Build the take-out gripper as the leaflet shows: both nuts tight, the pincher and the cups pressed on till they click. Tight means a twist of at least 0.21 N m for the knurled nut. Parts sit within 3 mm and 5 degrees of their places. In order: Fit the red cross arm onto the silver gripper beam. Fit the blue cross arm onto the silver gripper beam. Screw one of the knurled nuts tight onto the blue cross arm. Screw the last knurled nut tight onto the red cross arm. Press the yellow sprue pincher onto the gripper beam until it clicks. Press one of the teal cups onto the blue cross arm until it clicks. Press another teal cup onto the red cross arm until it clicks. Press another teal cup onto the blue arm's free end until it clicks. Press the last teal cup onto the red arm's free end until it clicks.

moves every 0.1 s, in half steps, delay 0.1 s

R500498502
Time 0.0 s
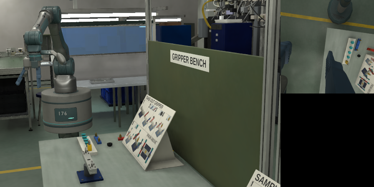C511 R365583734500600499599500513090e369488824

B500499501
B501495505
B502491511
R498498502 B502486516
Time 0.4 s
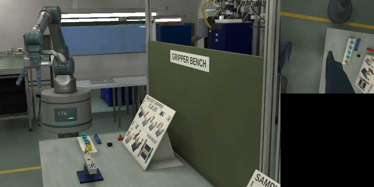C511 R365583733500600499599500515090e368488824

B503481521
B504477527
B505472532
B505468537
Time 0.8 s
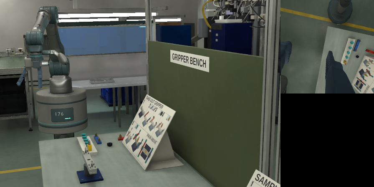C511 R368583730500600499597500522090e364488821

B506464542
B508460546
B509456550
B509452555
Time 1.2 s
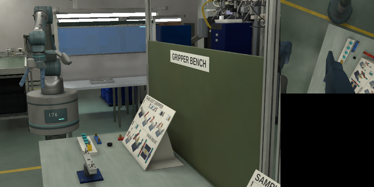C511 R373583726500600499594500535090e357488814

B510448559
B511445563
B512443566
B512440569
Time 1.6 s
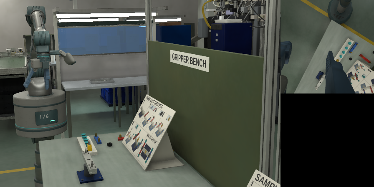C511 R381583720500600499585500552090e348488804

B513437573
B514435576
B515433578
B515431579
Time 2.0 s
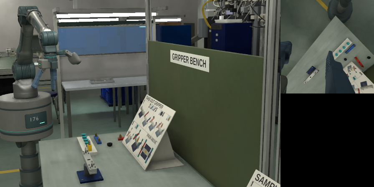C511 R392583716500600499571500570090e341488791

B515429581
B516428583
B516427584
B516427585
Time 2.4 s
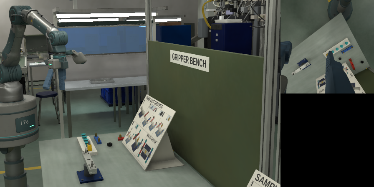C511 R404583714501600500552500586090e336488774

B517427585
B517426585
B516426585
B516427585
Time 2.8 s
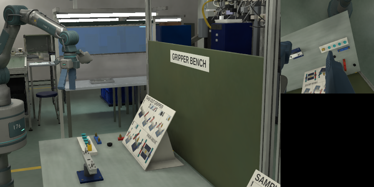C511 R417583715501600500528500596090e336488756

B516428584
B516429582
B516431580
B515432578
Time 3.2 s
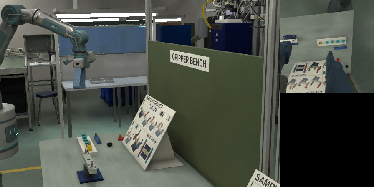C511 R429583720501600500503500600090e341488739

B514434576
B513437574
B513439571
B512441567
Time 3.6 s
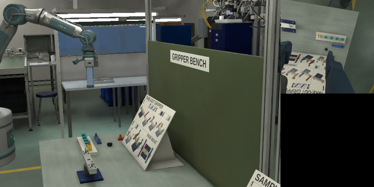C511 R438583727501600500481500598090e348488726

B511444564
B511448560
B510451556
B509455552
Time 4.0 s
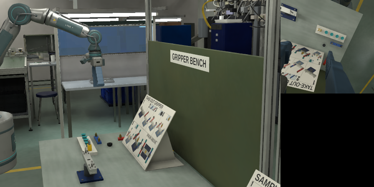C511 R445583733501600500463500593090e356488716

B508459548
B507463543
B506466538
B505471533
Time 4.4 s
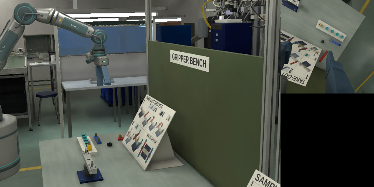C511 R449583739501600500451500587090e363488710

B504475528
B503480523
B503484518
B502489513
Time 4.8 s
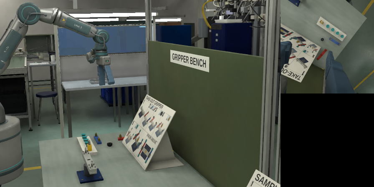C511 R451583742501600500445500584090e367488707

B501494507
hold
hold
hold
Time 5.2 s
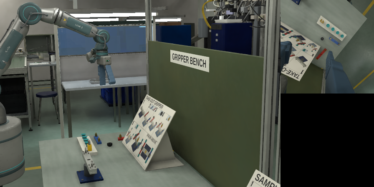C511 R451583743501600500444500583090e368488706

hold
B502500500
B511501500
B522502500
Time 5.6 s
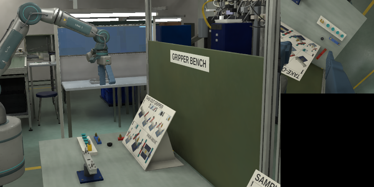C511 R452582743501600501444500583090e370488707

B525503500
B517502500
hold
hold
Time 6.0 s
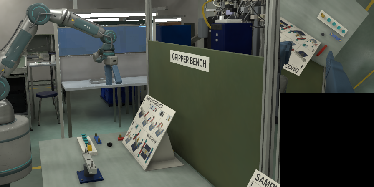C511 R458583749500600500444500583090e375488712

hold
hold
hold
hold
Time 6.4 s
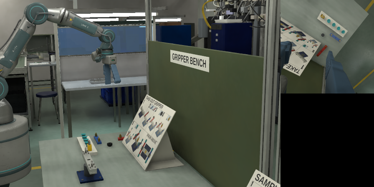C511 R458583749500600500444500583090e375488712

hold
hold
hold
R498502500500502500460
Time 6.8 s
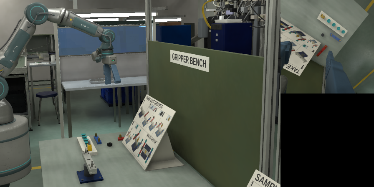C511 R458583748501600500444500583090e375488712

R505520503504518499460
R511540508508536497460
R516556512514554496460
R518560514517568493475
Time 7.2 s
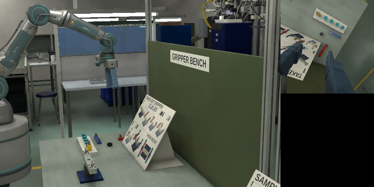C511 R460591750502600506466495594050e378490712

R518558512519574493500
R516554512520574495500
R516550512521576495500
R516546512521576495500
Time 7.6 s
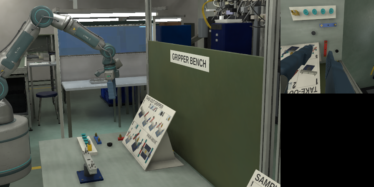C511 R465604753512598516521481596044e381492712

R516544510522576497500
R514544510522574497500
R513542508522574497500
R513542508524574499500
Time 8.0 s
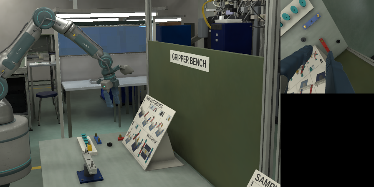C511 R469614755524594523569467565044e384494713

R513542508526574498500
R515542508526572498500
R515540508526572498500
R513542508528572500500
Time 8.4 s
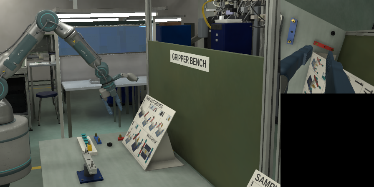C511 R473624757537590524591459511044e387498716

R515542508530572498500
R515544506530570498500
R515546506530568496500
R515548506532568495500
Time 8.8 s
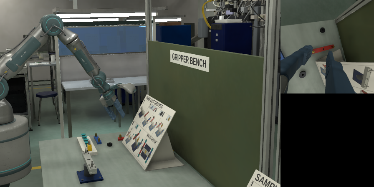C511 R477633759551584521581463454044e392504721

R515552506533566493500
R517554506535566491500
R519558505537564491500
R523558505535560489500
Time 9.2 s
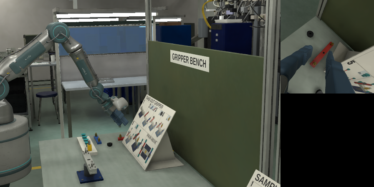C511 R481646760564576514545478414044e398515729

R531546493531552487500
R534532483525542488500
R522514483515524492500
R507502493
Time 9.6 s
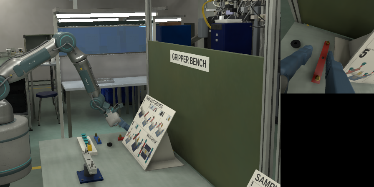C511 R488654758572569506515493401044e403525733

hold
hold
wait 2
R496496499
hold
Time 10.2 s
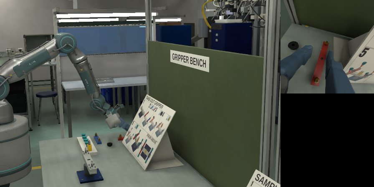C511 R488654758572569506515493401044e403525733

hold
hold
R501510496
R505524491
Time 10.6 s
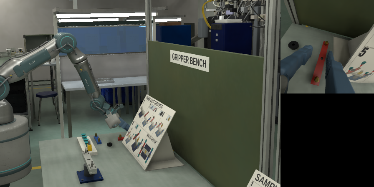C511 R488654758572569506515493401044e403526733

R507532495
R506528501
R503518504
R500510502
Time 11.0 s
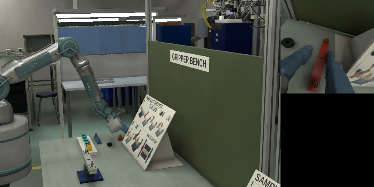C511 R490661758572569506515493401044e406531734

hold
hold
R498496500500500500460
R498498500500500500460
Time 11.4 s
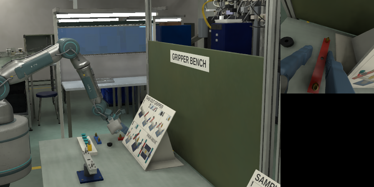C511 R490661758572569506515493401043e406532734

R498498500500500500460
R498498498500500500473
hold
hold
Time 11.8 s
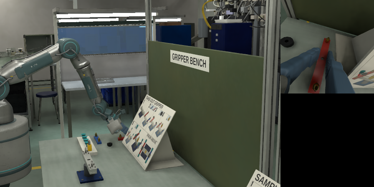C511 R490661758572569506515493401022e406532734

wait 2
R479486495
R458472488
R441458482
R430454480
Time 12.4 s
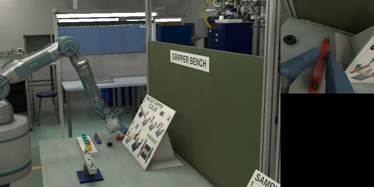C511 R484658756572569507515493401022e403525733

R422448477
R416446476498502500500
R415446472496500503500
R418448463493500505500
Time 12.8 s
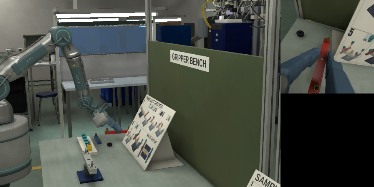C511 R467648751572569506515493401022e393511732

R433458441486498512500
R450468418477498522500
R466476406476498528500
R472482403480498531500
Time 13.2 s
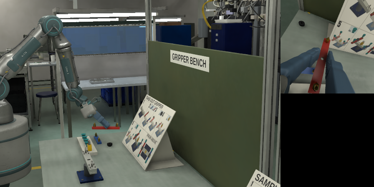C511 R454640737564577498518482403022e386499722

R475486401487496532500
R476486404494496531500
R483488424501496524500
R488490447504496516500
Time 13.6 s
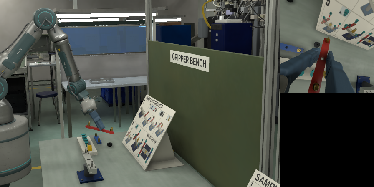C511 R449637717545589493526480406022e383493708

R490494457506496513500
R488494459506496511500
R489492451512496510500
R484488432519494507500
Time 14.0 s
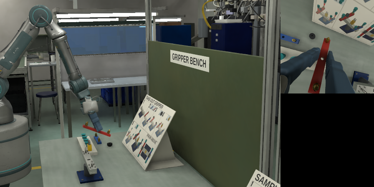C511 R448636708537593499531487406022e382490699

R482486420525492504500
R483488426522494497500
R489488439519496489500
R490488443516498486500
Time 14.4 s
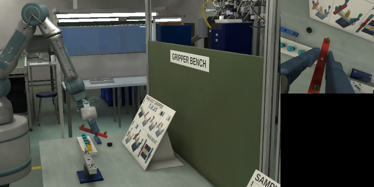C511 R445634691535592517536503407022e381489683

R490486429515498478500
R489482411512500472500
R490482402505504467500
R490484406499508466500
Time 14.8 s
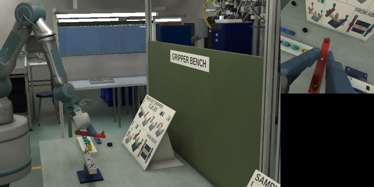C511 R443631675550582527537507407022e378490667

R491488410491510469500
R490494417488512475500
R490506433489510481500
R491514453492506489500
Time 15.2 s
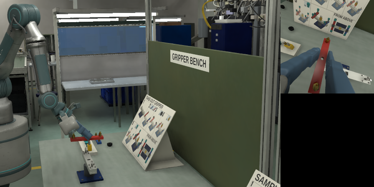C511 R442629655568571518530495405022e377493655

R494508475495504495500
hold
hold
hold
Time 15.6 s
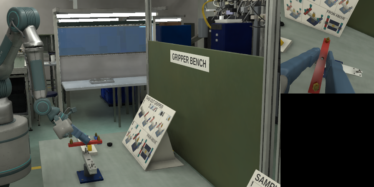C511 R441631650571569514528491404022e377495653

hold
R498500500502500500500
R498508498504500501500
R500516498504500501500
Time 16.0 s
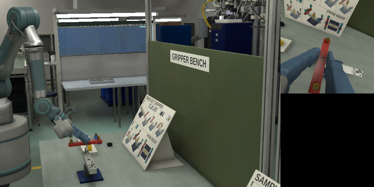C511 R441632651571569515528492404022e378496652

R498514498
R496508501502500500500
R496506501
R496510501
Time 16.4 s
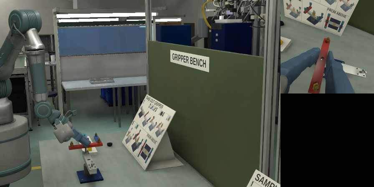C511 R441635650571569516528494404022e380498650

R498518500
R498522500
R496514501
R496502501
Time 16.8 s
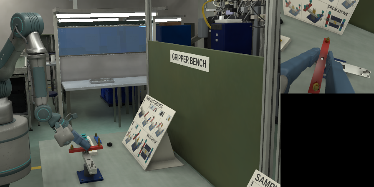C511 R441640650571569517528494404022e383502648

hold
hold
R498500500498500498500
R498502500
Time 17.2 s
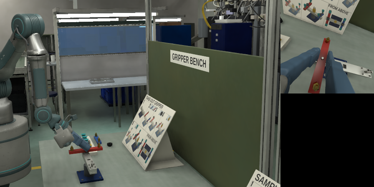C511 R441640650571569516528494404022e384502648

R496506503498500498500
R496506501
R496506501
hold
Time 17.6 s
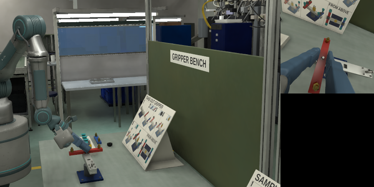C511 R441642650571568515528492404022e385504647

R496500501
hold
hold
R498500500500500500510
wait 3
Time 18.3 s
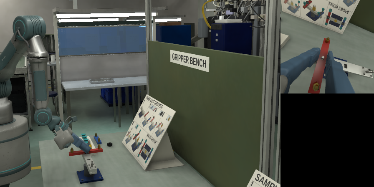C511 R441642650571569515528492404031e385504647

R496498503
hold
hold
hold
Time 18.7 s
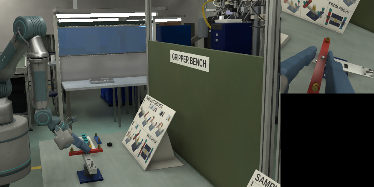C511 R441642650571568515528492404032e385504647

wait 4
R494474503496496499500
R493450509491488495512
R501446534482470490500
R509460563472452488500
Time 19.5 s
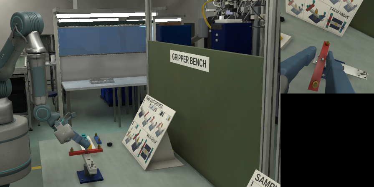C511 R441635653572567518538484409044e381498651

R517480578467440485500
R518494582467434483500
R517504576467434483500
R515506573467434481500
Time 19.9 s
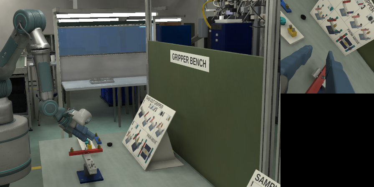C511 R445633670567566534570458443044e384498657

R512508571468434476500
R510510569470434474500
R510508567470434474500
R508508566472434472500
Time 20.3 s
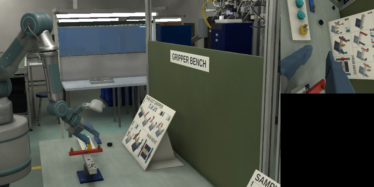C511 R448636685558565549577436495044e390501662

R503508564473434470500
R501510563475436467500
R499510561475436467500
R497508561477434465500
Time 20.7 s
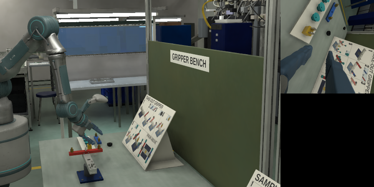C511 R450638699546565561550425542044e396505667

R495508561479434465500
R493510560481436464500
R490508558482436462500
R488508558484434462500
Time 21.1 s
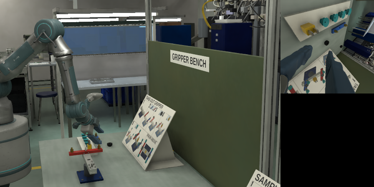C511 R449641712531565570501426568044e401509673

R487508561484434462500
R485510561486436462500
R480510559488436461500
R478510560490434461500
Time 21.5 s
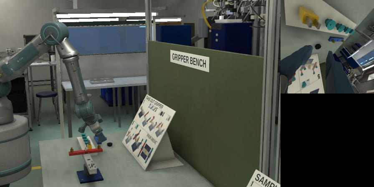C511 R446643725514566574447442562044e405512681

R476510560495434462500
R475512562495434462500
R475512562497434462500
R473514567499434464500
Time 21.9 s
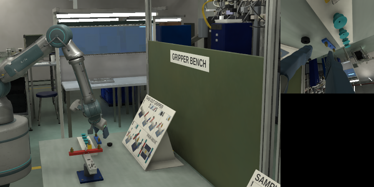C511 R441646739496568573410466527044e408515691

R472518569501436465500
R472522569501438467500
R476526558502446473500
R480526545501460482500
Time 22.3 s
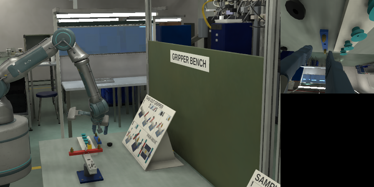C511 R436652753479570568402489482044e410520703

R487516524501478490500
R495504509
hold
hold
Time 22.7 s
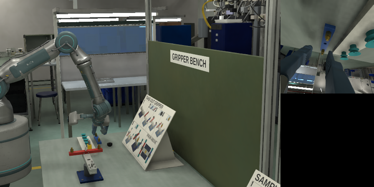C511 R435654756476571566404493472044e411523706

R496512499
R496528499502502502500
R497532505
R497526508
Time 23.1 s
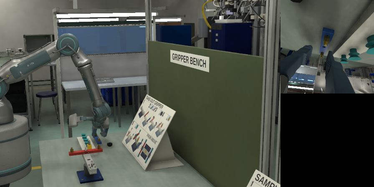C511 R435659757475570567404492473044e413527706

R497518508
R499510504
hold
hold
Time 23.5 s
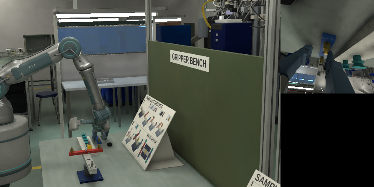C511 R435662758476570567404493473044e414530707

R498498500500500498460
R498498500500500498460
R498498500500500500460
R496498501500500500463
hold
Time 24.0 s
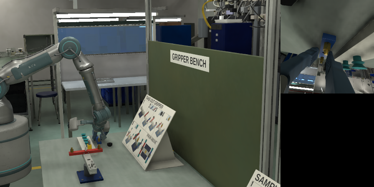C511 R435662758476570567404493473023e414530707

hold
hold
hold
R498474498500502500500
R499450494500504498500
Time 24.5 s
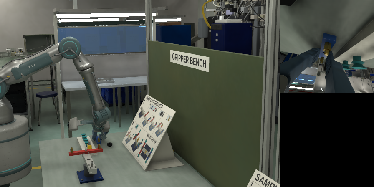C511 R435661758476570567404493473022e414528707

R503432477499510496500
R504428457500516498500
R506434430500522502500
R508446414501528504500
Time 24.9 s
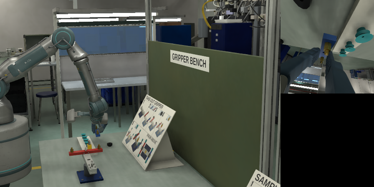C511 R436647748485571569401494485022e407515699

R511460406499532504500
R510470402499534504500
R510476402499536506500
R510480402499536506500
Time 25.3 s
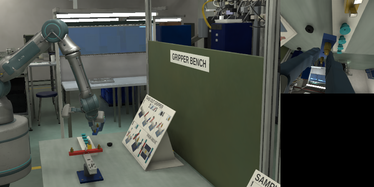C511 R439640727501570571401490511022e401507683

R508484402499536504500
R508484402499536504500
R510484402499536504500
R510484402498536502500
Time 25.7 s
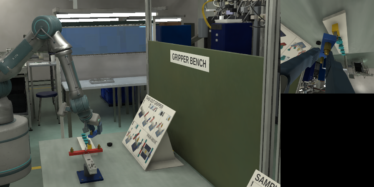C511 R441637705518571568408487538022e395503670

R512482399498536500500
R509482398500536500500
R509482396500536500500
R511482393498536500500
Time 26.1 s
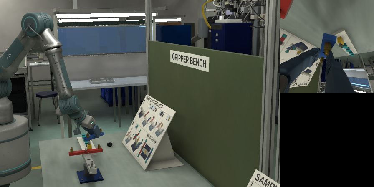C511 R444633682535571561422486561022e388500659

R511482393498536498500
R511482393497534496500
R511482393495532497500
R511482393495532497500
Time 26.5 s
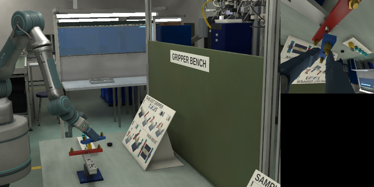C511 R447630659550571549440488579022e380498650

R509482394497530496500
R508482392495528495500
R508486392495526495500
R509492394495526495500
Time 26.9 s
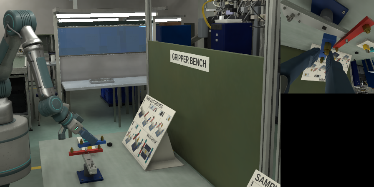C511 R449627635562570535458492590022e375499643

R508504402497522496500
R506514414497518496500
R503530439500514500500
R501538464502510502500
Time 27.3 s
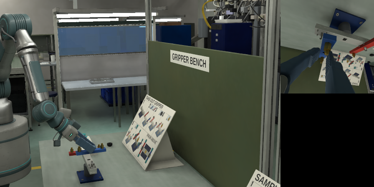C511 R451631617567570526470493595022e374504635

R500526486
hold
hold
hold
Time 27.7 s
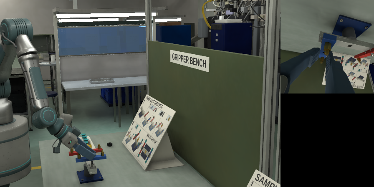C511 R451634615567570525472492596022e376507633

R498498502
R500500502500498500500
R500502502
R500502500
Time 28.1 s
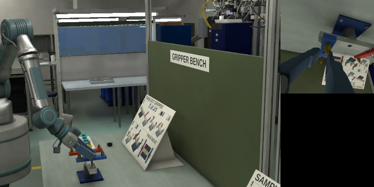C511 R451635615566570526471492595022e376507633

R498504500
R496508501
R496516501
R498522500
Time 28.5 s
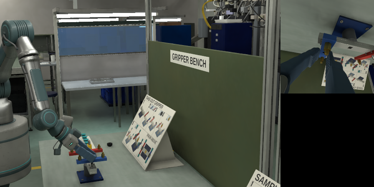C511 R451638615567570526471492595022e377509631

R498516500
hold
hold
hold
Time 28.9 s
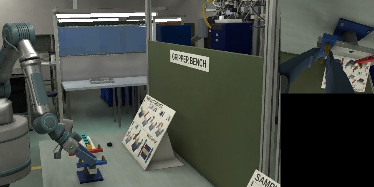C511 R452640615567570526471492595022e378511630

R498498502
R498502502500500498500
R498504500
R496506501
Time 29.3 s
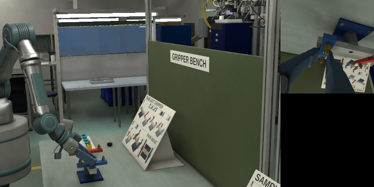C511 R452641615567570526471492595022e379512630

R496506501
R498504500
hold
hold
R496498503500498500510
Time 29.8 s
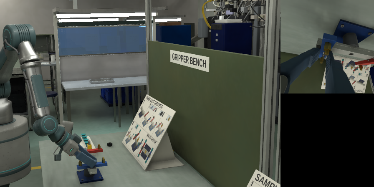C511 R452642615567570526471492595022e379513629

hold
R498498500
hold
R498498500
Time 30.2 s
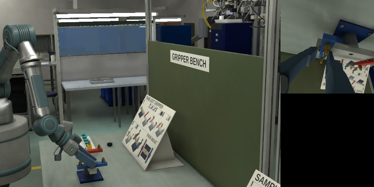C511 R452642615567570526470492595032e379513629

hold
hold
hold
R496472501
R494444503498500498509
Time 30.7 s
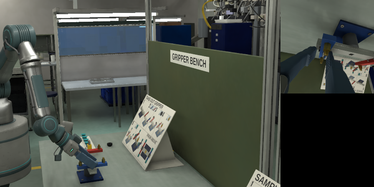C511 R452641615567570526471492595032e378512630

R493420505493496495500
R495408509491492493500
R496400517489490492500
R500394526489486492500
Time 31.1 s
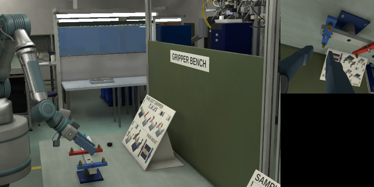C511 R451622617569568525466500594041e371499639

R500396542489482494500
R504406556487478494500
R507424576489474496500
R511444591492470499500
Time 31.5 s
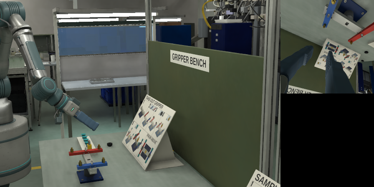C511 R452602629567568529452510587041e363487653

R513470603494466503500
R514492609497464505500
R514504609497462507500
R514508607497462508500
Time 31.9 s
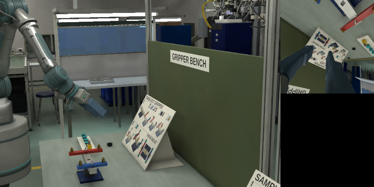C511 R456599652555572542431512571041e365485661

R513510603495464509500
R513510601495464507500
R510508600493462505500
R510508596493462505500
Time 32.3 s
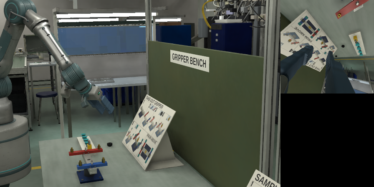C511 R459602674538577552413510549041e372486668

R510510594493464505500
R512510593490464503500
R512508593488464502500
R512508593488464504500
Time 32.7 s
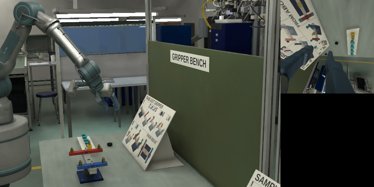C511 R462605695520582553403510523041e379489676

R511508591488464502500
R511510591488464500500
R512510593488466500500
R514508593488466498500
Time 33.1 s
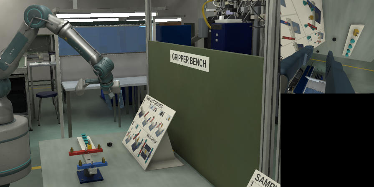C511 R465608715505587549401509495041e387493687

R514508595485466496500
R514510597485466496500
R516510599485466494500
R517512601485468492500
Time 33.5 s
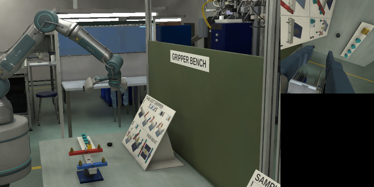C511 R469610736496592538406509468041e393499700

R517510603484470490500
R517510603484470488500
R519512602486470488500
R519518602488472488500
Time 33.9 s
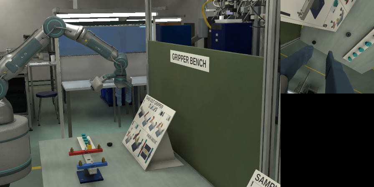C511 R474613758495597525417510446041e397507714

R519528600488476488500
R518540596488478488500
R516560583486480490500
R511578563487484494500
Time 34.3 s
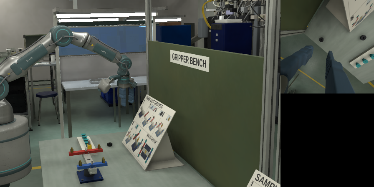C511 R478622779499599515428509431041e401520729

R505594536486490498500
R501602510486492500500
R500600498486494500500
R501590496488496500500
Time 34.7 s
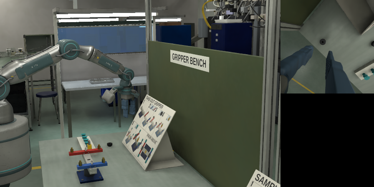C511 R479644784498600503433501425041e406538738

R516570500493498497500
R528548500497500494500
R520524499499500494500
hold
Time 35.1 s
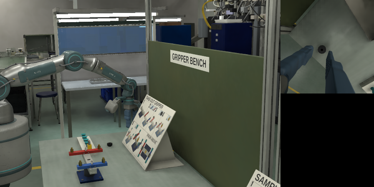C511 R484656784500600499434499425041e409550740

hold
hold
hold
hold
R499498496
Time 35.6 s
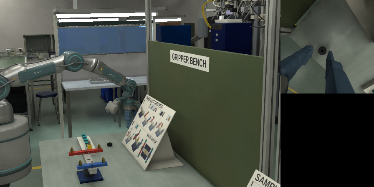C511 R483656784500600500434500425041e409550740

hold
hold
hold
R496510501
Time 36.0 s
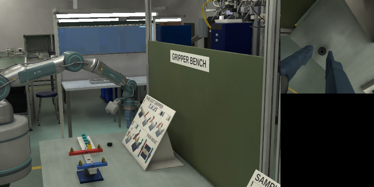C511 R484656784500600500434500425041e409550740

R494524503
R497532505500500502500
R499530504
R500524500
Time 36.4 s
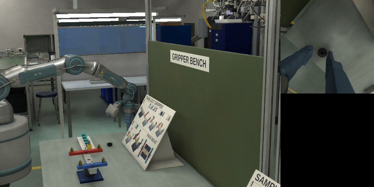C511 R484663785499600500434499425041e410556741

R500512500
hold
hold
R498496500502500498460
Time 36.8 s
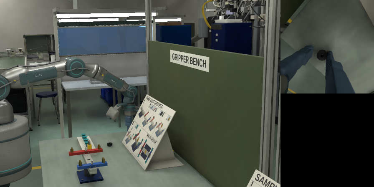C511 R484664785499600500434499425041e411558741

R498496498500500498460
R496496499500500500460
R496498499500500500472
R498498498
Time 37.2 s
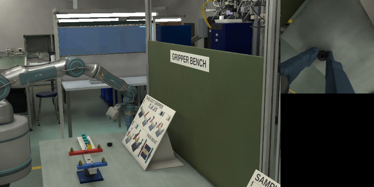C511 R484664785500600500434500425026e411557741

hold
hold
R498472498502498500500
R498444498
R497418494502496498500
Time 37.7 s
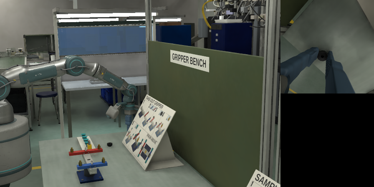C511 R484659785501600501435501424026e410552740

R495410491501494496500
R496398484503494493500
R494394475503494493500
R490396459501494496500
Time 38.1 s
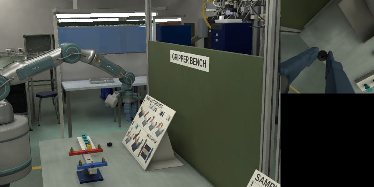C511 R484638782505600503438506421026e405533736

R486406443500496498500
R483422426
R479442410498500502500
R477468398497500507500
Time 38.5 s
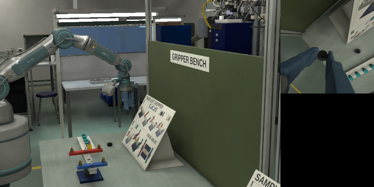C511 R480622766506600504440507420026e399515726

R475488395495502509500
R474500393495502509500
R474504391495502507500
R472506391495502507500
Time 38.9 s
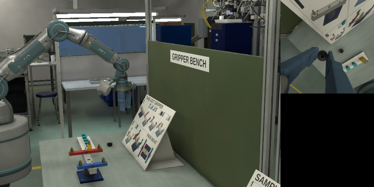C511 R475621743501600501439502421026e398508715

R472506391497502507500
R472506393497502507500
R474506393499504506500
R475506395499504504500
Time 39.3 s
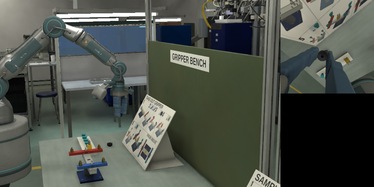C511 R470623719497600500437498422026e397503704

R474506393499504504500
R472506393498506502500
R473506395498506502500
R473504395498506502500
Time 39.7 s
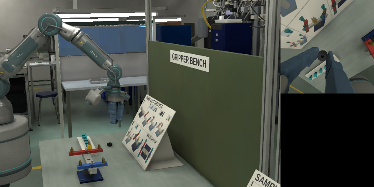C511 R465625696494600501435497424026e395500692

R475506395498508502500
R475506395500508500500
R477506394500508498500
R474506393500508498500
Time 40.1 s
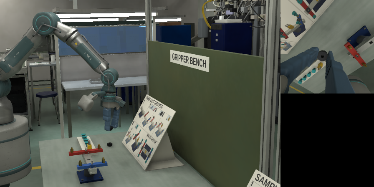C511 R460627673494600502430497428026e394500681

R475506395498508498500
R475504395498510498500
R475504395498510498500
R475506395497510496500
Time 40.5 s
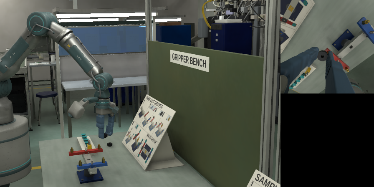C511 R455629649496600502426498433026e391500669

R477508394497512496500
R477508394497512496500
R477508394497512496500
R478510402495510497500
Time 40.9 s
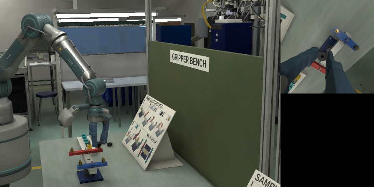C511 R451631626498600502420500440026e389503656

R479514412495510497500
R482522430498508498500
R486524447498506498500
R492516473
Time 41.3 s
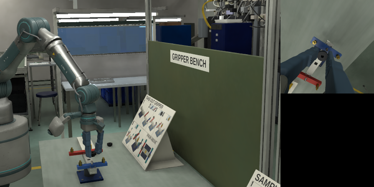C511 R447636610500600501417500445026e389507647

hold
hold
hold
hold
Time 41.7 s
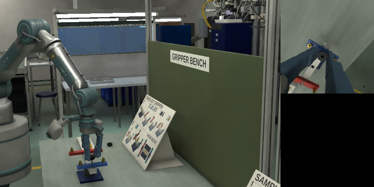C511 R447637609500600500416500445026e389507647

R496500501
R496504503502500500500
R496506503
R496508503
R496512501
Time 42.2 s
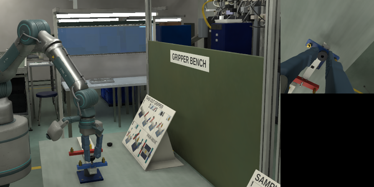C511 R447638609500600501416500445026e389509646

R498512500
R498506500
hold
hold
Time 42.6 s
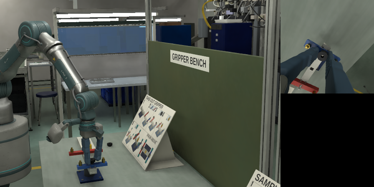C511 R447640609500600501416500445026e390510646

R495500505500550500500
R492500511498598500500
R494500513498614500500
R496500513500614500500
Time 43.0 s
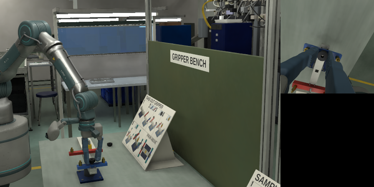C511 R447640611500600499401500489026e390509647

R500500514500616500500
R502500514500616500500
R506500511500616500500
R507500509500616500500
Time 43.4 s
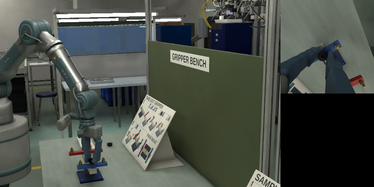C511 R447640613499600500427500569026e391509649

R509500507500616500500
R511500504500616498500
R510500501498614498500
R512500498498614500500
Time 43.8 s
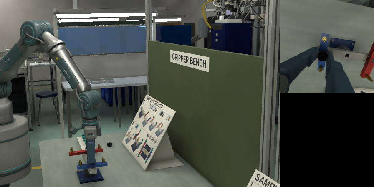C511 R450640615499600501506499600026e392510649

R511500494498616500500
R509500493496616501500
R508500489496616501500
R506500487496616501500
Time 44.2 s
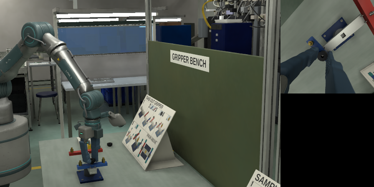C511 R452641614500600502580499560026e393511648

R502500486496616501500
R500500486496614503500
R496500486496614503500
R494500487496616503500
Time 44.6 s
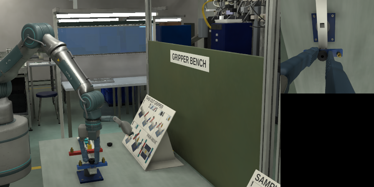C511 R453641611501600501597500477026e393512647

R490500487499616504500
R488500490499616504500
R486500490499616504500
R485500494499616504500
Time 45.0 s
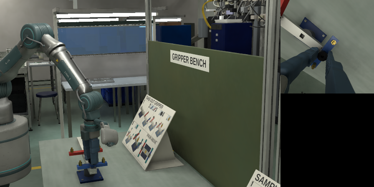C511 R452641609501600501545500411026e392512646

R483500496498616502500
R484500500498608502500
R488500500500566502500
R494500501500524502500
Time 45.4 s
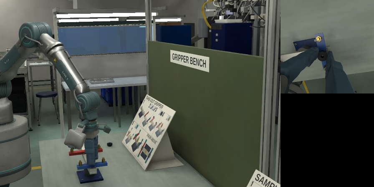C511 R449641608501600500467501406026e391511645

hold
hold
R496500501500500502510
hold
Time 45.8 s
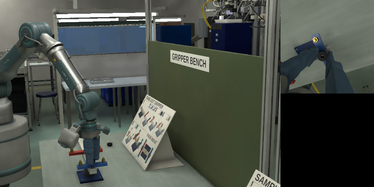C511 R449641608500600501463501407026e391511645

hold
hold
R498494500500498500500
R497478496500488500500
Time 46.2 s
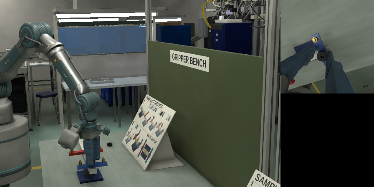C511 R449641608499600501463500407036e391511645

R497466494500472498500
R503474495500436498500
R510490499500402500500
R514498502502388500500
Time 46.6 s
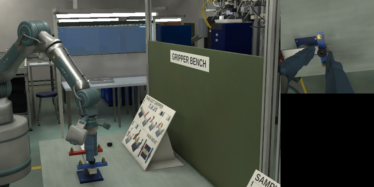C511 R450637607500600500508500400036e390510646

R513498506502386498500
R512498510502384498500
R508496513502384498500
R506498515502386498500
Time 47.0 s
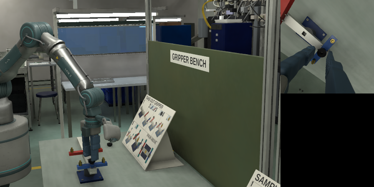C511 R453637609499600501582501443036e392511647

R502496516502386498500
R498496516502386498500
R496496517502386498500
R492498517502384498500
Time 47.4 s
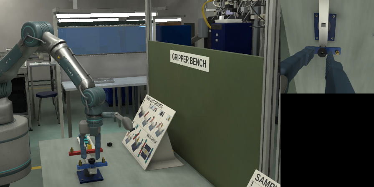C511 R454637612500600500597500525036e392510649

R490498516502384500500
R486498514502386500500
R483496511502386500500
R481496507502386500500
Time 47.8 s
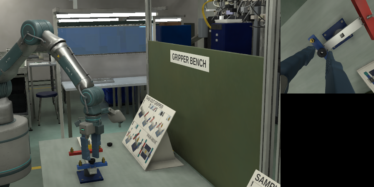C511 R452637615500600500542500591036e391508650

R480498503502386500500
R480498499502386500500
R481496497502386500500
R483496492502386500500
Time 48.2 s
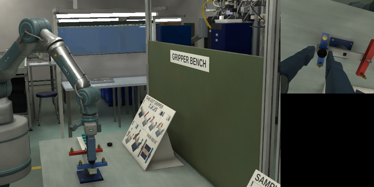C511 R448637615500600500458500591036e389506650

R484498490502384500500
R486498488500384500500
R490498485500386500500
R494496485500386500500
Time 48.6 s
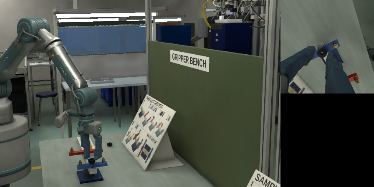C511 R446637612500600501403500526036e388506648

R496500484500390500500
R498512488500416498500
R499524494500448498500
R502520498500476500500
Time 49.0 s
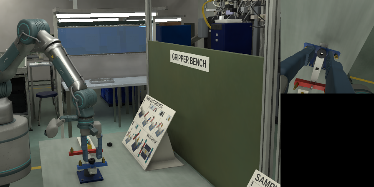C511 R446640610500600501407500463036e389508646

R502508502500492500463
hold
hold
hold
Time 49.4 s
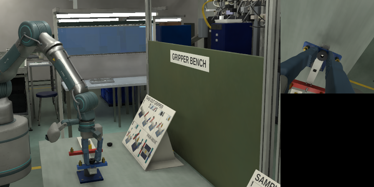C511 R447641610500600501408500460027e390510646

R496496501500508500500
R495496505498548500500
R494496511498590500500
R496496513500610500500
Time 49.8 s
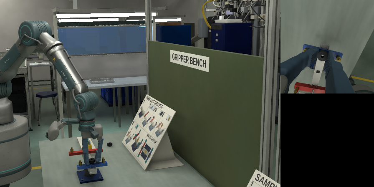C511 R446641611500600500400500494026e390509647

R500498514500612500500
R502498514500612500500
R504498512500610500500
R507498509500610500500
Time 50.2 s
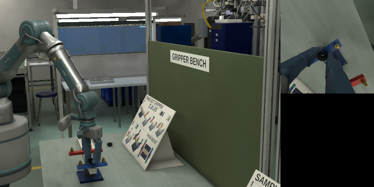C511 R447641614500600500429500571026e391509648

R509498507500612500500
R511498504500612500500
R510498503500610500500
R510498499498610500500
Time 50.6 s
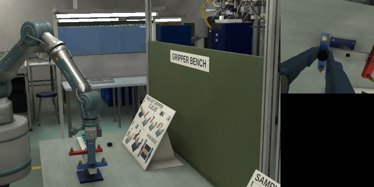C511 R450641615499600501506499600026e392510649

R512498496498610500500
R509498493498612500500
R509498491498612498500
R506498489496610501500
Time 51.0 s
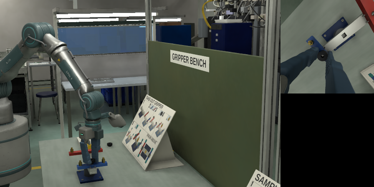C511 R452641614500600502579499561026e393512648

R504498487496610501500
R502498486496610501500
R498498486496610503500
R496498484496610503500
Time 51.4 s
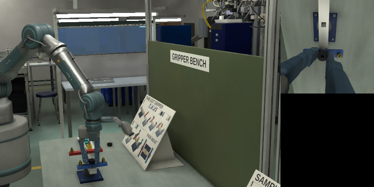C511 R453641611500600502598500482026e393513647

R492498487496612503500
R490498487496612503500
R488498490498610502500
R487498492499610504500
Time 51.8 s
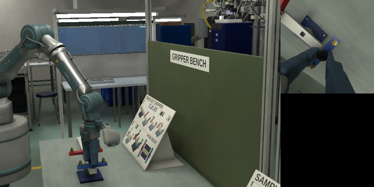C511 R452641609501600501552500415026e392512645

R485498494499610504500
R483498496499612504500
R484498500498604502500
R488498500498564502500
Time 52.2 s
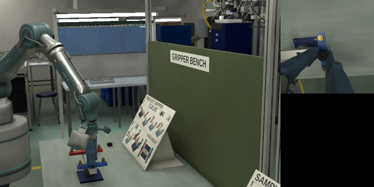C511 R449642608501600501472501404026e391511645

hold
R496498499500502502500
hold
hold
R496498499500500500510
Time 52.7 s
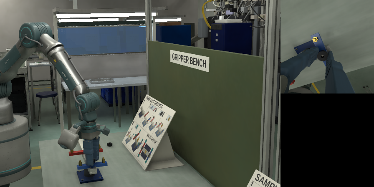C511 R449642608500600501463501407026e391511645

hold
hold
hold
R498492500498496500500
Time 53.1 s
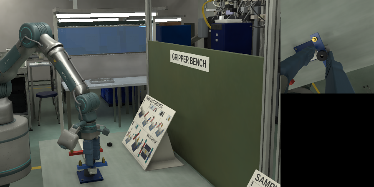C511 R448642608500600501463501407036e391511645

R498478498498486500500
R499466496500472500500
R503474495502440500500
R510490499502410500500
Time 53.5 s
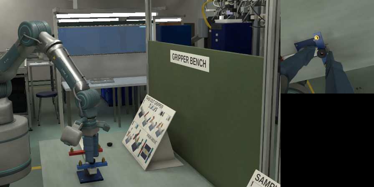C511 R449637607500600500487500401036e390509646

R514498502502396500500
R513498506502394498500
R511498508502394498500
R508498511500392498500
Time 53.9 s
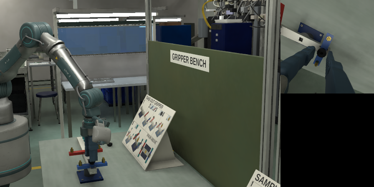C511 R452637608499600501562501421036e392511646

R506496513502392498500
R504496514502394498500
R502496514502394498500
R498496516502394498500
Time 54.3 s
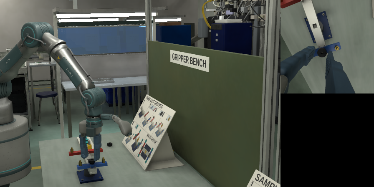C511 R454637611499600500600501491036e393511648

R496496517502394498500
R492498515502394498500
R488498514502394500500
R486498512502394500500
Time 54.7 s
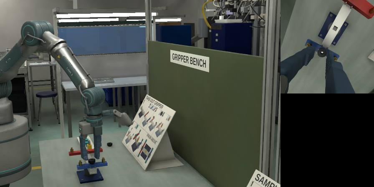C511 R453637614500600500575500566036e392509650

R485496510502394500500
R483496507502394500500
R482496503502394500500
R482498501502394500500
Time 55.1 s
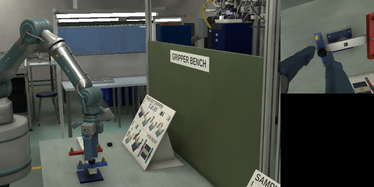C511 R450637615500600500504500600036e390507650

R482498499502394500500
R483498494500394500500
R485496492500394500500
R487500492500398500500
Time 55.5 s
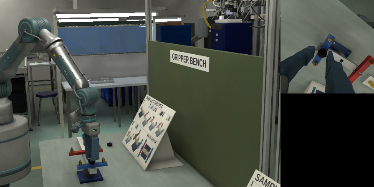C511 R447637614500600500431500572036e389506650

R489512492500422500500
R493524493500450500500
R497520496500476500500
R502508498500492500463
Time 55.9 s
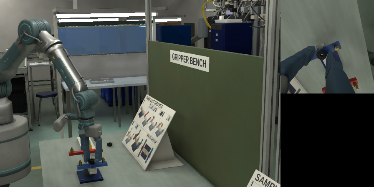C511 R446641613500600501407500537036e390508648

hold
R498498500
hold
hold
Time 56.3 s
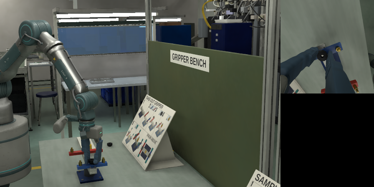C511 R447641612500600501407500536027e390509647

hold
R498498502500508500500
R499498506500548500500
R503498510498590500500
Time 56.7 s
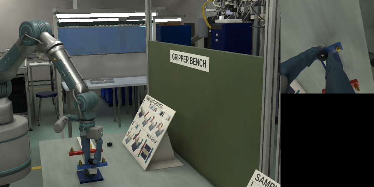C511 R447641613500600501414499550026e391509648

R506498511498610500500
R509498509500612500500
R511498506500612500500
R510498503500612498500
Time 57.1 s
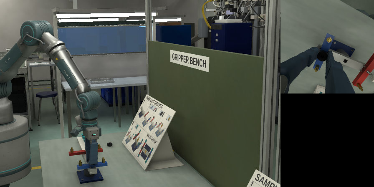C511 R449642615499600500480500598026e392510649

R512498500500612498500
R512498496498612500500
R511498494498614500500
R509498491498614498500
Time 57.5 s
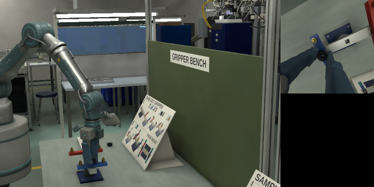C511 R452642614499600501561500579026e393511648

R508498489496612499500
R504498487496612501500
R502498486496612501500
R500498484496612503500
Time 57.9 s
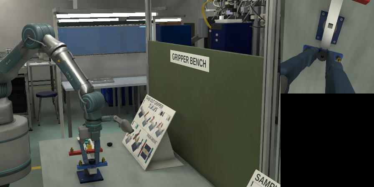C511 R453642612500600502600500505026e393513647

R496498484496612503500
R492498485496612503500
R490498487496612503500
R488498490497612505500
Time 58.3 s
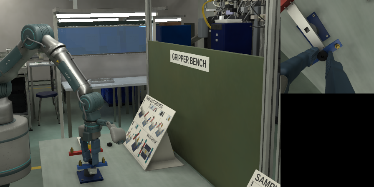C511 R452642609501600501569500428026e393513646

R485498492499612504500
R485498494498612502500
R483498496498612502500
R484498500499606504500
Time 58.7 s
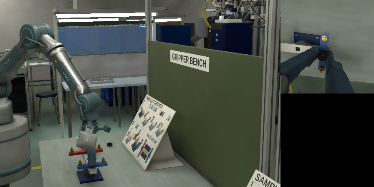C511 R450642608501600501491501400026e392512645

R488498500499566504500
R494498499500522502500
R496498499
hold
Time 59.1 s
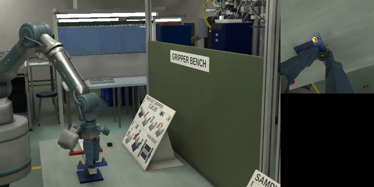C511 R449642608500600501462501407026e391511645

R496498499500500500510
hold
hold
hold
R498494502500496500500
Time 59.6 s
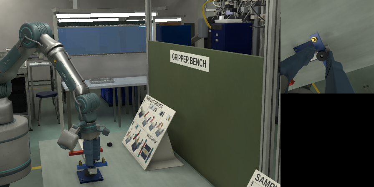C511 R449642608500600501462501407036e391511645

R498478498500486500500
R499464494500472500500
R505472495500436500500
R510490499500402500500
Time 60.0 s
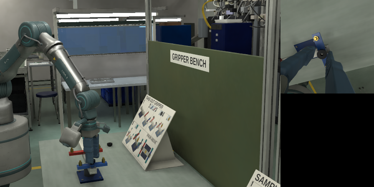C511 R449637607500600500478500402036e390510646

R514500502502388500500
R513498506502386498500
R512496510502386498500
R508496513502384498500
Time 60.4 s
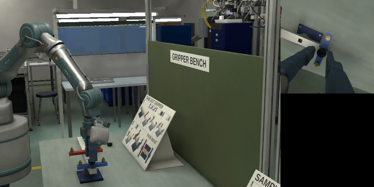C511 R452637608499600500558501419036e392511647

R506498515502384498500
R504498516502386498500
R500496516502386498500
R496496517502386498500
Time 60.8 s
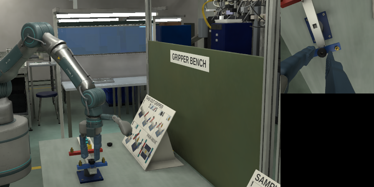C511 R454637611499600500600501493036e393511648

R492496517502386498500
R488498516502386500500
R486498514502386500500
R483496511502386500500
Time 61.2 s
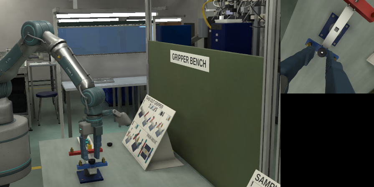C511 R453637614500600500570500572036e392509650

R481496507502384500500
R480496503502384500500
R480498499502386500500
R481498497502386500500
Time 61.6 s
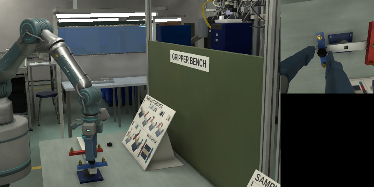C511 R449637615500600500489500599036e390507650

R483496494502386500500
R484496490500386500500
R486498488500386500500
R490498485500384500500
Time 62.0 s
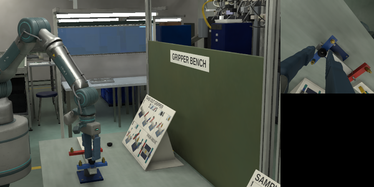C511 R446637614500600500417500556036e389506649

R493498483500384500500
R496500484500390500500
R499512490500418500500
R499522494500448500500
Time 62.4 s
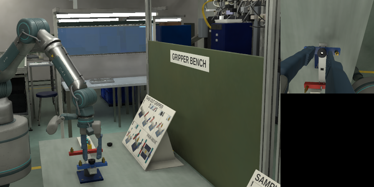C511 R446638610500600501403500476036e389508647

R502520498500474500500
R502508500500492498463
R500500502
hold
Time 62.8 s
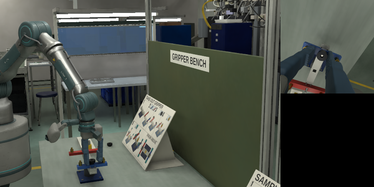C511 R447642610500600501408500460034e390510646

hold
R496498503500508500500
R495498507500548500500
R494498511498590500500
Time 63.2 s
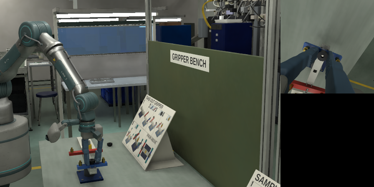C511 R447642610500600501406500466026e390510646

R496498515498608500500
R498498514500610502500
R502498514500610502500
R504498514500610500500
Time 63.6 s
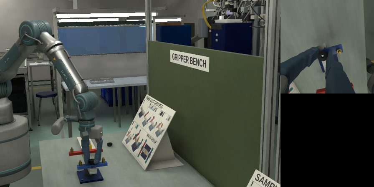C511 R447642613500600500411500545026e391509648

R508498511500612500500
R509498509500612500500
R511498506500610500500
R512498502500610498500
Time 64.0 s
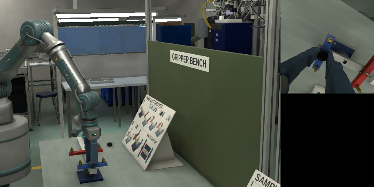C511 R449642615499600500475500597026e392510649

R512498500500610498500
R512498496498610498500
R511498492498612500500
R509498491498612500500
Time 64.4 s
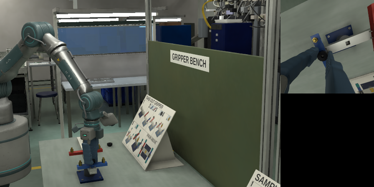C511 R451642614499600501556499583026e393511648

R506498489496610501500
R504498487496610501500
R502498486496610501500
R498498484496610503500
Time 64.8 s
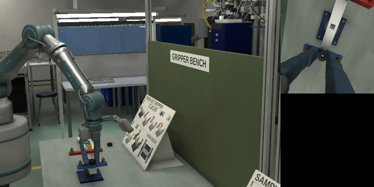C511 R453642612500600502599500513026e394513647

R496498484496610503500
R492498485496612503500
R490498487497612505500
R486498490499610504500
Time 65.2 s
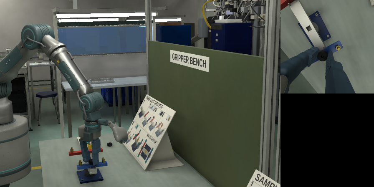C511 R453642609501600501576500435026e393513646

R485498492498610502500
R483498494498610502500
R483498496499610504500
R484498500499604504500
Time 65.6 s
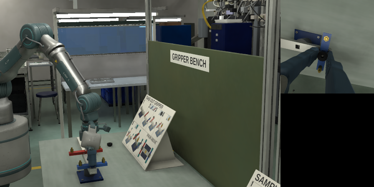C511 R450642608501600501502501400026e392512645

R488498500499564504500
R492498499500522502500
hold
hold
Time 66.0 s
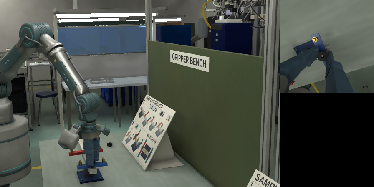C511 R449642608500600500463501407026e391511645

R496498499500498500510
hold
hold
hold
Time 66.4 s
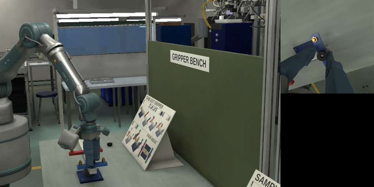C511 R449642608500600501463501407036e391511645

R498494502500498500500
R498478498500488500500
R499464494500472500500
R503472495500440500500
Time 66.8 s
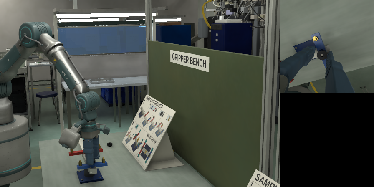C511 R449638607500600500473500404036e390510646

R510490499500410500500
R514498502502396500500
R513498506502392498500
R511496508502392498500
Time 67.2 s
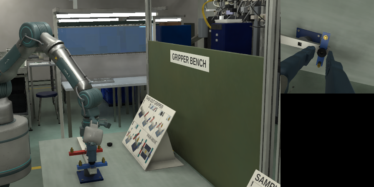C511 R452637607499600501545501411036e391511646

R508496511502394498500
R506498513502394498500
R504498514502394498500
R502496514502394498500
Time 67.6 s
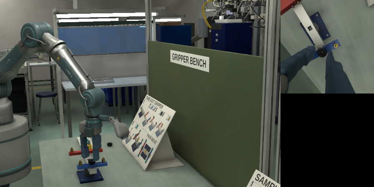C511 R454637610499600500596501471036e393511648

R498496516502394498500
R494496517502394498500
R492498515502394498500
R490498514502394500500
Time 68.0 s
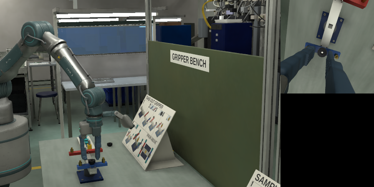C511 R454637613500600500587500549036e392510649

R486498512502394500500
R485496510502394500500
R483496507502394500500
R482496503502394500500
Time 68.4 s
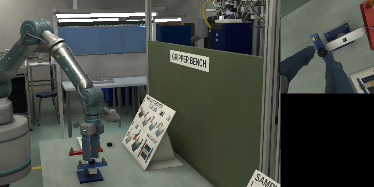C511 R451637615500600500524500597036e391508650

R482498501502394500500
R482498499502394500500
R483498494500394500500
R485496492500394500500
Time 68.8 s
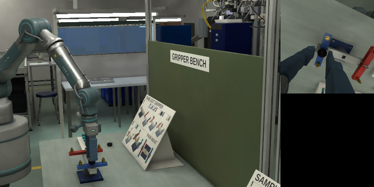C511 R448637615500600500447500585036e389506650

R485498492502398500500
R489512492502422500500
R493524493500450500500
R499520496498474500500
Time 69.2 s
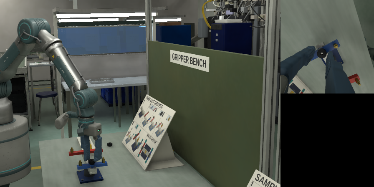C511 R446640613500600501408499540036e390508648

R502508498498492500463
R500500500
hold
hold
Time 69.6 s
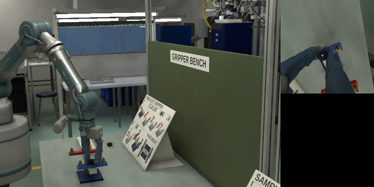C511 R447642613500600500407500537027e391509648

hold
hold
R496498503500508498500
R499498506500544500500
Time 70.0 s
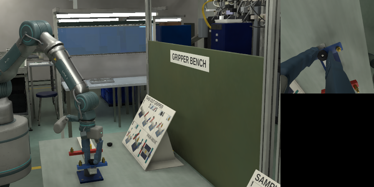C511 R447642613499600500408499539026e391509648

R501498510500584500500
R505498509500604500500
R507498509500606500500
R509498507498606500500
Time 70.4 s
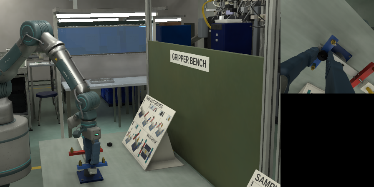C511 R448642614499600501456499590026e392509648

R509498505498604500500
R510498501498604500500
R510498499498606498500
R510498497498606498500
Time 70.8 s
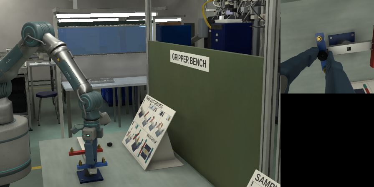C511 R451642615499600501534499594026e393511649

R509498493498606498500
R507498491496606501500
R504498489496604501500
R502498488496604501500
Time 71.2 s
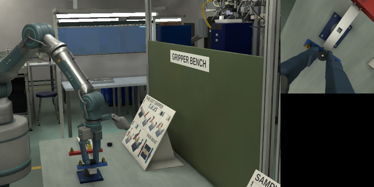C511 R453642613500600502591499541026e394512647

R500498488496606503500
R498498486496606503500
R496498486496604503500
R492498487496604503500
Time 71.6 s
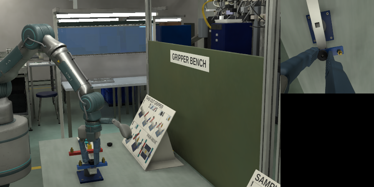C511 R453642610501600501593500463026e393513646

R490498489498606502500
R488498490499606504500
R487498492499602504500
R489498496499580504500
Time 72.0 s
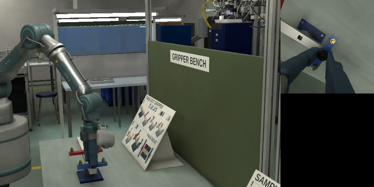C511 R451642608501600501539500408026e392513645

R492498497498556502500
R494498499500538502500
R494498499500528502500
R494498499500518500500
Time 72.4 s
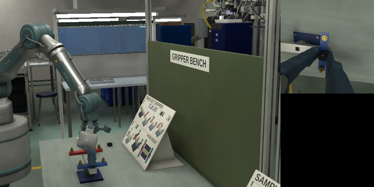C511 R450642608500600500509500400026e392512645

hold
hold
R496498499500502502510
hold
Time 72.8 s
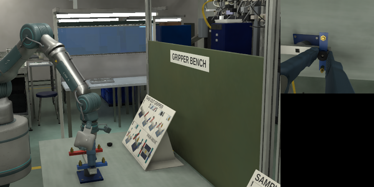C511 R450642608500600500506500400028e392512645

hold
hold
hold
hold
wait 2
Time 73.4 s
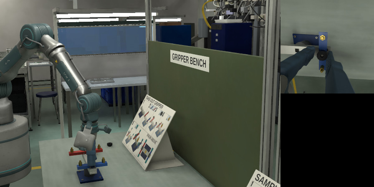C511 R450642608499600500506500400037e392512645

hold
R496496503
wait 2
R498474500500498498500
R499448504499494496505
R499432522497482494500
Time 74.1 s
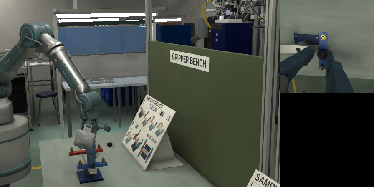C511 R450637608501600500508500400037e390509647

R500434544495468495500
R504450572498452498500
R503472592500442502500
R503492603501434504500
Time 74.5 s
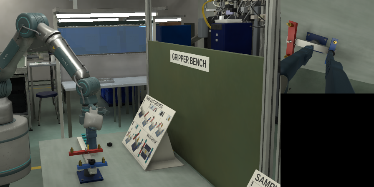C511 R451627623503600499540498408042e386500657

R501504605503428504500
R501510605505424503500
R501514605505422503500
R501514605502418502500
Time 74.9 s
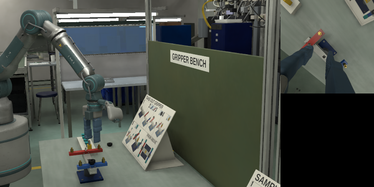C511 R452629645500600500583500445042e388498667

R503514605502416502500
R503512603504416501500
R502514599504416501500
R502514599504416499500
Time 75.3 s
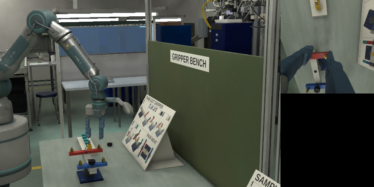C511 R453633668498600500600502506042e391498678

R502514599504416499500
R502514599504416499500
R503514601504416499500
R503514603504416497500
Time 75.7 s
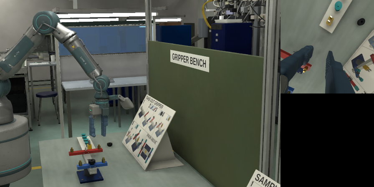C511 R454636690498600499576502565042e394499690

R503514603504416497500
R503516603504418497500
R503518605504422497500
R503522603504428497500
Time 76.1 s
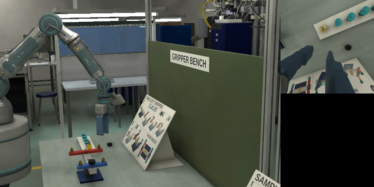C511 R455640712500600500523500597042e396502702

R505526600503434495500
R503534589502442498500
R501540577502452500500
R500546553502464502500
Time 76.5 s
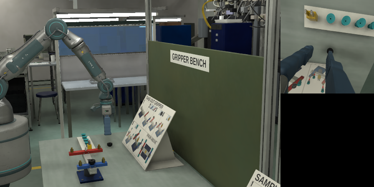C511 R456648732501600500479500598042e399509714

R500544530500476502500
R499528510500490502500
R496508503
hold
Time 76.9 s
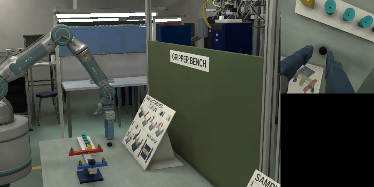C511 R456655736499600500468500595042e402514717

hold
R500516502500500498500
R503536504
R500542502
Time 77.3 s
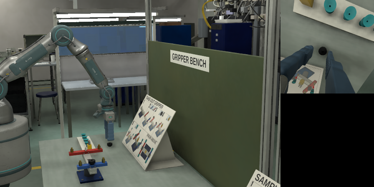C511 R456659736500600500468500595042e404517718

R500534498
R497522496
R497510496
R498504498
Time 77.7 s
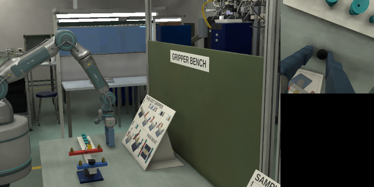C511 R457664736500600500468500595042e407521718

hold
hold
R498496500500498500460
R498496500500498500460
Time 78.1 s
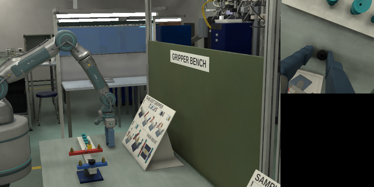C511 R457665736500600500468500595042e407521718

R498496500500500498460
R498496500500502498460
R498498500500500500500
hold
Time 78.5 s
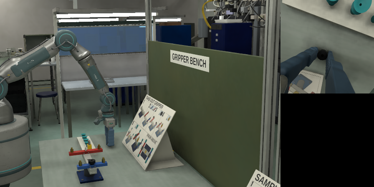C511 R457665736501600500468500595028e407521718

hold
hold
R495476493500494498500
R493454483500486498500
R486446460500474500500
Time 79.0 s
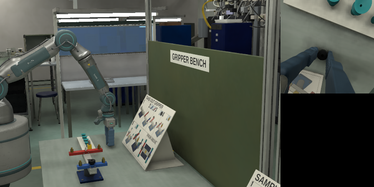C511 R457662735501600500464500593028e405517717

R481452436500462502500
R478456418500450502500
R475460409499440504500
R474464405499430504500
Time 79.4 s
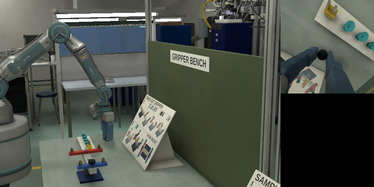C511 R453652720501600501436500577028e400508706

R474468405498424502500
R474472405498422502500
R473472409498422502500
R475472411500422502500
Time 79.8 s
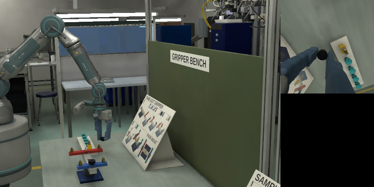C511 R448646699499600501405499530028e396501693

R475472409500422500500
R474472407500424500500
R474472405500426498500
R474472403500430498500
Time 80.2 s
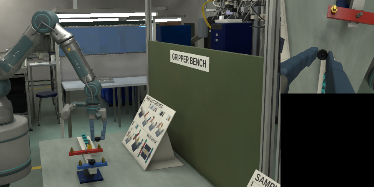C511 R443640679499600501404499473028e390496682

R474474403498436498500
R477478408497446496500
R478484416497458496500
R480496432498472498500
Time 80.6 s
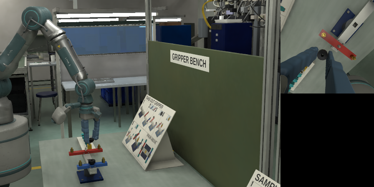C511 R438635659501600501426502433028e384493672

R484506448498482502500
R492506471
R497502490498498500500
hold
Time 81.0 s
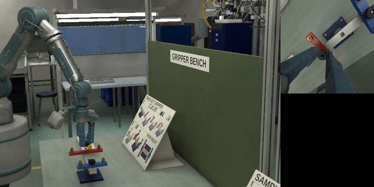C511 R436636649500600501434501425028e384494668

hold
R494498503
R492500503
R494502503
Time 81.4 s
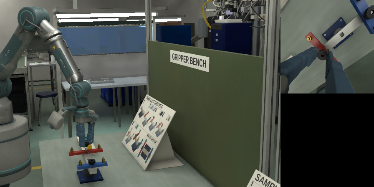C511 R435637650500600500434500425028e384494668

R496504501
R496506501
R498508500
R498510500
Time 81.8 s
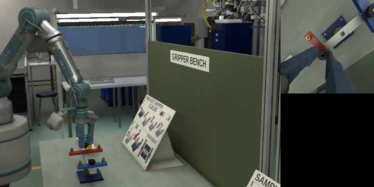C511 R435638650500600500434500425028e385495667

R498512500
R496508501
hold
hold
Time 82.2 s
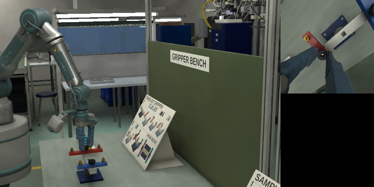C511 R435641650500600500434500425028e386496667

R493498505500548500500
R490498512498596500500
R492498513500614500500
R494500515502614500500
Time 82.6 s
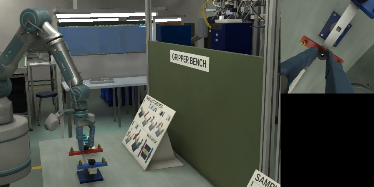C511 R434641651501600499407500463028e386496668

R498500514502616500500
R500498514502616500500
R502498514502614500500
R506500511502614498500
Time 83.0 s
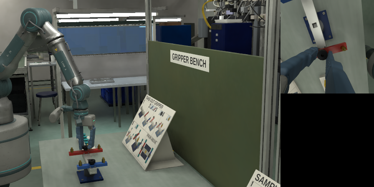C511 R435641654500600499412501548028e387496670

R507498509502616498500
R509500507500616498500
R511500504500616498500
R510500501500616498500
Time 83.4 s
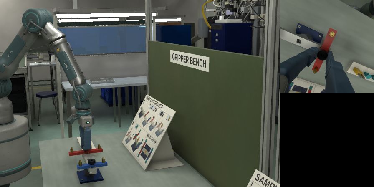C511 R437641656499600499480500598028e388497671

R510500499500616498500
R509500495498616498500
R507500493498616498500
R504500489498614498500
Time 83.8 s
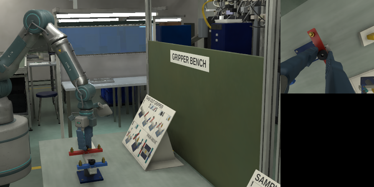C511 R440641655499600501563500578028e389498670

R502500488496614499500
R500500486496616501500
R496500486498616500500
R494500487498616500500
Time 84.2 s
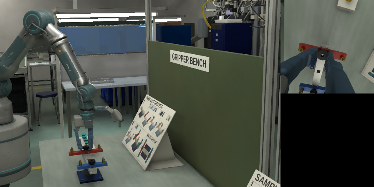C511 R441641652501600501600499502028e389498668

R490500487498616502500
R488500490498616502500
R485500492498614502500
R483500494498614502500
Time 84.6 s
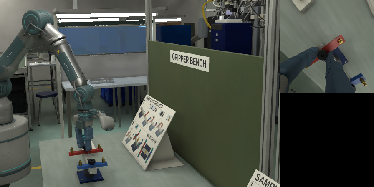C511 R440641649501600500565500424028e388498667

R481500497498616502500
R484498500498608502500
R488500502500566502500
R494498501500522502500
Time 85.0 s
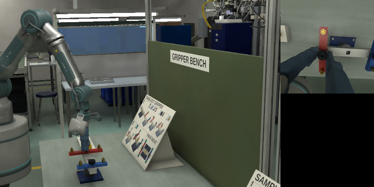C511 R437641649501600500490500400028e387497667

hold
hold
R496500501500500500510
R496500501500500500509
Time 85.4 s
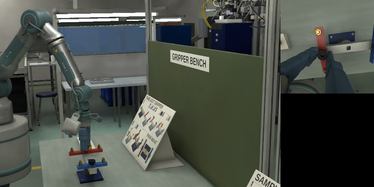C511 R437641649500600500487500401028e387497667

hold
hold
R498496502500498500500
R500496500500488500500
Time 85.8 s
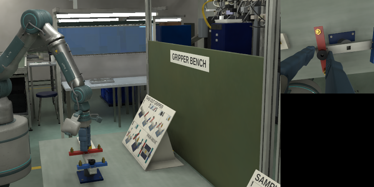C511 R437641649500600500487500401037e388497667

R504498497500472500500
R508498497500438500500
R512498500500406500500
R513496506502392500500
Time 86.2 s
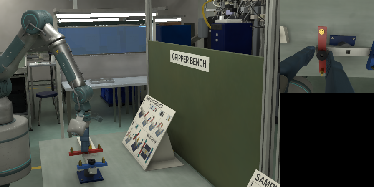C511 R438641648500600499521500402037e389498667

R511498508502388500500
R508498511502388498500
R506496513502390498500
R502496516502390498500
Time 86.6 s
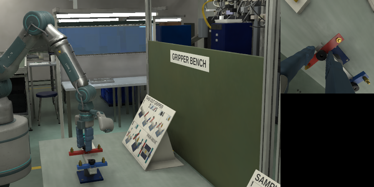C511 R441641650500600500587500451037e390499668

R500498516500390500500
R496498517500390500500
R494496517502390500500
R490496514502390500500
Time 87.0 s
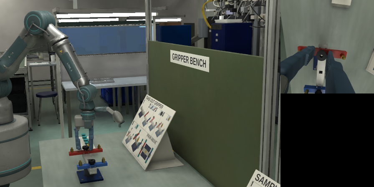C511 R441641654500600499595500532037e390498670

R486498512502388500500
R485498510502388500500
R485498508502390500500
R482498505502390502500
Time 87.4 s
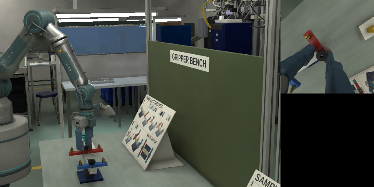C511 R439641656501600499539500592037e389497671

R480496501500390502500
R482496499500390500500
R481498497502390500500
R483498492500390502500
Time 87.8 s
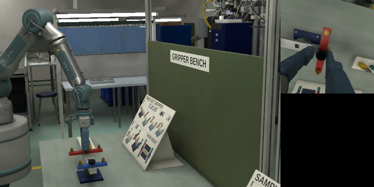C511 R436641656501600500458501591037e387496670

R486498488500390502500
R490498485500388500500
R492498485500388500500
R494496485500390500500
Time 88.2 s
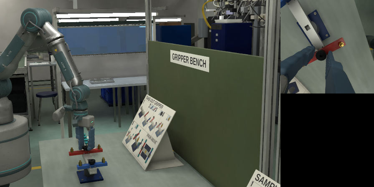C511 R434641653501600500404501529037e386496669

R498496486500394500500
R498498488500418500500
R499498494498448500500
R502498498498476500500
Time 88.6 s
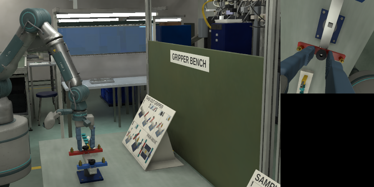C511 R433641650500600500408500461037e386496667

R504496501500492500463
R500498502500500500500
R498498502
hold
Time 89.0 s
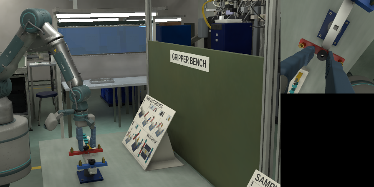C511 R434641651500600500411500455028e387496667

hold
hold
R496496501500508498500
R495496505500546498500
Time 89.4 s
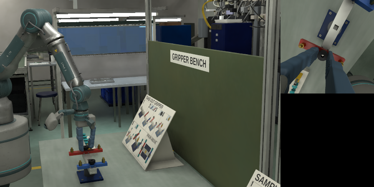C511 R435641651500600500410499455026e387496668

R494496511500586498500
R494496513500604498500
R496496513500606500500
R500496512502608500500
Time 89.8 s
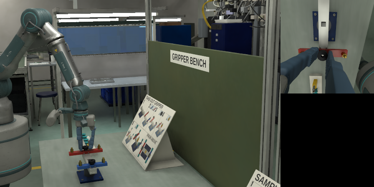C511 R434641653500600499402500517026e387496669

R502496512502608498500
R504498512500608498500
R505498509500608498500
R507496507500608498500
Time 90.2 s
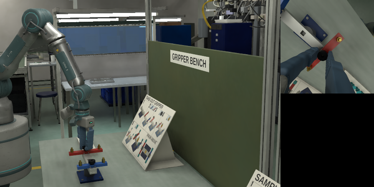C511 R436641655500600499445500584026e388497670

R509496505500608498500
R508496503500608498500
R508498499498608498500
R508498497498608498500
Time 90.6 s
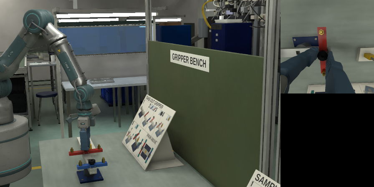C511 R438641655499600500524500597026e389498670

R507498495498608498500
R505498493498608498500
R503496492498608498500
R501498490496608501500
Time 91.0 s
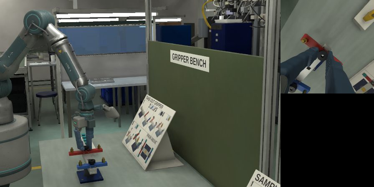C511 R441641654500600501587499549026e390498669

R498498488496608501500
R496498488498608500500
R494498489498608500500
R492498489498606500500
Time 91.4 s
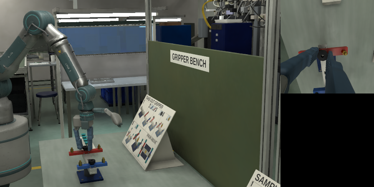C511 R441642651501600501595499470026e389499668

R489498492498608502500
R487498492498608502500
R485498494498608502500
R485498496498608502500
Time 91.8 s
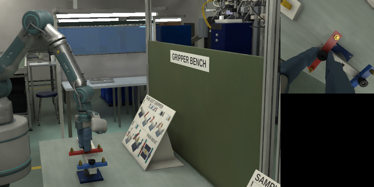C511 R439642649501600500543500410026e388498667

R486498498498600502500
R490496499498562502500
hold
R496498501500502502500
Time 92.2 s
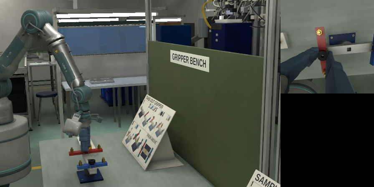C511 R437642649501600500486500401026e388498667

hold
hold
R496498501500500500510
hold
hold
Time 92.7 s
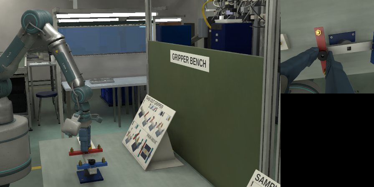C511 R437642649501600500486500401035e388498666

R498496500
R498496500500498500500
R500496498500488500500
R501498496500472500500
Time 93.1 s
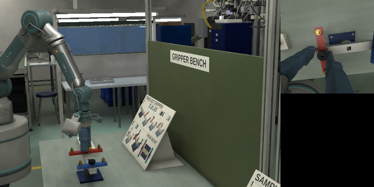C511 R437642649500600500488500401036e388498666

R506498497500436500500
R510498501500402500500
R513498506500388500500
R512498510502386500500
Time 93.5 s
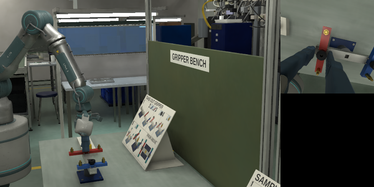C511 R439642648500600499542500409036e389499667

R510496513502384500500
R506496513502384498500
R502496516502386498500
R499496518502386500500
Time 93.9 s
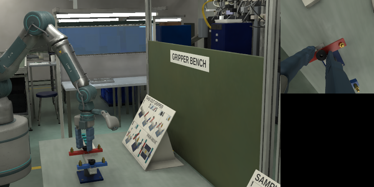C511 R442642651500600500597500474036e390499668

R496498517502386500500
R492498515502386500500
R488498514502386500500
R486496514502386500500
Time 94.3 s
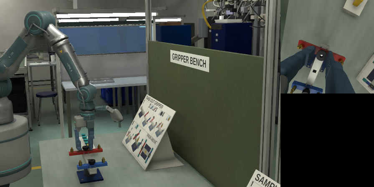C511 R441642655500600499582500557036e390498670

R483498511502384500500
R483498507502384500500
R480498503500386500500
R480496499500386500500
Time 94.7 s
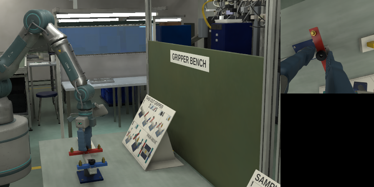C511 R438642656500600500508500600036e388497671

R481496497502386502500
R483498492502386502500
R484498490500386500500
R486498488500386500500
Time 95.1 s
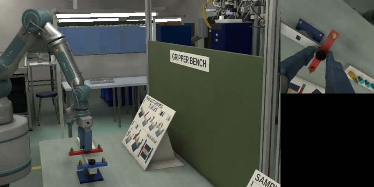C511 R435642655501600500429500571036e387496670

R490498485500384500500
R493498483500384500500
R498496484498386500500
R502496486498390500500
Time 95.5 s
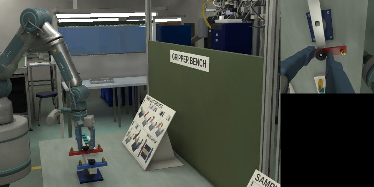C511 R433642652501600500400501491036e386496668

R503498490500416500500
R501498492500448500500
R500498498498476500500
R503496504498492500463
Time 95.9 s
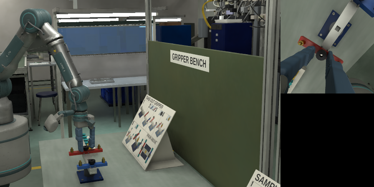C511 R434642650500600500420500440036e387497667

hold
hold
hold
hold
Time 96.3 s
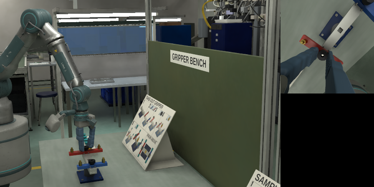C511 R435641650500600499421499439027e387497667

hold
R496498501502508498500
R493498505500548498500
R491498509500590498500
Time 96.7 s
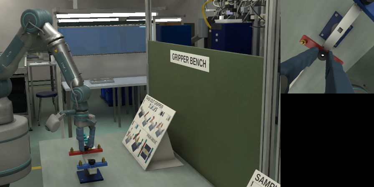C511 R435641650500600499417500445026e387496668

R492498511500608500500
R494498513502610500500
R498498512502612500500
R500498512500612500500
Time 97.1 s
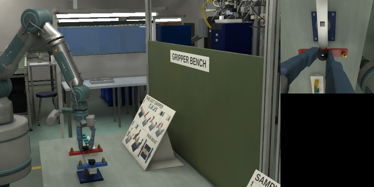C511 R434642653500600499402500522026e387496669

R502498512500612498500
R503498510500612498500
R505498507500612498500
R507498505500612498500
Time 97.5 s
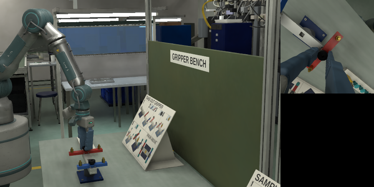C511 R436642655499600499452500588026e388497670

R508498503500612498500
R508498501500612498500
R508498499498612498500
R507498495498612498500
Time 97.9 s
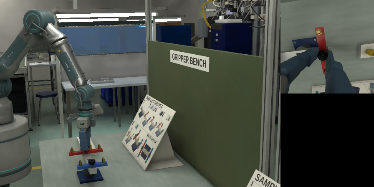C511 R439642655500600500533500594026e389498670

R505498493498612498500
R503498492498612498500
R503498490496612501500
R498498488496612501500
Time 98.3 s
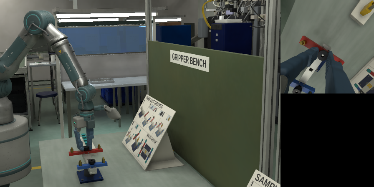C511 R441642653500600501593499538026e390499669

R496498488496612501500
R494498489498612500500
R492498489498612500500
R489498492498612502500
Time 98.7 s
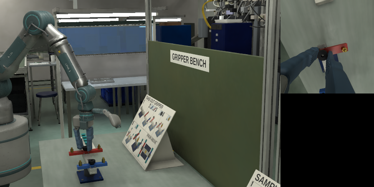C511 R441642651501600500589499455026e389499667

R487498492498612502500
R485498494498612502500
R485498496498612502500
R486498498498604502500
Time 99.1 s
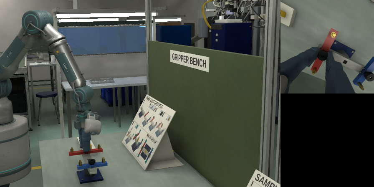C511 R438642649501600500525500403026e388498666

R490498499498564502500
R494498501500522502500
hold
hold
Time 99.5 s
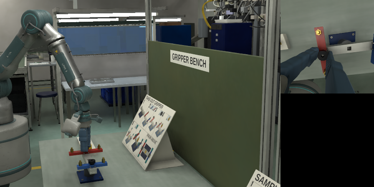C511 R437642649501600500486500401026e388498666

R498498500500500502510
hold
R498498500500500500500
hold
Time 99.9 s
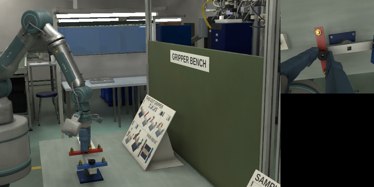C511 R437642649500600500486500401036e388498666

R496498501500498500500
R498496498500488500500
R499496496500472500500
R506496497500440500500
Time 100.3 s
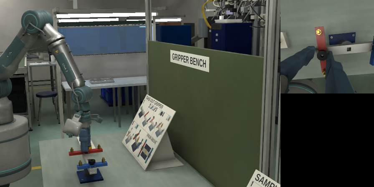C511 R437642648500600500497500400036e388498666

R510498501500410500500
R513498504500396500500
R511498508502392500500
R510496511502392500500
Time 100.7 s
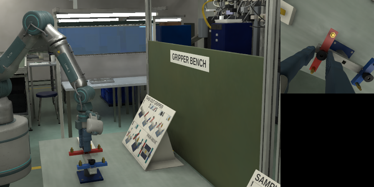C511 R440642649499600500565500424036e390499667

R506496511502394498500
R504498514502394498500
R500498516502394500500
R498498516500394500500
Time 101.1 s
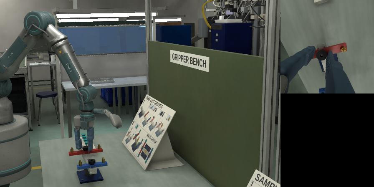C511 R442642652500600500600500495036e390499668

R494496517502394498500
R490496516502394500500
R490496512502394500500
R488498512502394500500
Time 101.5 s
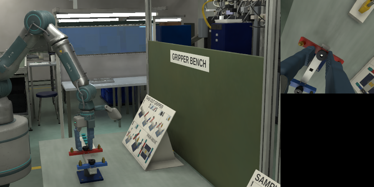C511 R441642655500600499573500569036e390498670

R485498510502394500500
R483498507500394500500
R480498503500394500500
R482498501500394502500
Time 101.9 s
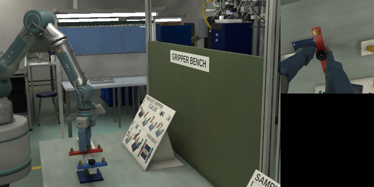C511 R437642657501600499501501600036e389497671

R483496496500394502500
R483496494502394502500
R483498492502394500500
R486498490500394500500
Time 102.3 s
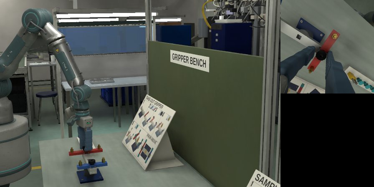C511 R434642655501600500428500570036e387496670

R490498487500398500500
R492498489500422502500
R495498493498448500500
R499496496498474500500
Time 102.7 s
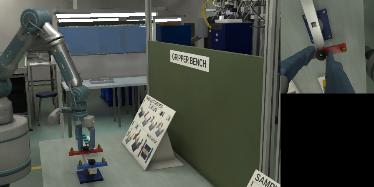C511 R433642653500600500401500517036e387496668

R502496500500492500463
hold
R498498500500502500500
hold
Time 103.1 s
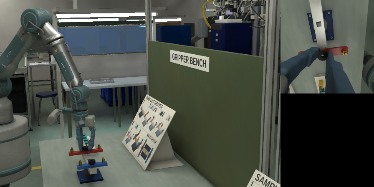C511 R434642653500600500401500513026e387496668

R496498501500510500500
R497498507500548500500
R499498510498590500500
R502498512498610500500
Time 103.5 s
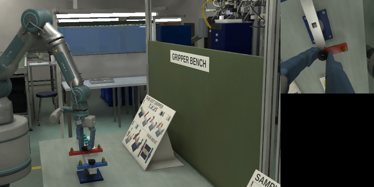C511 R435642654500600499411500546026e387496669

R504498512500614498500
R505498509500614498500
R507498507500614498500
R509498505500614498500
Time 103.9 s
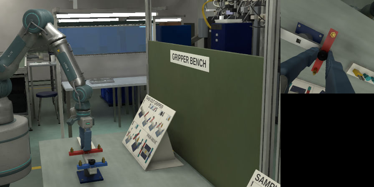C511 R437642655499600500477500597026e389497670

R508498501498614498500
R508498499498614498500
R508498497498614498500
R507498493498614498500
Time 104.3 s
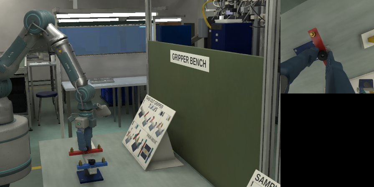C511 R440642655500600501558500581026e390498670

R505498491496614499500
R503498490496614499500
R500498488496614501500
R498498488498614500500
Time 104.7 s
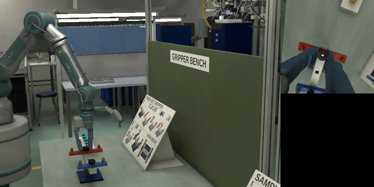C511 R441642652500600501600500509026e390499668

R494498489498614500500
R492498489498614500500
R488498490498614502500
R487498492498614502500
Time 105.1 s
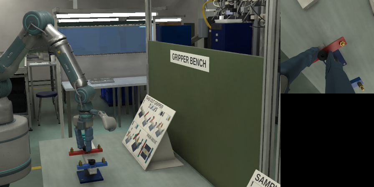C511 R440642650501600501572500430026e389499667

R485498494498612502500
R483498496498612502500
R484498498498606502500
R488498500498566502500
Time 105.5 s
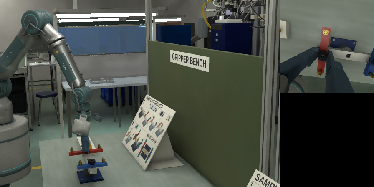C511 R437642649501600500496500400026e388498666

R494498501500522502500
hold
hold
R496498501500500502510
hold
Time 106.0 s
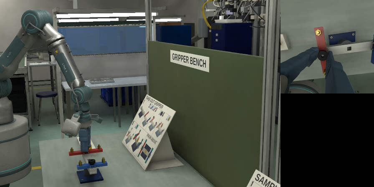C511 R437642649501600500486500401026e388498666

hold
hold
R498496500500498500500
R500496498500488500500
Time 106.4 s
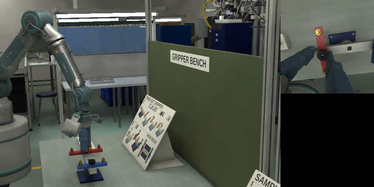C511 R437642649500600500487500401036e388498666

R501496496500472500500
R506496497500436500500
R512496500500402498500
R513498506502388498500
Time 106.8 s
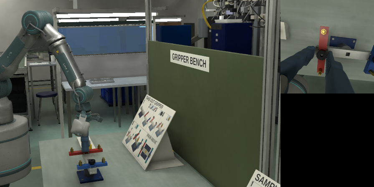C511 R439642648500600500532500405036e389498666

R512498510502386500500
R510496513500384500500
R506496513500384498500
R502496516502386498500
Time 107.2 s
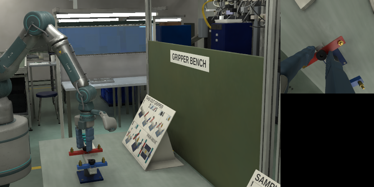C511 R441642651500600499593500464036e390499668

R498498516502386500500
R496498517502386500500
R492498517502386500500
R488496516502386500500
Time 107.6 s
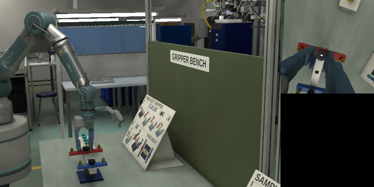C511 R441642654500600499588500548036e390499670

R486496512502384500500
R483498509502384500500
R483498507500386500500
R480498505500386500500
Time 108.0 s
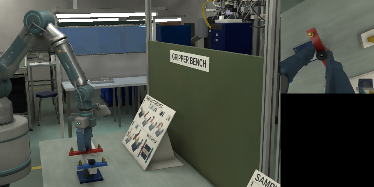C511 R438642656501600499520501598036e389497671

R480496501502386502500
R481496495502386502500
R483498492500386502500
R484498490500386500500
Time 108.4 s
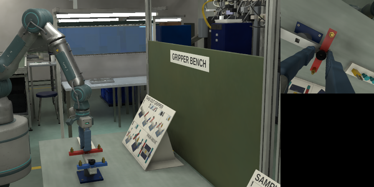C511 R435642656500600500438500578036e387496670

R486498488500384500500
R489498483500384500500
R493498483500386500500
R498498484500386500500
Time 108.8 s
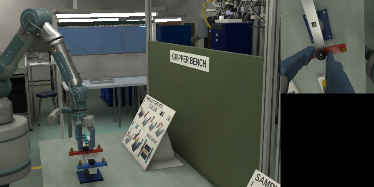C511 R433642652501600500400501502036e386496668

R500498486498390500500
R503496490498416500500
R501496494500448500500
R502498498500474500500
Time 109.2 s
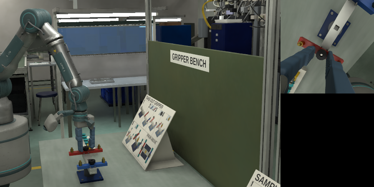C511 R434642650500600500418500442036e387497667

R502498502498492500463
hold
hold
R496496501
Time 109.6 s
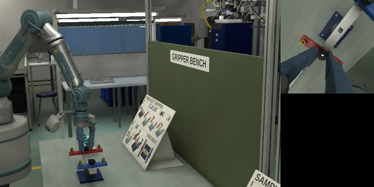C511 R435642650500600499421499439027e387497667

R496496501500508498500
R493496505502548498500
R491496509500588498500
R492496513500608498500
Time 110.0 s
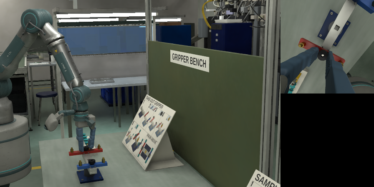C511 R434642651500600499405500469026e387496668

R494496513502610500500
R498496512502610500500
R500496512502612498500
R502496512502612498500
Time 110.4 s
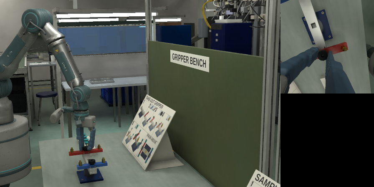C511 R435642654500600499413500550026e388496669

R503496510500610498500
R505496509500610498500
R507496507500612498500
R508496503500612498500
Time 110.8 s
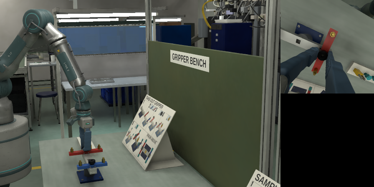C511 R437642655499600500479500598026e389497670

R508498501498610498500
R508496499498610498500
R507496495498612498500
R505496493498612498500
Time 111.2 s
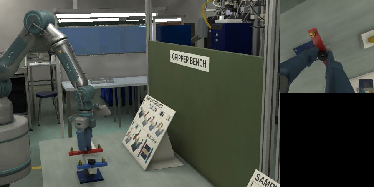C511 R440642655500600501558500582026e390498670

R505498491496612501500
R503498490496612501500
R501498490496610501500
R498498488498610500500
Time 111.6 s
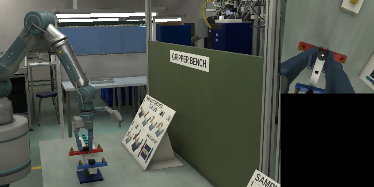C511 R441642652500600501599500512026e390499668

R494496489498606500500
R495496491498584500500
R493498495498558502500
R495496497498540502500
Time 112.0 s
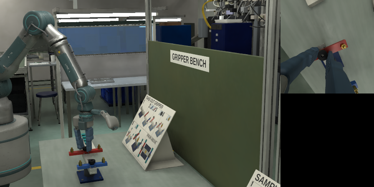C511 R441642650501600500587500451026e390499667

R496496499498528502500
R496496501498516500500
hold
hold
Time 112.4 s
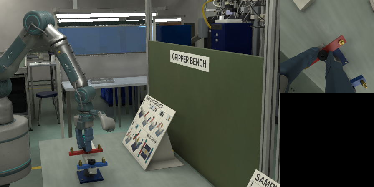C511 R440642650500600500581499441026e390499667

R496496501500504500510
hold
hold
hold
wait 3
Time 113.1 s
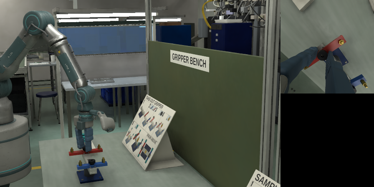C511 R440642650501600500580499440036e390499667

hold
hold
hold
R500468500
R502442498
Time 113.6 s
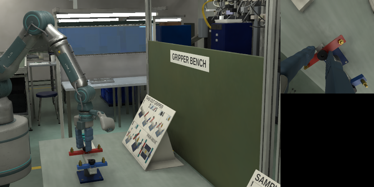C511 R441640650500600500580500440036e388498668

R500440498
R498460498
R500480500
R500492500
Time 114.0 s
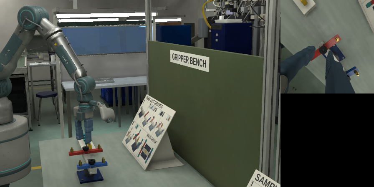C511 R441631650500600500580499440036e383493669

hold
hold
B499500500
B491503500
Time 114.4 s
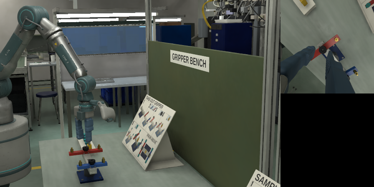C511 R441631650500600500580500440036e383493669

B478507500
B468510500
B469509500
B481506500
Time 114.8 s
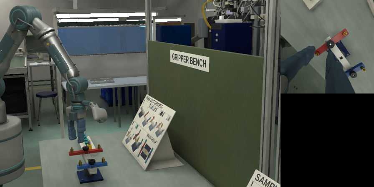C511 R428630646501600500580499440036e372493666

hold
hold
hold
hold
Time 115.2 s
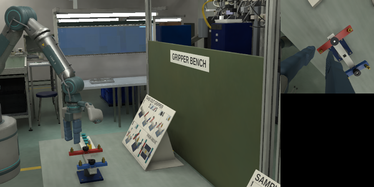C511 R429631646500600500580500440036e371493666

R492496503500496498505
R497500523497482496500
R500504544497464492500
R500506559494446489500
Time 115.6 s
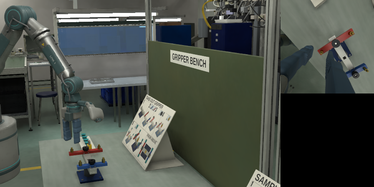C511 R428632651503600498587496452041e370492668

R499506563492434485500
R499506563489428481500
R500506559489428481500
R500506557487430482500
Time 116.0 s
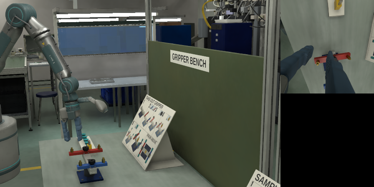C511 R429634664517598495598483503041e368490676

R502504554487432482500
R502504554485432482500
R500504553483432482500
R500506555483432480500
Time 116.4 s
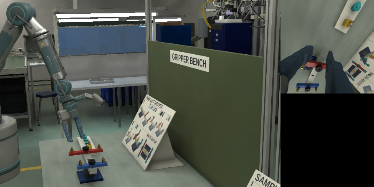C511 R430635675533594497580474554041e367489681

R498506557481432481500
R498508559479432481500
R501506561479432479500
R501508561479434479500
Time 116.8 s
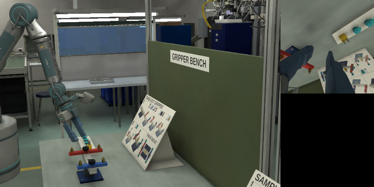C511 R431637687547588503539477589041e370490686

R501508563477436479500
R502512566476436477500
R502514568478438477500
R501520561481448483500
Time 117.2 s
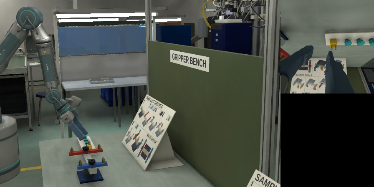C511 R431640702558581512489492599041e376495692

R503524548486462486500
R502516526493480493500
R499504508500494498500
hold
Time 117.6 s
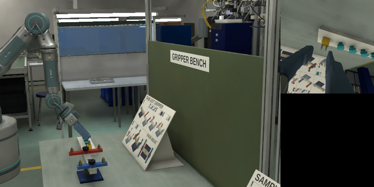C511 R432643708560578518471500596041e380499695

R496496499
hold
hold
R505514505500498500500
R511532508
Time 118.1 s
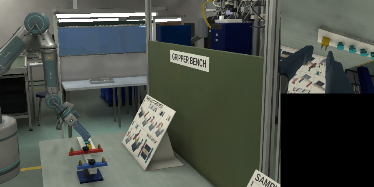C511 R432643708560578518472500596041e382500695

R511534506498498500500
R507526503
R502524500
R504524499
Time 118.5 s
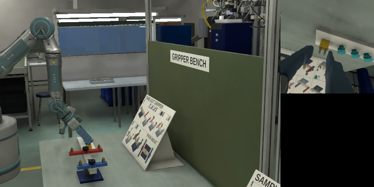C511 R435651709559578518470501595041e388507696

R506524501
R504522501
R502516500
R502508498
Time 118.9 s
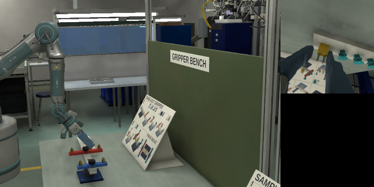C511 R436656709559578518470501595041e392512696

hold
R498500500
R496498501500500500460
R496498501500500500460
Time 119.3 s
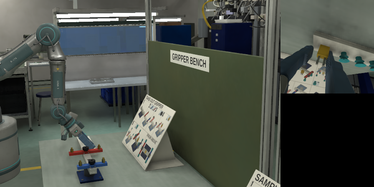C511 R437657709560578518470501596041e392513696

R496498501500500500460
hold
hold
hold
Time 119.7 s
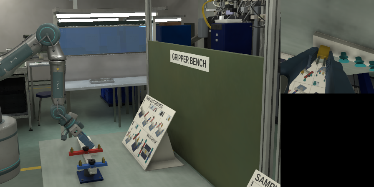C511 R437657709560578518470500596026e392513696

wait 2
R498472500
R499446496502500498500
R502432473503502495500
R506432447505506495500
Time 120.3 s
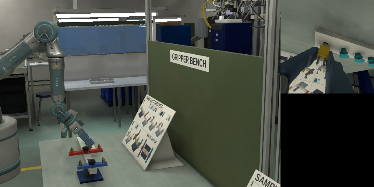C511 R437650708560578519470500596026e386505693

R511436424508508497500
R513444409508508497500
R512452401506506497500
R512458399504504497500
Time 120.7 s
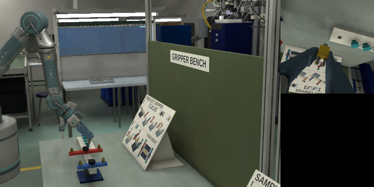C511 R439638691563575520475495597026e377496677

R513458397
R513460397498502498500
R513460397493500497500
R513464397492498499500
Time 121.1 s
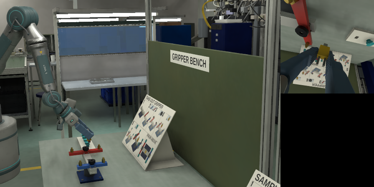C511 R443630668564574520476495597026e369493664

R513472393490498499500
R513484393488498502500
R511510406491500505500
R507534424493500507500
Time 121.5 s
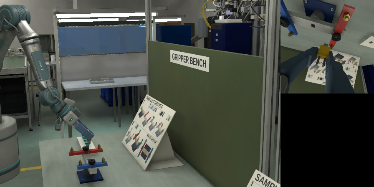C511 R446625645563576516473502596026e366494655

R503550453495498509500
R499552478497496510500
R497532494
hold
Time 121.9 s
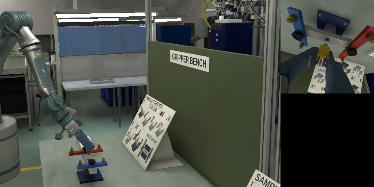C511 R447636636557580516471502596026e372501649

hold
hold
R494500503502500500500
R492502503504500499500
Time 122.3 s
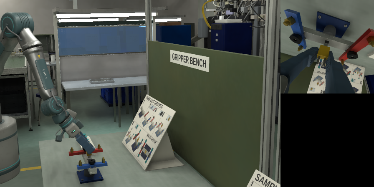C511 R447636636558580515472502596026e372501649

R492504501
R496504501
R498506500
R498508500
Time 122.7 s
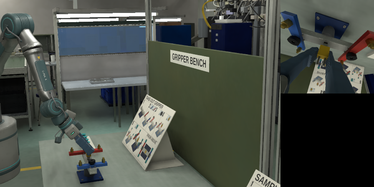C511 R446638636558580517472500596026e373502648

R496512501
R496512501
R496508501
hold
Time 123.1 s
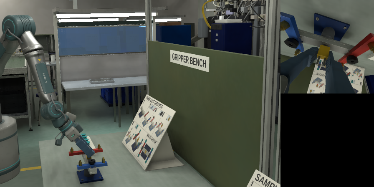C511 R446641636558580517471500596026e374504647

hold
hold
R496502501
R496508501
R496512501
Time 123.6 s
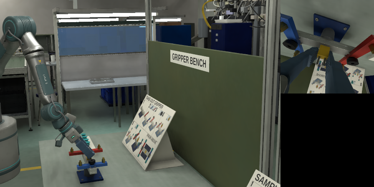C511 R446642636558580517471501596026e375504646

R496516503
R496516503
R496516503
hold
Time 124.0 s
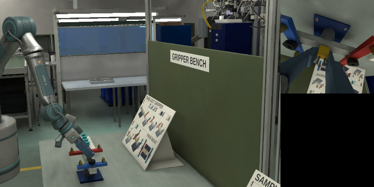C511 R446642636559579516472501596026e375505646

hold
R496508503
R496500503
R496496503
R496492503
hold
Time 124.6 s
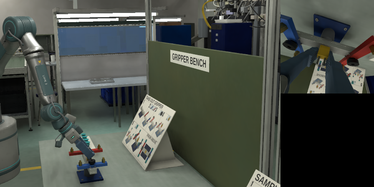C511 R446642636558580516472501596026e375504646

hold
R496492503500498500510
hold
hold
hold
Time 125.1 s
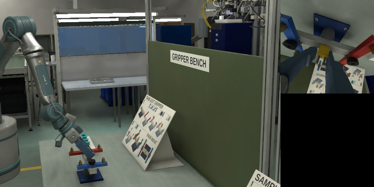C511 R446641636558579517471501596036e374504647

hold
hold
hold
R492474501
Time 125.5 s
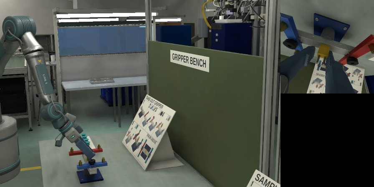C511 R446641636558580517471501596036e374504646

R488450504
R484434516502504498500
R483434533503510495500
R481450561507514495500
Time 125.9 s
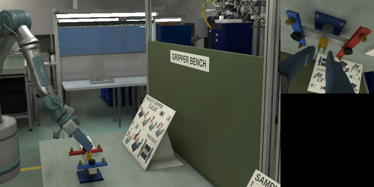C511 R444629640560579516475500597036e366495653

R480474588514516496500
R482496600516518498500
R482508600514522500500
R482514598510522501500
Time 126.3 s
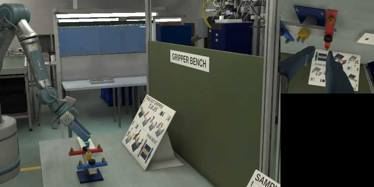C511 R440627660563576514489491599036e366490664

R481516594508520501500
R482518587504520501500
R484518585500520502500
R484518585498518502500
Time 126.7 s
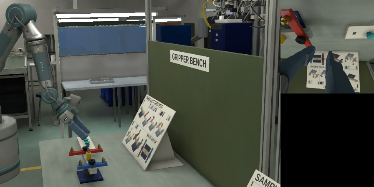C511 R437631679564577506505488599036e370491678

R484518585496514503500
R484518587494514503500
R485518589492514501500
R485520593492512501500
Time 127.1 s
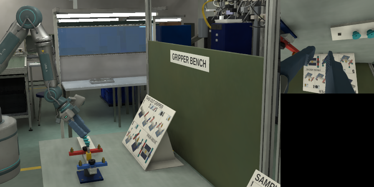C511 R434636698562578495517492598036e373493697

R485522593492510501500
R484526587492506501500
R487526579494504501500
R493528562496504501500
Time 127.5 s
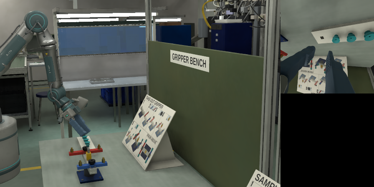C511 R431642718561578487523498597036e374499717

R496528543498504500500
R499518520
R499504506500500500500
hold
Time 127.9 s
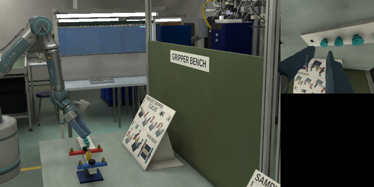C511 R431646724560578485525500597036e375503723

hold
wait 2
R500498498
R499498496
hold
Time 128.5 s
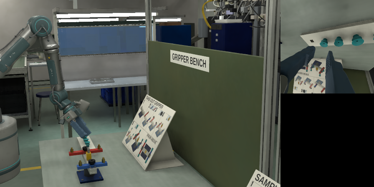C511 R431646724560578485525500597036e375503723

hold
hold
R502516498500500502500
R506532497
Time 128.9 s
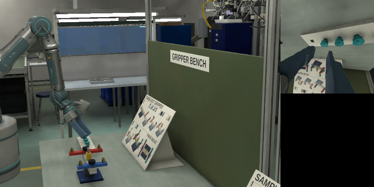C511 R431648723560579485525500597036e376504723

R507534495
R505526495
R503524495
R503522495
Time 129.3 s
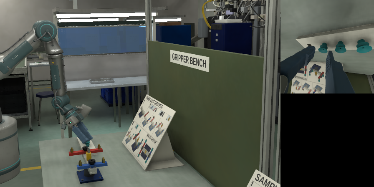C511 R433655722559579485525500597036e381510725

R501516496
R501508496
hold
R498500498
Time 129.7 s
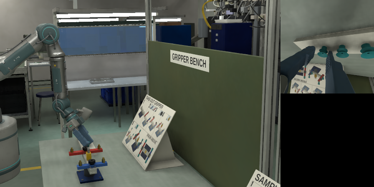C511 R434657722560579485525500597036e383513725

hold
R498498500500500500486
hold
hold
hold
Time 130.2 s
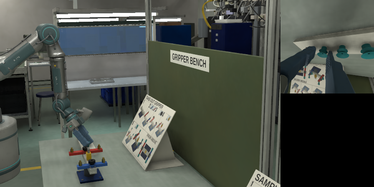C511 R434657722559579485525500597025e383513725

hold
hold
hold
hold
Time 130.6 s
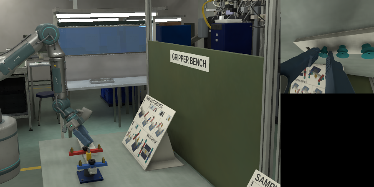C511 R434657722559579485525500597023e383513725

R498474498
R501450494
R506436473502504498500
R513436450503508495500
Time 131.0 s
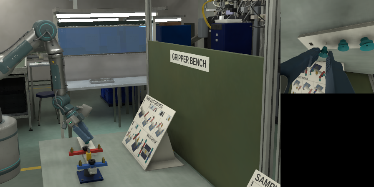C511 R435649719560579485526499597023e379506720

R522442426502512498500
R527452411500514500500
R528464403500514502500
R528470399500514502500
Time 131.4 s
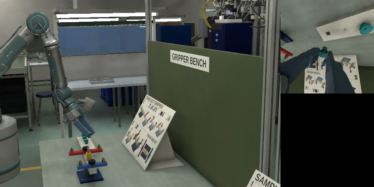C511 R440639701558579480535498594023e376497706

R525474397498514502500
R526476399498514502500
R528478401498512502500
R528476399500510502500
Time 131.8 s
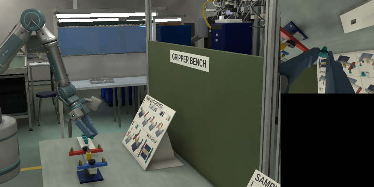C511 R447634679554580475543499590023e376495692

R528476399500510500500
R526476399498508500500
R526476401498508500500
R528476401500506498500
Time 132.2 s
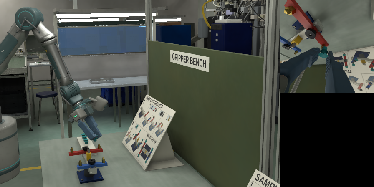C511 R454629657552581472549500587023e375494680

R528478401500506498500
R528478399498506498500
R528480399497506496500
R528486401497506496500
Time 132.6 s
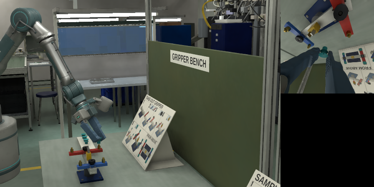C511 R460625635552580469552499585023e375496669

R525498407
R520510418498504498500
R514526441498504500500
R507534467500502502500
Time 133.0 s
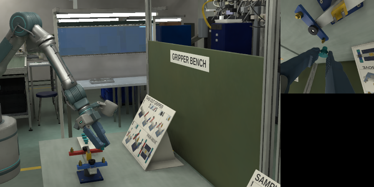C511 R466628617551579467554500584023e378502660

R502524488500500502500
R497506496
hold
hold
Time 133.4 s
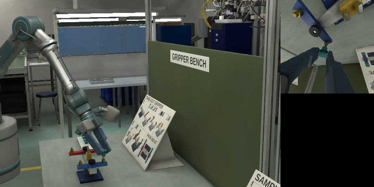C511 R466631615550580467554500584024e380504658

hold
hold
R496498503
R495498505
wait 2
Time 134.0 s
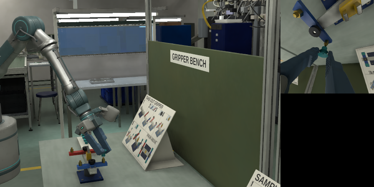C511 R466632616550580467555500584025e380504658

hold
R496500499502500500500
R496500501504500497500
R496500501504500497500
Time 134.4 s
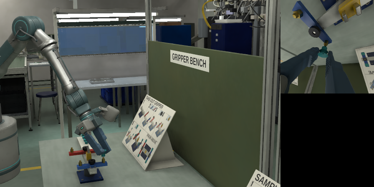C511 R466632616551580468554499584025e380504658

R496502501
R496504501
R496508501
R496508501
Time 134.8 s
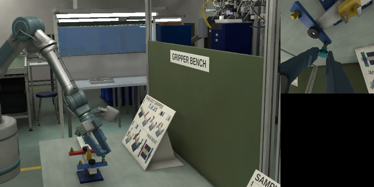C511 R466633616551580469554498584025e381505657

R496504501
R496500501
hold
hold
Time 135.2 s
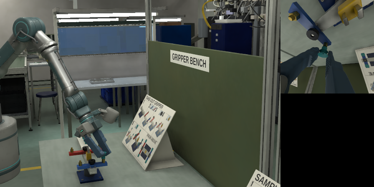C511 R466634616551580469554498584025e381506657

hold
R496498501
R496500501500500500490
R496500501500500500490
R496498501500500500490
hold
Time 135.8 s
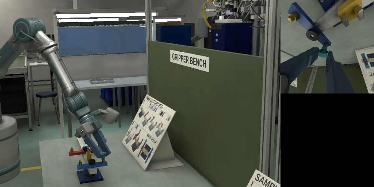C511 R466635616551580469555498584024e382506657

R496498501
R496504501
R496508501
R496510501
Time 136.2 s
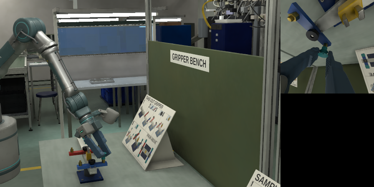C511 R466635616551580469554498584024e382506657

R496514501
R496516501
hold
hold
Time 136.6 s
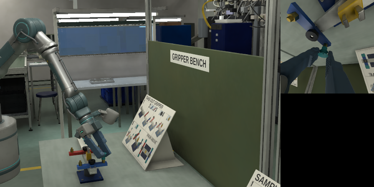C511 R466635616551580469554498584024e382507657

hold
R496508501
R496500501
R496496501
R496492501
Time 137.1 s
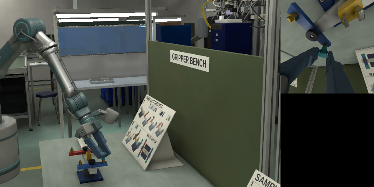C511 R466635616551580469555498584024e382506657

hold
hold
R496492499500500498511
hold
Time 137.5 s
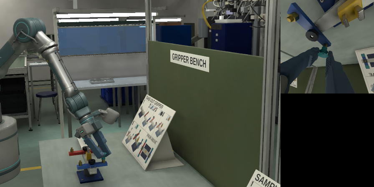C511 R466635616551580469554497584027e382506657

hold
hold
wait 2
R493476505
R490454514
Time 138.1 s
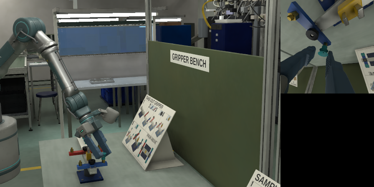C511 R466634616551580469554497584035e380505657

R481452539
R473466567500498500500
R468484586502498502500
R465496594502496502500
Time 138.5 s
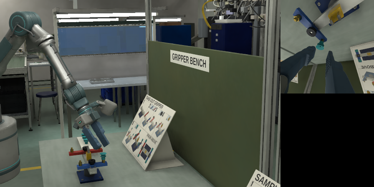C511 R462625626552580470554497584035e375497665

R464506598503496504500
R464512600503498504500
R464514600
R464516598502498502500
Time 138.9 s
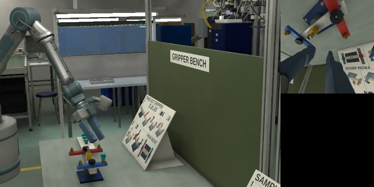C511 R455627648551582472553497585035e374494676

R466514598503498504500
R466514598502498502500
R466514598500496500500
R464514598500494500500
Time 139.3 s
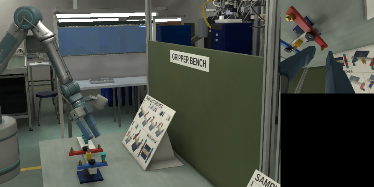C511 R448631669550582473552497586035e374493688

R466514598500494500500
R466514598498494500500
R466516598498494498500
R466514600498492498500
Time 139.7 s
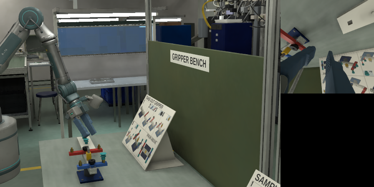C511 R441635690551582474548498588035e373494702

R466514598498490498500
R466514598497488496500
R468516598499488496500
R470518597499488496500
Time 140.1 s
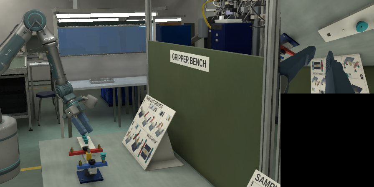C511 R434638712555580476542499591035e371497717

R473518591500486498500
R475522580498486498500
R481526561498490498500
R488528544500494500500
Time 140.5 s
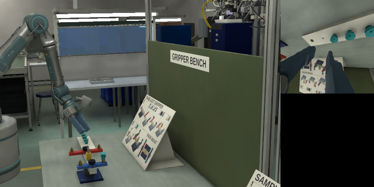C511 R428643731558579479533500594035e370502730

R495516523
R497504507
hold
hold
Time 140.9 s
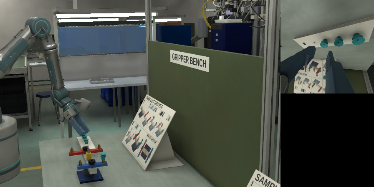C511 R428647736559579480532500595035e370504733

hold
hold
R501498496
hold
hold
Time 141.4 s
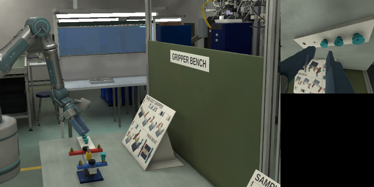C511 R428647735558579480532500595035e370504732

hold
R502512498
R505528495
R507532495
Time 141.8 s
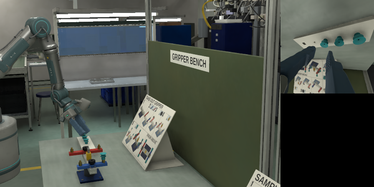C511 R428649735558579481532500595035e372507733

R505526495
R503524493
R503524493
R501516496
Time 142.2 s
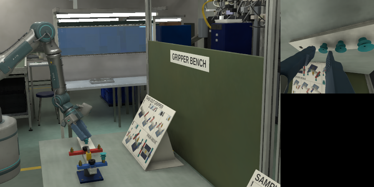C511 R430655734558579480532500595035e377512735

R501508496
R499502496
hold
hold
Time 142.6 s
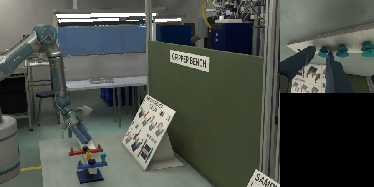C511 R430657733558579481532500595035e378514735

R498498500500500498487
hold
hold
hold
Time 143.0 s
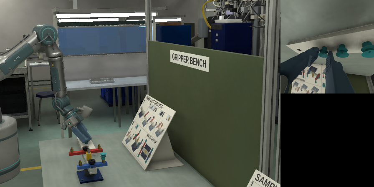C511 R430657734559578480532500595024e378514735

hold
hold
R500474498
R503450492
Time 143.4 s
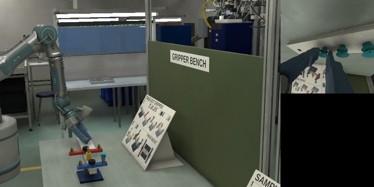C511 R431656734559578480532500595023e377512735

R509442466504500499500
R518448441506500499500
R527454419
R529460409504500501500
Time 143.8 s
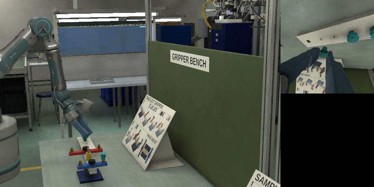C511 R434644722560578483531497595023e375502722

R531466405505500503500
R533468404504498501500
R533470404502496500500
R530472403500494500500
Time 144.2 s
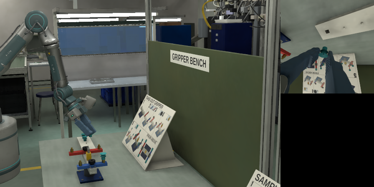C511 R442638702559580487529494595023e375496703

R530472403498494500500
R530472403498494500500
R531474405496496499500
R531476405496496499500
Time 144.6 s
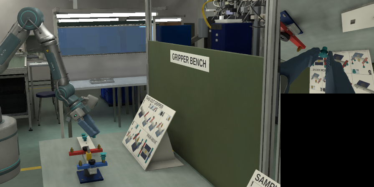C511 R449632680559580488525496597023e374494687

R529478411494496499500
R526484417494500499500
R520496432
R515506449496502501500
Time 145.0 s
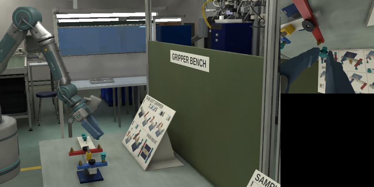C511 R456630662560579487523499597023e375494677

R506506473
R499500492
hold
hold
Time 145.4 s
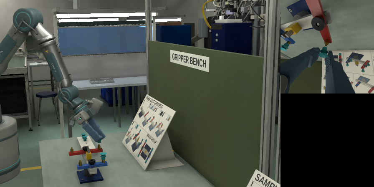C511 R457631659559579485524500597023e376495675

R498498500
hold
hold
R496496503
hold
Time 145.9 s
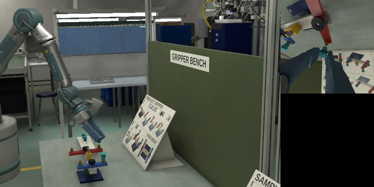C511 R457631659559579485524500597023e376495675

hold
hold
R496500501504498499500
R494502501506498497500
R494502499
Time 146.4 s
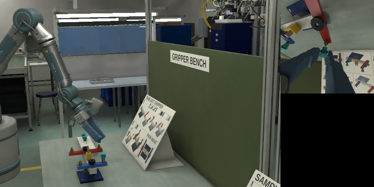C511 R456631659559579487523499597023e376496674

R496504501
R498506500
R498508500
R498506500
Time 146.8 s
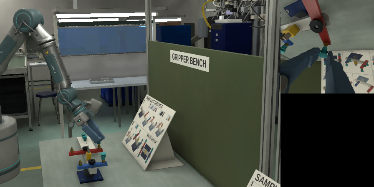C511 R456633659560579488523498597023e377497674

R498504500
hold
hold
hold
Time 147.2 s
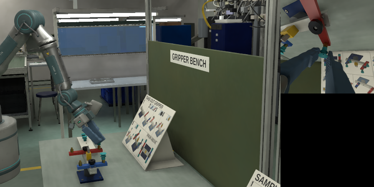C511 R456634659560579488523498597023e378497674

hold
hold
R498500500
R498502500500500500490
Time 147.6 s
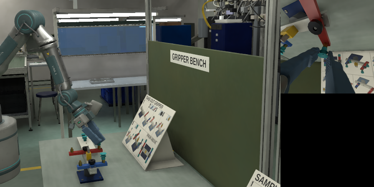C511 R456634659560579488523498597024e378498674

R498502498500500500490
R498498498500500500490
hold
R498498500
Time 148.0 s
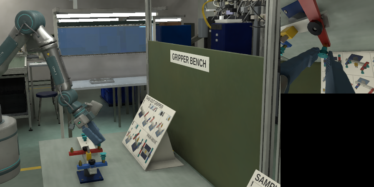C511 R456635659560579488523497597024e378498674

R498502500
R498508500
R498510500
R498514500
hold
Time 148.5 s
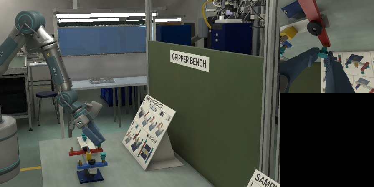C511 R456635659560579487523498597024e379499674

R498516498
hold
R498514498
R498506498
R496500499
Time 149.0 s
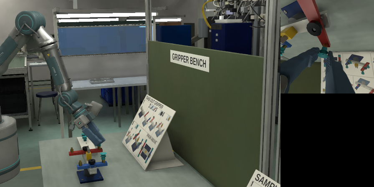C511 R456636659560579487523498597024e379499674

R496496499
R498492498
hold
hold
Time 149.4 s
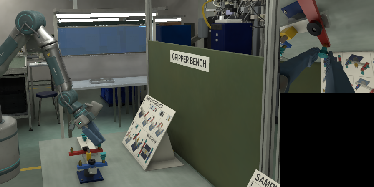C511 R456636659560579488523498597024e379498674

R498492498500500498512
hold
hold
hold
hold
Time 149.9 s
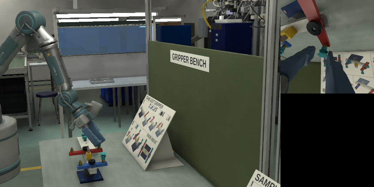C511 R456635659560579488523498597036e379498674

hold
R492472503
R488450512
R475448538500496498500
R467466567500490498500
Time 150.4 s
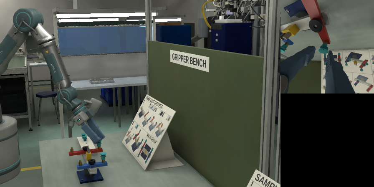C511 R455629661561579488523497597036e372492677

R464486588502486500500
R460504597502486502500
R458514599500484502500
R456516601500484500500
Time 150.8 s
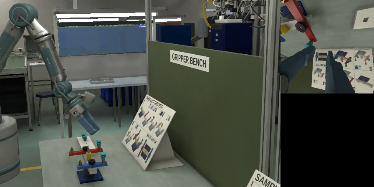C511 R447627680561579494513497599036e369490686

R456518601502482500500
R456520601502482502500
R458520599500482500500
R458520601500480500500
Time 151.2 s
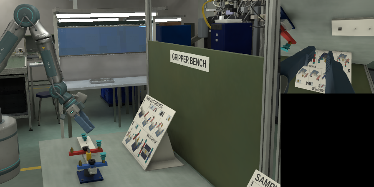C511 R438632702561579502501497600036e370491698

R458520601500480498500
R460520599500480498500
R458522599500478498500
R460522599500478498500
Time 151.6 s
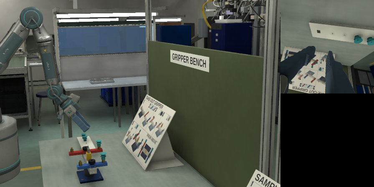C511 R429637724561578509487499599036e370494712

R463526592500480498500
R470526583500482500500
R477530566500486500500
R485528547500490500500
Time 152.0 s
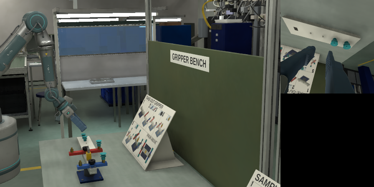C511 R422643743560578517473500596036e370500725

R491518523
R497504507
R498498498502498500500
hold
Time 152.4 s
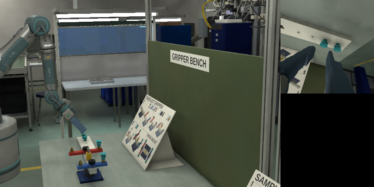C511 R421646748560578518470500595036e371502728

R500498498
hold
hold
hold
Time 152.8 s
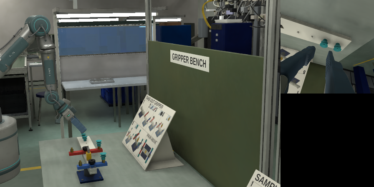C511 R421646748560578519470500595036e371502728

R500496498
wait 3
R504516499498500502500
R510532501
R512534502
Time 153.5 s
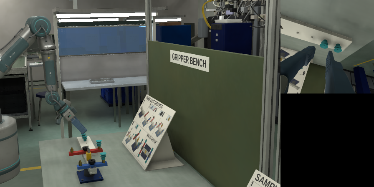C511 R422650748559579518470500595036e374505729

R508526501
R504522499
R504522497
R504516497
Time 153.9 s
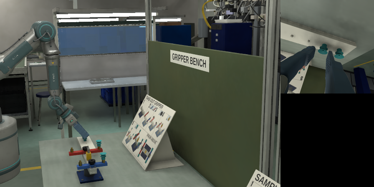C511 R424656748559579518470500595036e378511730

R504510497
hold
hold
R498498498500500500487
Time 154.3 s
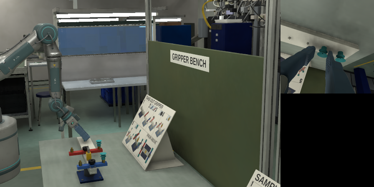C511 R425657748559579518470500595036e379512731

hold
hold
hold
hold
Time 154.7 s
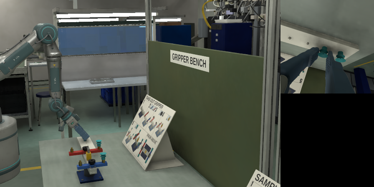C511 R425657748559579518470500595024e379512731

hold
hold
R498498500500500500497
R496498501500500500496
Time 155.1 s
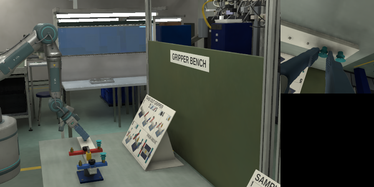C511 R425657748559579518470500595024e379512731

R496498501500500500509
R498498498500500500490
R498498498500502500510
R498498498500502500490
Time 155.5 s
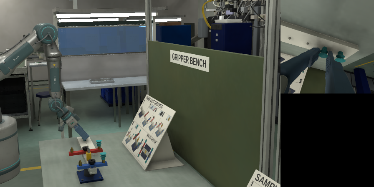C511 R425658748559579518470500595025e379512731

R498498500500500500497
hold
hold
hold
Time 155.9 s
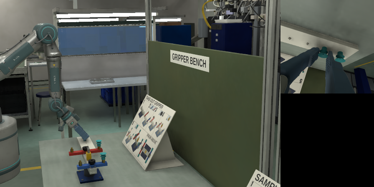C511 R425658748559579518470500595023e379512731

hold
R499474496502500498500
R500450488502502498500
R505442463502508500500
R509450434502512502500
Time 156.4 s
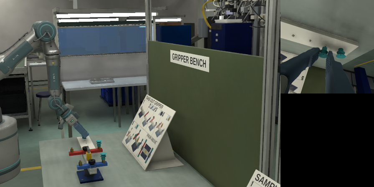C511 R425651746560578518471500596023e375505726

R513458411502516502500
R512466399500520502500
R513470393501524504500
R513474393501524504500
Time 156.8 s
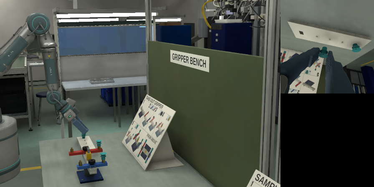C511 R428643726560579511484498599023e374498711

R512478391499524504500
R513478393498524502500
R513478393500524502500
R511478393500524502500
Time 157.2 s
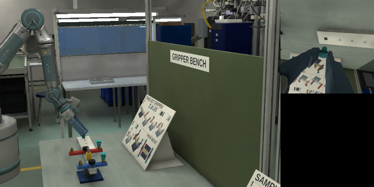C511 R431638703559581502501497600023e373493696

R513478393500524500500
R513478393500522500500
R513478393500522500500
R513476393500522500500
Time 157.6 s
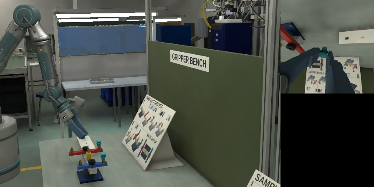C511 R434634680558581493518496598023e370490683

R513478393500522498500
R513478393498520498500
R513478393498520498500
R513476393497518496500
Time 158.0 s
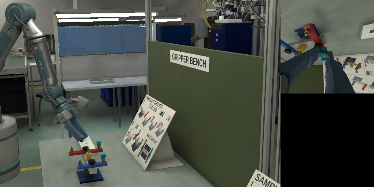C511 R437630656556581485532495594023e367489672

R513476393497518496500
R513478393495518497500
R511482393495518497500
R511488393495516497500
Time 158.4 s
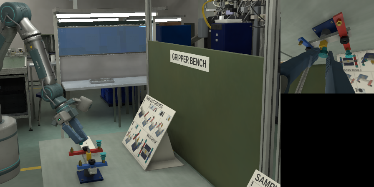C511 R440625633556580476544496590023e364490663

R510498400498514498500
R509512412498512500500
R505528439498510502500
R501538464501506504500
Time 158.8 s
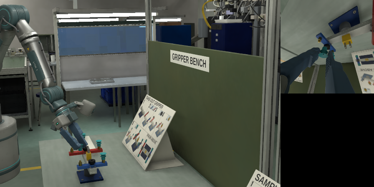C511 R443627612553579470553496585023e367495654

R498526486
R497506496
hold
hold
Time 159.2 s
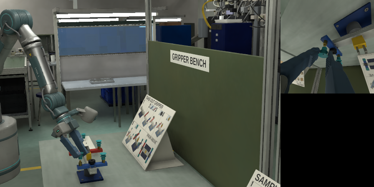C511 R443632609551580470554497584024e369497652

hold
hold
R498502498
R498506498
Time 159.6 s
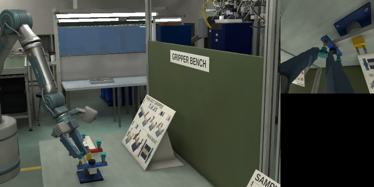C511 R443632609551580470554497584025e370497652

R498508498502500502500
R496508501
R496506501
R496504501
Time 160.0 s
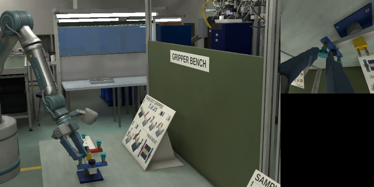C511 R443634609551581470554497584025e371499651

R498502500
hold
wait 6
R498498500500500498490
R498500500500500498490
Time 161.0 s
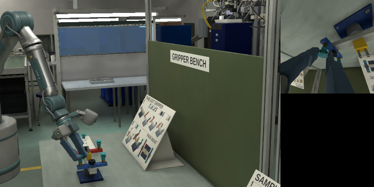C511 R443635609551581471554496584025e371499651

R498500500500500500490
hold
hold
R498502500
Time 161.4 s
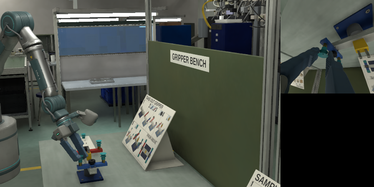C511 R443635609551581471554496584024e371499651

R498506500
R498510500
R498514500
hold
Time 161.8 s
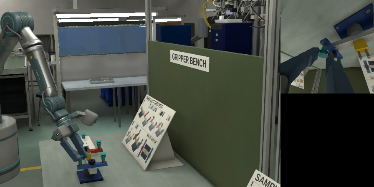C511 R443635609551581470554497584024e372500650

R498516500
hold
R498514500
R498506500
R498500500
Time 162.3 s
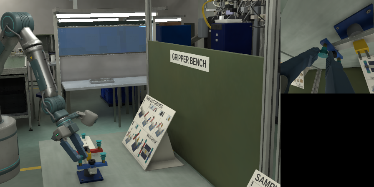C511 R443635609551581470554497584024e372500650

R498496500500500500500
R498492500
hold
hold
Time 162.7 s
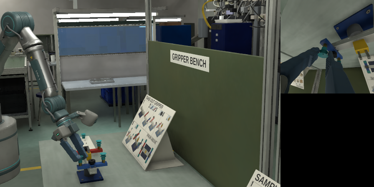C511 R443635609551581470554497584024e371500651

R498492500500500498511
hold
hold
hold
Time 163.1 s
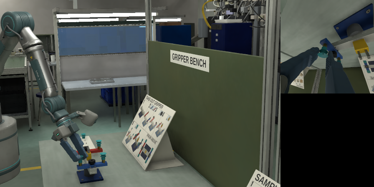C511 R444635609551580470554497584035e371499651

hold
hold
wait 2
R495476505
R492454515
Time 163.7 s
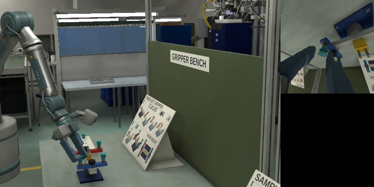C511 R443633609551581470554496584035e370498651

R488448540500494500500
R483462567500490500500
R483478589500486502500
R480494602501484504500
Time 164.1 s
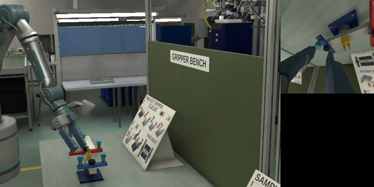C511 R440625622553581473549497587035e364491660

R479504606503480504500
R479508606503480504500
R481510606503480504500
R479512608503478506500
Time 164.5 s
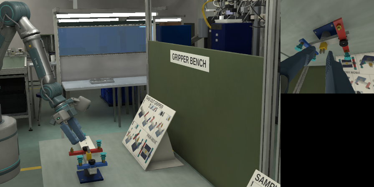C511 R436627645553583481536498593035e364488669

R479512608503476504500
R479512606501476504500
R479512606501476504500
R481512608502474502500
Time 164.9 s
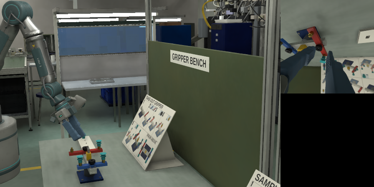C511 R432630668553584490520499598035e365487679

R479512608502472502500
R479512608500472502500
R479512608500472500500
R481512608502472500500
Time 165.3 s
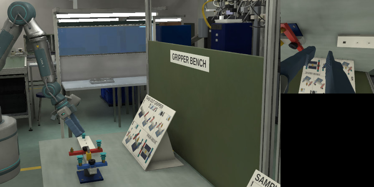C511 R428633691553585500500500600035e366488689

R481512606502472500500
R479512606502472500500
R479512608502472498500
R479512608502472498500
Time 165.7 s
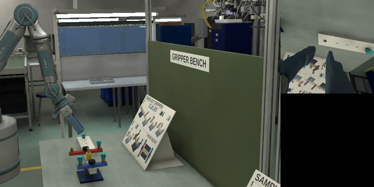C511 R424636714552585511480500598035e368490701

R479512608502472498500
R479512608501472496500
R481514608501472496500
R481516606504474497500
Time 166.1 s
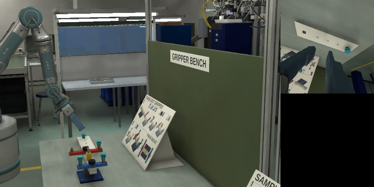C511 R420640737551584521461501592035e368494714

R484516597504476497500
R486520587504480497500
R490524570502484498500
R494526553502488500500
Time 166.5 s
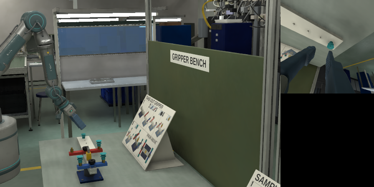C511 R417644756549582529448501585035e368499725

R496516529
hold
hold
hold
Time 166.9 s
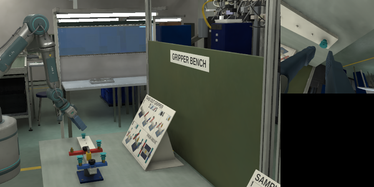C511 R416647760548582531446500584035e369501728

hold
hold
R500498498
R502498498
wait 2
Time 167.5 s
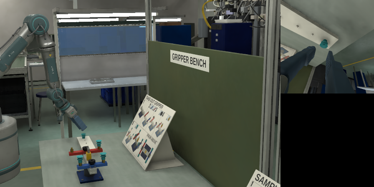C511 R417647759548582531446500584035e370501728

R498498498
hold
R500508500
R504524501
R508532503
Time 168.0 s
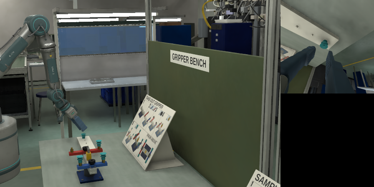C511 R417649760548582531446500584035e372503729

R507528503
R504524501
R504522499
R504520499
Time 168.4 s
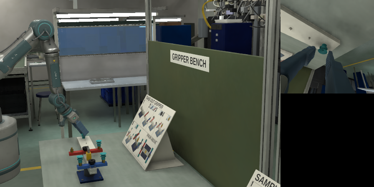C511 R419656760548582531446500584035e376509731

R504512499
R502506498
hold
hold
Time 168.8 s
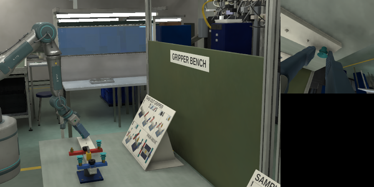C511 R420658760548582531446500584035e377511732

R498498498500500500488
hold
hold
hold
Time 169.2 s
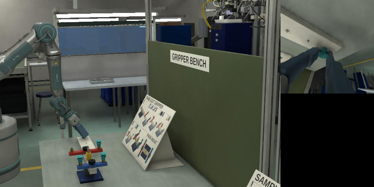C511 R420658760548582531446500584024e377511732

R500498500500500500497
hold
hold
hold
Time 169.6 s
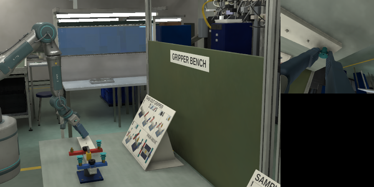C511 R420658760548582531446500584022e377511732

R497472496502500498500
R498448488502502498500
R500442460502508500500
R504450429500514500500
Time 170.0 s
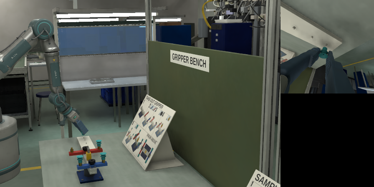C511 R420650757549582530448500585022e374504727

R507460406498518502500
R507466394499520504500
R506472390499524504500
R504478388499526504500
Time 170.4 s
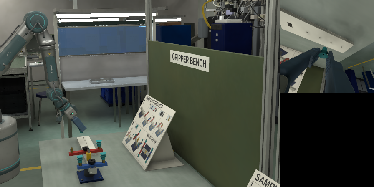C511 R422642735551583523461499592022e372496713

R504480388498526502500
R506478388498526502500
R506478388498528502500
R506480388498530502500
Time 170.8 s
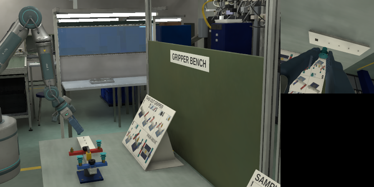C511 R423638711552584513479498598022e370491698

R506480388498528500500
R506478388498528498500
R506478386500530498500
R506480388500530498500
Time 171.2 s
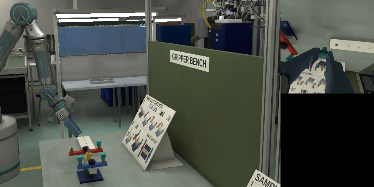C511 R425634686554584502500498600022e367488685

R506480388497528496500
R506480388497528496500
R505484394497526496500
R504492404498524498500
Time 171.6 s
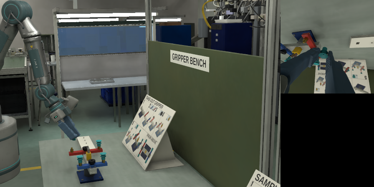C511 R426631662555583491520497598022e363487674

R503502421498520500500
R501510439498514500500
R499508468498508500500
R499502490
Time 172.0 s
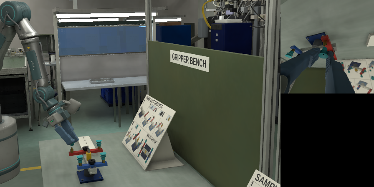C511 R427632649553583485530498595023e364488668

hold
hold
R496498501500500500496
R498498500500500500509
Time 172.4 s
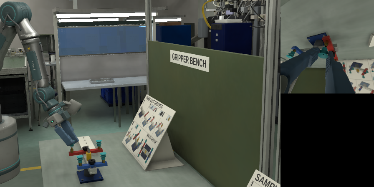C511 R427632649553583485530498595024e365489668

R496498501498500498500
R494500503496500499500
R495502505496500499500
R496504503
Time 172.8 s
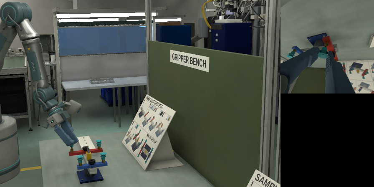C511 R427633650554582483530500595024e366489669

R496506501
R496506501
R498506500
R498506500
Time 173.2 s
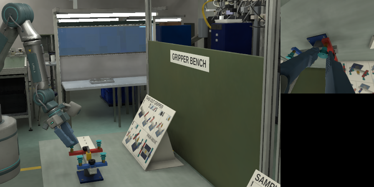C511 R427635650554582483530500595025e367490668

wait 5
R496496501
hold
hold
R496498501
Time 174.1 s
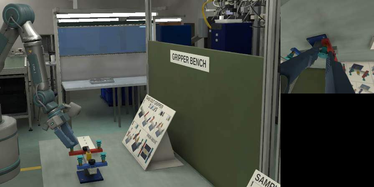C511 R427635650554582483530500595025e368491668

hold
hold
hold
R496500501500500500490
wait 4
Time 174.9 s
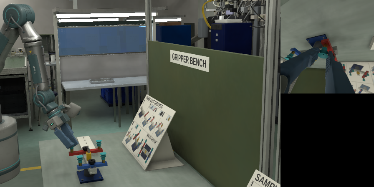C511 R427636650554582483530500595024e368491668

R496502501
R496508501
R496510501
R498512500
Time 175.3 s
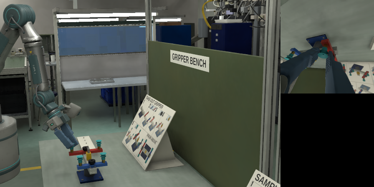C511 R427636650554582482530501595024e369491668

R498514500
R496514501
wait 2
R496506501
R496498501
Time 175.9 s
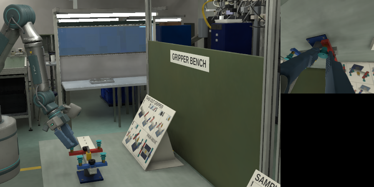C511 R427636650554582482530501595024e369492668

R496494501
R496492501
hold
hold
R496492501500500500512
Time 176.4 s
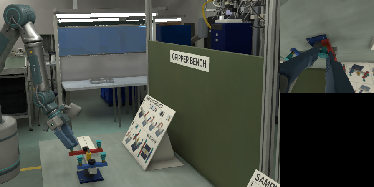C511 R427636650554582482530501595024e369491668

hold
hold
R496492501
hold
hold
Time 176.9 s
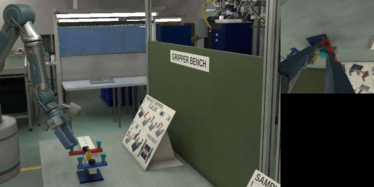C511 R427635650554582482530501595036e368491668

hold
hold
R494476503
R491454507
R485436510
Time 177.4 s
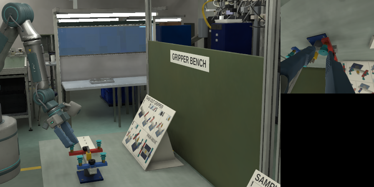C511 R426631650554582482530501595036e363487670

R485426510
R484422504500500502500
R484426498
R486434498
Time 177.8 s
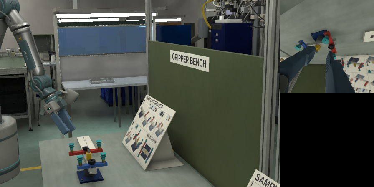C511 R423615651554583482531501595036e346478676

R488446500
R494468501
hold
R498498500
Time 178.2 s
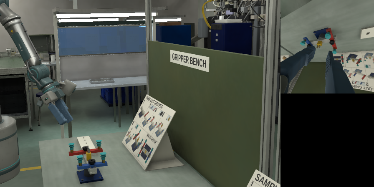C511 R422608652553583482531501595036e338475678

hold
hold
hold
hold
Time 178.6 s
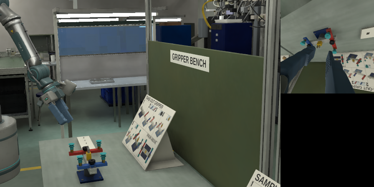C511 R422608652553583482531501595036e337475678

hold
hold
hold
hold
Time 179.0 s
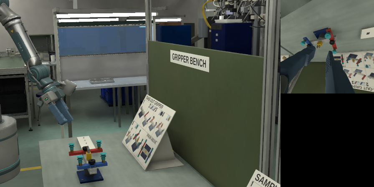C511 R422608652553583482531501595036e338475678

hold
hold
hold
hold
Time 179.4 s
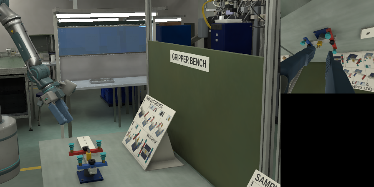C511 R422608652553583482531501595036e338475678

done
